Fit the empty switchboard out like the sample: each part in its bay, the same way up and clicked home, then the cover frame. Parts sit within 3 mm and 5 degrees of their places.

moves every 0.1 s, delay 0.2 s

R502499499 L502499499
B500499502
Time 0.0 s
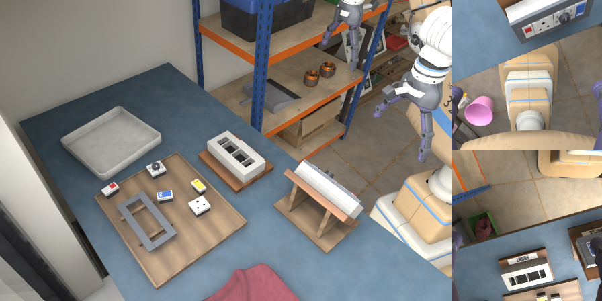C545 R581624464500600500533500406126t500426646i500574647e622554504 L596626382500600500467500595126t500575646i500426647e650560355

B500497507
R501498500 B500493515
B500489523
B500486530
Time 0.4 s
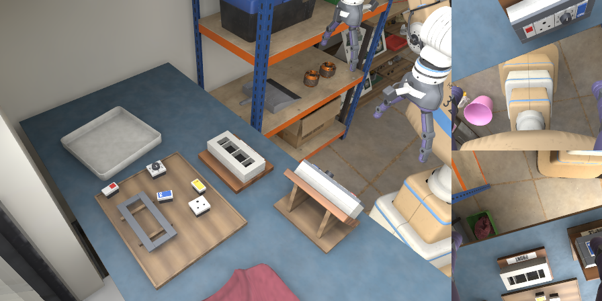C545 R580624463500600500535500406126t500426646i500574647e619554504 L596626382500600500465500594126t500575646i500426647e650560356

B500482538
B500479544
B500477551
B501474557
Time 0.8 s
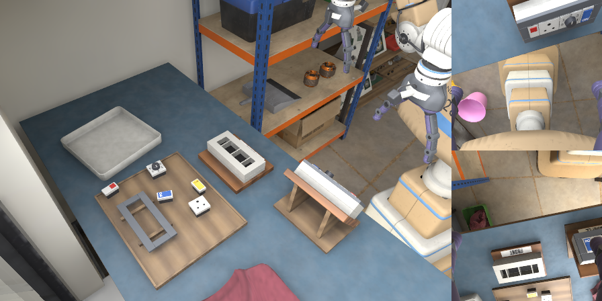C545 R572624459500600500545500411126t500426646i500574647e607554504 L597626380500600500455500589126t500575646i500426647e654560361

B501470564
B501469567
B501466573
B501464576
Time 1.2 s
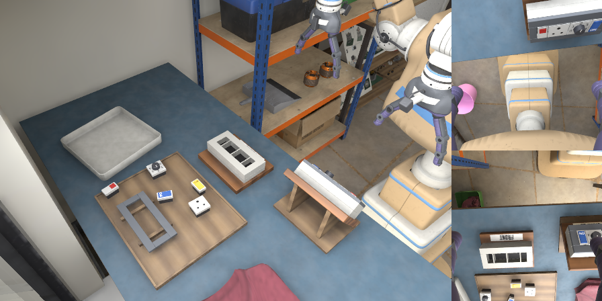C545 R560624450500600500560500420126t500426646i500574647e586554501 L600626377500600500440500580126t500575646i500426647e659560368

B501463578
B502463581
B502461585
B502461584
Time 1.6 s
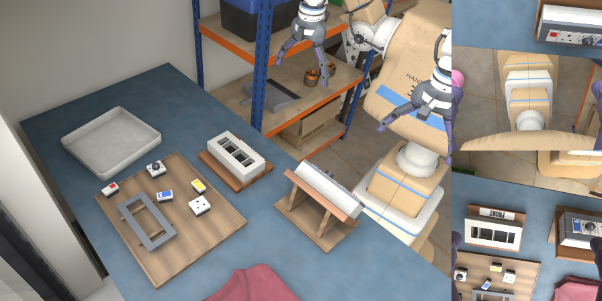C545 R548624436500600500577500437126t500426646i500574647e562554491 L603626374500600500423500564126t500575646i500426647e663560379

B502459587
B502459587
B502461585
B502461584
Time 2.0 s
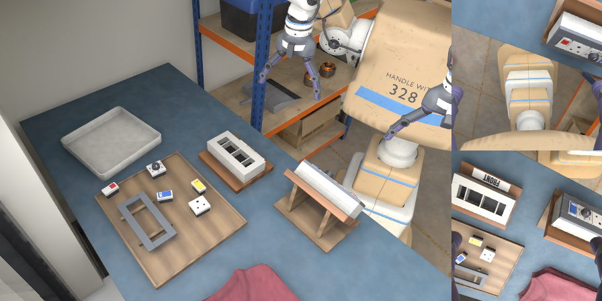C545 R539624418500600500591500458126t500426646i500574647e538554475 L608626372500600500409500542126t500575646i500426647e664560391

B501462581
B501464577
B501465575
B501468568
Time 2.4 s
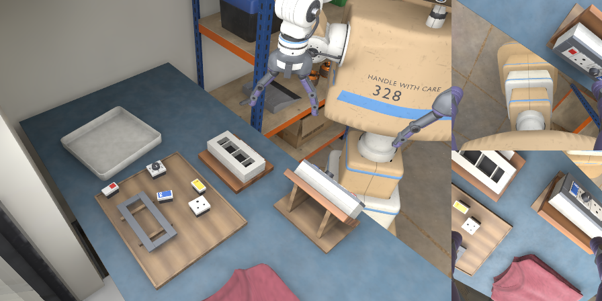C545 R534624399500600500598500481126t500426646i500574647e520554454 L613626371500600500402500519126t500575646i500426647e663560403

B501471563
B501473559
B501475554
B500478545
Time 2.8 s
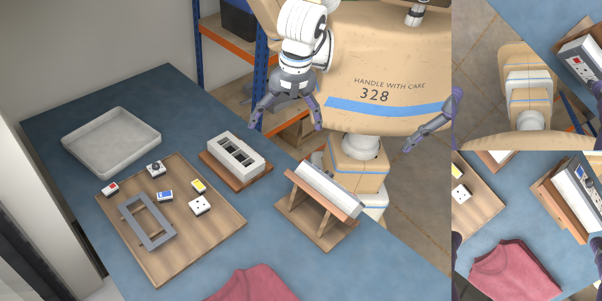C545 R534624384500600500600500500126t500426646i500574647e510554435 L617626371500600500400500500126t500575646i500426647e660560412

B500481540
B500485532
B500489525
B500492517
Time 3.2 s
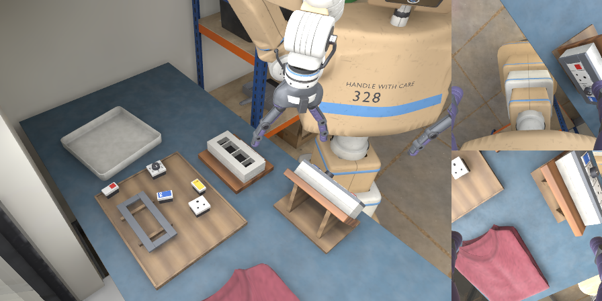C545 R535624374500600500599500512126t500426646i500574647e505554422 L618626371500600500401500488126t500575646i500426647e657560418

B500495510
hold
hold
hold
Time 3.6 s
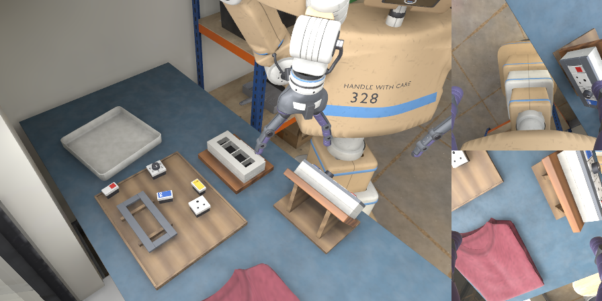C545 R536624371500600500599500516126t500426646i500574647e504554418 L619626371500600500401500485126t500575646i500426647e656560419

R498500502500502500500t500504500i500496500
R494501504500504500500t500512500i500488500
R490501505500506500500t500512500
R488502505500508500500t500510499i500490499
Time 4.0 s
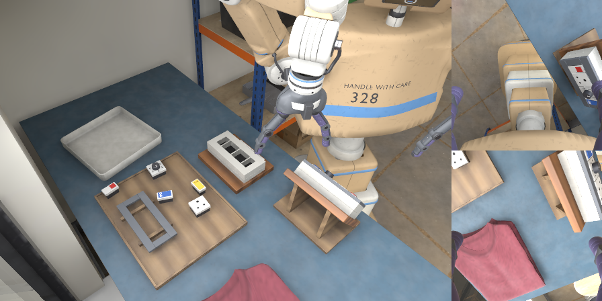C545 R535625372500600500599500513121t500431647i500568647e503555419 L619626371500600500401500485126t500575646i500426647e655560419

R485503505500510500500t500507500i500489500e492503506
R481504506500512501500t500505500i500489500e492502510
R478505508500514501500t500505500i500488500e490503511
R476505509500516500500t500506500i500489500e488504512
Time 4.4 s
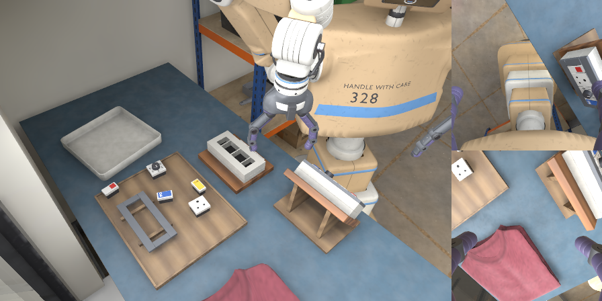C545 R528627374500600500600500498095t500443646i500554647e499556422 L619626371500600500401500485126t500575646i500426647e655560419

R474507508500517500500t500507500i500488500e489504513
R474507507500517501500t500508500i500495500e492503513
R475507508500517501500t500508500i500495500e494503513
R474507508500517501500t500508500e492505511
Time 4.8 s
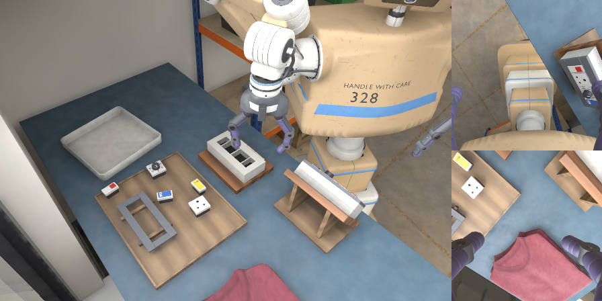C545 R517630377501600500597499474074t500451646i500541647e494558428 L619626371500600500401500485126t500575646i500426647e655560419

R475507508500516501500t500498500i500496500e492504510
R475507509500516501500t500505500i500485498e494503511
R475507509500517501500t500503500i500495500e494504510
R476507509500517501500t500513499i500487498e495504509
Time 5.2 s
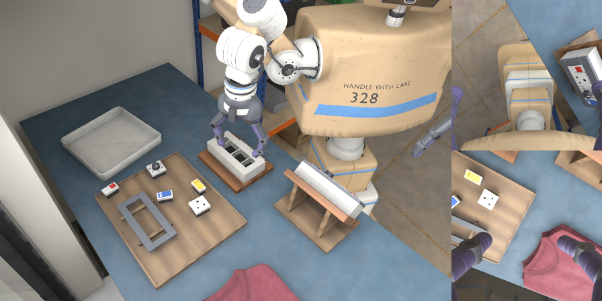C545 R505634380501600500587500452063t500456646i500536646e490560434 L619626371500600500401500485126t500575646i500426647e656560419

R475507508500517501500t500502500i500508501e497502509
R475506508500517501500e496503507
R475505508500517501500e494505506
R476505509500516501500e497503506
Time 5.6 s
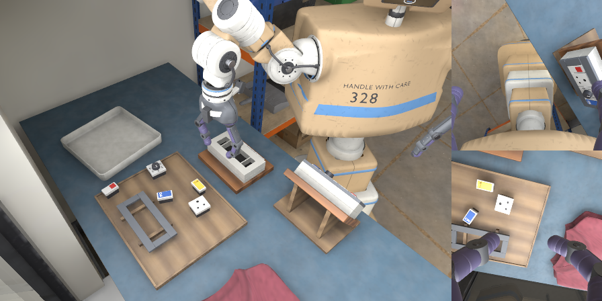C545 R494637383501600500572500431056t500462646i500535647e488562438 L619626371500600500401500485126t500575646i500426647e656560419

R476506509500517501500e500500506
R475506509500517501500e498501505
R476506508500516501500
R475506508500517501500
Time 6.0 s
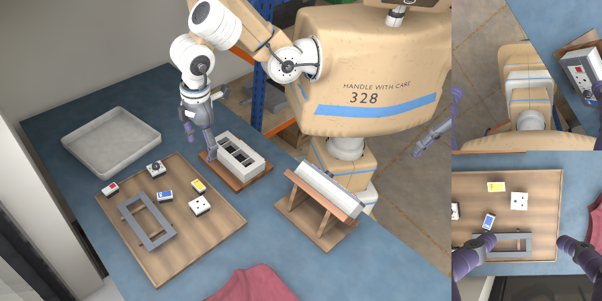C545 R483641386501600500553500415061t500461646i500539647e487563441 L619626371500600500401500485126t500575646i500426647e656560419

R475506507500517501500
R475506507500517501500e498503499
R475507508500517501500e500500498
R475506508500516501500e498502497
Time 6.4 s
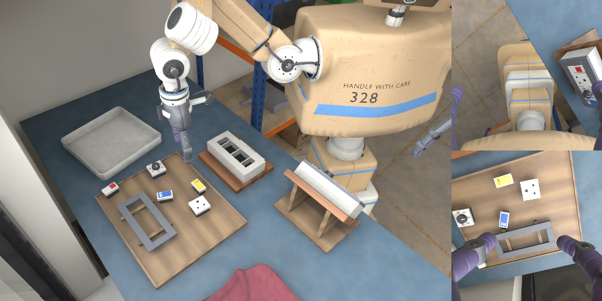C545 R472644389501600500530500405061t500461646i500539647e485565442 L619626371500600500401500485126t500575646i500426647e656560419

R474506508500516501500e495506497
R473507509500517501500e493508497
R474507509500517501500e493508497
R474507509500517501500
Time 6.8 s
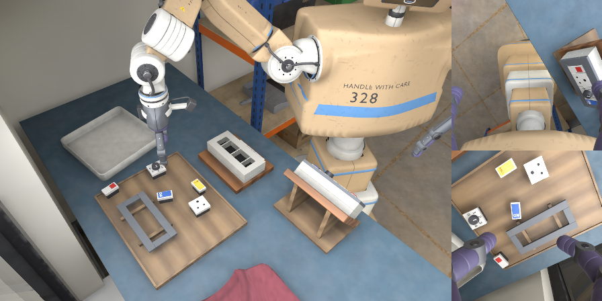C545 R461648392501600501506501400061t500461646i500539647e483567442 L619626371500600500401500485126t500575646i500426647e656560419

R474509508500516501500
R472512508500517501500
R472515508500517501500
R470518508500517501500
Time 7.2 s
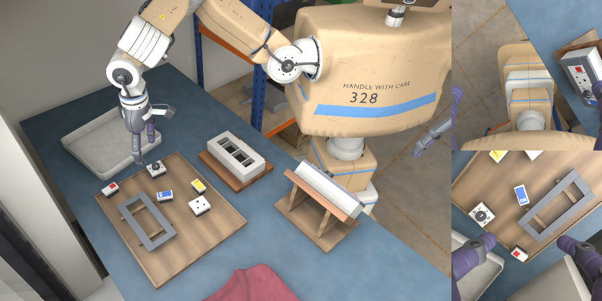C545 R449652395501600501481501402061t500461646i500539647e480571440 L619626371500600500401500485126t500575646i500426647e656560419

R471520508499515501500
R472523509499514501500
R474525509500513501500
R474528509500513501500
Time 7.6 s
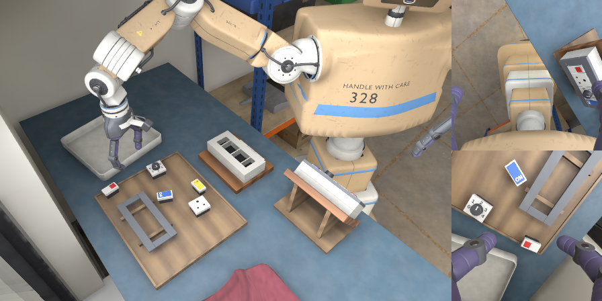C545 R436661398501600500459500409061t500461646i500539647e475579437 L619626371500600500401500485126t500575646i500426647e656560419

R474528508500513501500
R474526508500513501500
R477522507500511501500
R480519506500510501500
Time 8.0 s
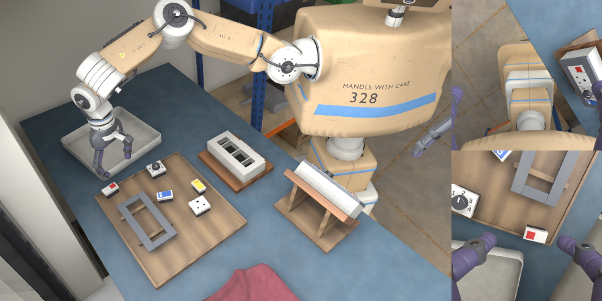C545 R424674401501600500442501419061t500461646i500539647e470590431 L619626371500600500401500485126t500575646i500426647e656560419

R483516505500509501500
R487512505500507501500
R490509504500505501500
R494506504499503501500
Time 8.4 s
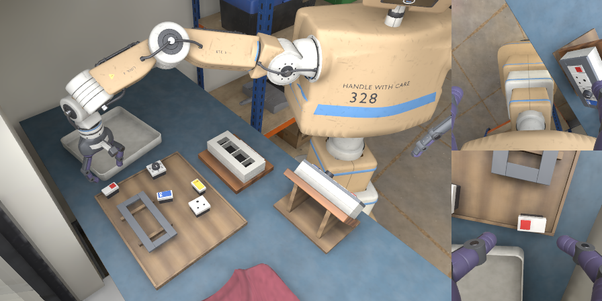C545 R416681403501600501432501427061t500461646i500539647e468599424 L619626371500600500401500485126t500575646i500426647e656560419

R498502503
hold
hold
hold
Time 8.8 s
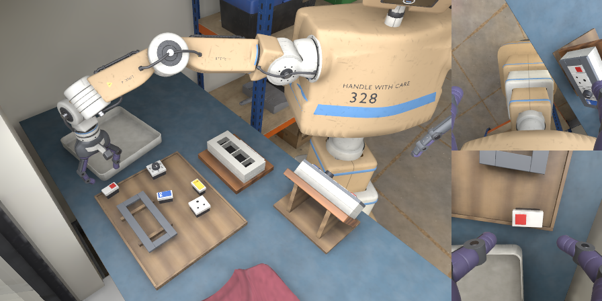C545 R414683404500600500430500429061t500461646i500539647e468601423 L619626371500600500401500485126t500575646i500426647e656560419

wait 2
R504497503
hold
R504497502
hold
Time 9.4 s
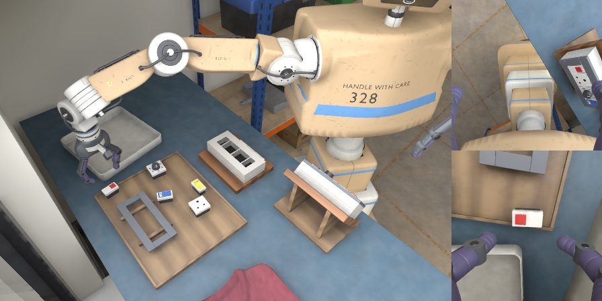C545 R414683404500600500430500429061t500461646i500539647e468601424 L619626371500600500401500485126t500575646i500426647e656560419

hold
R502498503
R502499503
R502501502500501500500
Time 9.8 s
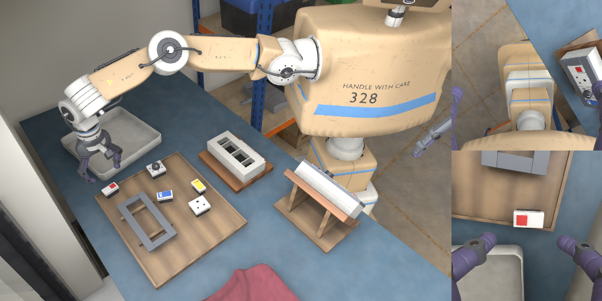C545 R415683404500600500430500429061t500461646i500539647e468601424 L619626371500600500401500485126t500575646i500426647e656560419

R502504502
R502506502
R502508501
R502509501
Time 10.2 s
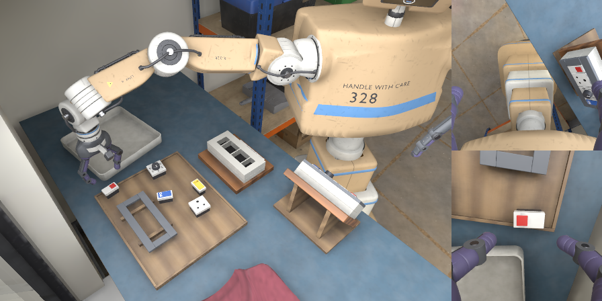C545 R415685404500600500429500429061t500461646i500539647e468602424 L619626371500600500401500485126t500575646i500426647e656560419

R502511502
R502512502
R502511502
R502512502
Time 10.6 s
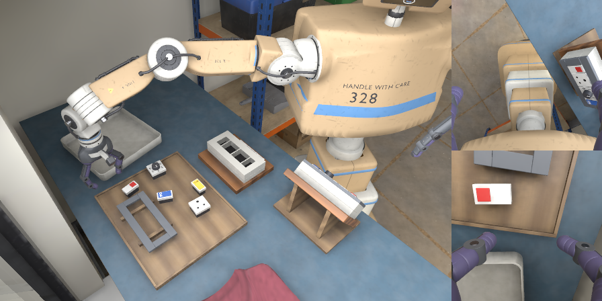C545 R414690404500600500429500429061t500461646i500539647e467605423 L619626371500600500401500485126t500575646i500426647e656560419

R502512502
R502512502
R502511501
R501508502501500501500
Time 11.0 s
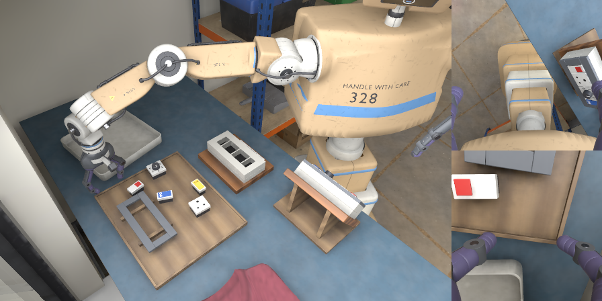C545 R414696404501600500429500429061t500461646i500539647e467609423 L619626371500600500401500485126t500575646i500426647e656560419

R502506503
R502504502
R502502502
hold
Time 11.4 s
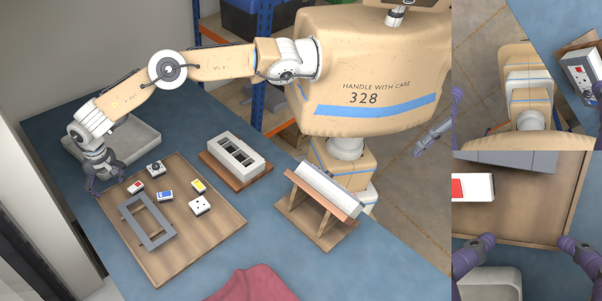C545 R414700404500600501429501429061t500461646i500539647e467611422 L619626371500600500401500485126t500575646i500426647e656560419

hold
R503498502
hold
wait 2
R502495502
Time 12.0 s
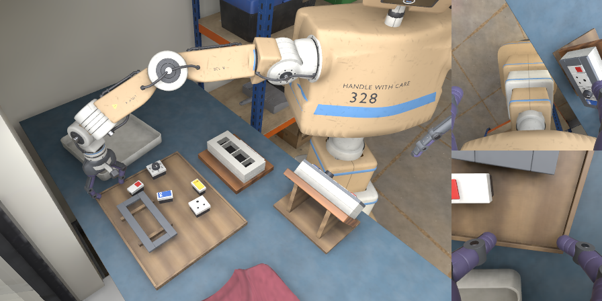C545 R414701404500600501429501429061t500461646i500539647e467611422 L619626371500600500401500485126t500575646i500426647e656560419

R503493502
R503490502
R503488502
R503485503
R504484503
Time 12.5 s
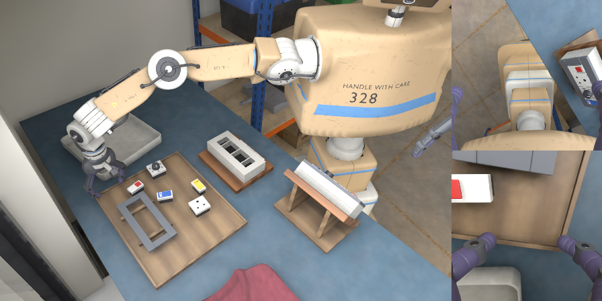C545 R414698403500600501429501429061t500461646i500539647e467610422 L619626371500600500401500485126t500575646i500426647e656560419

R508485503
R512487503
R516491503
R519495504500499499500
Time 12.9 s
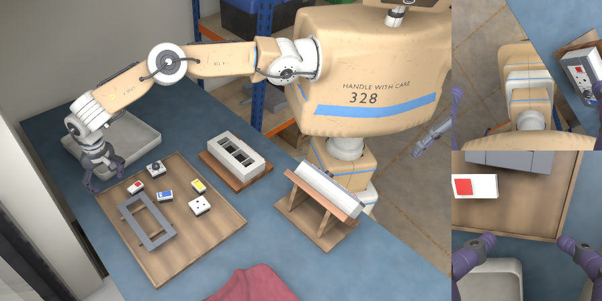C545 R415693404500600501429500429061t500461646i500539647e467606425 L619626371500600500401500485126t500575646i500426647e656560419

R521498504500498499500
R520498504
R519498504499499500500
R518499503499499500500
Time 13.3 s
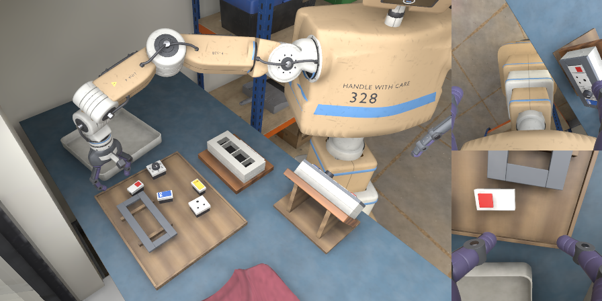C545 R422691404500600501431501428061t500461646i500539647e466602434 L619626371500600500401500485126t500575646i500426647e656560419

R518499503
R517500503500499499500
R514503503500498499500
R512507502
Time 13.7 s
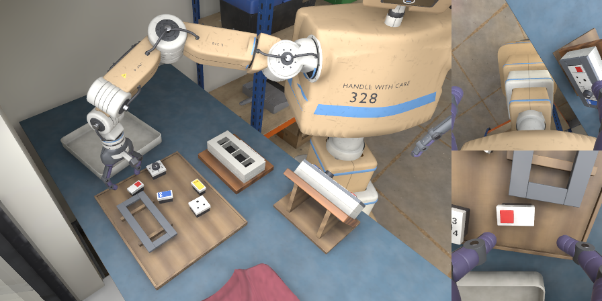C545 R429692405499600500431500427061t500461646i500539647e467599441 L619626371500600500401500485126t500575646i500426647e656560419

R508511501
R504512500
R502512501
R501509502
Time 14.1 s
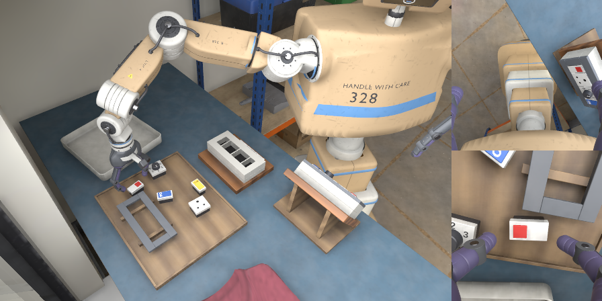C545 R433696405500600501433501426061t500461646i500539647e466600442 L619626371500600500401500485126t500575646i500426647e656560419

R501506501
R501504501
R501502501
hold
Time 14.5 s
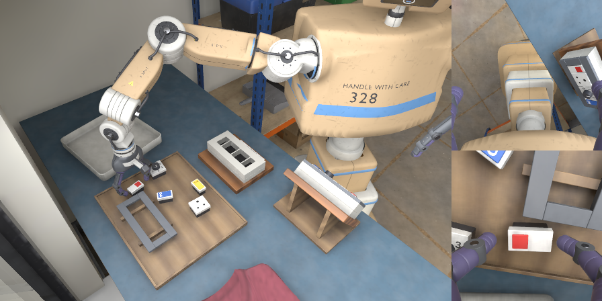C545 R433700405500600501433501426061t500461646i500539647e466602441 L619626371500600500401500485126t500575646i500426647e656560419

hold
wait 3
R500498500
hold
R500498501
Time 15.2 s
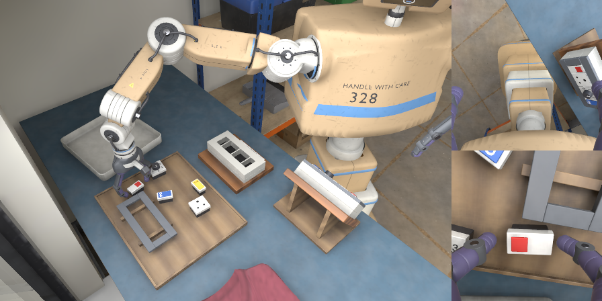C545 R433701405500600500433501426061t500461646i500539647e466602441 L619626371500600500401500485126t500575646i500426647e656560419

hold
hold
Rt500505500i500495500
hold
Rt500505500i500495500
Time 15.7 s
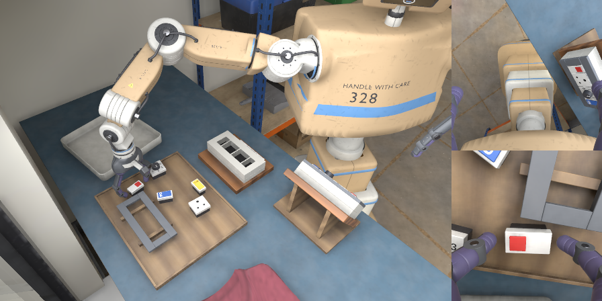C545 R433701405500600500433501426061t500461646i500539647e466602440 L619626371500600500401500485126t500575646i500426647e656560419

Rt500505500i500495500
Rt500505500i500494500
Rt500506500i500494500
Rt500506500i500494500
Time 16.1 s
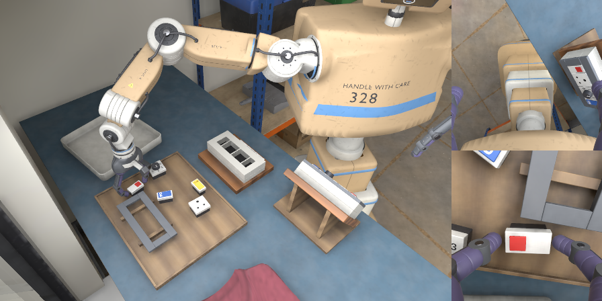C545 R433701405500600500433501426048t500468646i500533647e466602440 L619626371500600500401500485126t500575646i500426647e656560419

Rt500501499i500498499
Rt500505498i500491497
Rt500511497i500483495
Rt500514496i500479494
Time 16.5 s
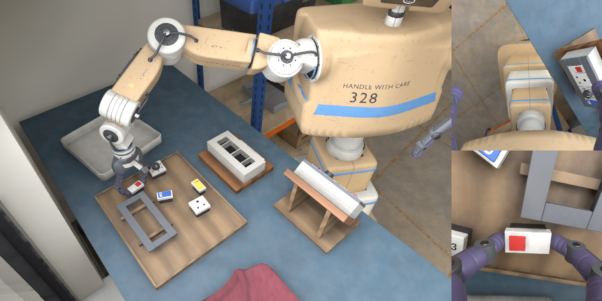C545 R433701405500600500433501426042t500471646i500529647e466602440 L619626371500600500401500485126t500575646i500426647e656560419

Rt500514496
Rt500514496
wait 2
R501495501
R501492500500499500500
R502488501500498500500
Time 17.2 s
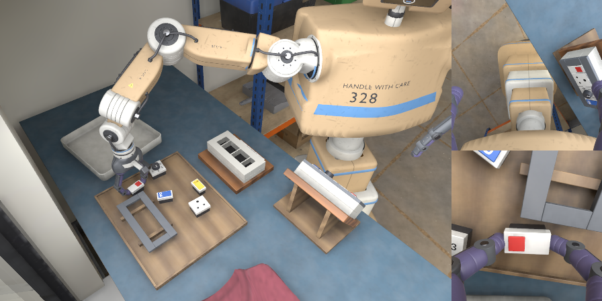C545 R433700405500600500433501426039t500472646i500528646e466602441 L619626371500600500401500485126t500575646i500426647e656560419

R502484501500497500500
R501479501500497500500
R502476501500496500500
R504474501500492500500
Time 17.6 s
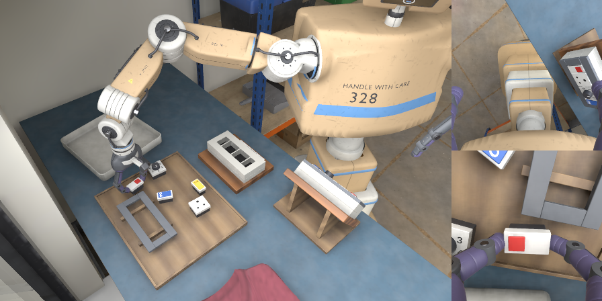C545 R433695405500600501435501424039t500472646i500528646e466599442 L619626371500600500401500485126t500575646i500426647e656560419

R506474501500488500500
R507478501500485500500
R509485501500483500500
R510490500500483500500
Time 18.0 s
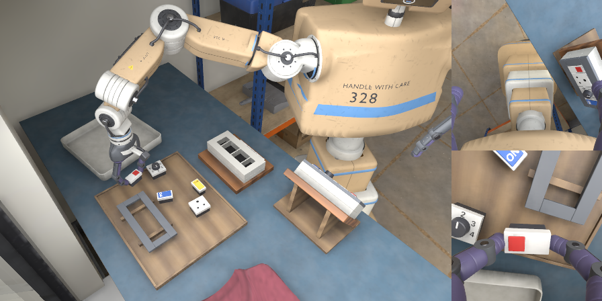C545 R435685405500600500446500416039t500472646i500528646e468594444 L619626371500600500401500485126t500575646i500426647e656560419

R511492500500483500500
R511493500500483499500
R511495500500483499500
R511496501500483500500
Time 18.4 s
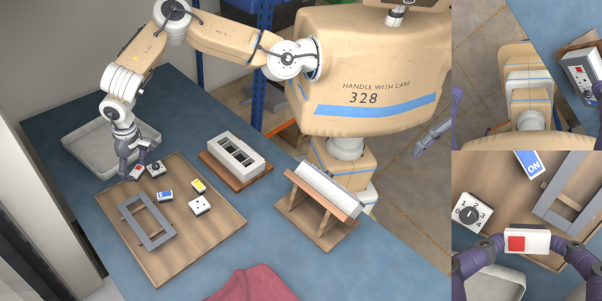C545 R438682404499600500469500405039t500472646i500528646e469590445 L619626371500600500401500485126t500575646i500426647e656560419

R511497501500484500500
R511497501500484499500
R511497501500483499500
R511497501499483500500
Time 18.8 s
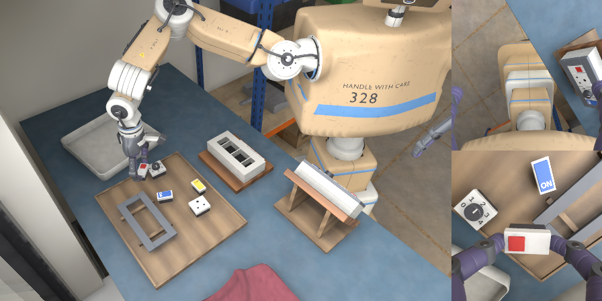C545 R443681404500600501493501400039t500472646i500528646e470588447 L619626371500600500401500485126t500575646i500426647e656560419

R511498501499483500500
R512498501500483500500
R511498501500484500500
R511498501500483500500
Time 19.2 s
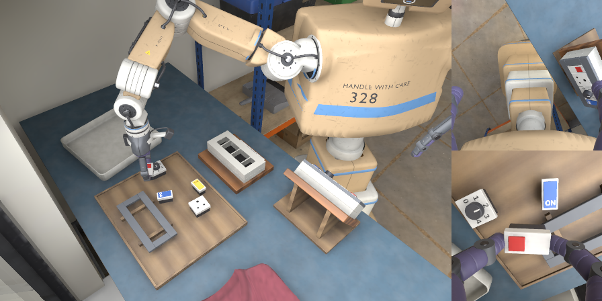C545 R448680404500600500521500402039t500472646i500528646e471586448 L619626371500600500401500485126t500575646i500426647e656560419

R511498501500483500500
R512498501500483500500
R512498500500483500500
R512498500500483500500
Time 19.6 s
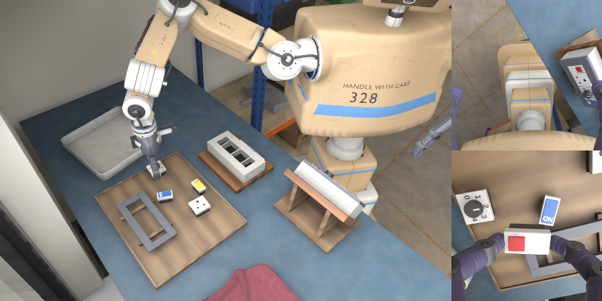C545 R451680404500600500542500409039t500472646i500528646e472584449 L619626371500600500401500485126t500575646i500426647e656560419

R512498501500483499500
R513498501500483499500
R513498501499483500500
R513498500499483500500
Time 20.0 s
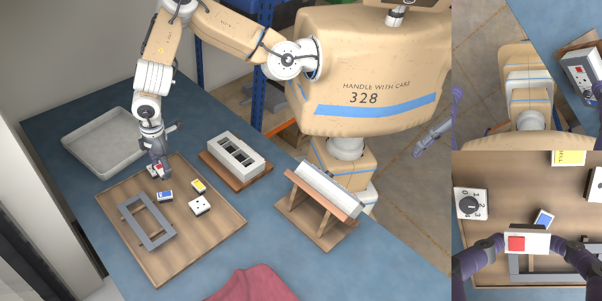C545 R456680404500600500563500423039t500472646i500528646e473583449 L619626371500600500401500485126t500575646i500426647e656560419

R512498500500484500500
R513499500500483500500
R513499501500483500500
R514499501500483500500
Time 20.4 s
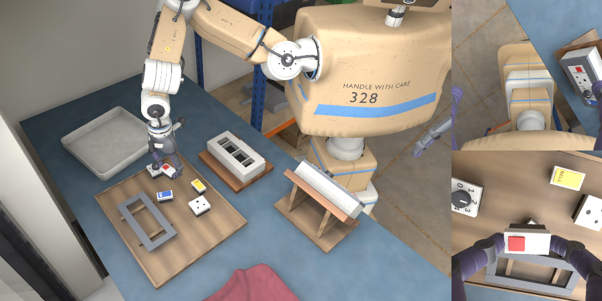C545 R461680403500600500581500441039t500472646i500528646e474581450 L619626371500600500401500485126t500575646i500426647e656560419

R514499500500484500500
R515498500500483499500
R515498501500483499500
R516498501500483500500
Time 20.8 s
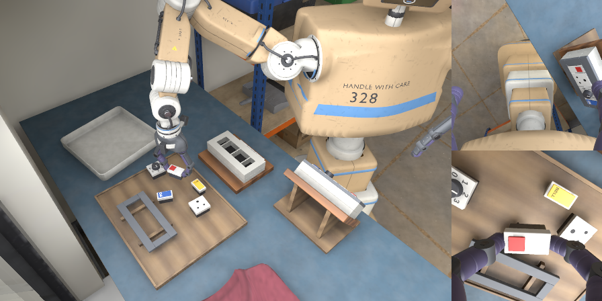C545 R468680403500600500594500466039t500472646i500528646e474580449 L619626371500600500401500485126t500575646i500426647e656560419

R516499501500484500500
R516499501500483500500
R516499501499483500500
R516499502500483500500
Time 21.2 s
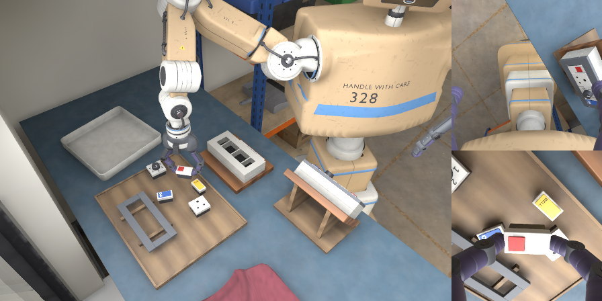C545 R473680403500600500599500487039t500472646i500528646e475580449 L619626371500600500401500485126t500575646i500426647e656560419

R516499502500483500500
R516499501500483499500
R516499501500483499500
R516499501500483500500
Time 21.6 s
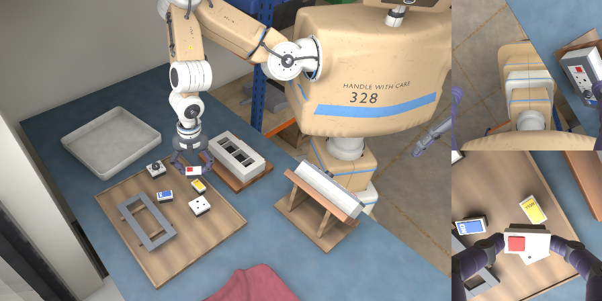C545 R480681403499600500599501512039t500472646i500528646e475579448 L619626371500600500401500485126t500575646i500426647e656560419

R516499501500483500500
R515499501500484500500
R514499502500484500500
R514499502499485500500
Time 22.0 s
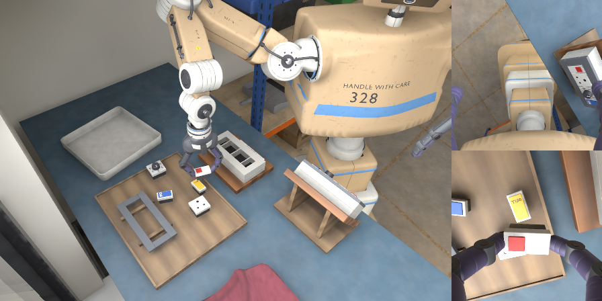C545 R486681403500600500593500537039t500472646i500528646e474580446 L619626371500600500401500485126t500575646i500426647e656560419

R513499501499487499500
R510499500500489500500
R508499501500491500500e502496491
R506499501500494500500e514476486
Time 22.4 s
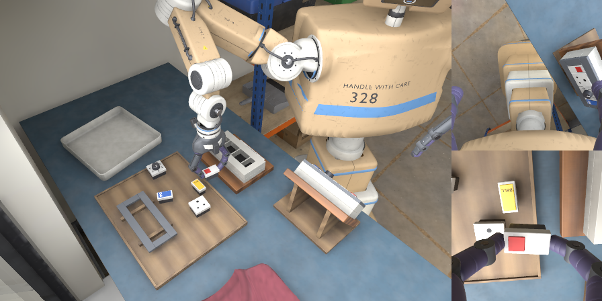C545 R491681403500600499583500555039t500472646i500528646e474580445 L619626371500600500401500485126t500575646i500426647e655560419

R505498501500495500500e526462477
R504498500e522471480
hold
hold
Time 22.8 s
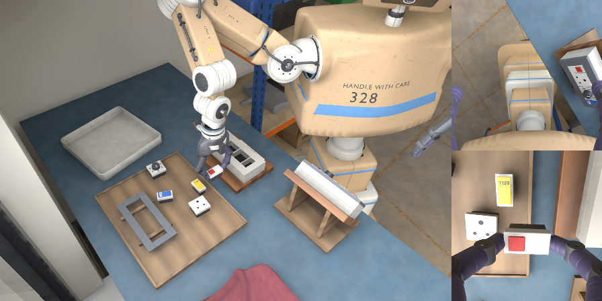C545 R493681403499600500578500563039t500472646i500528646e482569437 L619626371500600500401500485126t500575646i500426647e656560419

hold
hold
B500501500
B496507501
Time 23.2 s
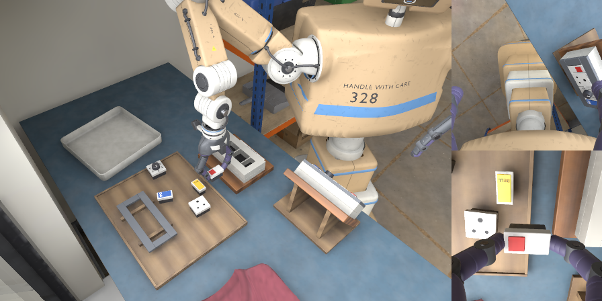C545 R493681403500600500578500563039t500472646i500528646e482569437 L619626372500600500401500485126t500575646i500426647e655560419

B489519501
B481531500
B476540500
B474545500
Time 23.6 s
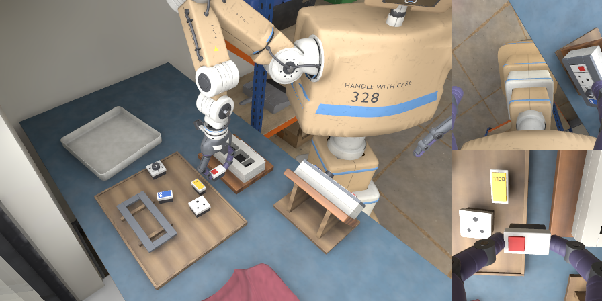C545 R500681408500600500578500563039t500472646i500528646e489568443 L626626376500600500401501484126t500575646i500426647e663559425

B475544500
B477539500
B482530501
B490517501
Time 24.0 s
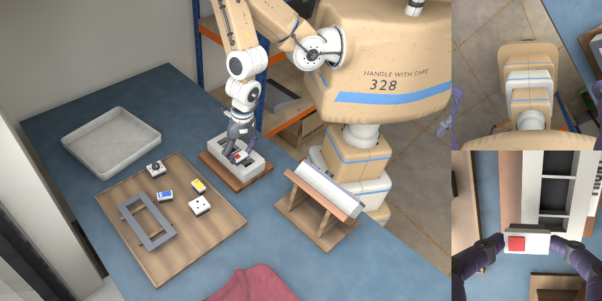C545 R517681421500600500578500563039t500472646i500528646e504569455 L643626390500600500401500484126t500575646i500426647e678560438

hold
hold
hold
hold
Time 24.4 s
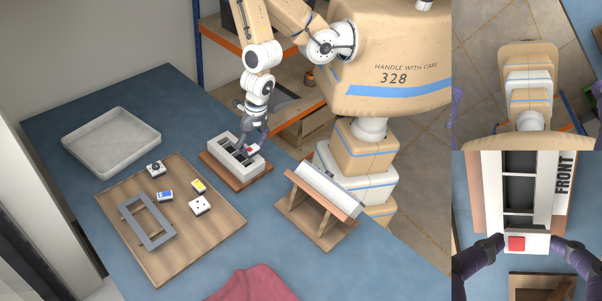C545 R520681424500600500578500563039t500472646i500528646e508569458 L646626393500600500401500484126t500575646i500426647e682560441

hold
hold
hold
hold
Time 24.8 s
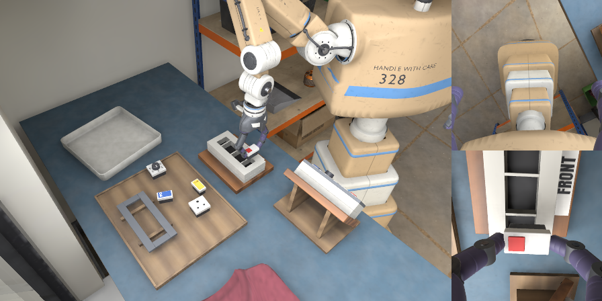C545 R520681424500600500578500563039t500472646i500528646e509569459 L646626393500600500401500484126t500575646i500426647e682560441

hold
hold
R501500501
R500502501
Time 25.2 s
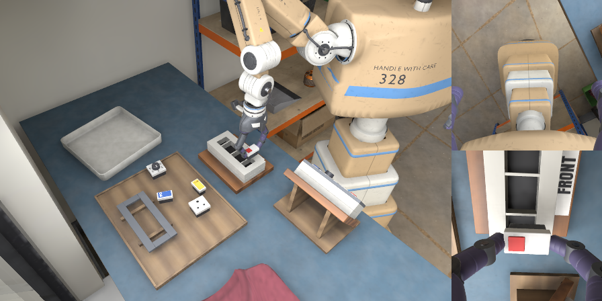C545 R520681424500600500578500563039t500472646i500528646e508569458 L646626393500600500401500484126t500575646i500426647e682560441

R499504500
R499506499
R498507499
R498507499
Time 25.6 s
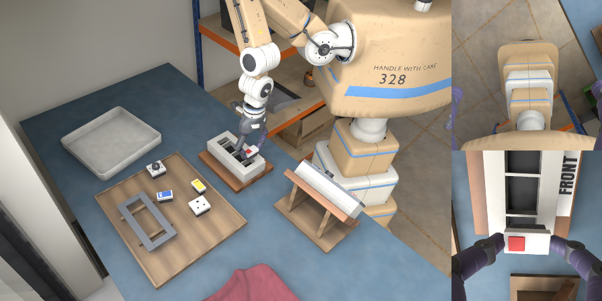C545 R520684423500600500578500563039t500472646i500528646e507571457 L646626393500600500401500484126t500575646i500426647e682560441

R499506500
R500503500
R500500500
hold
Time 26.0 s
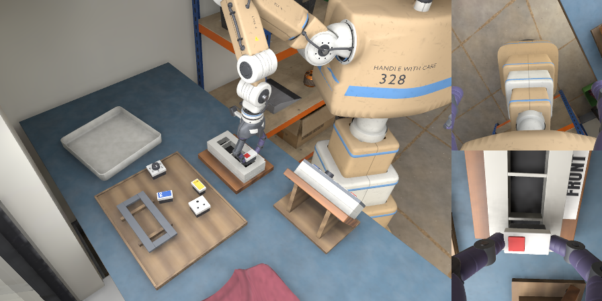C545 R519687423500600500578500563039t500472646i500528646e505573455 L646626393500600500401500484126t500575646i500426647e682560441

hold
R500500501
R500501501
R500502501
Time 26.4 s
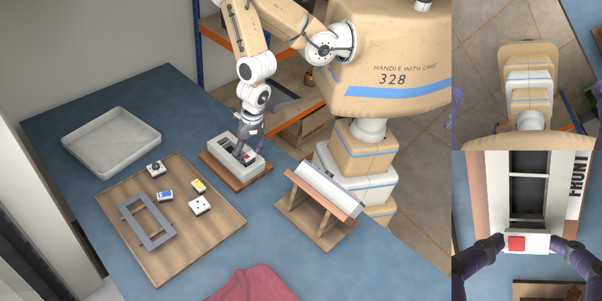C545 R518687423500600500578500563039t500472646i500528646e505573455 L646626393500600500401500484126t500575646i500426647e682560441

R500502501
R501502501
R501503501
R501503501
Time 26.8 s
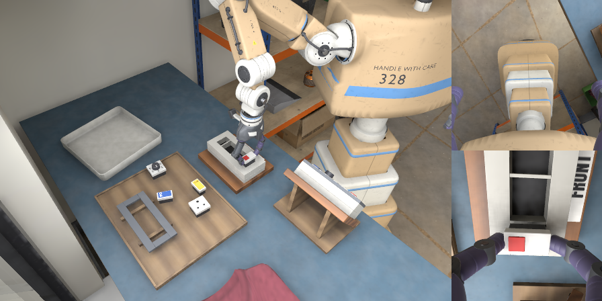C545 R518688423500600500578500563039t500472646i500528646e504575454 L646626393500600500401500484126t500575646i500426647e682560441

R501503501
R501503501
R501504501
R500503502
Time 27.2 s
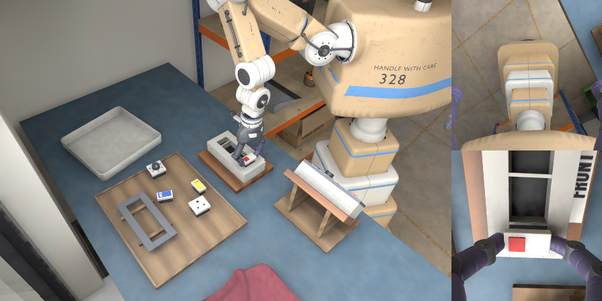C545 R518690423500600500578500563039t500472646i500528646e503576453 L646626393500600500401500484126t500575646i500426647e682560441

R500502502
hold
hold
hold
Rt500507498i500490498
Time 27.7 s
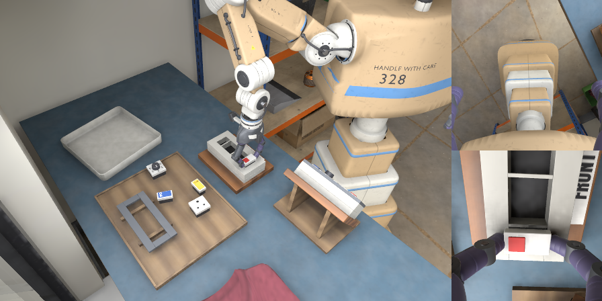C545 R518691423500600500578500563042t500470646i500529646e503577453 L646626393500600500401500484126t500575646i500426647e682560441

Rt500499500i500499500
Rt500498500i500502500
Rt500496500i500504500
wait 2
Ri500503501
Rt500498500
R501498501i500503501
R501494501i500504501
R501491501
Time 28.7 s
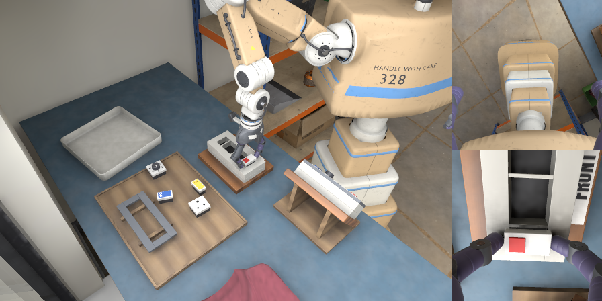C545 R518691423500600500578500563046t500468645i500531646e503577453 L646626393500600500401500484126t500575646i500426647e682560441

R501488502i500501500
R501489502t500504501i500495500
R501491501i500495500
R500494500i500495500
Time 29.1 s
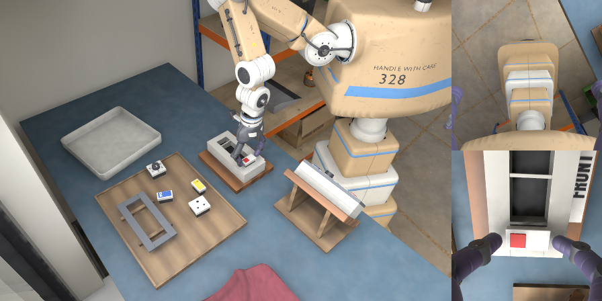C545 R518688423500600500578500563050t500467645i500534647e505574455 L646626393500600500401500484126t500575646i500426647e682560441

Rt500505499i500492499
Rt500501500i500499500
hold
Rt500504500i500496500
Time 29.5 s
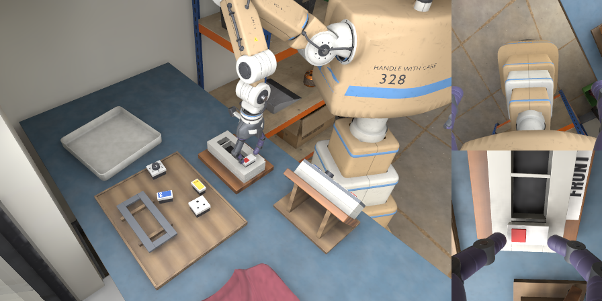C545 R518686422500600500578500563037t500473646i500526646e505573456 L646626393500600500401500484126t500575646i500426647e682560441

Rt500505500
Rt500505500
Rt500505500i500496500
Rt500505500i500496500
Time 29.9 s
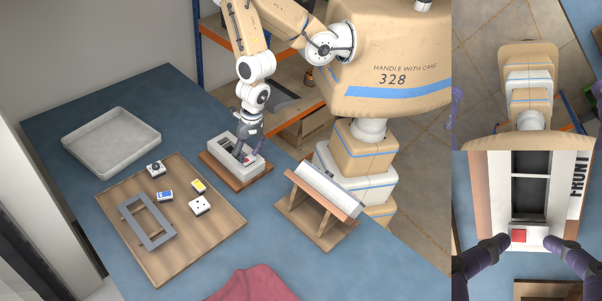C545 R518686422500600500578500563029t500477646i500523646e505573456 L646626393500600500401500484126t500575646i500426647e682560441

Rt500505500i500496500
Rt500505500i500496500
Rt500505500i500496500
Rt500505500i500496500
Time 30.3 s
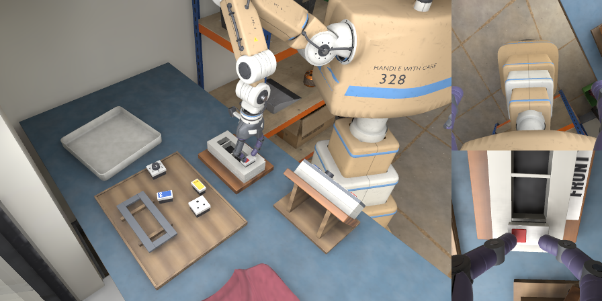C545 R518686422500600500578500563017t500484646i500518646e505573455 L646626393500600500401500484126t500575646i500426647e682560441

Rt500505500i500496500
Rt500505500i500496500
Rt500505500i500496500
Rt500505500i500496500
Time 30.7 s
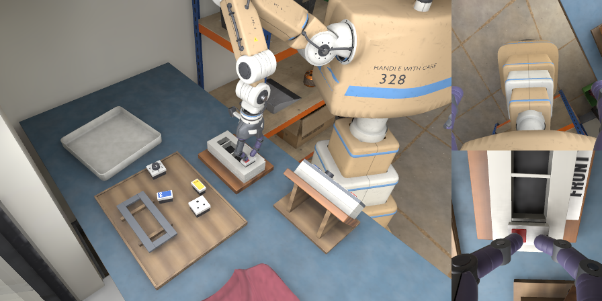C545 R518686422500600500578500563008t500490646i500514646e505573455 L646626393500600500401500484126t500575646i500426647e682560441

Rt500504500i500496500
Ri500496500
Ri500496500
Ri500495500
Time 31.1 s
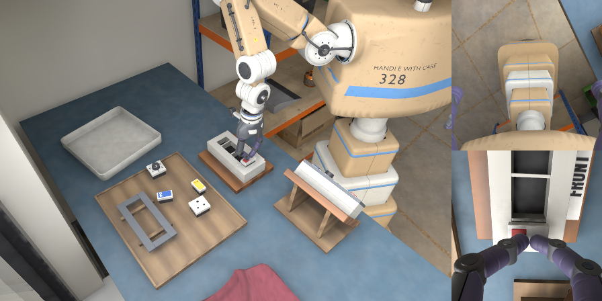C545 R518686422500600500578500563000t500494646i500509647e505573455 L646626393500600500401500484126t500575646i500426647e682560441

Ri500497500
Rt500505498i500495497
Ri500494497
hold
R501499501
R502501501
R502502501
R501503502t500503499i500495498
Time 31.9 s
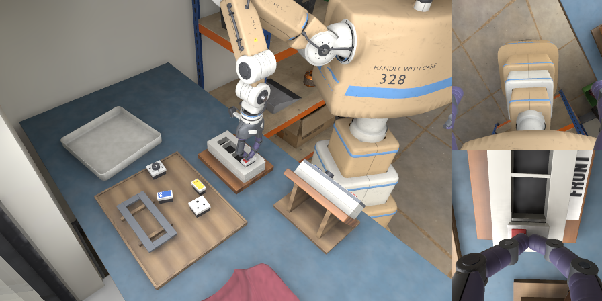C545 R518686422500600500578500563000t500495646i500508647e505573455 L646626393500600500401500484126t500575646i500426647e682560441

R501504502t500510495i500484493
R502504502t500517490i500474485
R502505502t500520487i500470480
R503506503t500517489i500474483
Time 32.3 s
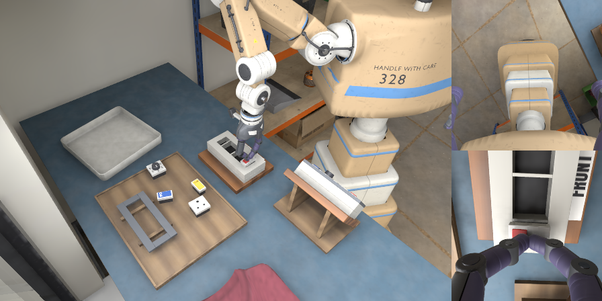C545 R518687422499600499578501563000t500496645i500507646e505574455 L646626393500600500401500484126t500575646i500426647e682560441

R503507503t500510494i500483490
R503507503t500503498i500493496
R502506503t500498501i500499500
R502506502t500498501i500499500
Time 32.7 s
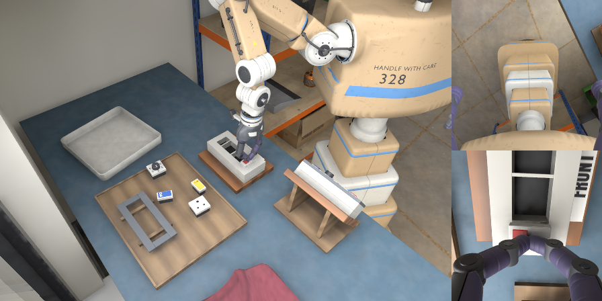C545 R518688422499600499578501563000t500497643i500508645e504575454 L646626393500600500401500484126t500575646i500426647e682560441

R501506502t500502500i500493497
R501507502t500511495i500481490
Rt500518491i500470482
hold
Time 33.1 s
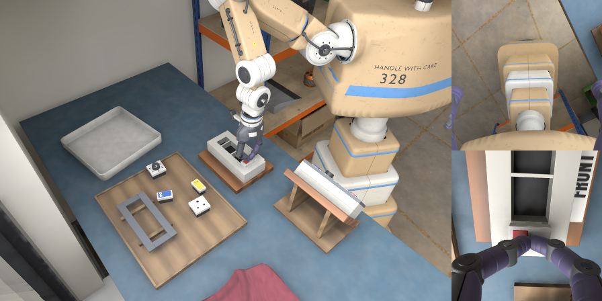C545 R518689422499600499578501563000t500497642i500508645e504575454 L646626393500600500401500484126t500575646i500426647e682560441

Ri500470483
Rt500517492
Rt500496504i500499502
R503507504
Ri500498501
R502509503t500498503i500496501
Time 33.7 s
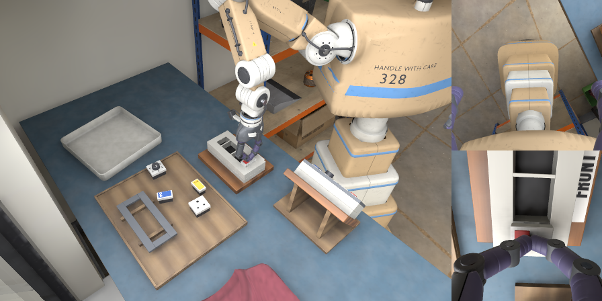C545 R518688422499600499578501563000t500498643i500509646e504575454 L646626393500600500401500484126t500575646i500426647e682560441

R502510503
Rt500495502i500499500
Rt500504498i500487494
Rt500512494i500476487
Rt500518491i500469481
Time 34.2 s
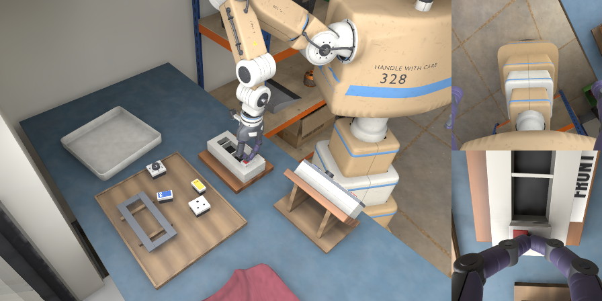C545 R518689422499600499578501563000t500497643i500508645e504575454 L646626393500600500401500484126t500575646i500426647e682560441

Ri500469482
R502507503
R503504503
R503500503t500497504i500497502
R503497503t500498503i500497501
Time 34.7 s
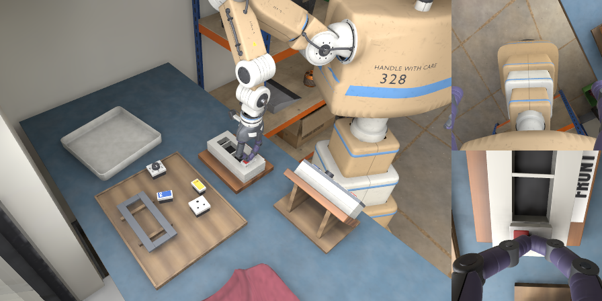C545 R518689422499600499578501563000t500498643i500507645e504575454 L646626393500600500401500484126t500575646i500426647e682560441

R502496503t500483502i500513500
Rt500472501i500524499
R501498501i500525499
Rt500483500
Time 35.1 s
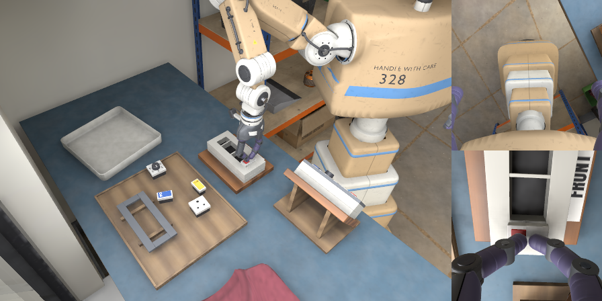C545 R518688423500600500578500563020t500481646i500517647e504574455 L646626393500600500401500484126t500575646i500426647e682560441

hold
hold
hold
Ri500501500
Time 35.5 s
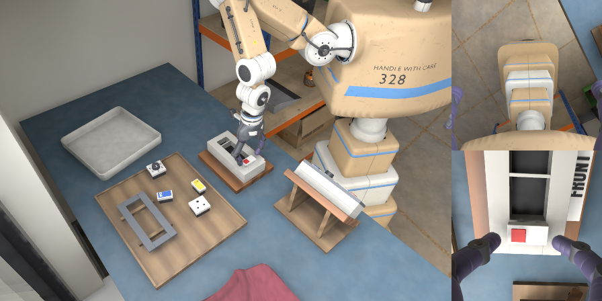C545 R518688423500600500578500563054t500464646i500535646e504574455 L646626393500600500401500484126t500575646i500426647e682560441

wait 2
R501500501
R501502501
R501503502
R501504502
R501505501
R500504501
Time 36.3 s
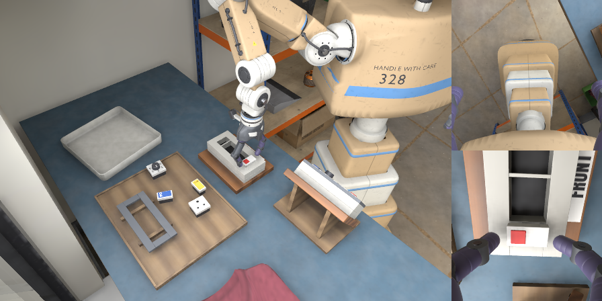C545 R518689423500600500578500563054t500464646i500535646e504576454 L646626393500600500401500484126t500575646i500426647e682560441

R500502501
hold
hold
R501500501
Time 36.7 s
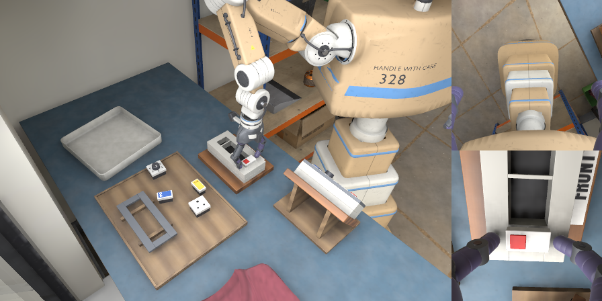C545 R518691423500600500578500563054t500464646i500535646e503577453 L646626393500600500401500484126t500575646i500426647e682560441

R501501501t500505500i500495501
hold
Rt500505500
Rt500505500i500495500
Rt500504500i500495500
hold
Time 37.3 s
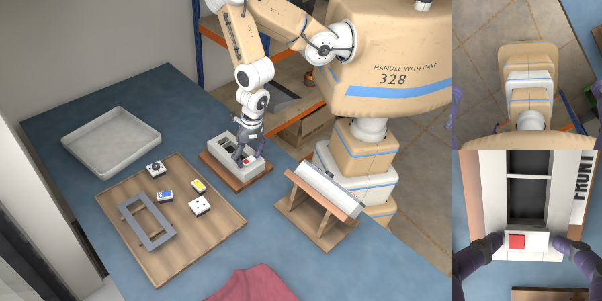C545 R518691423500600500578500563048t500469646i500534647e503577453 L646626393500600500401500484126t500575646i500426647e682560441

Ri500495500
hold
Ri500495500
Ri500498499
Rt500506499i500492499
hold
Rt500505499
Rt500505499
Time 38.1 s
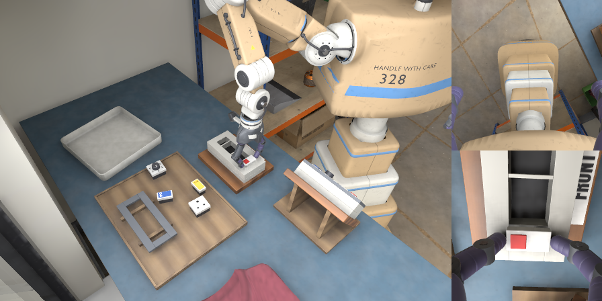C545 R518691423500600500578500563043t500472646i500531646e503577453 L646626393500600500401500484126t500575646i500426647e682560441

hold
Ri500494499
R501500502
R501499502
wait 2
R502498502
Rt500504499i500495499
R501497501t500501500i500499500
R501496501t500499500i500501500
R501492501500501500500t500497500i500504500
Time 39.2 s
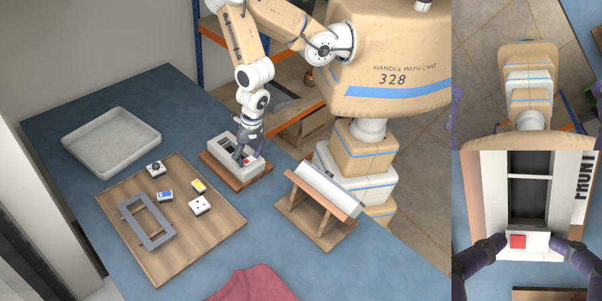C545 R518691423500600500578500563041t500472646i500530646e503577453 L646626393500600500401500484126t500575646i500426647e682560441

R501488501500503500500t500496500i500505500
R499484500500505500500t500492500i500505500
R497483497500508500500
R494485494500512500500
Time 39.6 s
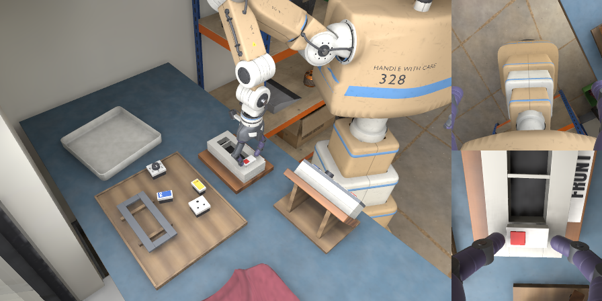C545 R518687423500600500579500561049t500468646i500534646e505573455 L646626393500600500401500484126t500575646i500426647e682560441

R491489492500515500500
R489492491500517500500
R489495490500517500500
R489497489500517500500
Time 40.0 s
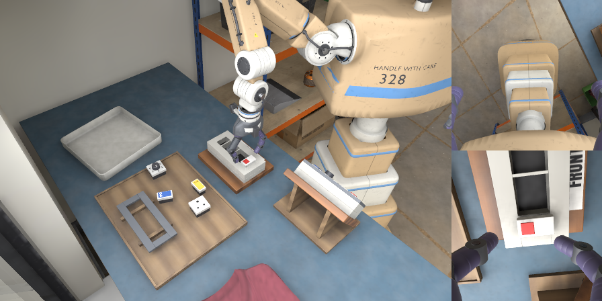C545 R515682420500600500589500545057t500463646i500536646e507571457 L646626393500600500401500484126t500575646i500426647e682560441

R489498489500517500500e499502492
R488498490500517500500
R488498490499516501500
R489499490499517501500
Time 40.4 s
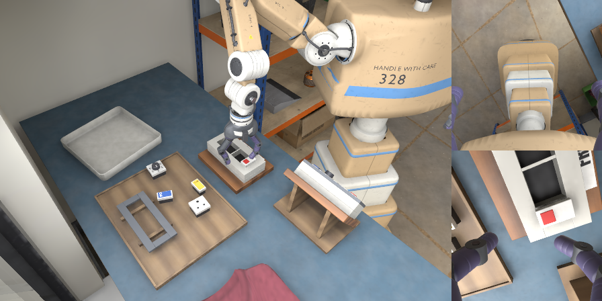C545 R510682415500600500598500521057t500462646i500536646e506572454 L646626393500600500401500484126t500575646i500426647e682560441

R489499490500517500500
R488499490500517500500
R488499490500517501500
R488499489500517501500
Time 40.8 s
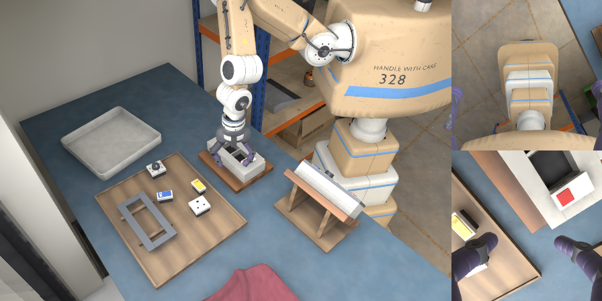C545 R505682410500600500600500496057t500462646i500536646e505574452 L646626393500600500401500484126t500575646i500426647e682560441

R488499490500517500500
R488498490499516500500
R488498489499516500500
R487498489500517501500
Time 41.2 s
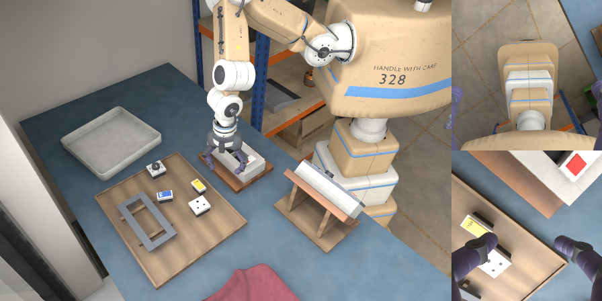C545 R499682405500600501596500471057t500462646i500536646e503577449 L646626393500600500401500484126t500575646i500426647e682560441

R488498490500517501500
R488498490500517500500
R488499490499517500500
R488500490500517501500
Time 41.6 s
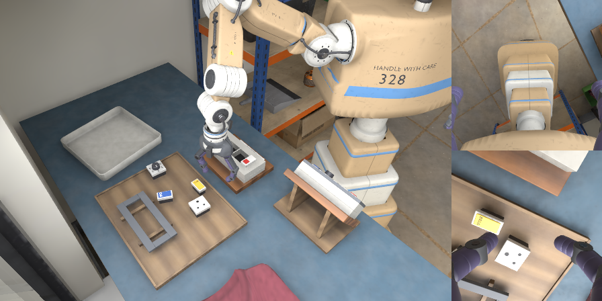C545 R493682400500600500586500448057t500462646i500536646e502580445 L646626393500600500401500484126t500575646i500426647e682560441

R488500488500517501500
R488504487499516500500
R486508488499515500500
R488511490500512501500
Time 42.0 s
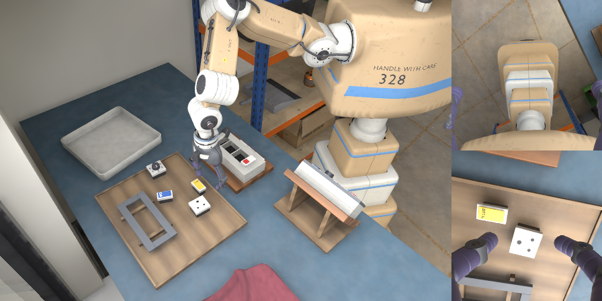C545 R488683395500600501570500428057t500462646i500536646e501585441 L646626393500600500401500484126t500575646i500426647e682560441

R491512492500509501500
R493511494499506501500
R496507496499503500500
R498503499
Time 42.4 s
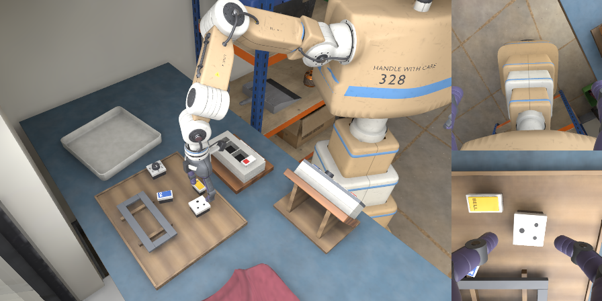C545 R483688390500600501557501418057t500462646i500536646e501590435 L646626393500600500401500484126t500575646i500426647e682560441

hold
hold
hold
hold
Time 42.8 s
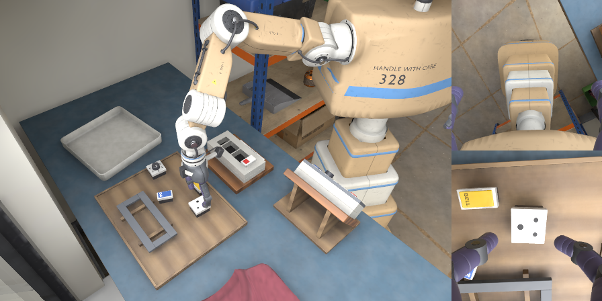C545 R481690389500600500556500417057t500462646i500536646e501591434 L646626393500600500401500484126t500575646i500426647e682560441

hold
R502498502
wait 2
R501497502
hold
R501498502
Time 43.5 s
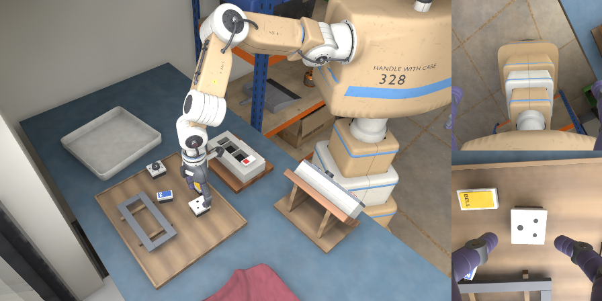C545 R482690389500600500556500417057t500462646i500536646e501591434 L646626393500600500401500484126t500575646i500426647e682560441

R500500501
R500502501
R501504501
R501506501
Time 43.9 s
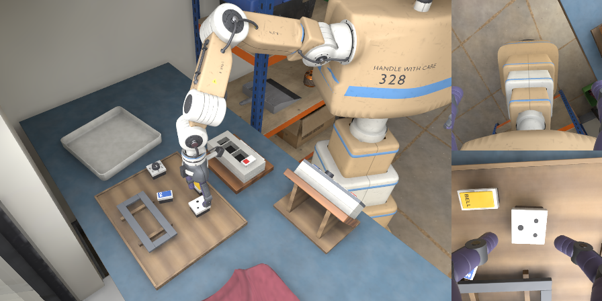C545 R481690389500600500556500417057t500462646i500536646e501592434 L646626393500600500401500484126t500575646i500426647e682560441

R501508501
R500509501
R500510501
R500511502
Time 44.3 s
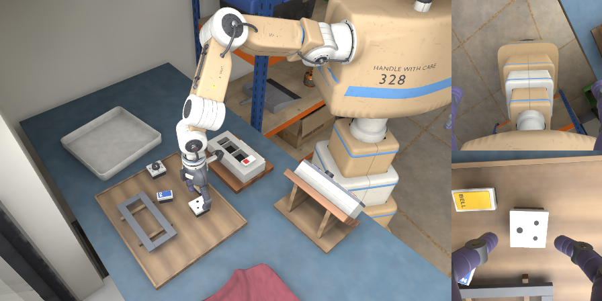C545 R481694389500600500556500417057t500462646i500536646e500594433 L646626393500600500401500484126t500575646i500426647e682560441

R501509501
R501507501
R502505501
R502503501
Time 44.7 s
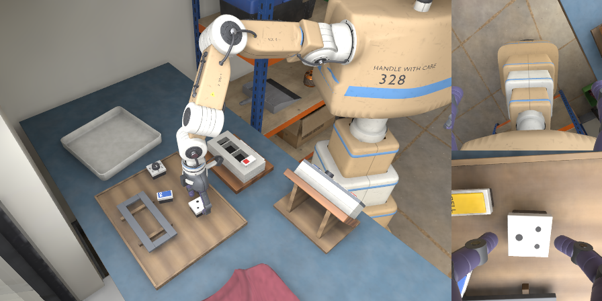C545 R481699388500600501556500417057t500462646i500536646e500597432 L646626393500600500401500484126t500575646i500426647e682560441

hold
hold
R501498502500499500500
hold
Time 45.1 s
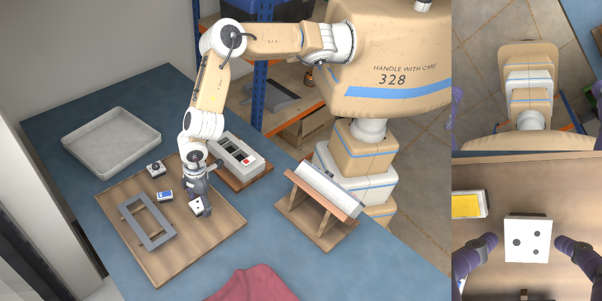C545 R481701388500600500556500417057t500462646i500536646e500598431 L646626393500600500401500484126t500575646i500426647e682560441

hold
Rt500505500i500495501
hold
Rt500505500i500495500
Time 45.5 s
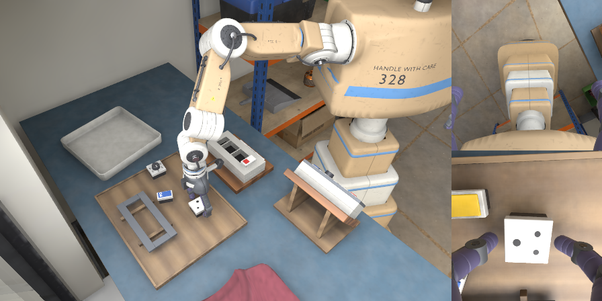C545 R481701388500600501556500417055t500463646i500535646e500598431 L646626393500600500401500484126t500575646i500426647e682560441

Rt500505500i500495500
Rt500506500i500494500
Rt500506500
Rt500503499i500497499
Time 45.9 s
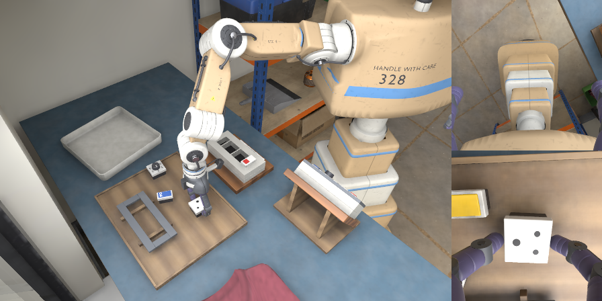C545 R481701388500600501556500417043t500470646i500529647e500598431 L646626393500600500401500484126t500575646i500426647e682560441

Rt500507498i500489497
Rt500512496i500481494
Rt500514496i500479494
Rt500514496i500479494
hold
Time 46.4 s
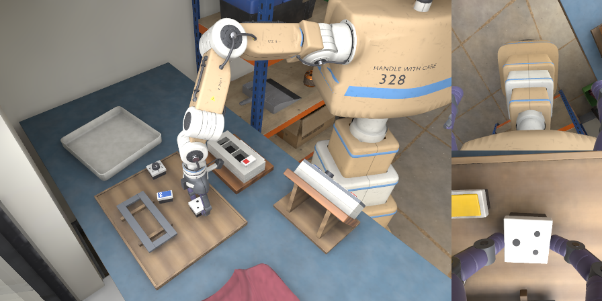C545 R481701388500600501556500417040t500472646i500528646e500598431 L646626393500600500401500484126t500575646i500426647e682560441

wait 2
R501495502
R501491502
R501487501499499501500
R502484501500498501500
R502480502500497500500
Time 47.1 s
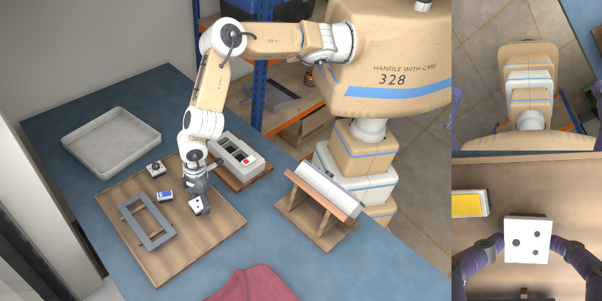C545 R481699388500600500557500418039t500472646i500528646e500596432 L646626393500600500401500484126t500575646i500426647e682560441

R501476503500496500500
R503474505500494500500e505483503
R505473507500491500500e506480505
R508477511500488500500
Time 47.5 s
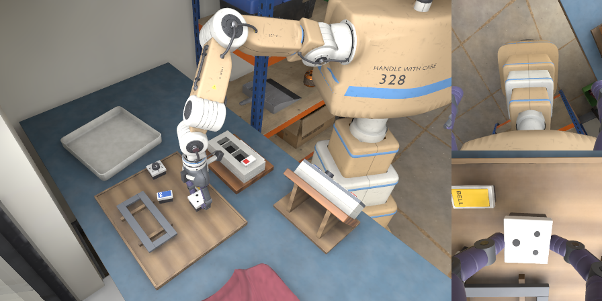C545 R482691389500600500561500421039t500472646i500528646e501590434 L646626393500600500401500484126t500575646i500426647e682560441

R510484515501485500500
R512489517501483500500
R512493517500483500500
R513496517500483499500
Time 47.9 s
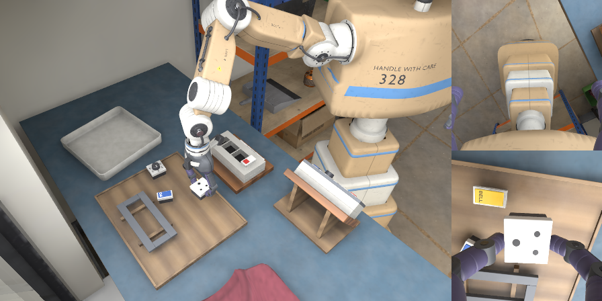C545 R485683393499600500575500434039t500472646i500528646e502583440 L646626393500600500401500484126t500575646i500426647e682560441

R513497517500483499500
R513498517500483500500
R513498517501484500500
R512498517501484500500
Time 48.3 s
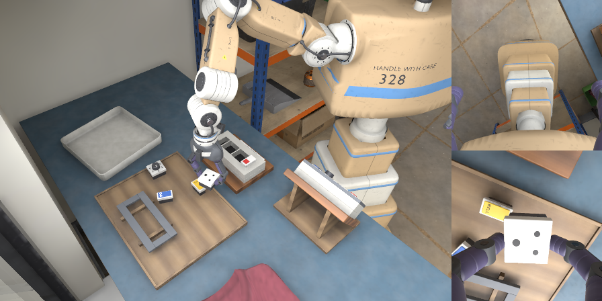C545 R490682400500600499589500454039t500472646i500528646e503579446 L646626393500600500401500484126t500575646i500426647e682560441

R512498518500484500500
R512498517500484500500
R513498517500483500500
R513498516500483500500
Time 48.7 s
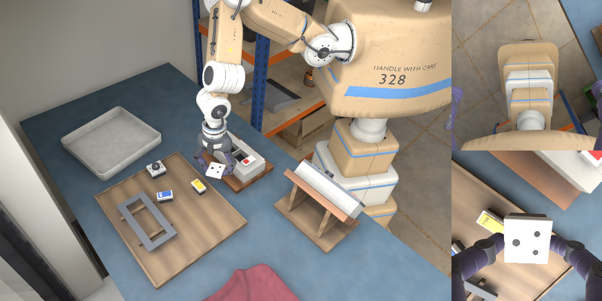C545 R495682406499600500597500477039t500472646i500528646e504576451 L646626393500600500401500484126t500575646i500426647e682560441

R513498517500483499500
R513499517501483499500
R513499517501484500500
R512499517500484500500
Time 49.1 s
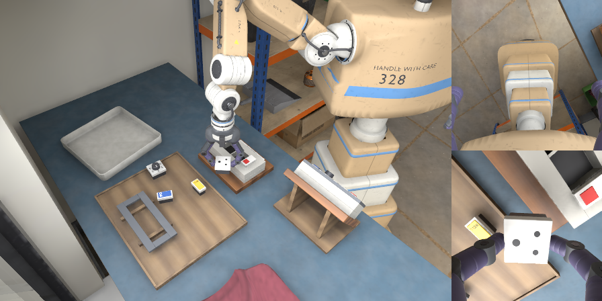C545 R501682414500600500600500505039t500472646i500528646e505573455 L646626393500600500401500484126t500575646i500426647e682560441

R512498517500484500500
R512498517500483500500
R512498517500483500500
R512499516500484499500
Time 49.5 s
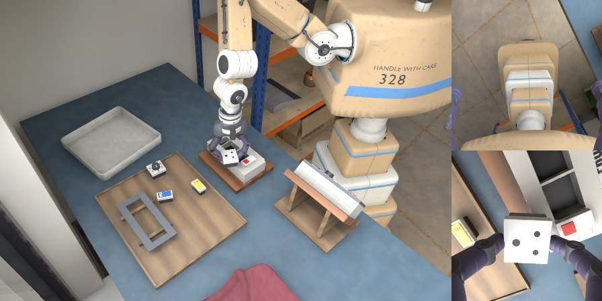C545 R505682420500600500596500526039t500472646i500528646e507570459 L646626393500600500401500484126t500575646i500426647e682560441

R512499516500484499500e504494505
R511498514500485500500e504495504
R510499513500487500500e502498504
R508500511500489500500
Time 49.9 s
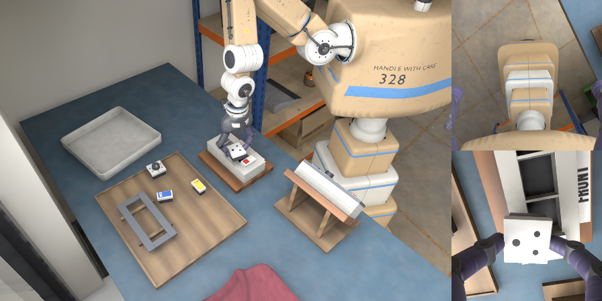C545 R510682426500600500587500549039t500472646i500528646e509568462 L646626393500600500401500484126t500575646i500426647e682560441

R506501508500492500500
R504503505500494500500
R502505503500496500500
hold
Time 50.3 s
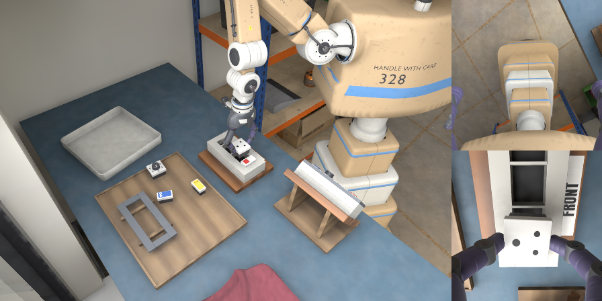C545 R513683430500600500579500561039t500472646i500528646e509568463 L646626393500600500401500484126t500575646i500426647e682560441

hold
hold
hold
R501500501
R501501500
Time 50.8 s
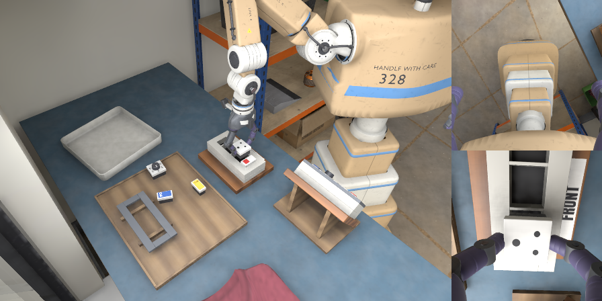C545 R513684430500600500577500563039t500472646i500528646e508569463 L646626393500600500401500484126t500575646i500426647e682560441

R501503500
R501503501
R501503501
hold
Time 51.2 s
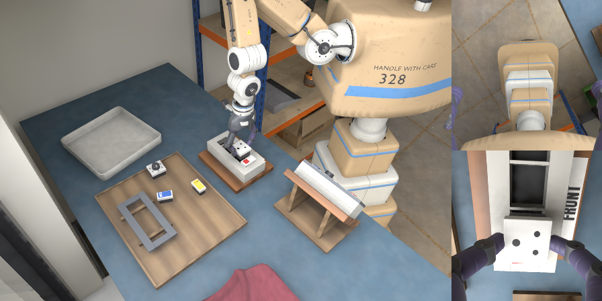C545 R513686430500600500578500563039t500472646i500528646e507570462 L646626393500600500401500484126t500575646i500426647e682560441

R501500501
hold
R501499501500499500500
hold
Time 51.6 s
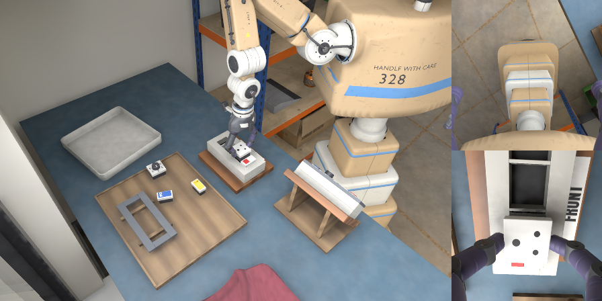C545 R513687430500600500578500563039t500472646i500528646e506571461 L646626393500600500401500484126t500575646i500426647e682560441

hold
hold
R500499502
R500501502
R500502501500501500500
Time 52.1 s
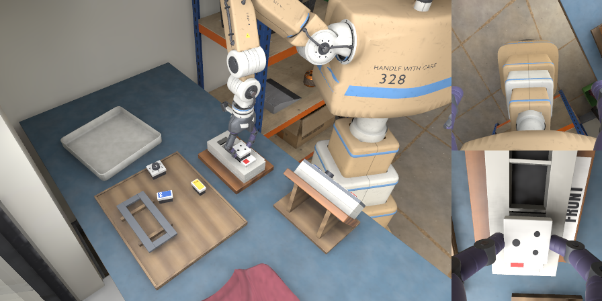C545 R513687430500600500577500564039t500472646i500528646e506571461 L646626393500600500401500484126t500575646i500426647e682560441

R501502501
R501502501
R500503502
R500503502
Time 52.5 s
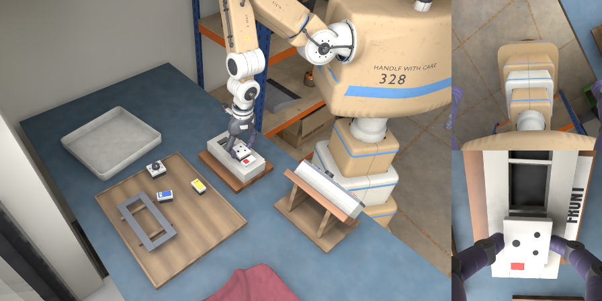C545 R513688430500600500577500563039t500472646i500528646e505572461 L646626393500600500401500484126t500575646i500426647e682560441

R500503502
R499504503
R500503502
R501500501
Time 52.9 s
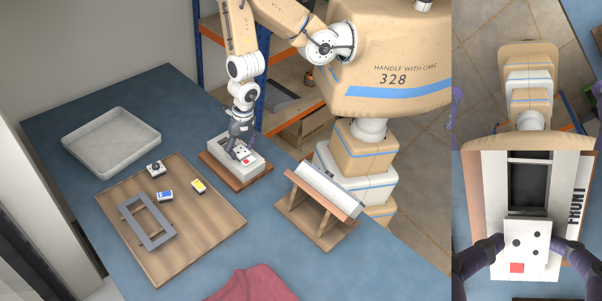C545 R513690430500600500577500563039t500472646i500528646e504574460 L646626393500600500401500484126t500575646i500426647e682560441

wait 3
Rt500507499i500489498
Rt500499500i500499500
Rt500498500i500502500
Rt500496500i500504500
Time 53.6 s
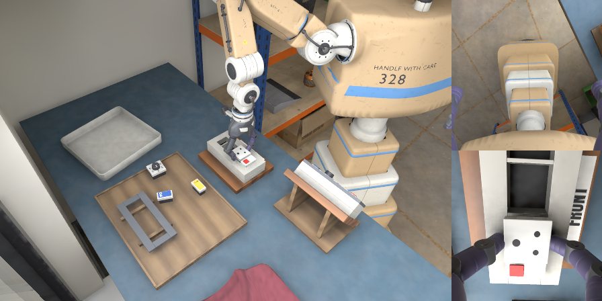C545 R513691430500600500577500563040t500471646i500528647e504574460 L646626393500600500401500484126t500575646i500426647e682560441

Ri500504500
hold
Ri500503500
Rt500499500
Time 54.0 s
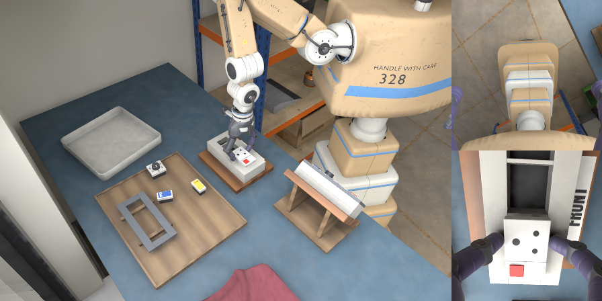C545 R513691430500600500578500563047t500468646i500531646e504574460 L646626393500600500401500484126t500575646i500426647e682560441

R501497501
R501494501i500502500
R501491501i500501500
R501489502
R501490502t500504500i500495500
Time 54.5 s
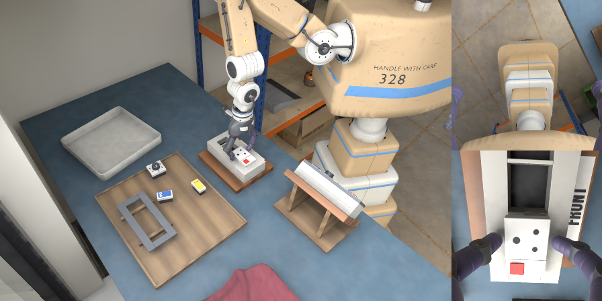C545 R513689430500600500578500563050t500467646i500534646e505572460 L646626393500600500401500484126t500575646i500426647e682560441

R501493501
R501496501t500504500
Rt500505499i500493499
R501498501t500501500i500499500
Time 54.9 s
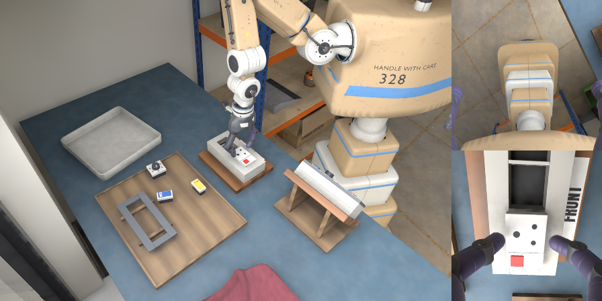C545 R513686430500600500578500563041t500471646i500529646e507570462 L646626393500600500401500484126t500575646i500426647e682560441

Rt500506499i500492499
Rt500504501i500497501
Rt500504500i500496500
Rt500504501i500496501
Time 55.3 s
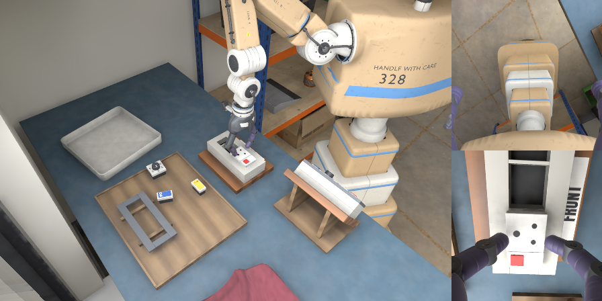C545 R513686430500600500578500563031t500476646i500523646e507570462 L646626393500600500401500484126t500575646i500426647e682560441

Rt500505500i500495500
Rt500505500i500495500
Rt500505500i500495500
Rt500505500i500495500
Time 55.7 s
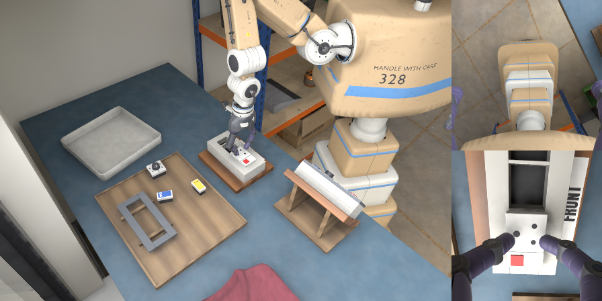C545 R513686430500600500578500563021t500481646i500519647e507570462 L646626393500600500401500484126t500575646i500426647e682560441

Rt500505500i500495500
Rt500505500i500495500
Rt500505500i500495500
Rt500505500i500495500
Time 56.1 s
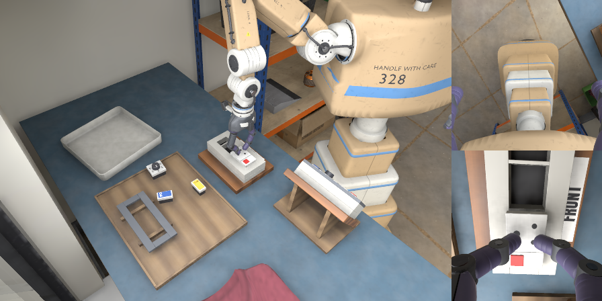C545 R513686430500600500578500563009t500488646i500513647e507570462 L646626393500600500401500484126t500575646i500426647e682560441

Rt500505500i500495500
Rt500505500i500495500
Rt500502499i500497499
R501500501t500510495i500485493
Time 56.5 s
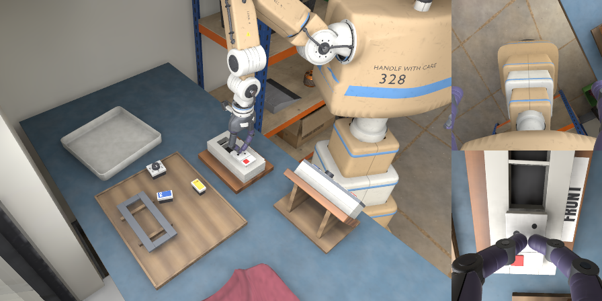C545 R513686430500600500578500563000t500493646i500508647e507570462 L646626393500600500401500484126t500575646i500426647e682560441

R501502501t500513494i500481491
R500503501t500505498i500492497
R501503501t500503499i500495498
R501502502t500502499i500496498
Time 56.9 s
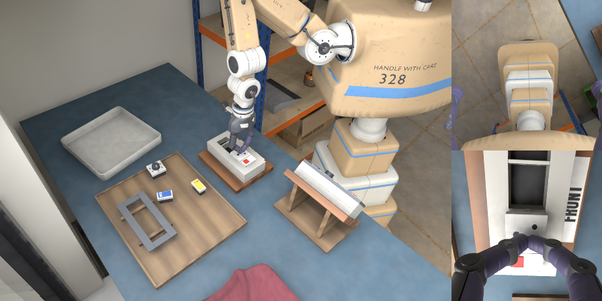C545 R513688430500600500578500563000t500495646i500507647e506571461 L646626393500600500401500484126t500575646i500426647e682560441

R501502502
R501503501t500510495i500484492
R501504501t500518490i500473484
R501505501t500521487i500469480
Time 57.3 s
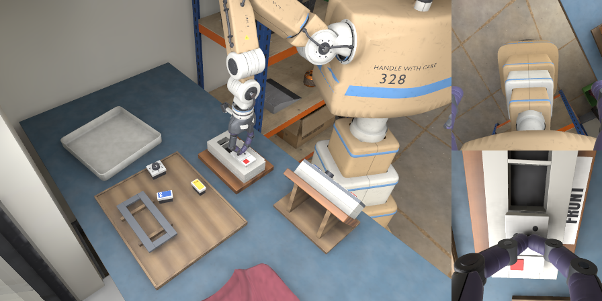C545 R513688430500600500578500563000t500495645i500507646e505572461 L646626393500600500401500484126t500575646i500426647e682560441

R501506502t500521488i500469481
R502507502
R501508502
R501509502
R501510502
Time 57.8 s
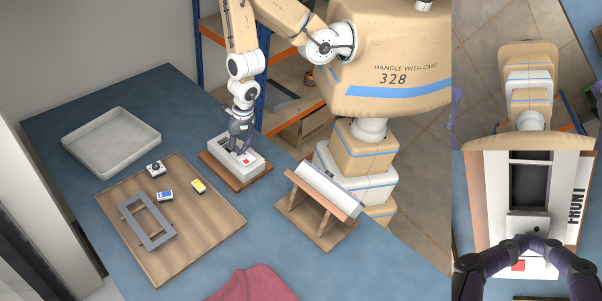C545 R513689430500600500578501563000t500496644i500506645e505572461 L646626393500600500401500484126t500575646i500426647e682560441

hold
R502511502
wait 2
R502507502t500516492i500475487
R502503502t500512495i500480491
R501499502t500510496i500484493
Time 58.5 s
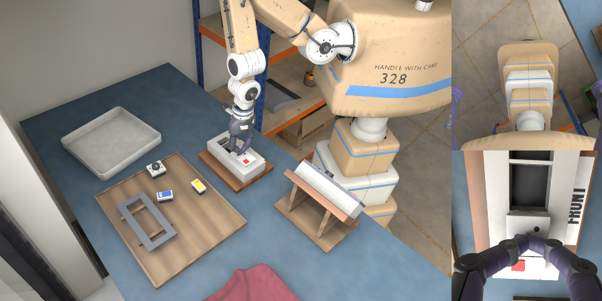C545 R513689430499600499578501563000t500496644i500506645e505573460 L646626393500600500401500484126t500575646i500426647e682560441

R501495501t500508497i500486494
R501495501t500500499i500495497
R502496502t500485500i500513500
Rt500473501i500526501
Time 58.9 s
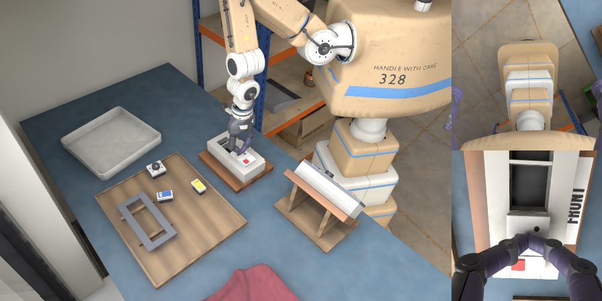C545 R512688430500600500578500563000t500495646i500507646e506572461 L646626393500600500401500484126t500575646i500426647e682560441

R501498501t500477501i500527501
Rt500484500
hold
hold
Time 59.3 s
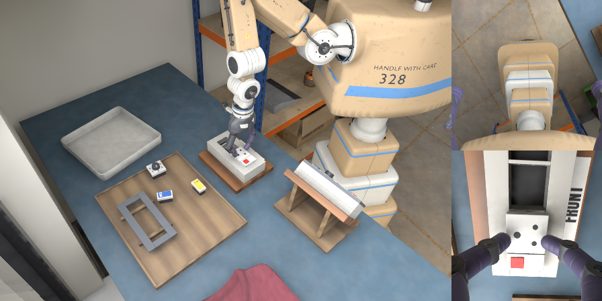C545 R513687430500600500578500563043t500470646i500530647e506571461 L646626393500600500401500484126t500575646i500426647e682560441

hold
R501502501
R500505501
R500506501
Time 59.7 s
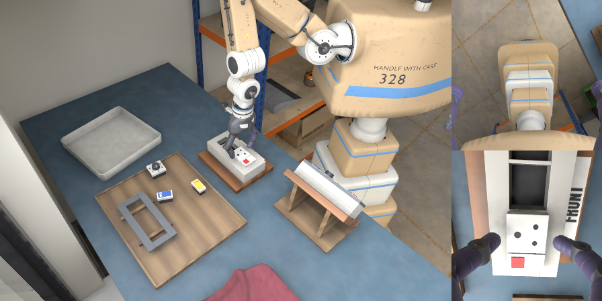C545 R513688430500600500578500563053t500465646i500535646e506572461 L646626393500600500401500484126t500575646i500426647e682560441

R500505501
R501504500
R501503500
hold
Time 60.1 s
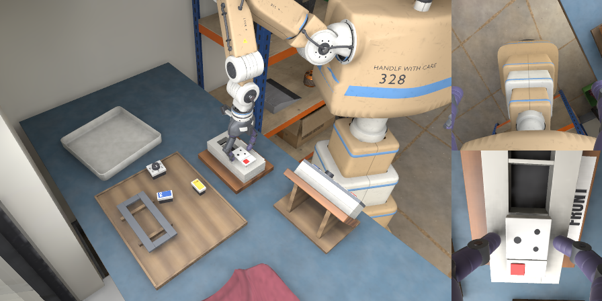C545 R513691430500600500578500563053t500465646i500535646e504574460 L646626393500600500401500484126t500575646i500426647e682560441

hold
Rt500505500i500495500
hold
hold
Rt500505500i500496500
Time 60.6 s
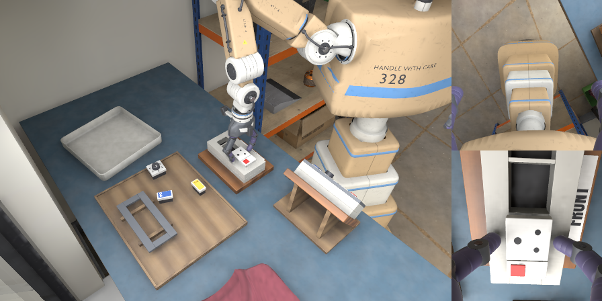C545 R512691430500600500578500563051t500467646i500534646e504574459 L646626393500600500401500484126t500575646i500426647e682560441

Ri500496500
Ri500496500
Rt500501500i500499500
Rt500504499i500494499
hold
Rt500505499i500493499
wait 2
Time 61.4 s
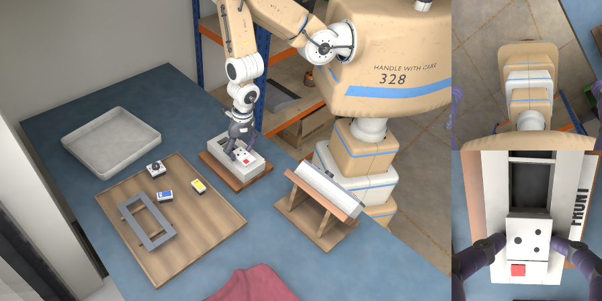C545 R513691430500600500578500563042t500472646i500530646e504574459 L646626393500600500401500484126t500575646i500426647e682560441

R501499502
R501498502
hold
R500497502
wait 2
Rt500506499i500492499
R501497501
R501496501t500502500i500497500
R501495501t500499500i500501500
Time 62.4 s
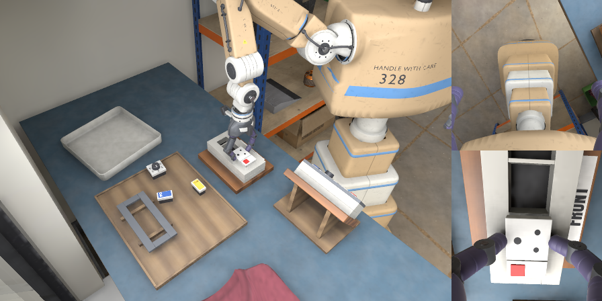C545 R513690430500600500578500563041t500472646i500530647e504574460 L646626393500600500401500484126t500575646i500426647e682560441

R501492501500498500500t500497500i500503500
R500489501500497500500t500495500i500505500
R498485501500495500500t500492500i500506500
R495482501500492500500
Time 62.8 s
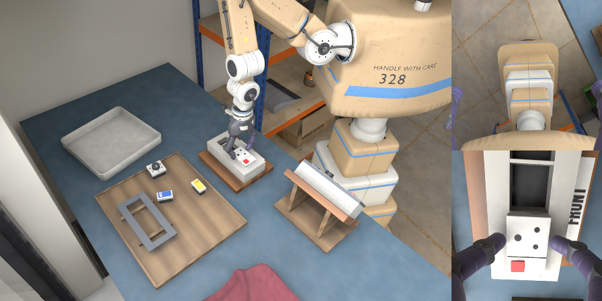C545 R512687430500600500576500565049t500468646i500533647e506572461 L646626393500600500401500484126t500575646i500426647e682560441

R488484500500488500500
R482488500499485500500
R478494500500484500500t500499500
R477498500500484500500
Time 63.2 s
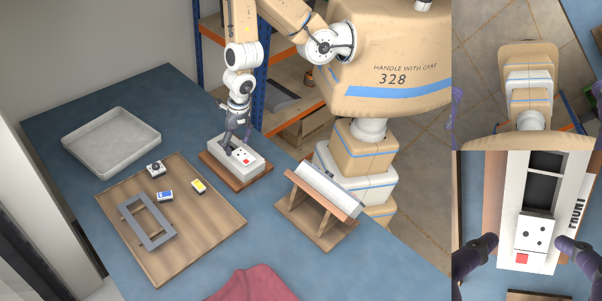C545 R506682430500600500562500578057t500463646i500536647e509568465 L646626393500600500401500484126t500575646i500426647e682560441

R476499499500483500500
R476499498500483501500
R476498499500484501500
R475498499500484501500
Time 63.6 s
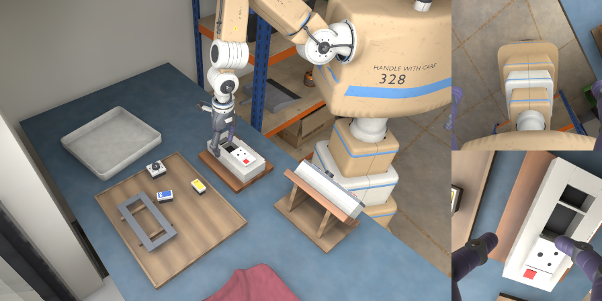C545 R497682429500600500544500590057t500463646i500537647e508569465 L646626393500600500401500484126t500575646i500426647e682560441

R475498499499484501500
R475499498500484500500
R475499498500483500500
R475498498500483501500
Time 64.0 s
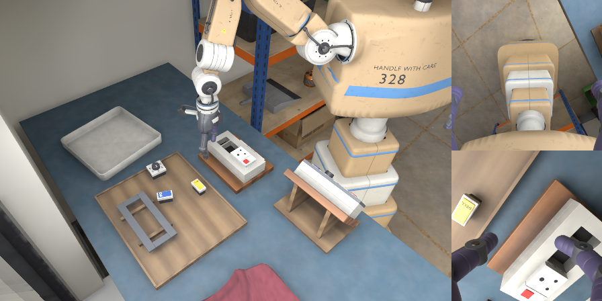C545 R486682428501600500522500598057t500463646i500537647e507571462 L646626393500600500401500484126t500575646i500426647e682560441

R475498499499484501500
R474498499500484500500
R475498499500484500500
R476499498499484501500
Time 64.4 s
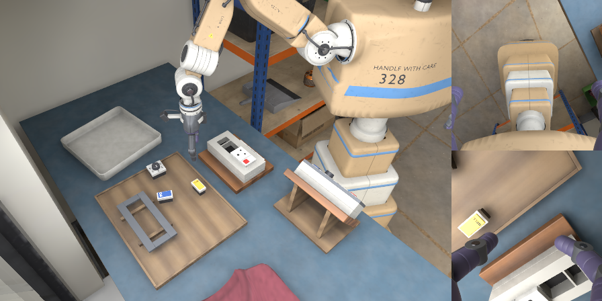C545 R473682426501600500494500600057t500463646i500537647e505573458 L646626393500600500401500484126t500575646i500426647e682560441

R476499499499484501500
R476499499500483501500
R475499498500483501500
R475500498500484501500
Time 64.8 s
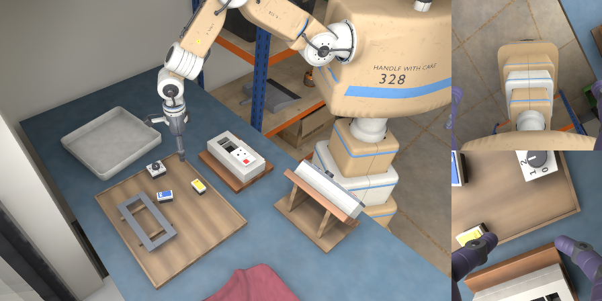C545 R464682426501600500473500596057t500463646i500537647e503576453 L646626393500600500401500484126t500575646i500426647e682560441

R474503498499485500500
R474508498499485500500
R478512499500488501500
R483513499500492501500
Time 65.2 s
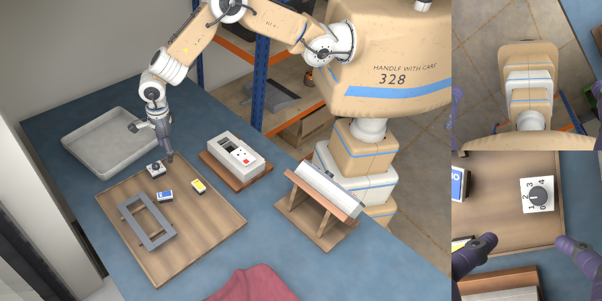C545 R453684424501600500451501587057t500463646i500537647e500584448 L646626393500600500401500484126t500575646i500426647e682560441

R489510500499496501500
R493506500499498501500
R497502501
R500499501500499501500
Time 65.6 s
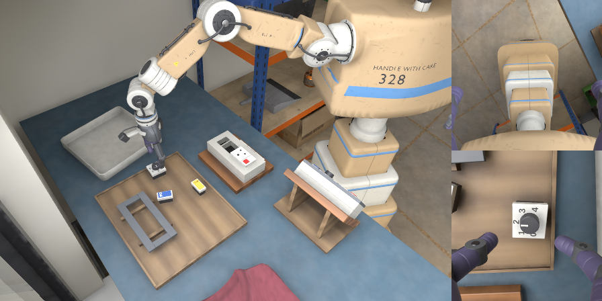C545 R447689423501600500444501583057t500463646i500537647e497591445 L646626393500600500401500484126t500575646i500426647e683559441

hold
hold
R501500501
R501503502
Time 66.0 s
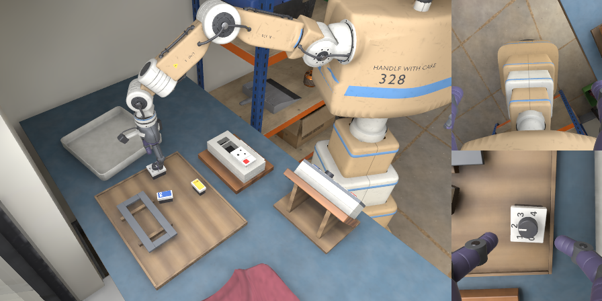C545 R446689423500600500444500583057t500463646i500537647e497591445 L646626393500600500401500484126t500575646i500426647e683560441

R501505502
R501506502
R501508501500501500500
R501510501
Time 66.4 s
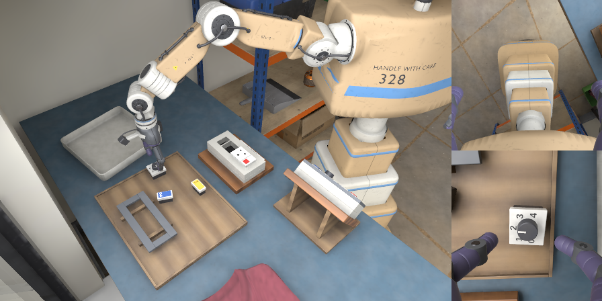C545 R446693424500600500444500583057t500463646i500537647e497593444 L646626393500600500401500484126t500575646i500426647e682560441

R501511502
R500511501
R501510501
R501508501
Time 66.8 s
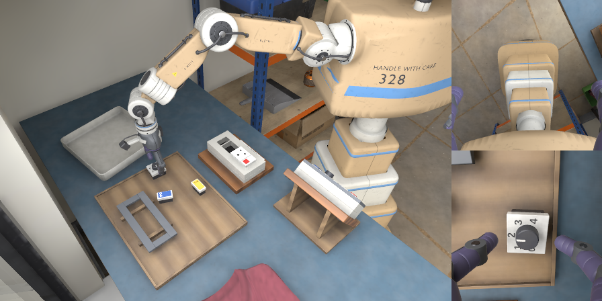C545 R446697423500600500444500583057t500463646i500537647e496597444 L646626393500600500401500484126t500575646i500426647e683560441

R501505501
R502503501
R502501501
hold
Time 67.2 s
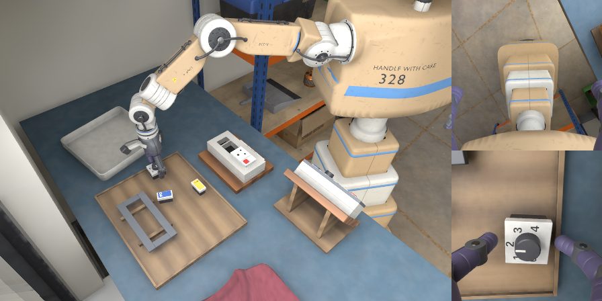C545 R446701423500600500444500583057t500463646i500537647e495599443 L646626393500600500401500484126t500575646i500426647e683560441

R501498502
hold
Rt500504500i500496500
R502497502i500494499
R502497503t500504500i500496500
Rt500505500i500495500
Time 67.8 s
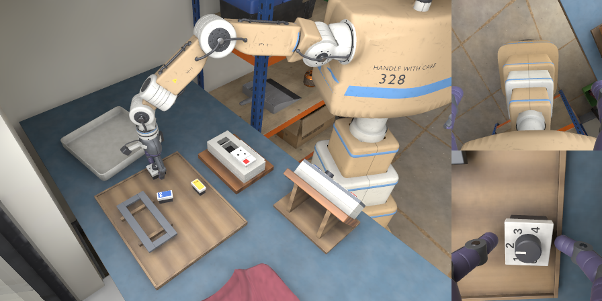C545 R446701423500600500444500583054t500464646i500535647e495599444 L646626393500600500401500484126t500575646i500426647e683560441

Rt500505500i500496500
Rt500505500i500495500
Rt500505500i500495500
Rt500503499i500495499
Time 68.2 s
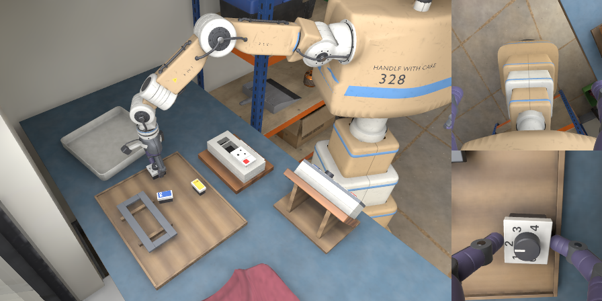C545 R446701424500600500444500583042t500471646i500529647e495599444 L646626393500600500401500484126t500575646i500426647e682560441

Rt500508498i500488497
Rt500513496i500481494
Rt500513496i500480494
Rt500514496i500480494
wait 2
R501495501500501500500
R501491501
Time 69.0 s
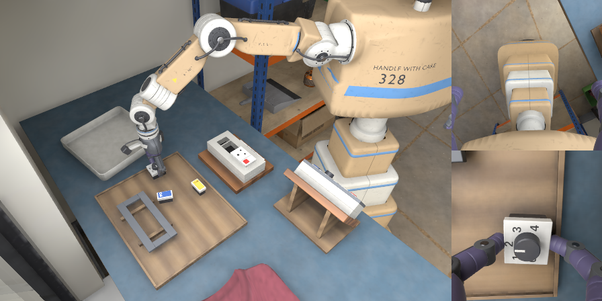C545 R446701424500600500444500583039t500472646i500528646e495599444 L646626393500600500401500484126t500575646i500426647e683560441

R501487502500501500500
R502485502499502500500
R502482502
R502478502500502500500
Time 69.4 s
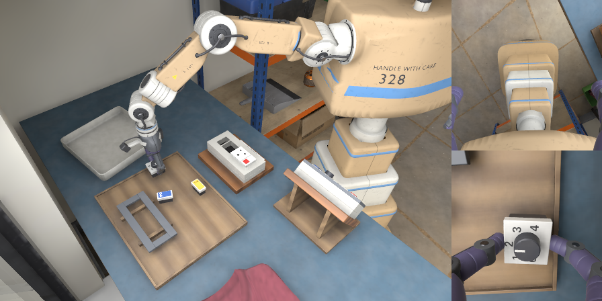C545 R446697424500600500446500584039t500472646i500528646e496596444 L646626393500600500401500484126t500575646i500426647e683560441

R504474502501505500500
R507474502500508500500
R513476504500511500500
R519480507500514500500
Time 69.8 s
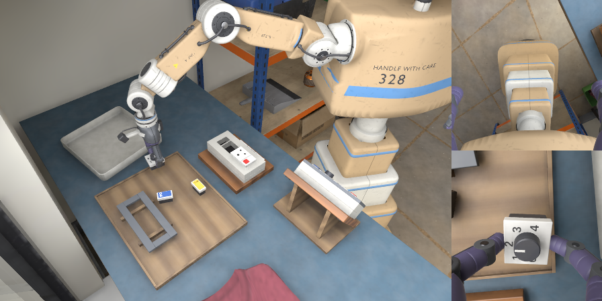C545 R447687424500600500452500588039t500472646i500528646e498589446 L646626393500600500401500484126t500575646i500426647e682560441

R523488508500515499500
R525494508500516499500
R525497508500516500500
R526497508500517500500
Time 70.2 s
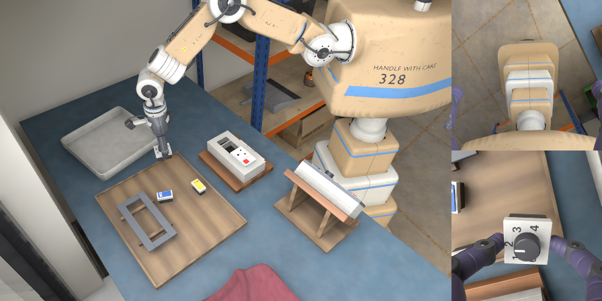C545 R456682426500600500472500596039t500472646i500528646e501580452 L646626393500600500401500484126t500575646i500426647e682560441

R526498509500517499500
R524498509500516499500
R524498508500516499500
R525497508500516500500
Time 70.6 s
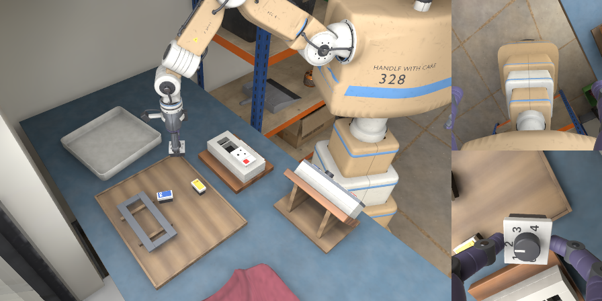C545 R466682430500600499497501600039t500472646i500528646e503575458 L646626393500600500401500484126t500575646i500426647e682560441

R526497508501516500500
R526498507501516499500
R526499507500516499500
R526499508500516499500
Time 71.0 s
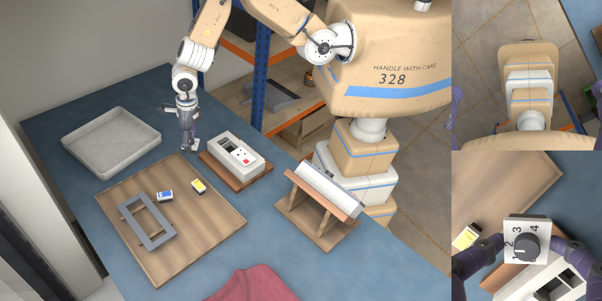C545 R477682432500600500521500598039t500472646i500528646e506572464 L646626393500600500401500484126t500575646i500426647e682560441

R526498508500517500500
R525497508500516500500
R526497508500516500500
R526498508500516499500
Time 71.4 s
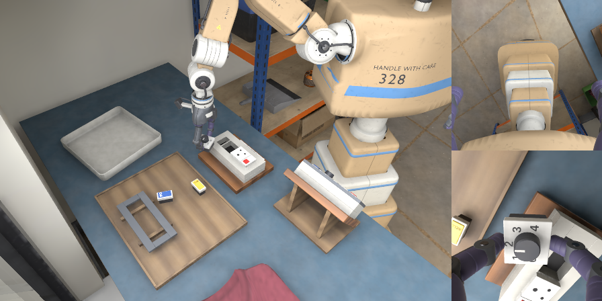C545 R488682435500600500544500590039t500472646i500528646e508570469 L646626393500600500401500484126t500575646i500426647e682560441

R525499508500516499500
R524499508500516499500
R522499507500515500500
R520500506500513500500
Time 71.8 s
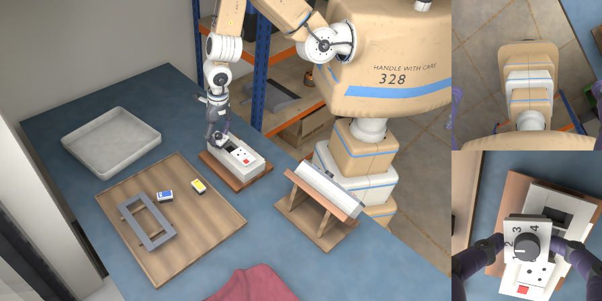C545 R498682438500600500564500577039t500472646i500528646e510568473 L646626393500600500401500484126t500575646i500426647e682560441

R515502505500510500500
R511503504500508499500
R506504503500506499500
R502505502
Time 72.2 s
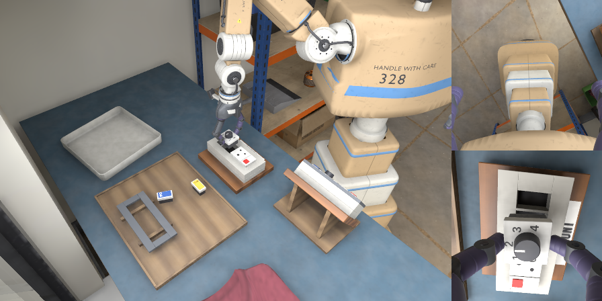C545 R504683440500600500576500566039t500472646i500528646e510568474 L646626393500600500401500484126t500575646i500426647e682560441

R501503501500501500500
hold
hold
hold
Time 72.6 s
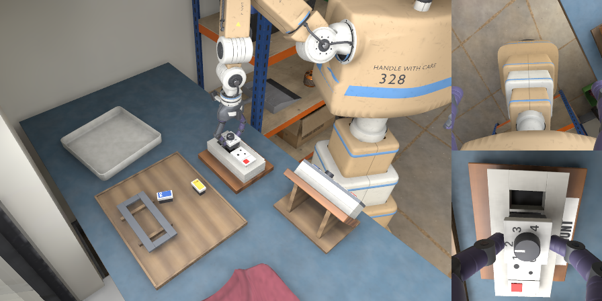C545 R505685440500600500577500563039t500472646i500528646e509569473 L646626393500600500401500484126t500575646i500426647e682560441

R501499501
R501501500
R500502500
R500502500
R501502500
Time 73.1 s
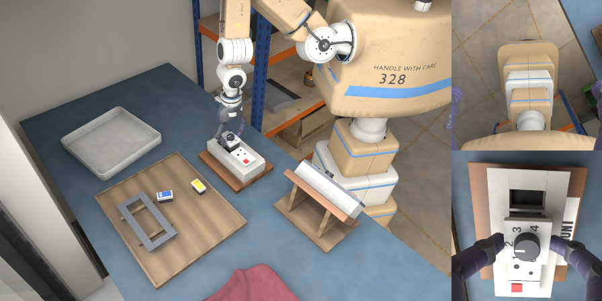C545 R505686440500600500577500563039t500472646i500528646e508570472 L646626393500600500401500484126t500575646i500426647e682560441

R501502500
hold
hold
hold
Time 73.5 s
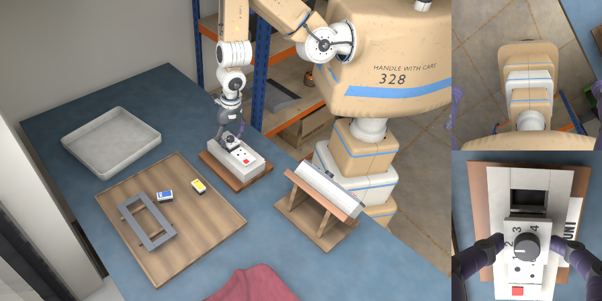C545 R505687439500600500577500563039t500472646i500528646e507571472 L646626393500600500401500484126t500575646i500426647e682560441

R501499501
R501500501
R501502501
R501503501
R501503501
R501503501
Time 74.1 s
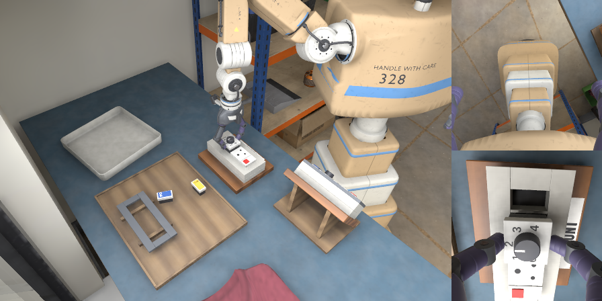C545 R505688439500600500577500563039t500472646i500528646e506572471 L646626393500600500401500484126t500575646i500426647e682560441

R500503501
R500503502
R501502501
R501501501
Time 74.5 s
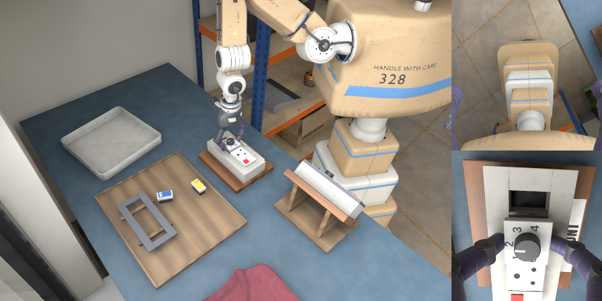C545 R505690439500600500577500563039t500472646i500528646e505573470 L646626393500600500401500484126t500575646i500426647e682560441

hold
hold
hold
hold
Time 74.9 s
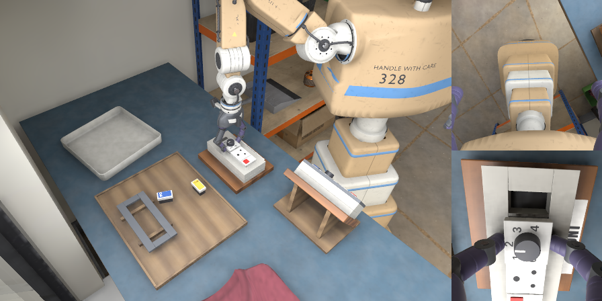C545 R505691439500600500577500563039t500472646i500528646e505574470 L646626393500600500401500484126t500575646i500426647e682560441

R501500501
R500500501
hold
hold
Rt500507499i500489498
Rt500499500i500499500
Rt500498500i500502500
Rt500496500i500504500
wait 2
Rt500497500
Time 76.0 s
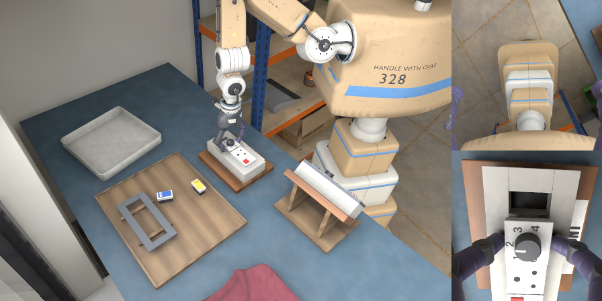C545 R505691439500600500577500563045t500470645i500531646e505574470 L646626393500600500401500484126t500575646i500426647e682560441

hold
R501498501i500503500
R501494501
R501490502i500501500
R502489502
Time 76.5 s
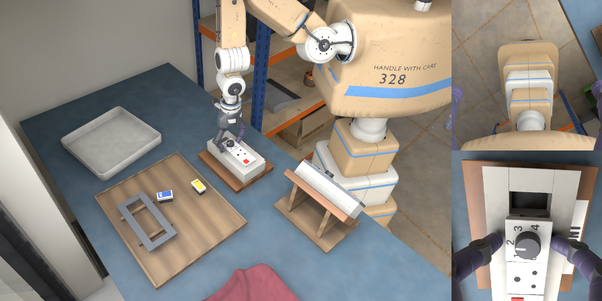C545 R505691439500600500577500563049t500467645i500533646e505573470 L646626393500600500401500484126t500575646i500426647e682560441

R502491501
Ri500500501
hold
hold
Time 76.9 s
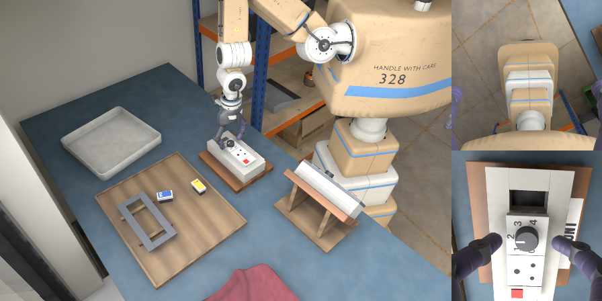C545 R505687440500600500577500563050t500467645i500533646e507571472 L646626393500600500401500484126t500575646i500426647e682560441

Rt500511501i500488500
hold
Rt500512500i500487500
Rt500503499i500495499
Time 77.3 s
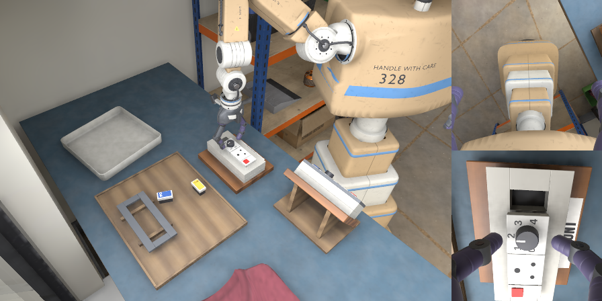C545 R505687439500600500577500563039t500473646i500528647e507571472 L646626393500600500401500484126t500575646i500426647e682560441

Rt500507498i500489497
Rt500502499i500497499
Rt500506499i500491498
Rt500510497i500485495
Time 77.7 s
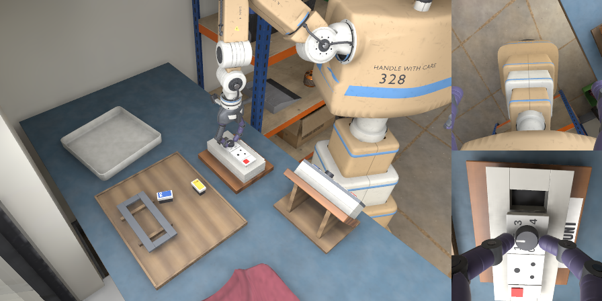C545 R505687439500600500577500563021t500481645i500518646e507571472 L646626393500600500401500484126t500575646i500426647e682560441

Rt500512496i500482493
Rt500512496i500482493
R500500501t500511496i500484494
R500501501t500510497i500485495
R500502501t500509497i500486495
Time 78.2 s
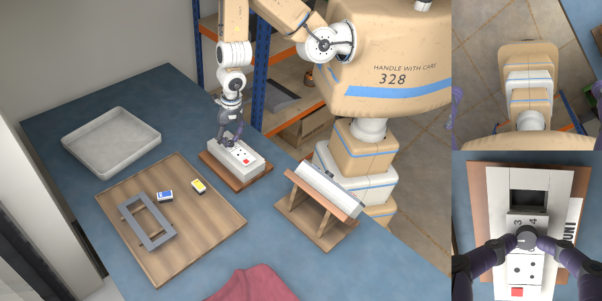C545 R505687439500600500577500563018t500483645i500517646e507571472 L646626393500600500401500484126t500575646i500426647e682560441

R500503501t500508497i500487495
R500504501t500507498i500488496
R500504501t500506498i500489496
R500505501t500507498i500486496
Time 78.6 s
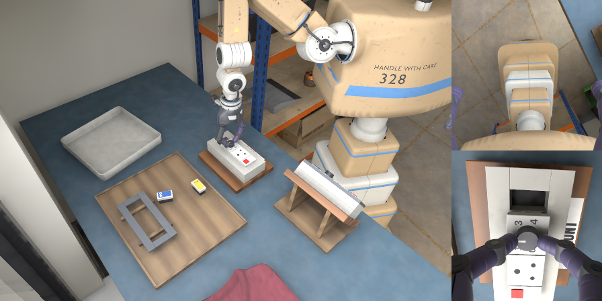C545 R505688439500600500577500563018t500483645i500518646e507572471 L646626393500600500401500484126t500575646i500426647e682560441

R500506502t500509497i500483494
R500506502t500510496i500481493
R500507502t500511496
R500508502
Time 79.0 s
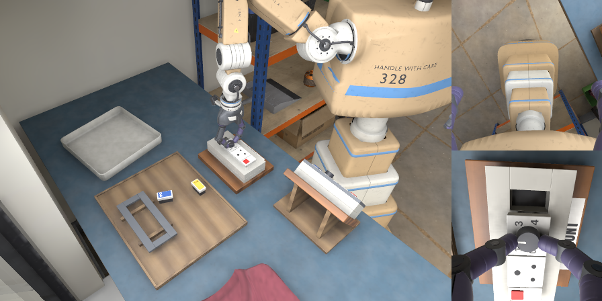C545 R505689439500600500577500563018t500483645i500518645e506572471 L646626393500600500401500484126t500575646i500426647e682560441

R500509502i500481494
R500510502
R500511502
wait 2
R500508502t500508498i500485496
R500506502t500507498i500487497
R500503502t500505499i500489498
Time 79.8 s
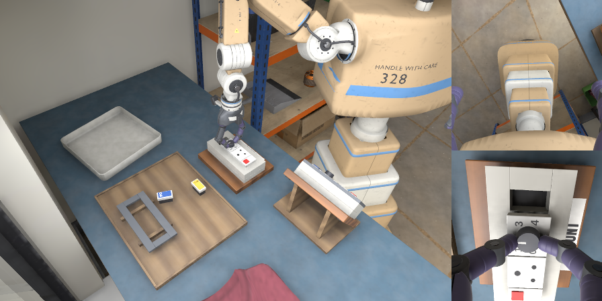C545 R505689439499600499577501563018t500483644i500518645e506573471 L647626393500600500401500484126t500575646i500426647e682560441

R500501502i500490498
R500500502t500504500i500491499
R500499502
R501499502t500503499i500492498
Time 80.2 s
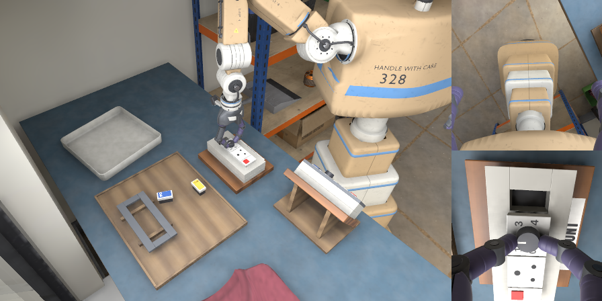C545 R505688439500600500577500563019t500483645i500519645e506572471 L646626393500600500401500484126t500575646i500426647e682560441

R501499502i500492498
hold
Rt500504499
Ri500493498
R500499501
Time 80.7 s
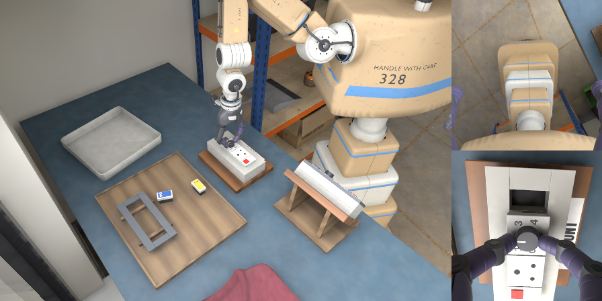C545 R505688439500600500577500563020t500482645i500519646e507572471 L646626393500600500401500484126t500575646i500426647e682560441

hold
R501498502
R501497502t500503499i500495499
R500497502t500501500i500498500
R500495502t500499500i500501500
R501491502500498501500t500497500i500503500
R501488501500495501500t500495500i500505500
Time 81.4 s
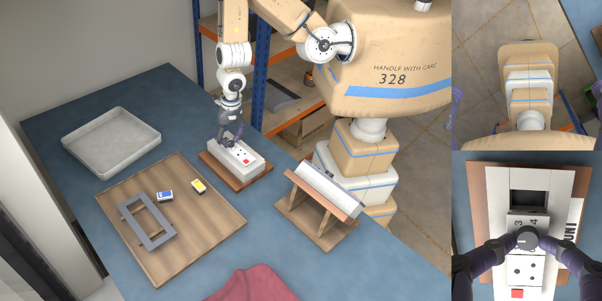C545 R505688439500600500577500563021t500482646i500519647e507571472 L646626393500600500401500484126t500575646i500426647e682560441

R499486499500492500500t500484500i500515500
R498486498500489499500
R495487495500486500500t500490500i500510500
R492491493500483500500t500496500
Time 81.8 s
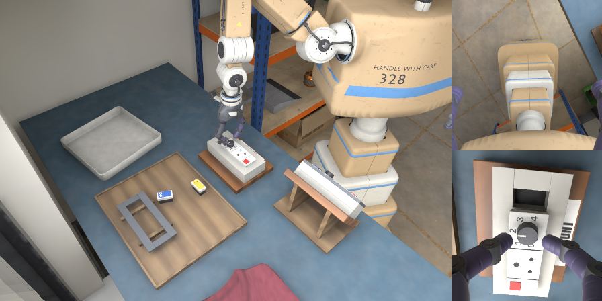C545 R504683439500600500571500570041t500471646i500528647e510568473 L646626393500600500401500484126t500575646i500426647e682560441

R490494492500482500500
R490497492499482500500
R490498492499482500500
R489499491500482500500
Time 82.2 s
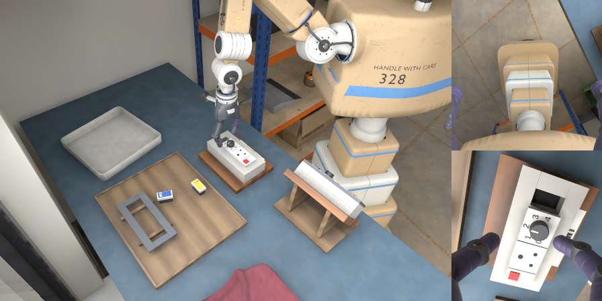C545 R500680436500600500552500585054t500464646i500535647e510567471 L646626393500600500401500484126t500575646i500426647e682560441

R489499491500482500500
R489499490500482500500
R489499490499482501500
R489498491499482501500
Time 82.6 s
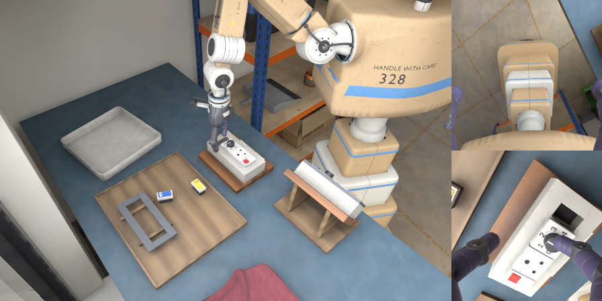C545 R495680432501600500527500596054t500464646i500535647e509568467 L646626393500600500401500484126t500575646i500426647e682560441

R489498491500482500500
R489499490500482500500
R489499490500482500500
R489499490499482501500
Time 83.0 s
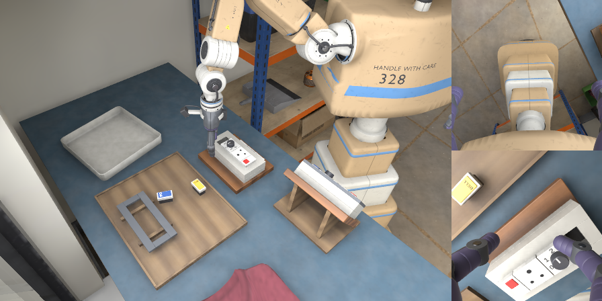C545 R490680427501600500501500600054t500464646i500535647e507570463 L646626393500600500401500484126t500575646i500426647e682560441

R489499491499482501500
R489499491500482500500
R489499490500482500500
R489500490499482500500
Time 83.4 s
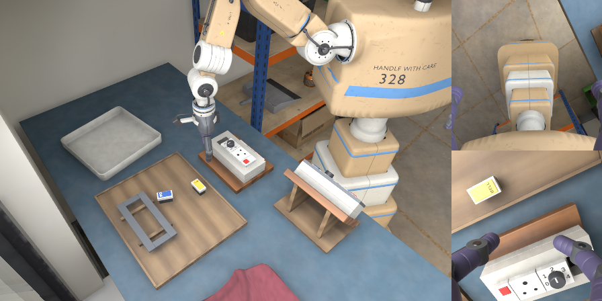C545 R485680422500600500474500597054t500464646i500535647e506571458 L646626393500600500401500484126t500575646i500426647e682560441

R489499491499482501500
R488499492500482501500
R489499492500482500500
R489499491500482500500
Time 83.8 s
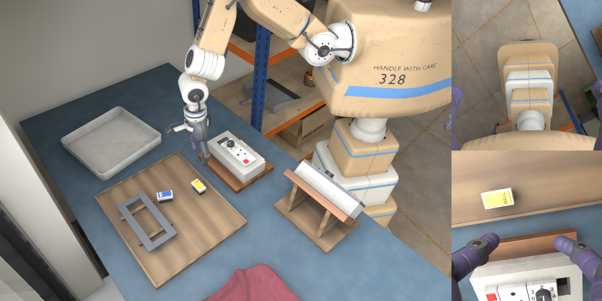C545 R479681417500600500446500584054t500464646i500535647e506573453 L646626393500600500401500484126t500575646i500426647e682560441

R489498491499482500500
R489498491499482500500
R488499491500482501500
R488499491500481501500
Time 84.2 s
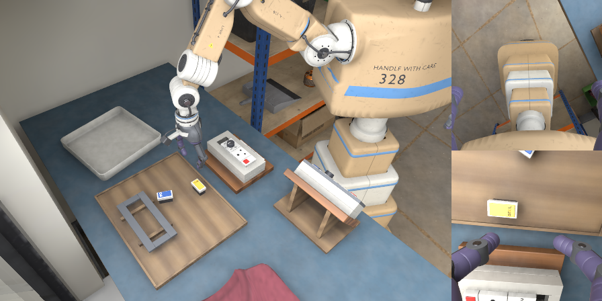C545 R475681414501600500428501569054t500464646i500535647e505574448 L646626393500600500401500484126t500575646i500426647e682560441

R489499491499482500500
R489498491499482500500
R489498491500482500500
R490498491500482501500
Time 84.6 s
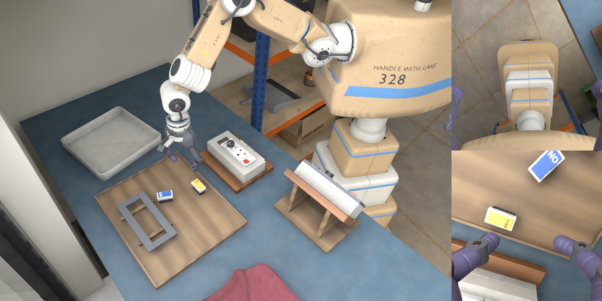C545 R469681409501600500410501544054t500464646i500535647e505577442 L646626393500600500401500484126t500575646i500426647e682560441

R490499491499482501500
R489499490499481500500
R489500491500482500500
R490502491500482501500
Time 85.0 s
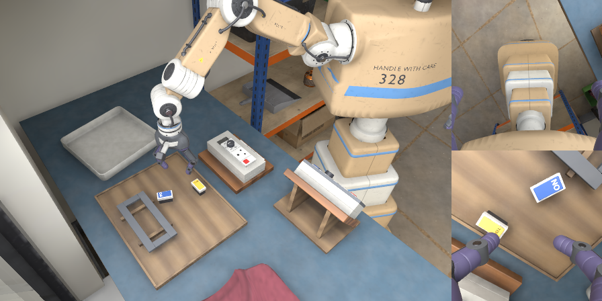C545 R465681405501600500402500522054t500464646i500535647e505580437 L646626393500600500401500484126t500575646i500426647e682559441

R490506491499482500500
R489509491499483500500e499518484
R490511493499485501500e498519484
R493512495500487501500e498519487
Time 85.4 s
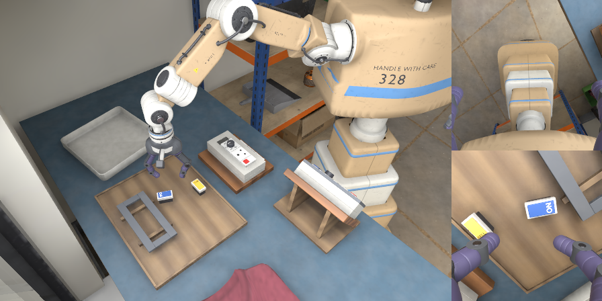C545 R460684400501600500400501495054t500464646i500535647e505586430 L646626393500600500401500484126t500575646i500426647e683559441

R495511497499490500500e498517491
R496508498499493500500
hold
R501500501
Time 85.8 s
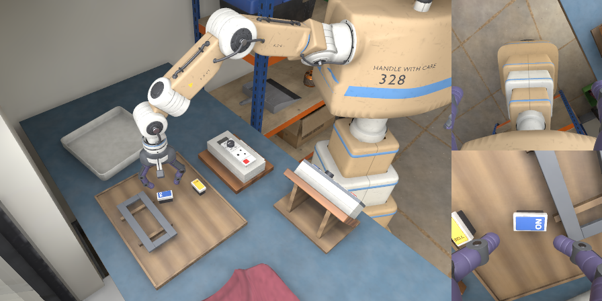C545 R456690397501600501403501476054t500464646i500535647e505592426 L646626393500600500401500484126t500575646i500426647e683559441

hold
hold
hold
hold
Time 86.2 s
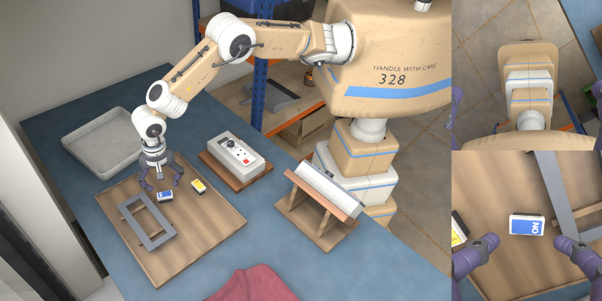C545 R456690397500600500403501476054t500464646i500535647e504592426 L646626393500600500401500484126t500575646i500426647e683559441

hold
R502497501
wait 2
R501498502500499500500
hold
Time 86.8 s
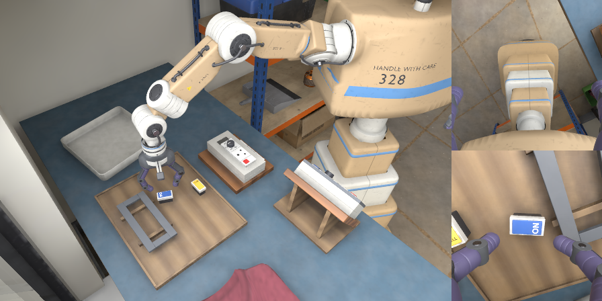C545 R456690397500600500403500476054t500464646i500535647e505592426 L646626393500600500401500484126t500575646i500426647e682560441

R502499502
R502500501
R502502500
R502505501
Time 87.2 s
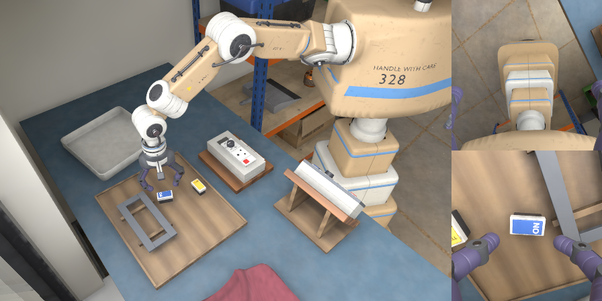C545 R456690397501600500403501475054t500464646i500535647e505592426 L646626393500600500401500484126t500575646i500426647e682560441

R502507501
R501508501500501500500e501510495
R501510502e500512494
R501510502e499512496
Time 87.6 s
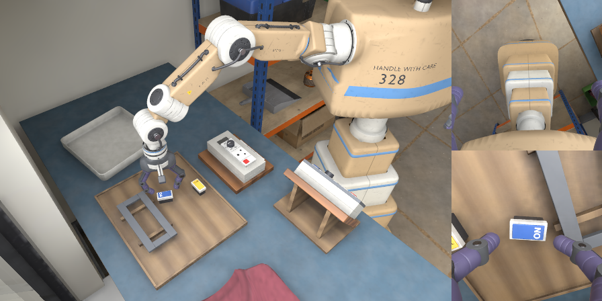C545 R456694397501600501403501476054t500464646i500535647e504595425 L646626393500600500401500484126t500575646i500426647e682560441

R501509502
R501508501
R501506501499501501500
R501505501
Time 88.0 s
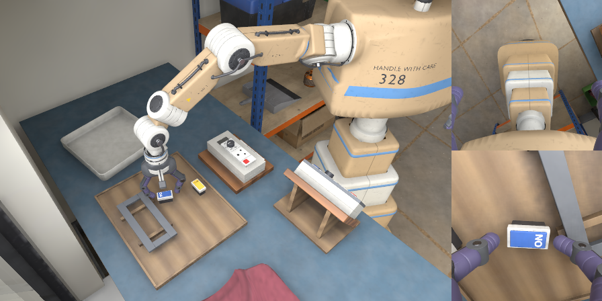C545 R456699397501600501403501476054t500464646i500535647e504598424 L646626393500600500401500484126t500575646i500426647e683559441

R502502502
hold
hold
hold
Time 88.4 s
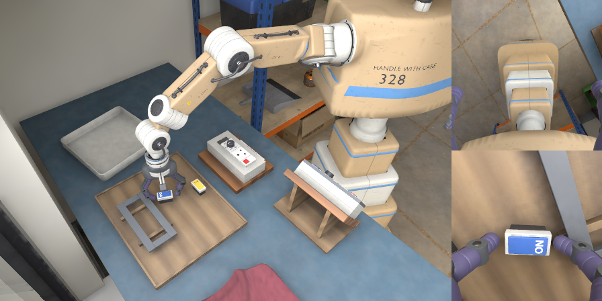C545 R456701397500600500403500477054t500464646i500535647e504599424 L646626393500600500401500484126t500575646i500426647e683559441

R501498501t500502500i500497500
R501497501t500506499i500490498
R501497501t500502500i500496500
Rt500507499i500490498
Rt500504501i500497501
Rt500499501i500501501
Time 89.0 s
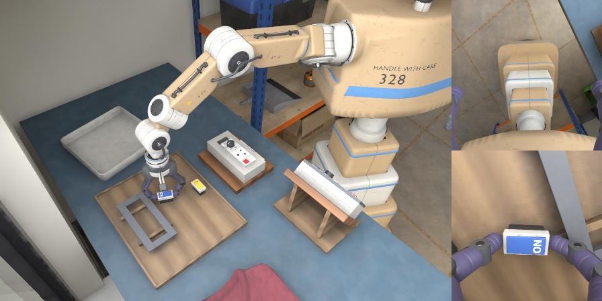C545 R456700397500600500403500477042t500469645i500528646e504599424 L646626393500600500401500484126t500575646i500426647e683559441

Rt500503499i500494499
Rt500509497i500486496
Rt500513496i500481494
Rt500512497
Rt500513497i500481495
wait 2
R501495501
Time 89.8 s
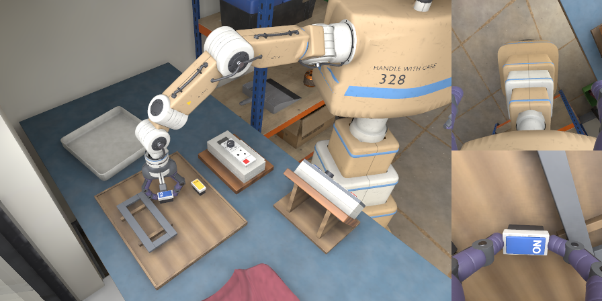C545 R456701397500600500403500477040t500471645i500527646e504599424 L646626393500600500401500484126t500575646i500426647e683559441

R501491501500501500500
R502487502
R502484502500502500500
R501480502500503500500
R501476502500504500500
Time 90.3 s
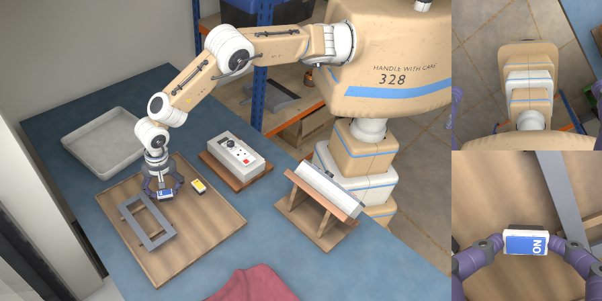C545 R456697397500600500402500478040t500471645i500527646e504596424 L646626393500600500401500484126t500575646i500426647e683559441

R503472504500507500500
R506471507500511500500
R508474509500515500500
R510482511500517499500
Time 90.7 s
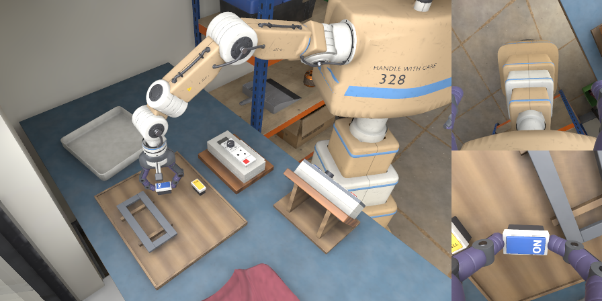C545 R456687398500600500401500487040t500471645i500527646e506588426 L646626393500600500401500484126t500575646i500426647e682559441

R511489513501518499500
R511493514501519500500
R512495514500519500500
R513496513500518500500
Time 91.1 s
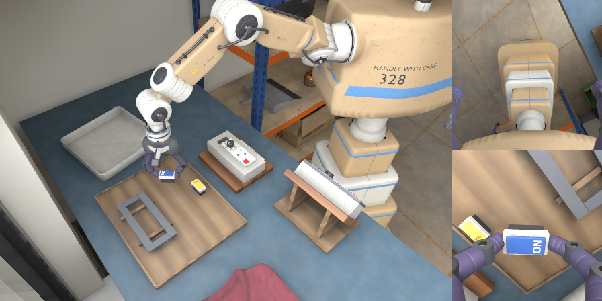C545 R460681402500600500401500512040t500471645i500527646e508580430 L646626393500600500401500484126t500575646i500426647e682560441

R512497514500518500500
R512498514500519500500
R512499514501519499500
R512498514501519499500
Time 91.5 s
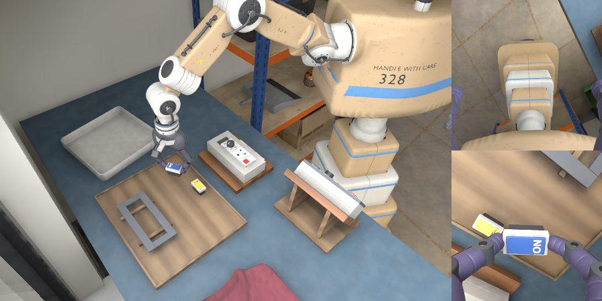C545 R465680407500600499408500539040t500471645i500527646e509575435 L646626393500600500401500484126t500575646i500426647e682560441

R511498514500518500500
R512498514500518500500
R512498514500519500500
R511497513500519500500
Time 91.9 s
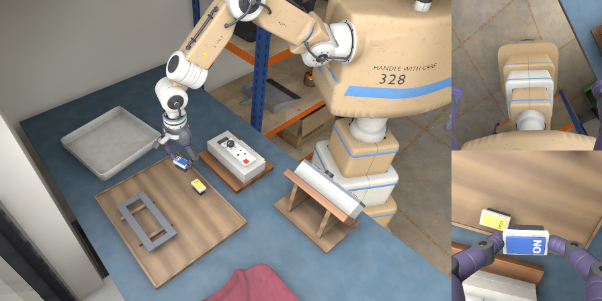C545 R470680413500600500422500563040t500471645i500527646e510572439 L646626393500600500401500484126t500575646i500426647e682560441

R511497514501518500500
R512498515501519500500
R512499514500519500500
R512498514500518500500
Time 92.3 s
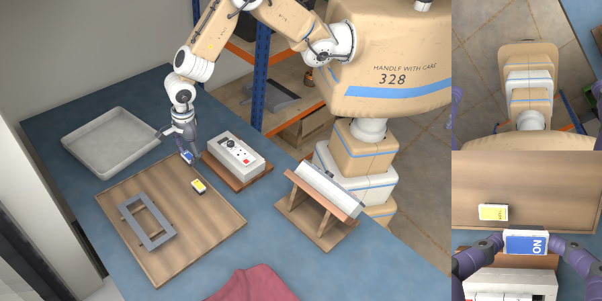C545 R475680419500600500446500584040t500471645i500527646e511569444 L646626393500600500401500484126t500575646i500426647e682560441

R512497514500518500500
R512498515500519500500
R512498515500519499500
R512499514500519499500
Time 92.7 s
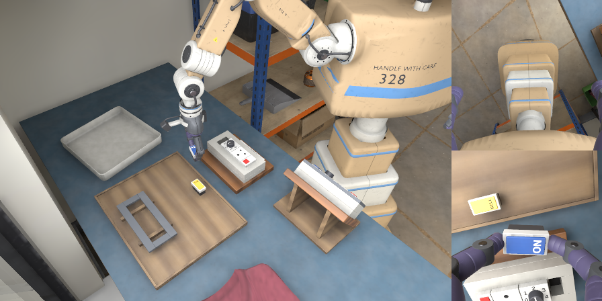C545 R479680424500600500467500595040t500471645i500527646e511566450 L646626393500600500401500484126t500575646i500426647e682560441

R511499513500518500500
R511499513501518500500
R512498513501519500500
R512498513500518500500
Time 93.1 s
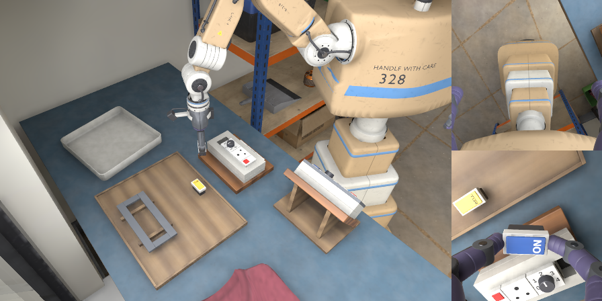C545 R484680429500600500495500600040t500471645i500527646e512565455 L646626393500600500401500484126t500575646i500426647e682560441

R512498513500519500500
R512498514500519500500
R512498513500518500500
R512498513500518500500
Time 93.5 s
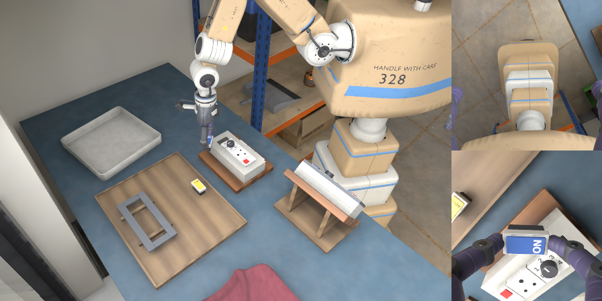C545 R488680435500600500523500597040t500471645i500527646e514563460 L646626393500600500401500484126t500575646i500426647e682560441

R512498514500519500500
R512497515500519500500
R512498515500519500500
R511500514500518500500
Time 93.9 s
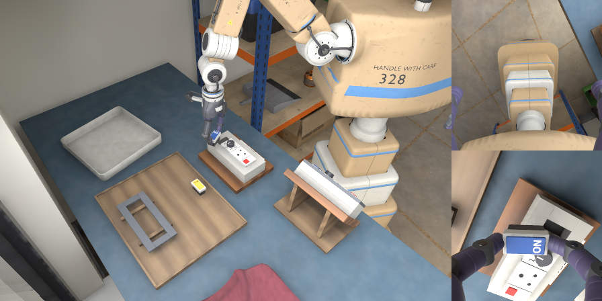C545 R493680440500600500549500587040t500471645i500527646e515561464 L646626393500600500401500484126t500575646i500426647e682560441

R510502512500516499500
R508503510500514500500
R506505507500511500500
R505508505500509500500
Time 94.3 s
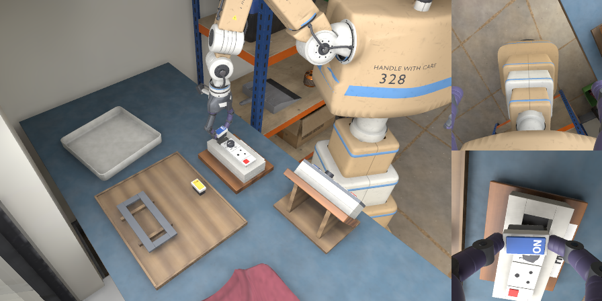C545 R497681445500600500569500572040t500471645i500527646e516561468 L646626393500600500401500484126t500575646i500426647e682560441

R504508503500506500500
R502506502
R501503501500501500500
R501500501
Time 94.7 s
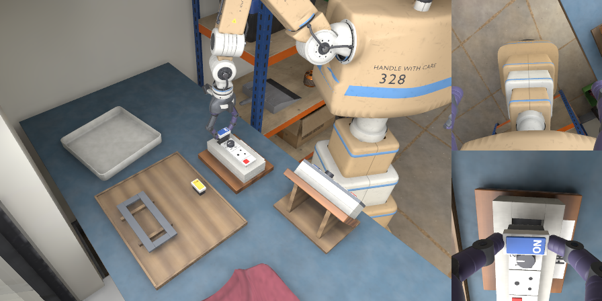C545 R499684447500600500577500564040t500471645i500527646e514563468 L646626393500600500401500484126t500575646i500426647e682560441

Ri500480494
hold
hold
R500500501
R500501502
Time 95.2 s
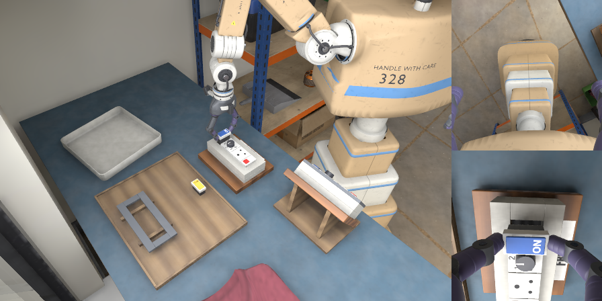C545 R499685447500600500578500563039t500471645i500527646e513564468 L646626393500600500401500484126t500575646i500426647e682560441

R501501502
R501502502
R501502502
R501501501
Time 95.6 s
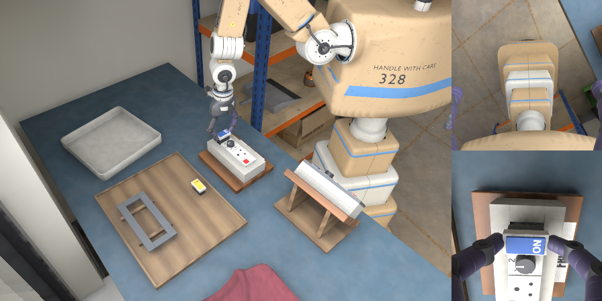C545 R499686447500600500578500563039t500471645i500527646e512564468 L646626393500600500401500484126t500575646i500426647e682560441

hold
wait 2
R501499501
R501501501
R501502501
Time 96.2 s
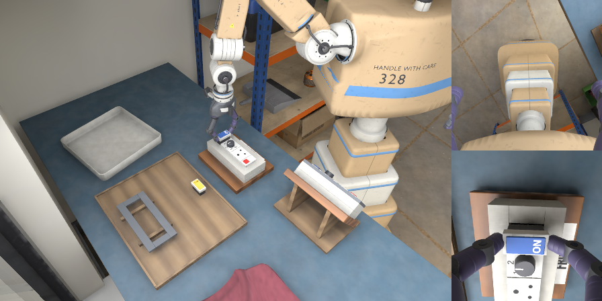C545 R499687447500600500578500563039t500471645i500527646e512565467 L646626393500600500401500484126t500575646i500426647e682560441

R500502501
R500502502
R500503502
R501503501
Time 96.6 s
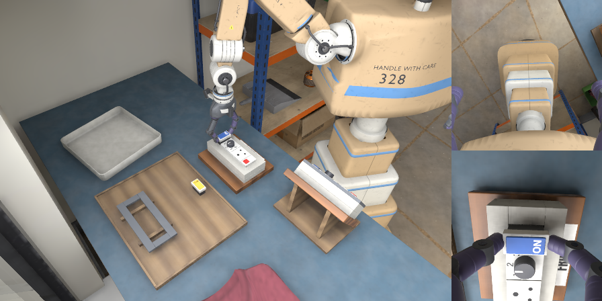C545 R499688447500600500578500563039t500471645i500527646e511566467 L646626393500600500401500484126t500575646i500426647e682560441

R501503500
R501503500
R500502501
hold
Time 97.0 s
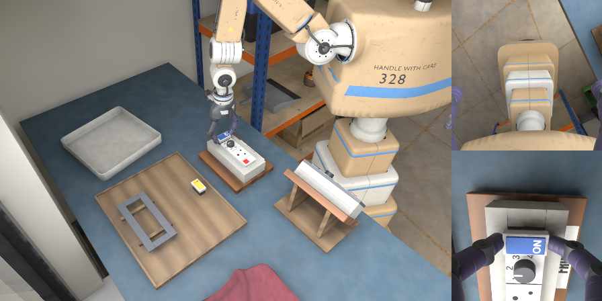C545 R499690447500600500578500563039t500471645i500527646e510567467 L646626393500600500401500484126t500575646i500426647e682560441

hold
hold
R501500500t500506499i500490498
Rt500499500i500499500
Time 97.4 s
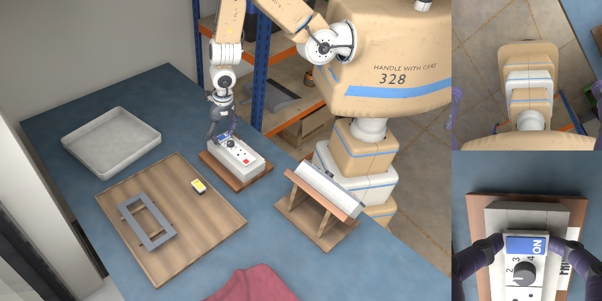C545 R499690447500600500578500563039t500471645i500527646e509568467 L646626393500600500401500484126t500575646i500426647e682560441

Rt500498500i500502500
R501500501t500496500i500503500
hold
Rt500499500
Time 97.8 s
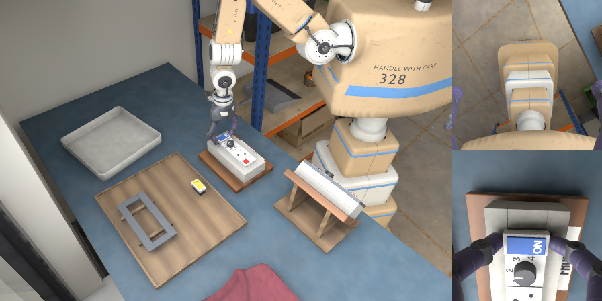C545 R499691447500600500578500563045t500468646i500530646e509568466 L646626393500600500401500484126t500575646i500426647e682560441

R501496501i500502500
R501492501i500502500
R501490501i500502500
R501489501
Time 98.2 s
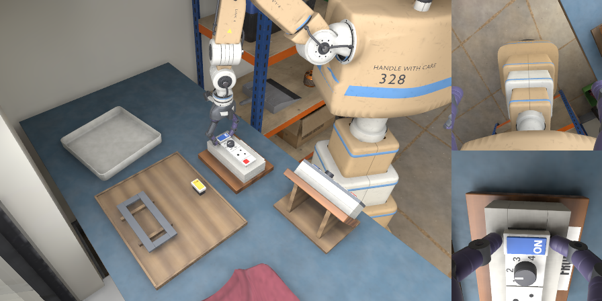C545 R499689447500600500578500563048t500467646i500531646e510567467 L646626393500600500401500484126t500575646i500426647e682560441

R501489501t500502500i500497500
R501490501t500509498i500485497
R500493501t500503500i500495500
Rt500511498i500484496
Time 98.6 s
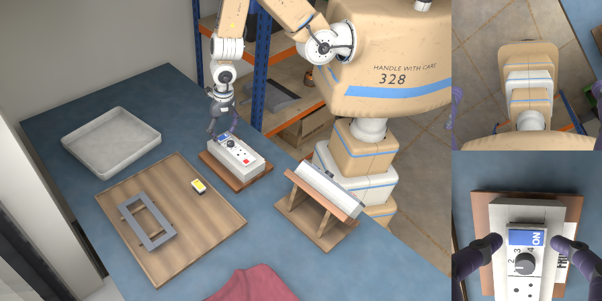C545 R499685447500600500578500563036t500472645i500525645e513564468 L646626393500600500401500484126t500575646i500426647e682560441

Rt500498502i500506502
Rt500497501
Rt500502501i500499502
Rt500504500i500496500
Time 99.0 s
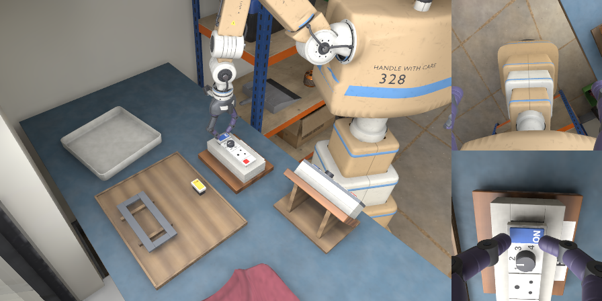C545 R499685447500600500578500563038t500472646i500526647e513564468 L646626393500600500401500484126t500575646i500426647e682560441

Rt500504500
Rt500504500i500495500
Rt500504500
Rt500504500i500495500
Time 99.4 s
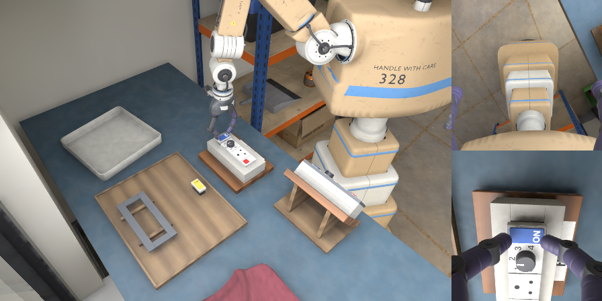C545 R499685447500600500578500563027t500478646i500521646e513564468 L646626393500600500401500484126t500575646i500426647e682560441

Rt500504500i500495500
Rt500504500i500495500
Rt500504500i500495500
Rt500504500i500495500
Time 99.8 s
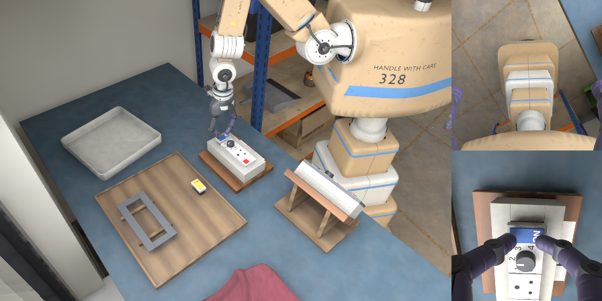C545 R499685447500600500578500563015t500483646i500515647e513564468 L646626393500600500401500484126t500575646i500426647e682560441

Rt500504500i500495500
Rt500504500i500495500
Rt500504500i500495500
Rt500504500i500495500
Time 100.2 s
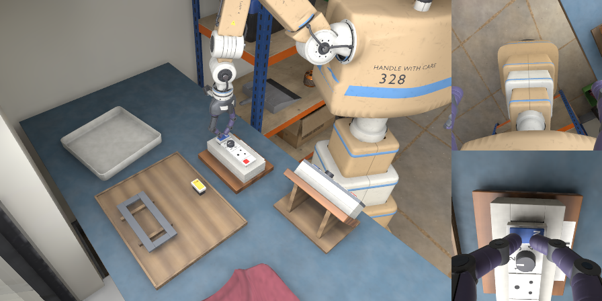C545 R499685447500600500578500563005t500488646i500509647e513564468 L646626393500600500401500484126t500575646i500426647e682560441

Rt500504500
Rt500504500
R501500501t500502499i500495498
R501501501t500503498i500493497
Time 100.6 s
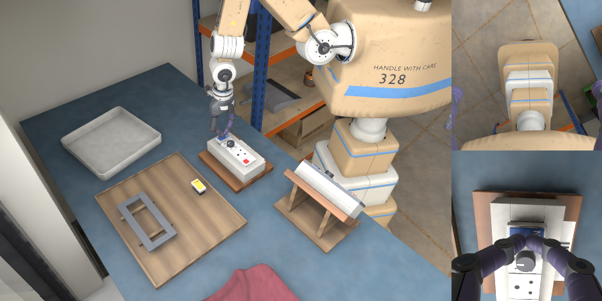C545 R499685447500600500578500563000t500492646i500506647e513564468 L646626393500600500401500484126t500575646i500426647e682560441

R501502501
R501503501
R501503501
R501503501t500507497i500490495
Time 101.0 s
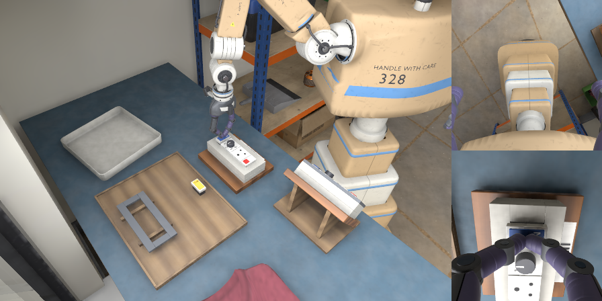C545 R499686447500600500578500563000t500492646i500504646e512564468 L646626393500600500401500484126t500575646i500426647e682560441

R501504501t500515493i500478488
R501505501t500523488i500469480
R501506501t500522488
R501506501
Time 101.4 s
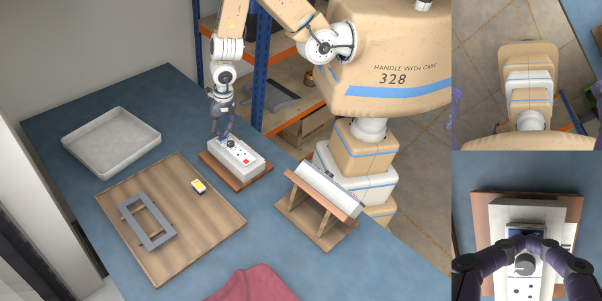C545 R499687447500600500578500563000t500493645i500503646e512565467 L646626393500600500401500484126t500575646i500426647e682560441

R501505501
R501506501
R501506501
R501507501
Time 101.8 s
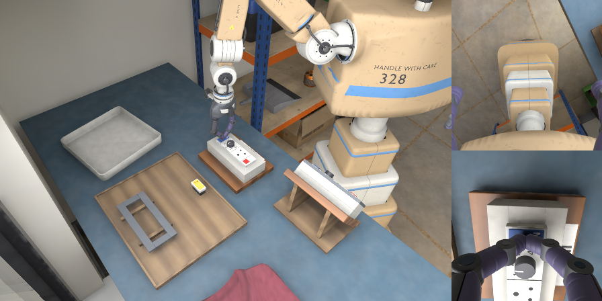C545 R499688447499600500578501563000t500493645i500503646e511566467 L646626393500600500401500484126t500575646i500426647e682560441

R501508501
R501509501
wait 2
R501506501t500516492i500475486
R501502501t500512495i500480490
R500498501t500510496i500484492
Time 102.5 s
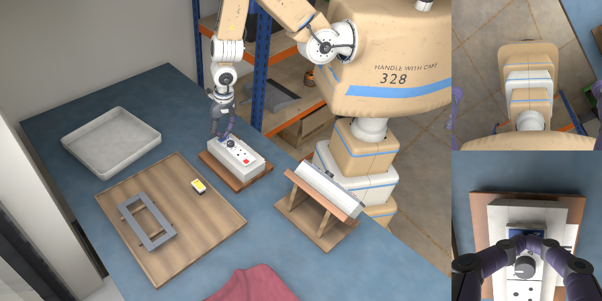C545 R499688447499600500578501563000t500493645i500503645e511566467 L646626393500600500401500484126t500575646i500426647e682560441

R500495501t500509496i500486493
R500495501t500500499i500496497
Rt500485501i500516501
Rt500479501i500525501
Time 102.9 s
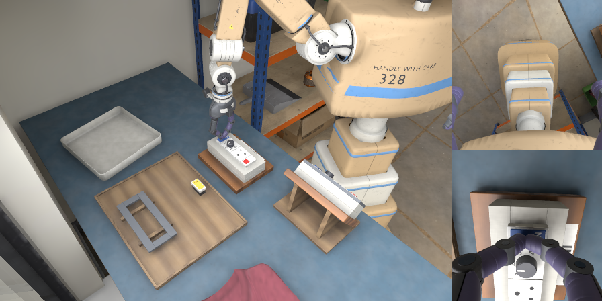C545 R499687447500600500578500563000t500492646i500504646e512565467 L646626393500600500401500484126t500575646i500426647e682560441

R501498501t500477501i500529501
Rt500485500
hold
hold
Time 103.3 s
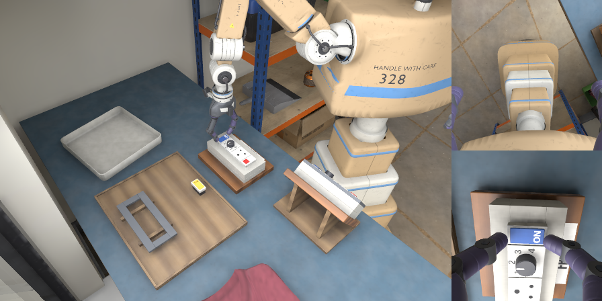C545 R499687447500600500578500563047t500468647i500531647e512565467 L646626393500600500401500484126t500575646i500426647e682560441

Ri500501500
hold
R501499501
R501502501
R501505501
R501506501
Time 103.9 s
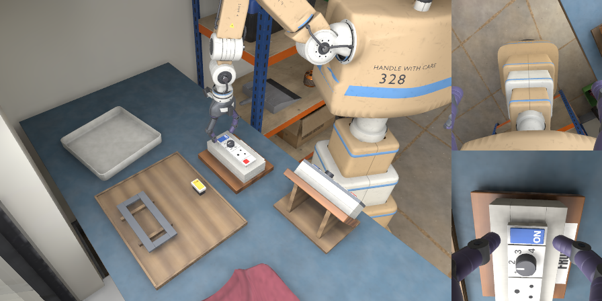C545 R499687447500600500578500563053t500465646i500534647e511565467 L646626393500600500401500484126t500575646i500426647e682560441

R501506501
R501506501
R501505501
hold
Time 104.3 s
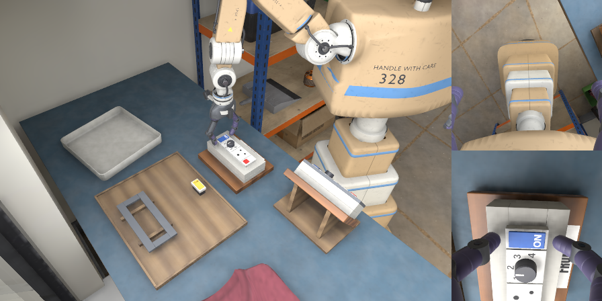C545 R499690447500600500578500563053t500465646i500534647e509568466 L646626393500600500401500484126t500575646i500426647e682560441

Rt500505500i500495500
R501501501
hold
Rt500506499i500495500
hold
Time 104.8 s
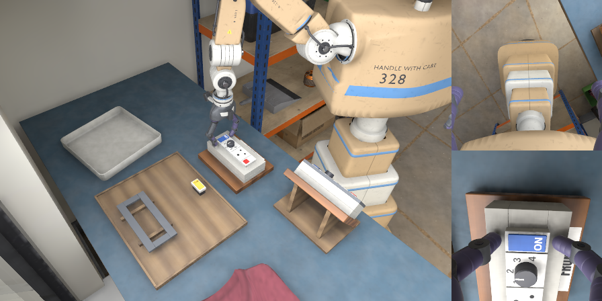C545 R499691447500600500578500563049t500467646i500533646e509568466 L646626393500600500401500484126t500575646i500426647e682560441

Rt500504500
Rt500500501i500495500
hold
Rt500501500i500499500
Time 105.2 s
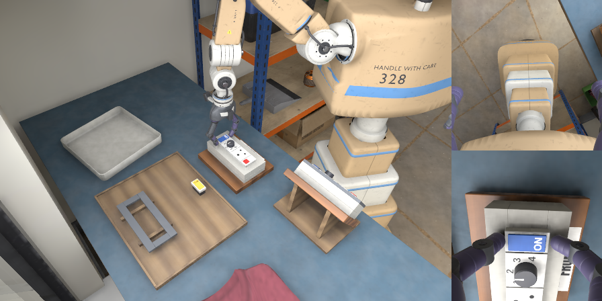C545 R499691447500600500578500563044t500471646i500531646e509568466 L646626393500600500401500484126t500575646i500426647e682560441

Rt500505499i500495499
hold
Rt500505499i500494499
Rt500505499
hold
R501499502
hold
R502498501
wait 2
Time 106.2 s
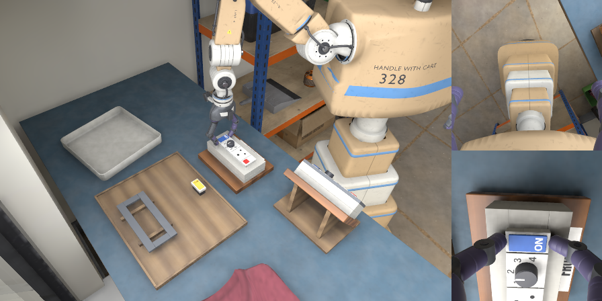C545 R499691447500600500578500563041t500472646i500530646e509568466 L646626393500600500401500484126t500575646i500426647e682560441

R501497501t500506499i500492499
hold
R501496501t500502499i500497499
R501495501t500499500i500501500
R501492501t500497500i500503500
R501488501t500495500i500505500
R499483499t500485500i500514500e511488498
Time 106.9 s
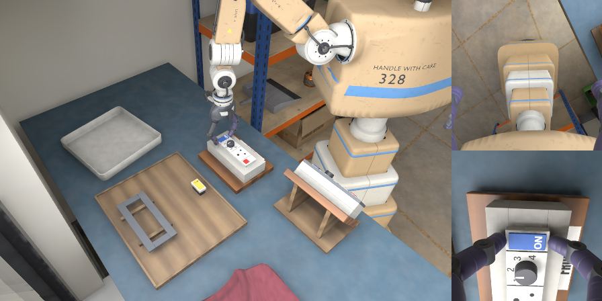C545 R499689447500600500578500563043t500470646i500530646e510567467 L646626393500600500401500484126t500575646i500426647e682560441

R497479496t500475500i500525500
R491482486t500478500i500522500
R485488477
R482495472
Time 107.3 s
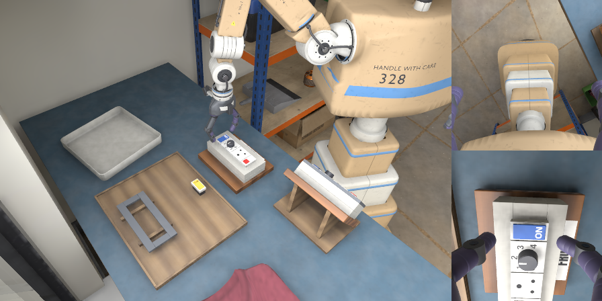C545 R497682444500600500578500563088t500447646i500552647e515562466 L646626393500600500401500484126t500575646i500426647e682560441

R481499471t500498500
R482500472i500501500
R483499473
R483499472
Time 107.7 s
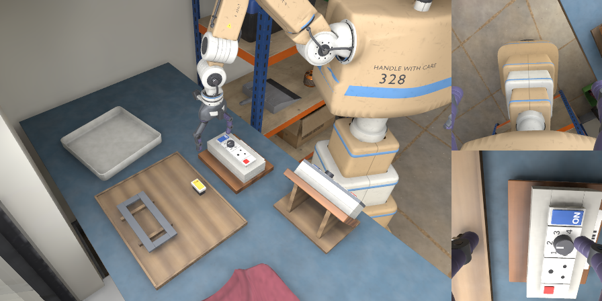C545 R489681431500600500578499563098t500442646i500557647e511565459 L646626393500600500401500484126t500575646i500426647e682560441

R482499471
R482499472
R482499471
R482499472
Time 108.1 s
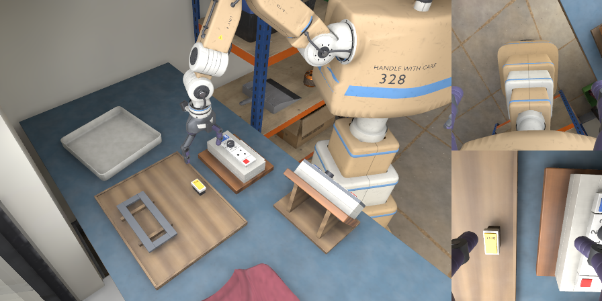C545 R482682420500600500578500563099t500442646i500557647e508570451 L646626393500600500401500484126t500575646i500426647e682560441

R482499472
R482498472
R482499472
R482502473
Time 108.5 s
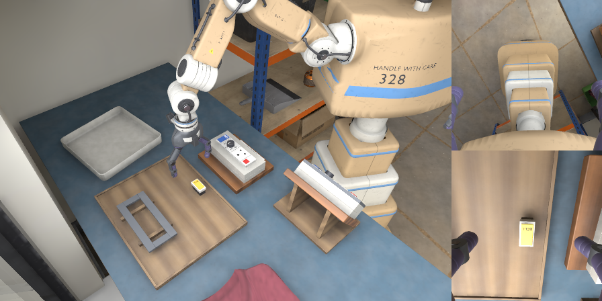C545 R474682408501600500578499563099t500442646i500557647e506577441 L646626393500600500401500484126t500575646i500426647e682560441

R483506475
R486509479
R490511485
R493510490
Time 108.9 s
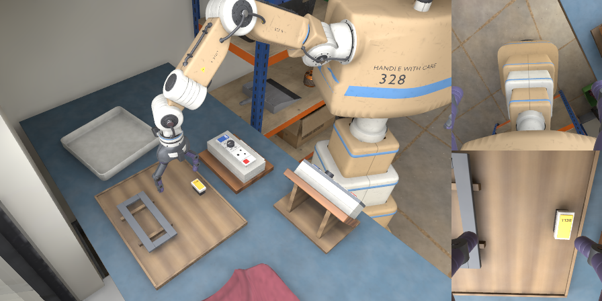C545 R466684396501600500578499563099t500442646i500557647e505586431 L646626393500600500401500484126t500575646i500426647e683559441

R496507494
R498503497
hold
hold
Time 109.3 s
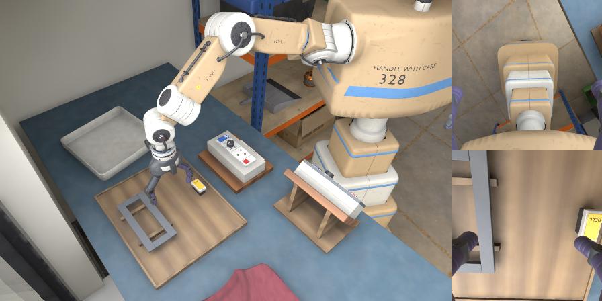C545 R463688391500600500578500563099t500442646i500557647e504591427 L646626393500600500401500484126t500575646i500426647e683559441

hold
B502496500
B508486500
B516473500
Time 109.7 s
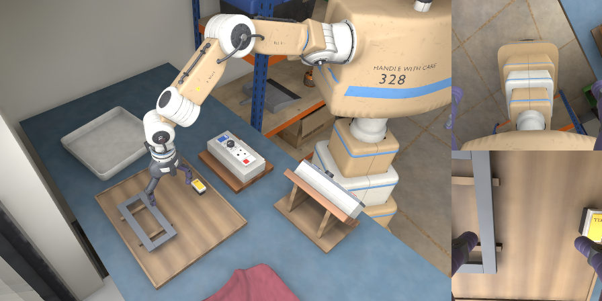C545 R462688391500600500578500563099t500442646i500557647e504591427 L646626393500600500401500484126t500575646i500426647e682559441

R498501499 B521463500
B522461499
B519467499
B512479500
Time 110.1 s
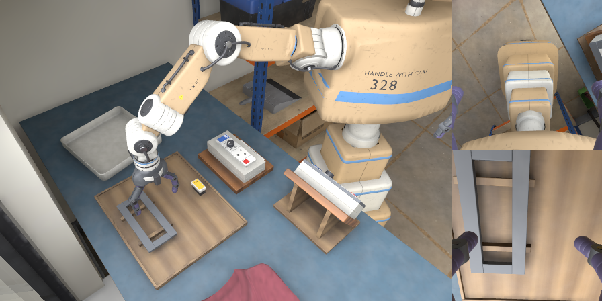C545 R449690380500600500578500563099t500442646i500557647e491592417 L632627382501600501401501484126t500575646i500426647e669560430

hold
hold
hold
hold
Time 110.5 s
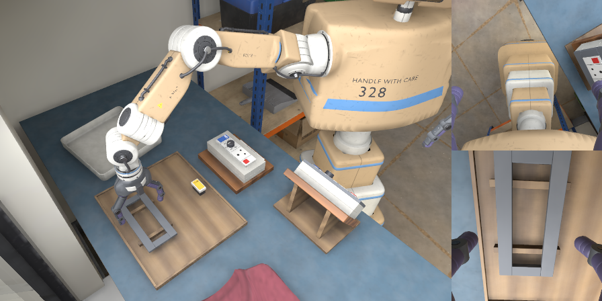C545 R445688378500600499578501563099t500442646i500557647e487590414 L629626380500600500401500484126t500575646i500426647e666559427

hold
hold
hold
hold
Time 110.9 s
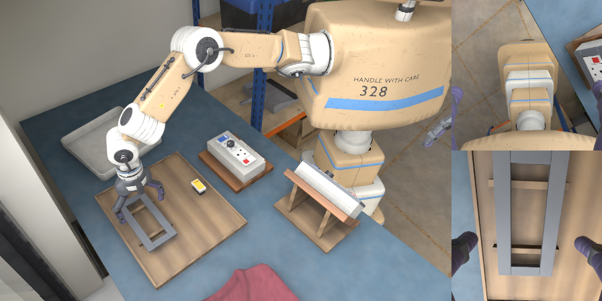C545 R445689377500600500578500563099t500442646i500557647e487591413 L628626379500600500401501484126t500575646i500426647e665560427

hold
hold
R501500502
R501502502
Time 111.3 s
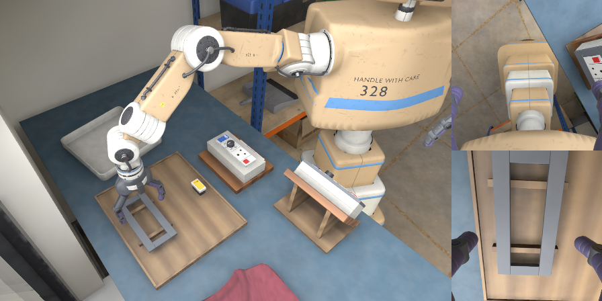C545 R445689377500600500578500563099t500442646i500557647e487591413 L628626379500600500401500484126t500575646i500426647e665559427

R501504502
R501506501
R501508501
R501510502
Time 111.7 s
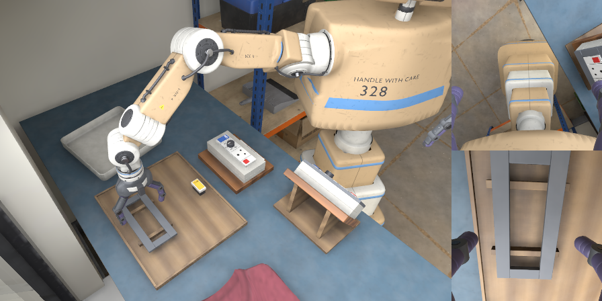C545 R445691377500600500578500563099t500442646i500557647e486593413 L628626379500600500401500484126t500575646i500426647e665559427

R501511502
R502510502
R502510502
R502510502
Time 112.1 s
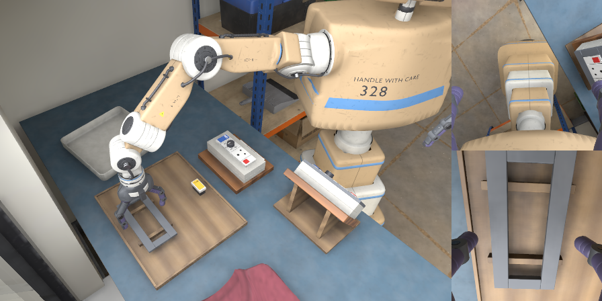C545 R445696377500600500578500563099t500442646i500557647e485596412 L628626379500600500401500484126t500575646i500426647e665559427

R502509502
R501507502
R501505501
R501503501
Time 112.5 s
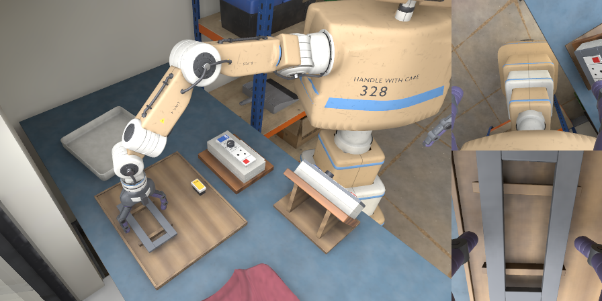C545 R445701377500600500578500563099t500442646i500557647e485599412 L628626379500600500401500484126t500575646i500426647e665559427

R501500501
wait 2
Rt500506500i500495500
hold
Ri500495500
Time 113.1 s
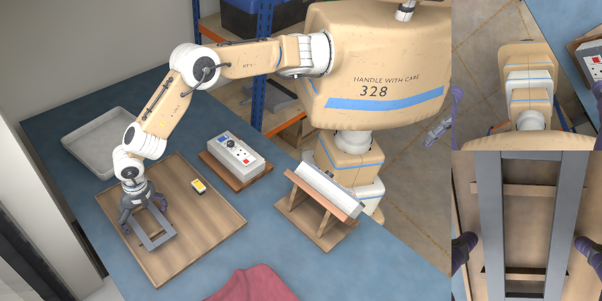C545 R445703377500600500578500563098t500442646i500557647e485601411 L628626379500600500401500484126t500575646i500426647e665559427

Ri500495500
Ri500495500
Rt500502500i500495500
Rt500499500i500499500
Rt500505500i500491500
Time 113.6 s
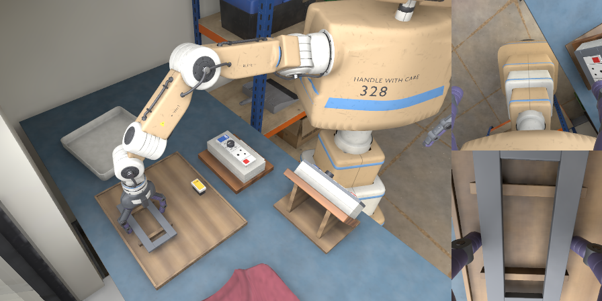C545 R445703377500600500578500563086t500447646i500550646e485601411 L628626379500600500401500484126t500575646i500426647e665559427

Rt500512500i500481499
Rt500517500i500475498
hold
Rt500519499i500474497
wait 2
R501496502
R502494502
R502491501
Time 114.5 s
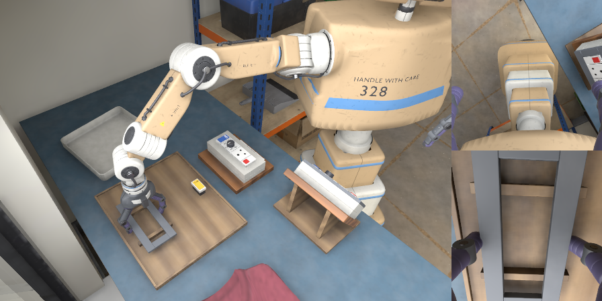C545 R445702377500600500578500563082t500449646i500548646e485600411 L628626379500600500401500484126t500575646i500426647e665559427

R501488501
R501488502
R502488502
R502490502
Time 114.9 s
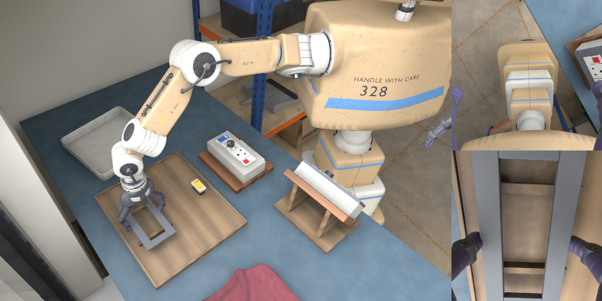C545 R445699377500600500578500563082t500449646i500548646e485598412 L628626379500600500401500484126t500575646i500426647e665559427

R501492501
hold
hold
hold
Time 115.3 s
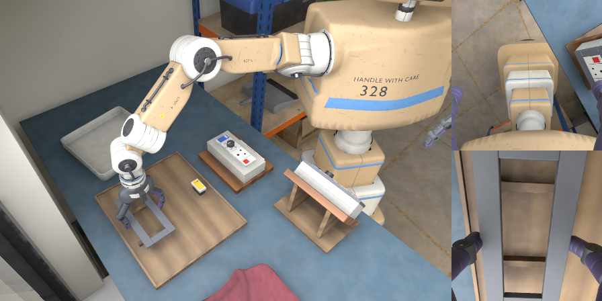C545 R445697377500600500578500563082t500449646i500548646e485596412 L628626379500600500401500484126t500575646i500426647e665559427

R502494502
R503491503
R503488503
R503486504
R504483506
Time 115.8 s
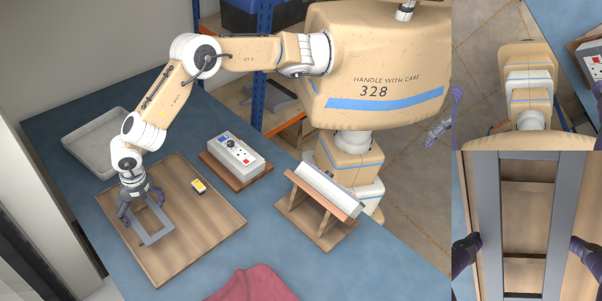C545 R445694377500600500578500563082t500449646i500548646e486594413 L628626379500600500401500484126t500575646i500426647e665559427

R506480507
R511480511
R515483516
R518489519
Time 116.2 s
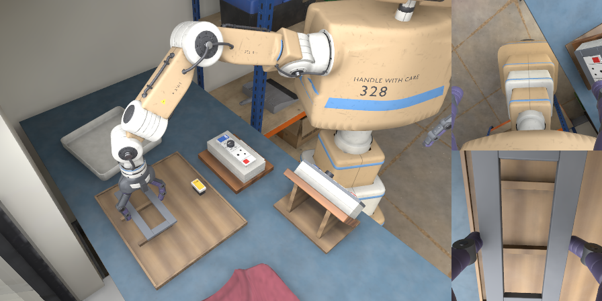C545 R448687380500600500578500563082t500449646i500548646e486587417 L628626379500600500401500484126t500575646i500426647e665559427

R520494521
R521496521
R521496521
R522497521
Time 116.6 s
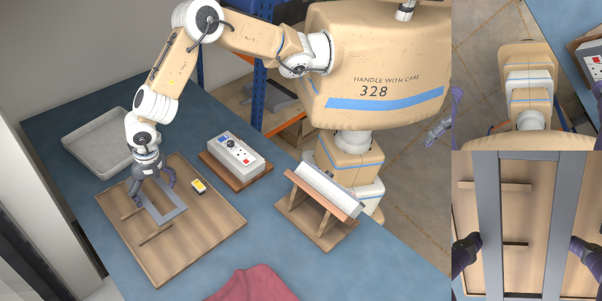C545 R455685388500600499578501563082t500449646i500548646e487579425 L628626379500600500401500484126t500575646i500426647e665560427

R522498520
R521499520
R521499520
R521499520
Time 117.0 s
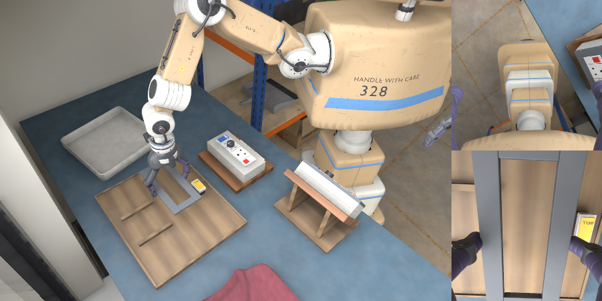C545 R464684396499600499578501563082t500449646i500548646e488574432 L628626379500600500401500484126t500575646i500426647e665560427

R522499520
R521498520
R520498520
R520497521
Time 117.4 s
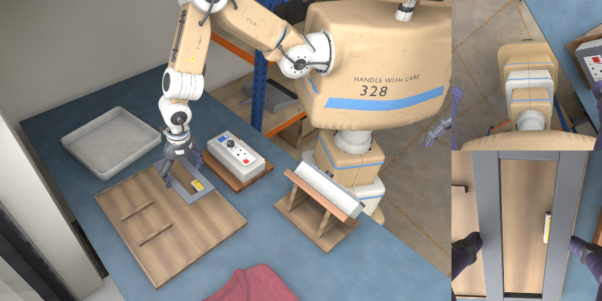C545 R473685404500600499578501563082t500449646i500548646e490570438 L628626379500600500401500484126t500575646i500426647e665560427

R521497522
R521498521
R520498520
R518498518
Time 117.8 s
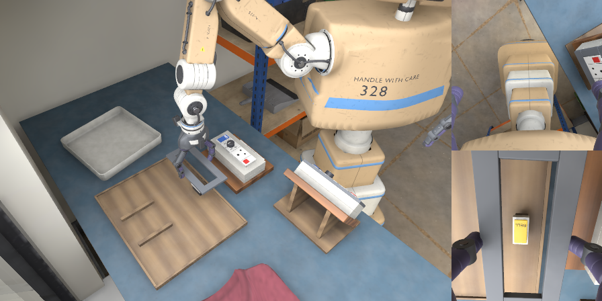C545 R481684413500600499578501563082t500449646i500548646e492567444 L628626379500600500401500484126t500575646i500426647e665560427

R516498516
R514499514
R512499512e503497501
R509498508
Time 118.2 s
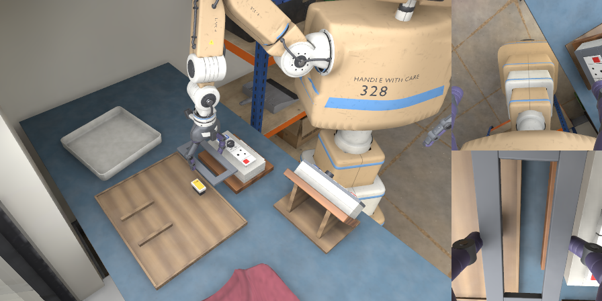C545 R488684419500600500578501563082t500449646i500548646e494565447 L628626379500600500401500484126t500575646i500426647e665560427

R507498506
R504498504
hold
hold
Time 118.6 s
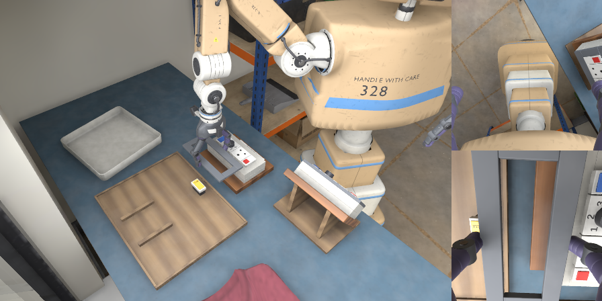C545 R491684422500600500578500563082t500449646i500548646e495564448 L628626379500600500401500484126t500575646i500426647e665560427

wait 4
R500499500
hold
hold
R501498502
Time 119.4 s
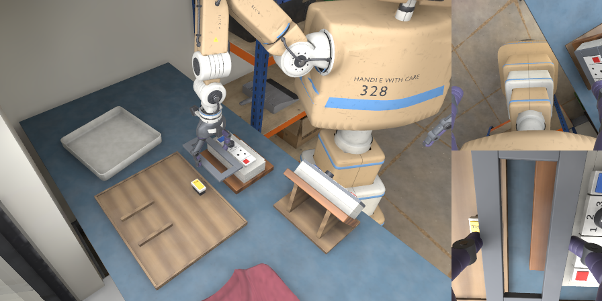C545 R491684421500600500578500563082t500449646i500548646e495564448 L628626379500600500401500484126t500575646i500426647e665560427

B500501500
R501498501 B496508500
B488521500
B481533500
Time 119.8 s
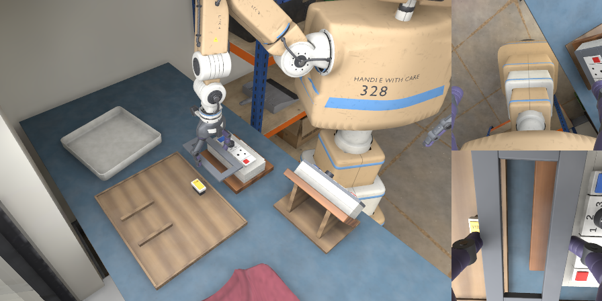C545 R492685422500600500578500563082t500449646i500548646e496564449 L630627380501600501401501484126t500575646i500426647e666560428

B479538499
B480535499
B485528500
B492514500
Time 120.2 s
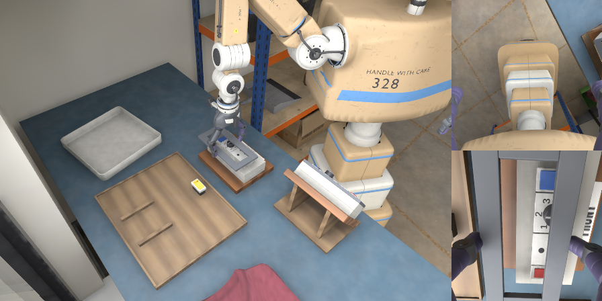C545 R506683434500600499578501563082t500449646i500548646e509564459 L644626391500600500401500485126t500575646i500426647e679559438

hold
hold
hold
hold
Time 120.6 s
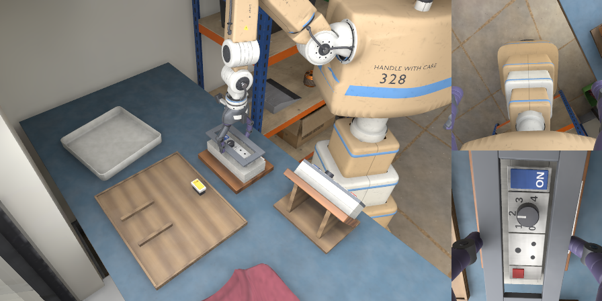C545 R507685435500600500578500563082t500449646i500548646e512564461 L645627392501600501401501485126t500575646i500426647e681560440

hold
hold
hold
R501500501
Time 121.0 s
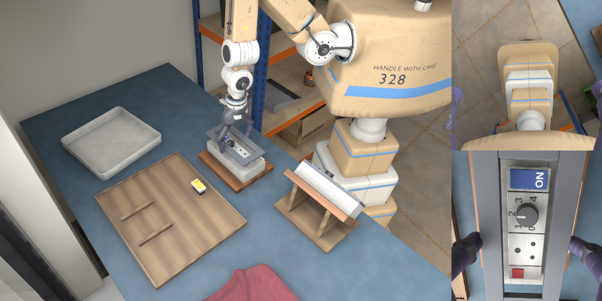C545 R508684435500600500578500563082t500449646i500548646e512564462 L646626393500600500401500485126t500575646i500426647e682560440

R502501501
R502503500
R502504500
R501505500
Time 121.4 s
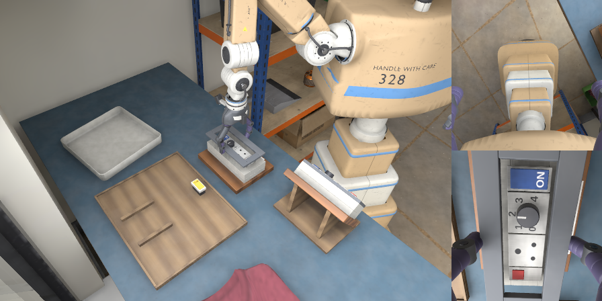C545 R508685435500600500578500563082t500449646i500548646e511565461 L646626393500600500401500485126t500575646i500426647e682560440

R501505501
R501505501
R501504501
R501503501
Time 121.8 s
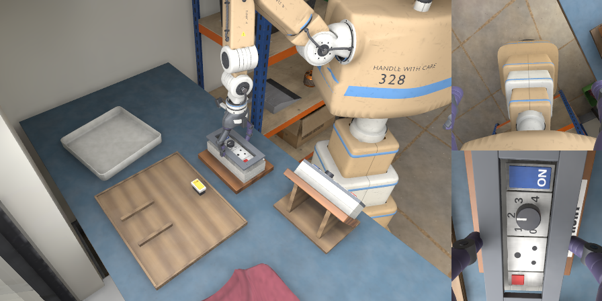C545 R508688435500600500578500563082t500449646i500548646e509567460 L646626393500600500401500485126t500575646i500426647e682560440

R501502502
hold
R501499501
hold
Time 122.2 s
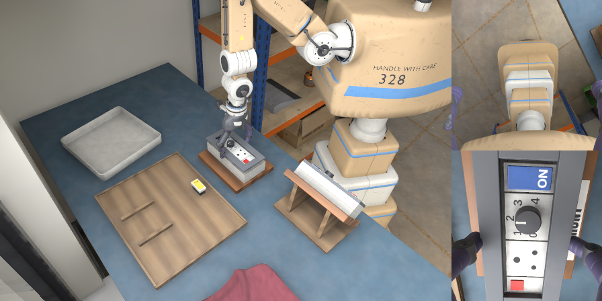C545 R509690435500600500578500563082t500449646i500548646e508568459 L646626393500600500401500485126t500575646i500426647e682560440

hold
R502498501
hold
R502498501
R502498502
hold
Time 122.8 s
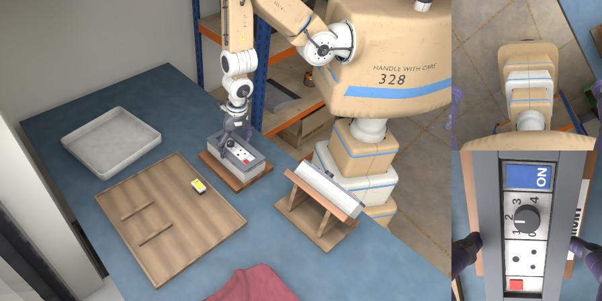C545 R509690435500600500578500563082t500449646i500548646e508568459 L646626393500600500401500485126t500575646i500426647e682560440

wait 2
R501499500
R501500500
hold
R500500501
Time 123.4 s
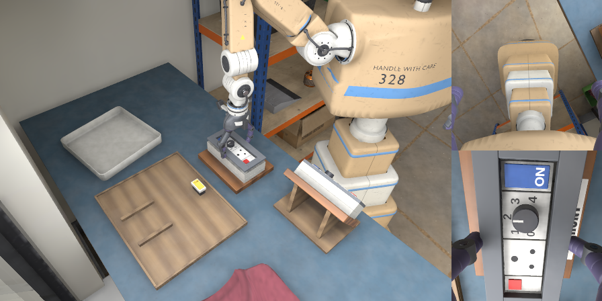C545 R509690435500600500578500563082t500449646i500548646e508569459 L646626393500600500401500485126t500575646i500426647e682560440

R501501501
R501501501
R501501501
R501501501
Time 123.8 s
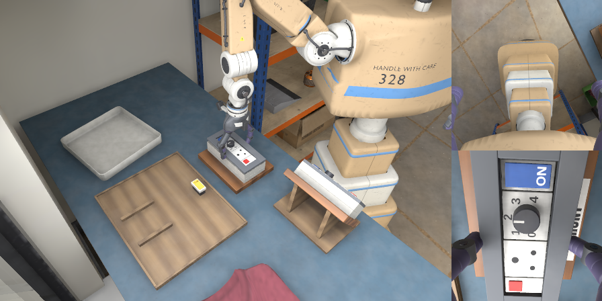C545 R509691435500600500578500563082t500449646i500548646e507569458 L646626393500600500401500485126t500575646i500426647e682560440

R501501502
R501502502
hold
R501502501
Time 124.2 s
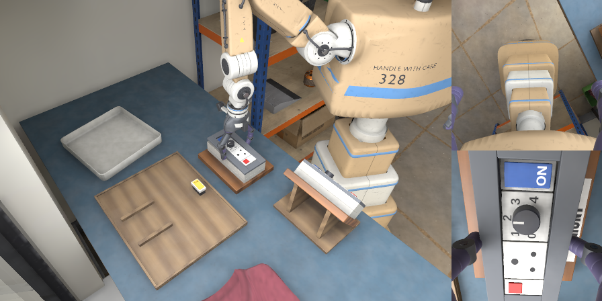C545 R509691435500600500578501563082t500449646i500547646e507570458 L646626393500600500401500485126t500575646i500426647e682560440

hold
hold
hold
R500501502
R500500502
hold
R500501503
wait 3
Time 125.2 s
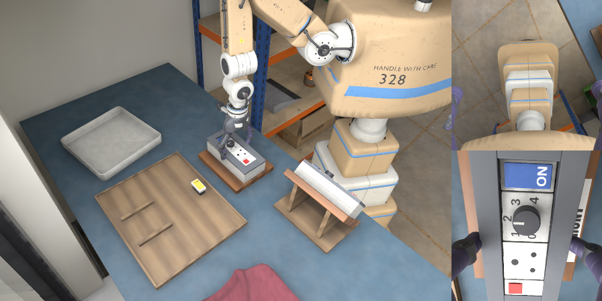C545 R509691435500600499578501563082t500449646i500548646e507570458 L646626393500600500401500485126t500575646i500426647e682560440

hold
R500502502
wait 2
R500501503
R500499503
R500498503
R500497502
hold
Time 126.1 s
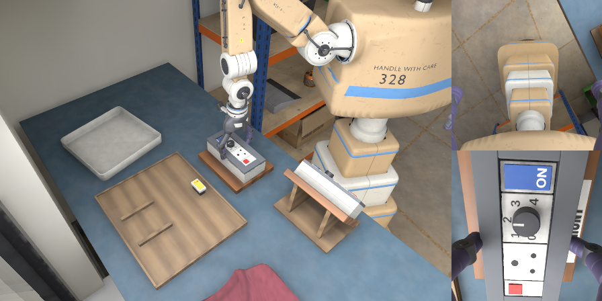C545 R509691435500600500578500563082t500449646i500548646e507570459 L645626393500600500401500485126t500575646i500426647e682560440

R500497502
hold
hold
R500499502
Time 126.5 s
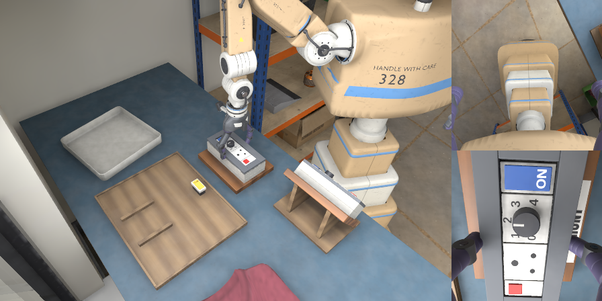C545 R509691435500600500578500563082t500449646i500548646e507569459 L646626393500600500401500485126t500575646i500426647e682560440

R500500502
R500501501
R500501501
R500501501
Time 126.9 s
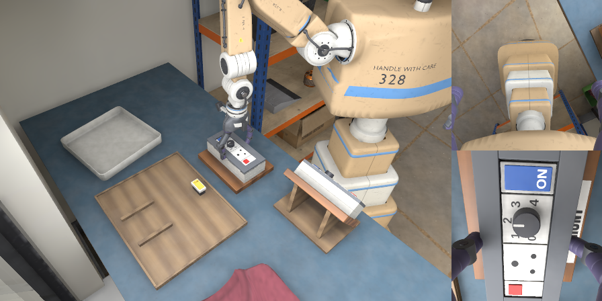C545 R509692435500600500578500563082t500449646i500548646e507570458 L646626393500600500401500485126t500575646i500426647e682560440

R500501502
R500501502
hold
hold
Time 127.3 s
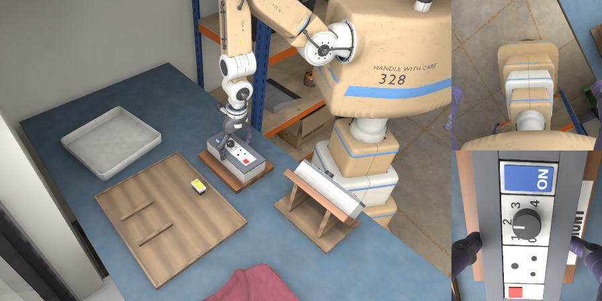C545 R509692435500600500578500563082t500449646i500548646e506571458 L646626393500600500401500485126t500575646i500426647e682560440

R500501502t500509500i500486500
Rt500499500i500500501
Rt500498500i500502500
Rt500496500i500504500
Rt500494500i500506500
R502498501t500497500
Ri500503500
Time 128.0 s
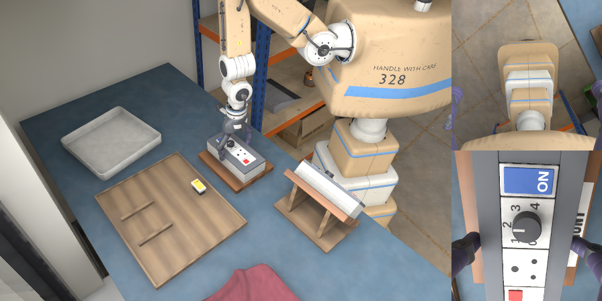C545 R508693436500600500578500563089t500446646i500552647e506571458 L645626393500600500401500485126t500575646i500426647e682560440

Rt500501500
R501496501
R501492501
R501489501
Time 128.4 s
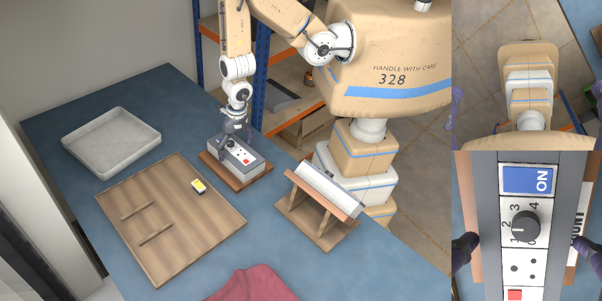C545 R509693436500600500578500563095t500444646i500555647e506571458 L646626393500600500401500485126t500575646i500426647e682560440

R500488501
R500490500
hold
R500498501
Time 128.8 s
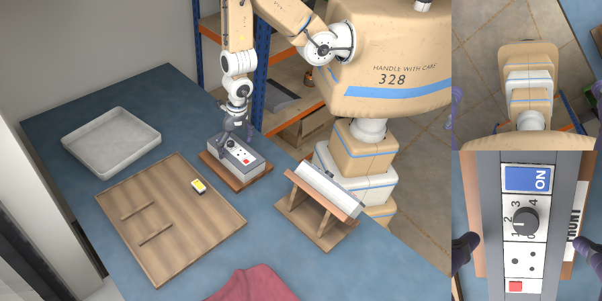C545 R509689435500600500578500563095t500444646i500555647e509567460 L646626393500600500401500485126t500575646i500426647e682560440

hold
Rt500512500i500488500
R501498501
Ri500488500
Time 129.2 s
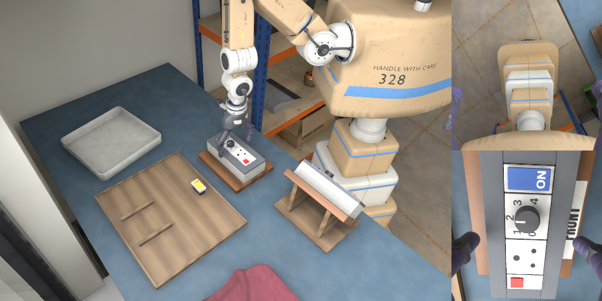C545 R508688435500600500578500563094t500444646i500555647e509567460 L646626393500600500401500485126t500575646i500426647e682560440

Rt500504500i500489500
Rt500503500i500495500
Rt500505500i500495500
Ri500497500
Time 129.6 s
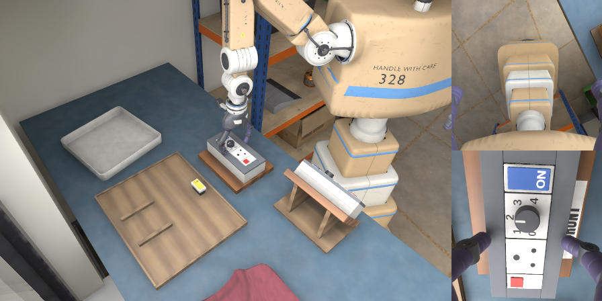C545 R508688435500600500578500563067t500456646i500540647e509567460 L646626393500600500401500485126t500575646i500426647e682560440

Rt500505500i500490499
Ri500498500
Rt500508499i500490498
R501499501t500501500i500503500
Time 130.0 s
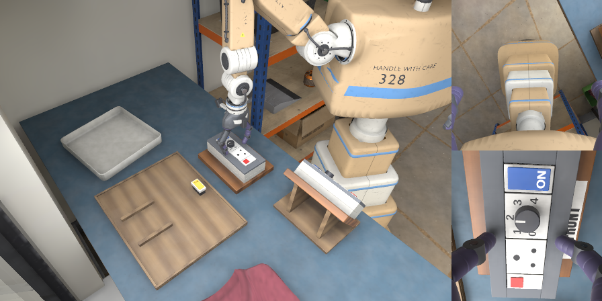C545 R508688435500600500578500563055t500462646i500533646e509567460 L646626393500600500401500485126t500575646i500426647e682560440

R501501501
R501502501
R501503501
R501504501
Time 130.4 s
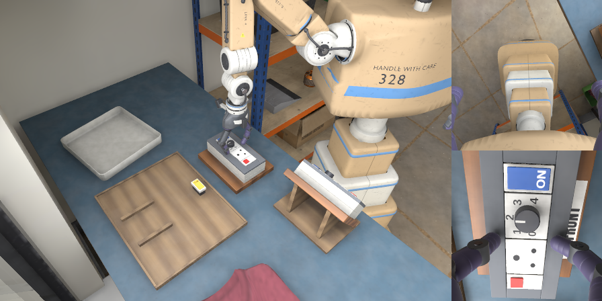C545 R509689435500600500578500563053t500464646i500534646e509568460 L646626393500600500401500485126t500575646i500426647e682560440

R501505501i500503501
R501507501t500499500
R501508501i500504502
R501509501t500498501
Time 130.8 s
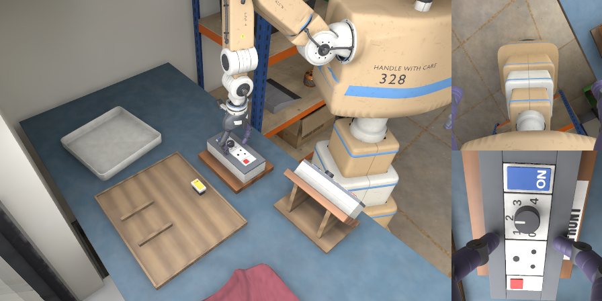C545 R509689435499600500578501563053t500464646i500534645e508568459 L646626393500600500401500485126t500575646i500426647e681560440

R501510501i500504503
Ri500505503
hold
hold
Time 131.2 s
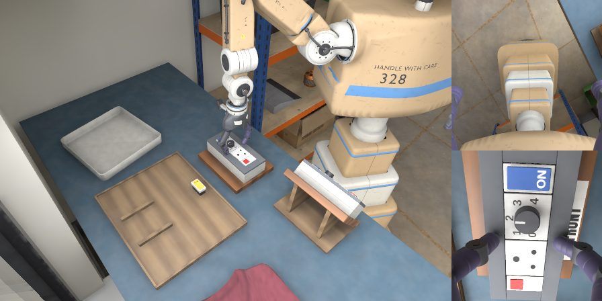C545 R509689435499600500578501563053t500464645i500534645e508568459 L646626393500600500401500485126t500575646i500426647e681560440

R501507501t500498502i500506504
R501504501i500507504
R501500501t500497502
R501498501t500492501i500513503
R502498501t500478499i500527500
Ri500535497
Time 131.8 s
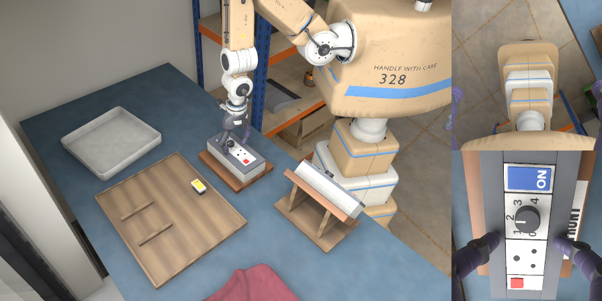C545 R508688435500600500578500563056t500462647i500535648e509567460 L645627393500600500401500485126t500575646i500426647e681560440

Rt500488499i500532495
Ri500506498
Ri500492500
Ri500489501
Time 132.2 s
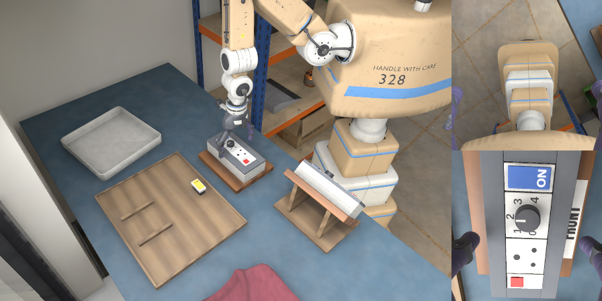C545 R509688435500600500578500563110t500443646i500569646e509567460 L646626393500600500401500485126t500575646i500426647e682560440

R501501501i500493501
R501504501
R500505501
R500505501
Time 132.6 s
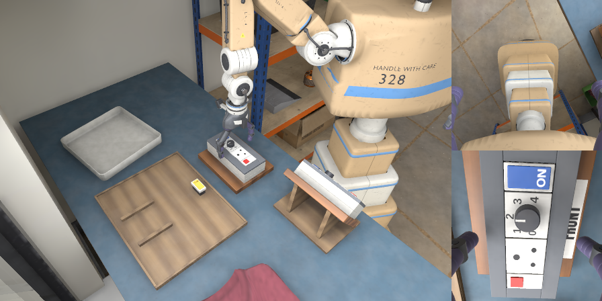C545 R509689435500600500578500563099t500442646i500558647e508568459 L646626393500600500401500485126t500575646i500426647e682560440

R501505502
R501504502
hold
hold
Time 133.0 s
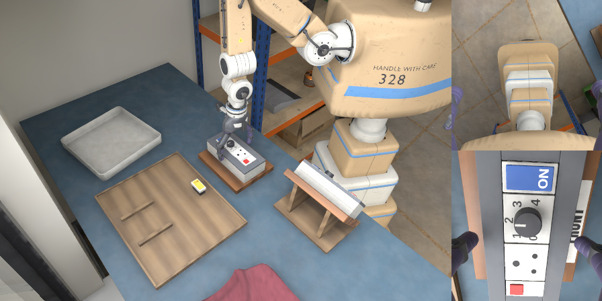C545 R509692435500600500578500563098t500442646i500557647e506570458 L646626393500600500401500485126t500575646i500426647e682560440

Rt500503500i500496500
Rt500509500
Ri500496500
Rt500501500i500496500
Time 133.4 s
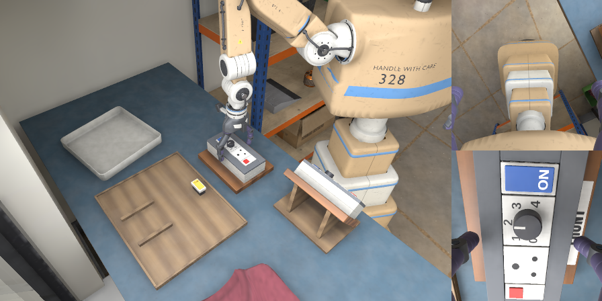C545 R509692435500600500578500563089t500448646i500554647e506571458 L646626393500600500401500485126t500575646i500426647e682560440

Rt500494500i500496500
Ri500496500
Rt500502500i500495500
Rt500507500i500493500
hold
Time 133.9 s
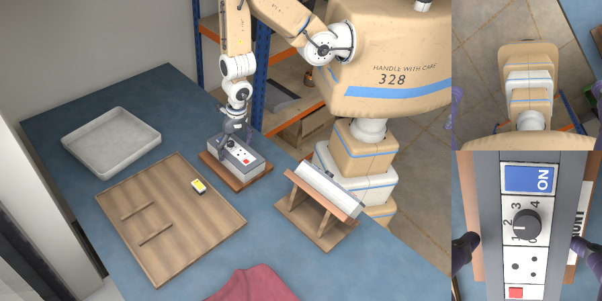C545 R509692435500600500578500563089t500444646i500550647e506571458 L646626393500600500401500485126t500575646i500426647e682560440

Rt500505500i500493500
Ri500492500
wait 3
R501497501
R501496501
hold
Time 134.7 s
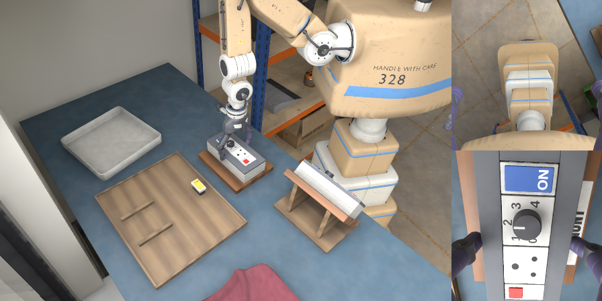C545 R509692435500600500578500563084t500449646i500549647e506570458 L646626393500600500401500485126t500575646i500426647e682560440

hold
Rt500503500i500494500
Rt500501500i500498500
R500497501t500499500i500501500
Rt500497500i500503500
Rt500495500i500505500
R501498501t500495500i500507500
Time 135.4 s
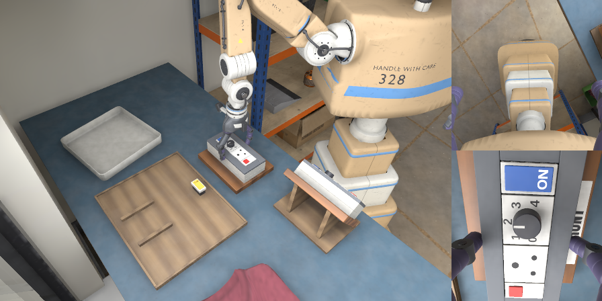C545 R509692435500600500578500563087t500448646i500551647e507570459 L646626393500600500401500485126t500575646i500426647e682560440

Ri500505500
Ri500502500
hold
hold
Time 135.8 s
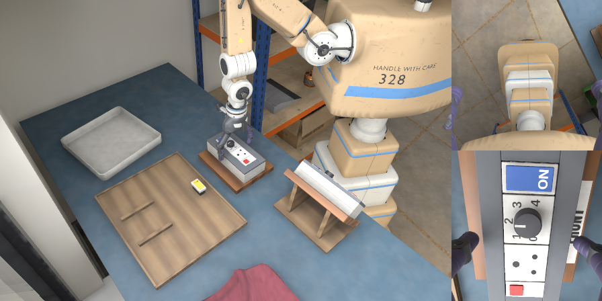C545 R509691435500600500578500563098t500442646i500557647e507570459 L646626393500600500401500485126t500575646i500426647e682560440

Rt500495500i500505500
R500495501t500483500i500517500
R500492501t500485500
R500488501
R500485501
R498480501t500499500
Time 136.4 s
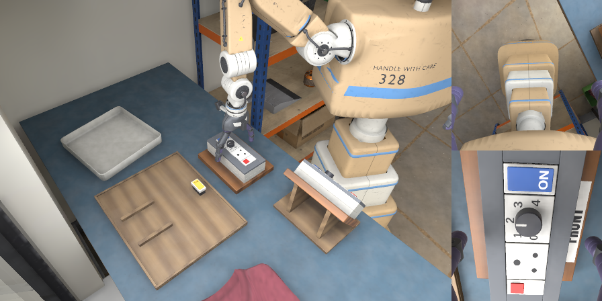C545 R508689435500600500578500563126t500426646i500574647e509568460 L646626393500600500401500485126t500575646i500426647e682560440

R495478502e512488513
R491478504e508493519
R487480504e504498522
R484482505e502501521
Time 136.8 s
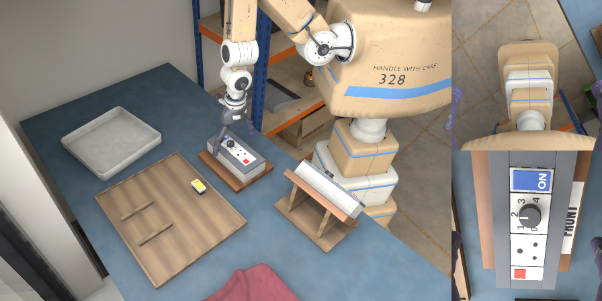C545 R506681436500600500578500563126t500425646i500574647e514563466 L646626393500600500401500485126t500575646i500426647e682560440

R483485506e500504518
R482485507e499505517
R483485507e499505515
R484485507e498506514
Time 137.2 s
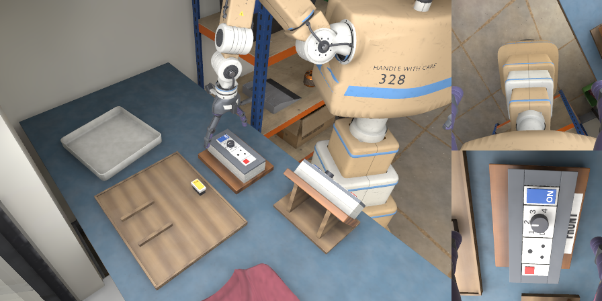C545 R499675437500600499578500563126t500425646i500574647e514564475 L646626393500600500401500485126t500575646i500426647e682560440

R485486507e498507513
R484486506e497507510
R484486505e496507507
R486487505e495507506
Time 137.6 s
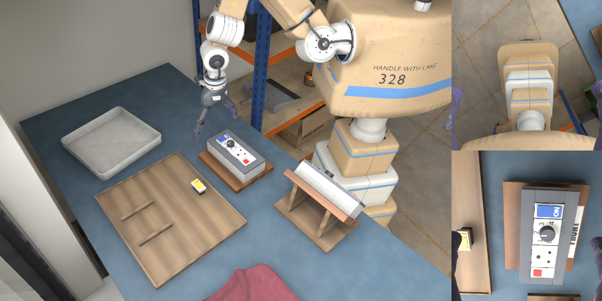C545 R492669440500600499578500563126t500425646i500574647e514566482 L646626393500600500401500485126t500575646i500426647e682560440

R489489505e495508505
R491491504e495507503
R494494503e496505501
R497496502e497503500
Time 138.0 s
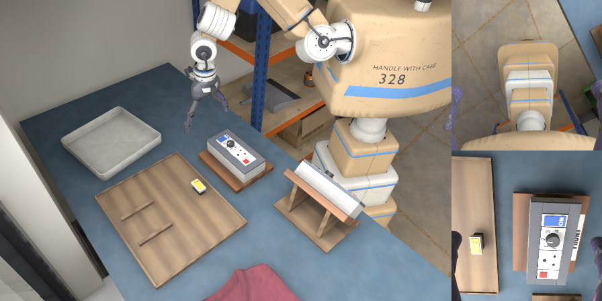C545 R486665442500600499578500563126t500425646i500574647e513569485 L646626393500600500401500485126t500575646i500426647e682560440

hold
hold
hold
hold
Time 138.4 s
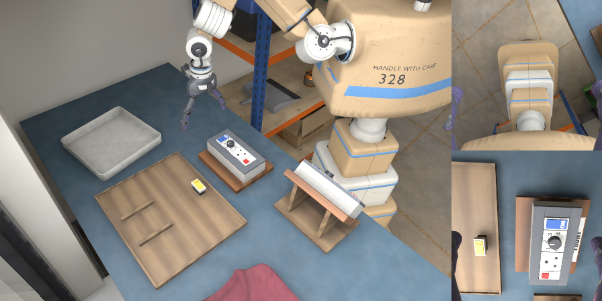C545 R485664442500600500578500563126t500425646i500574647e512569485 L646626393500600500401500485126t500575646i500426647e682560440

hold
hold
hold
hold
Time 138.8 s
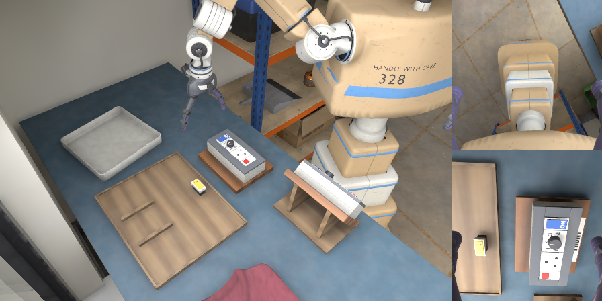C545 R485664442500600500578500563126t500425646i500574647e512569485 L646626393500600500401500485126t500575646i500426647e682560440

hold
hold
hold
hold
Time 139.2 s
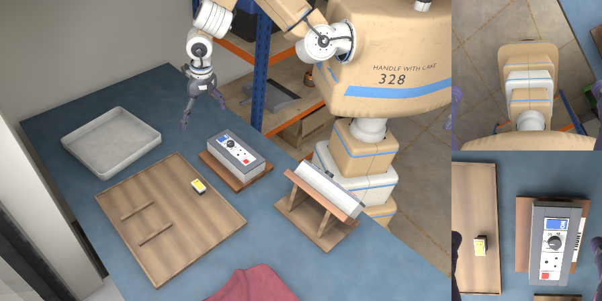C545 R485664442500600500578500563126t500425646i500574647e512569485 L646626393500600500401500485126t500575646i500426647e682560440

done
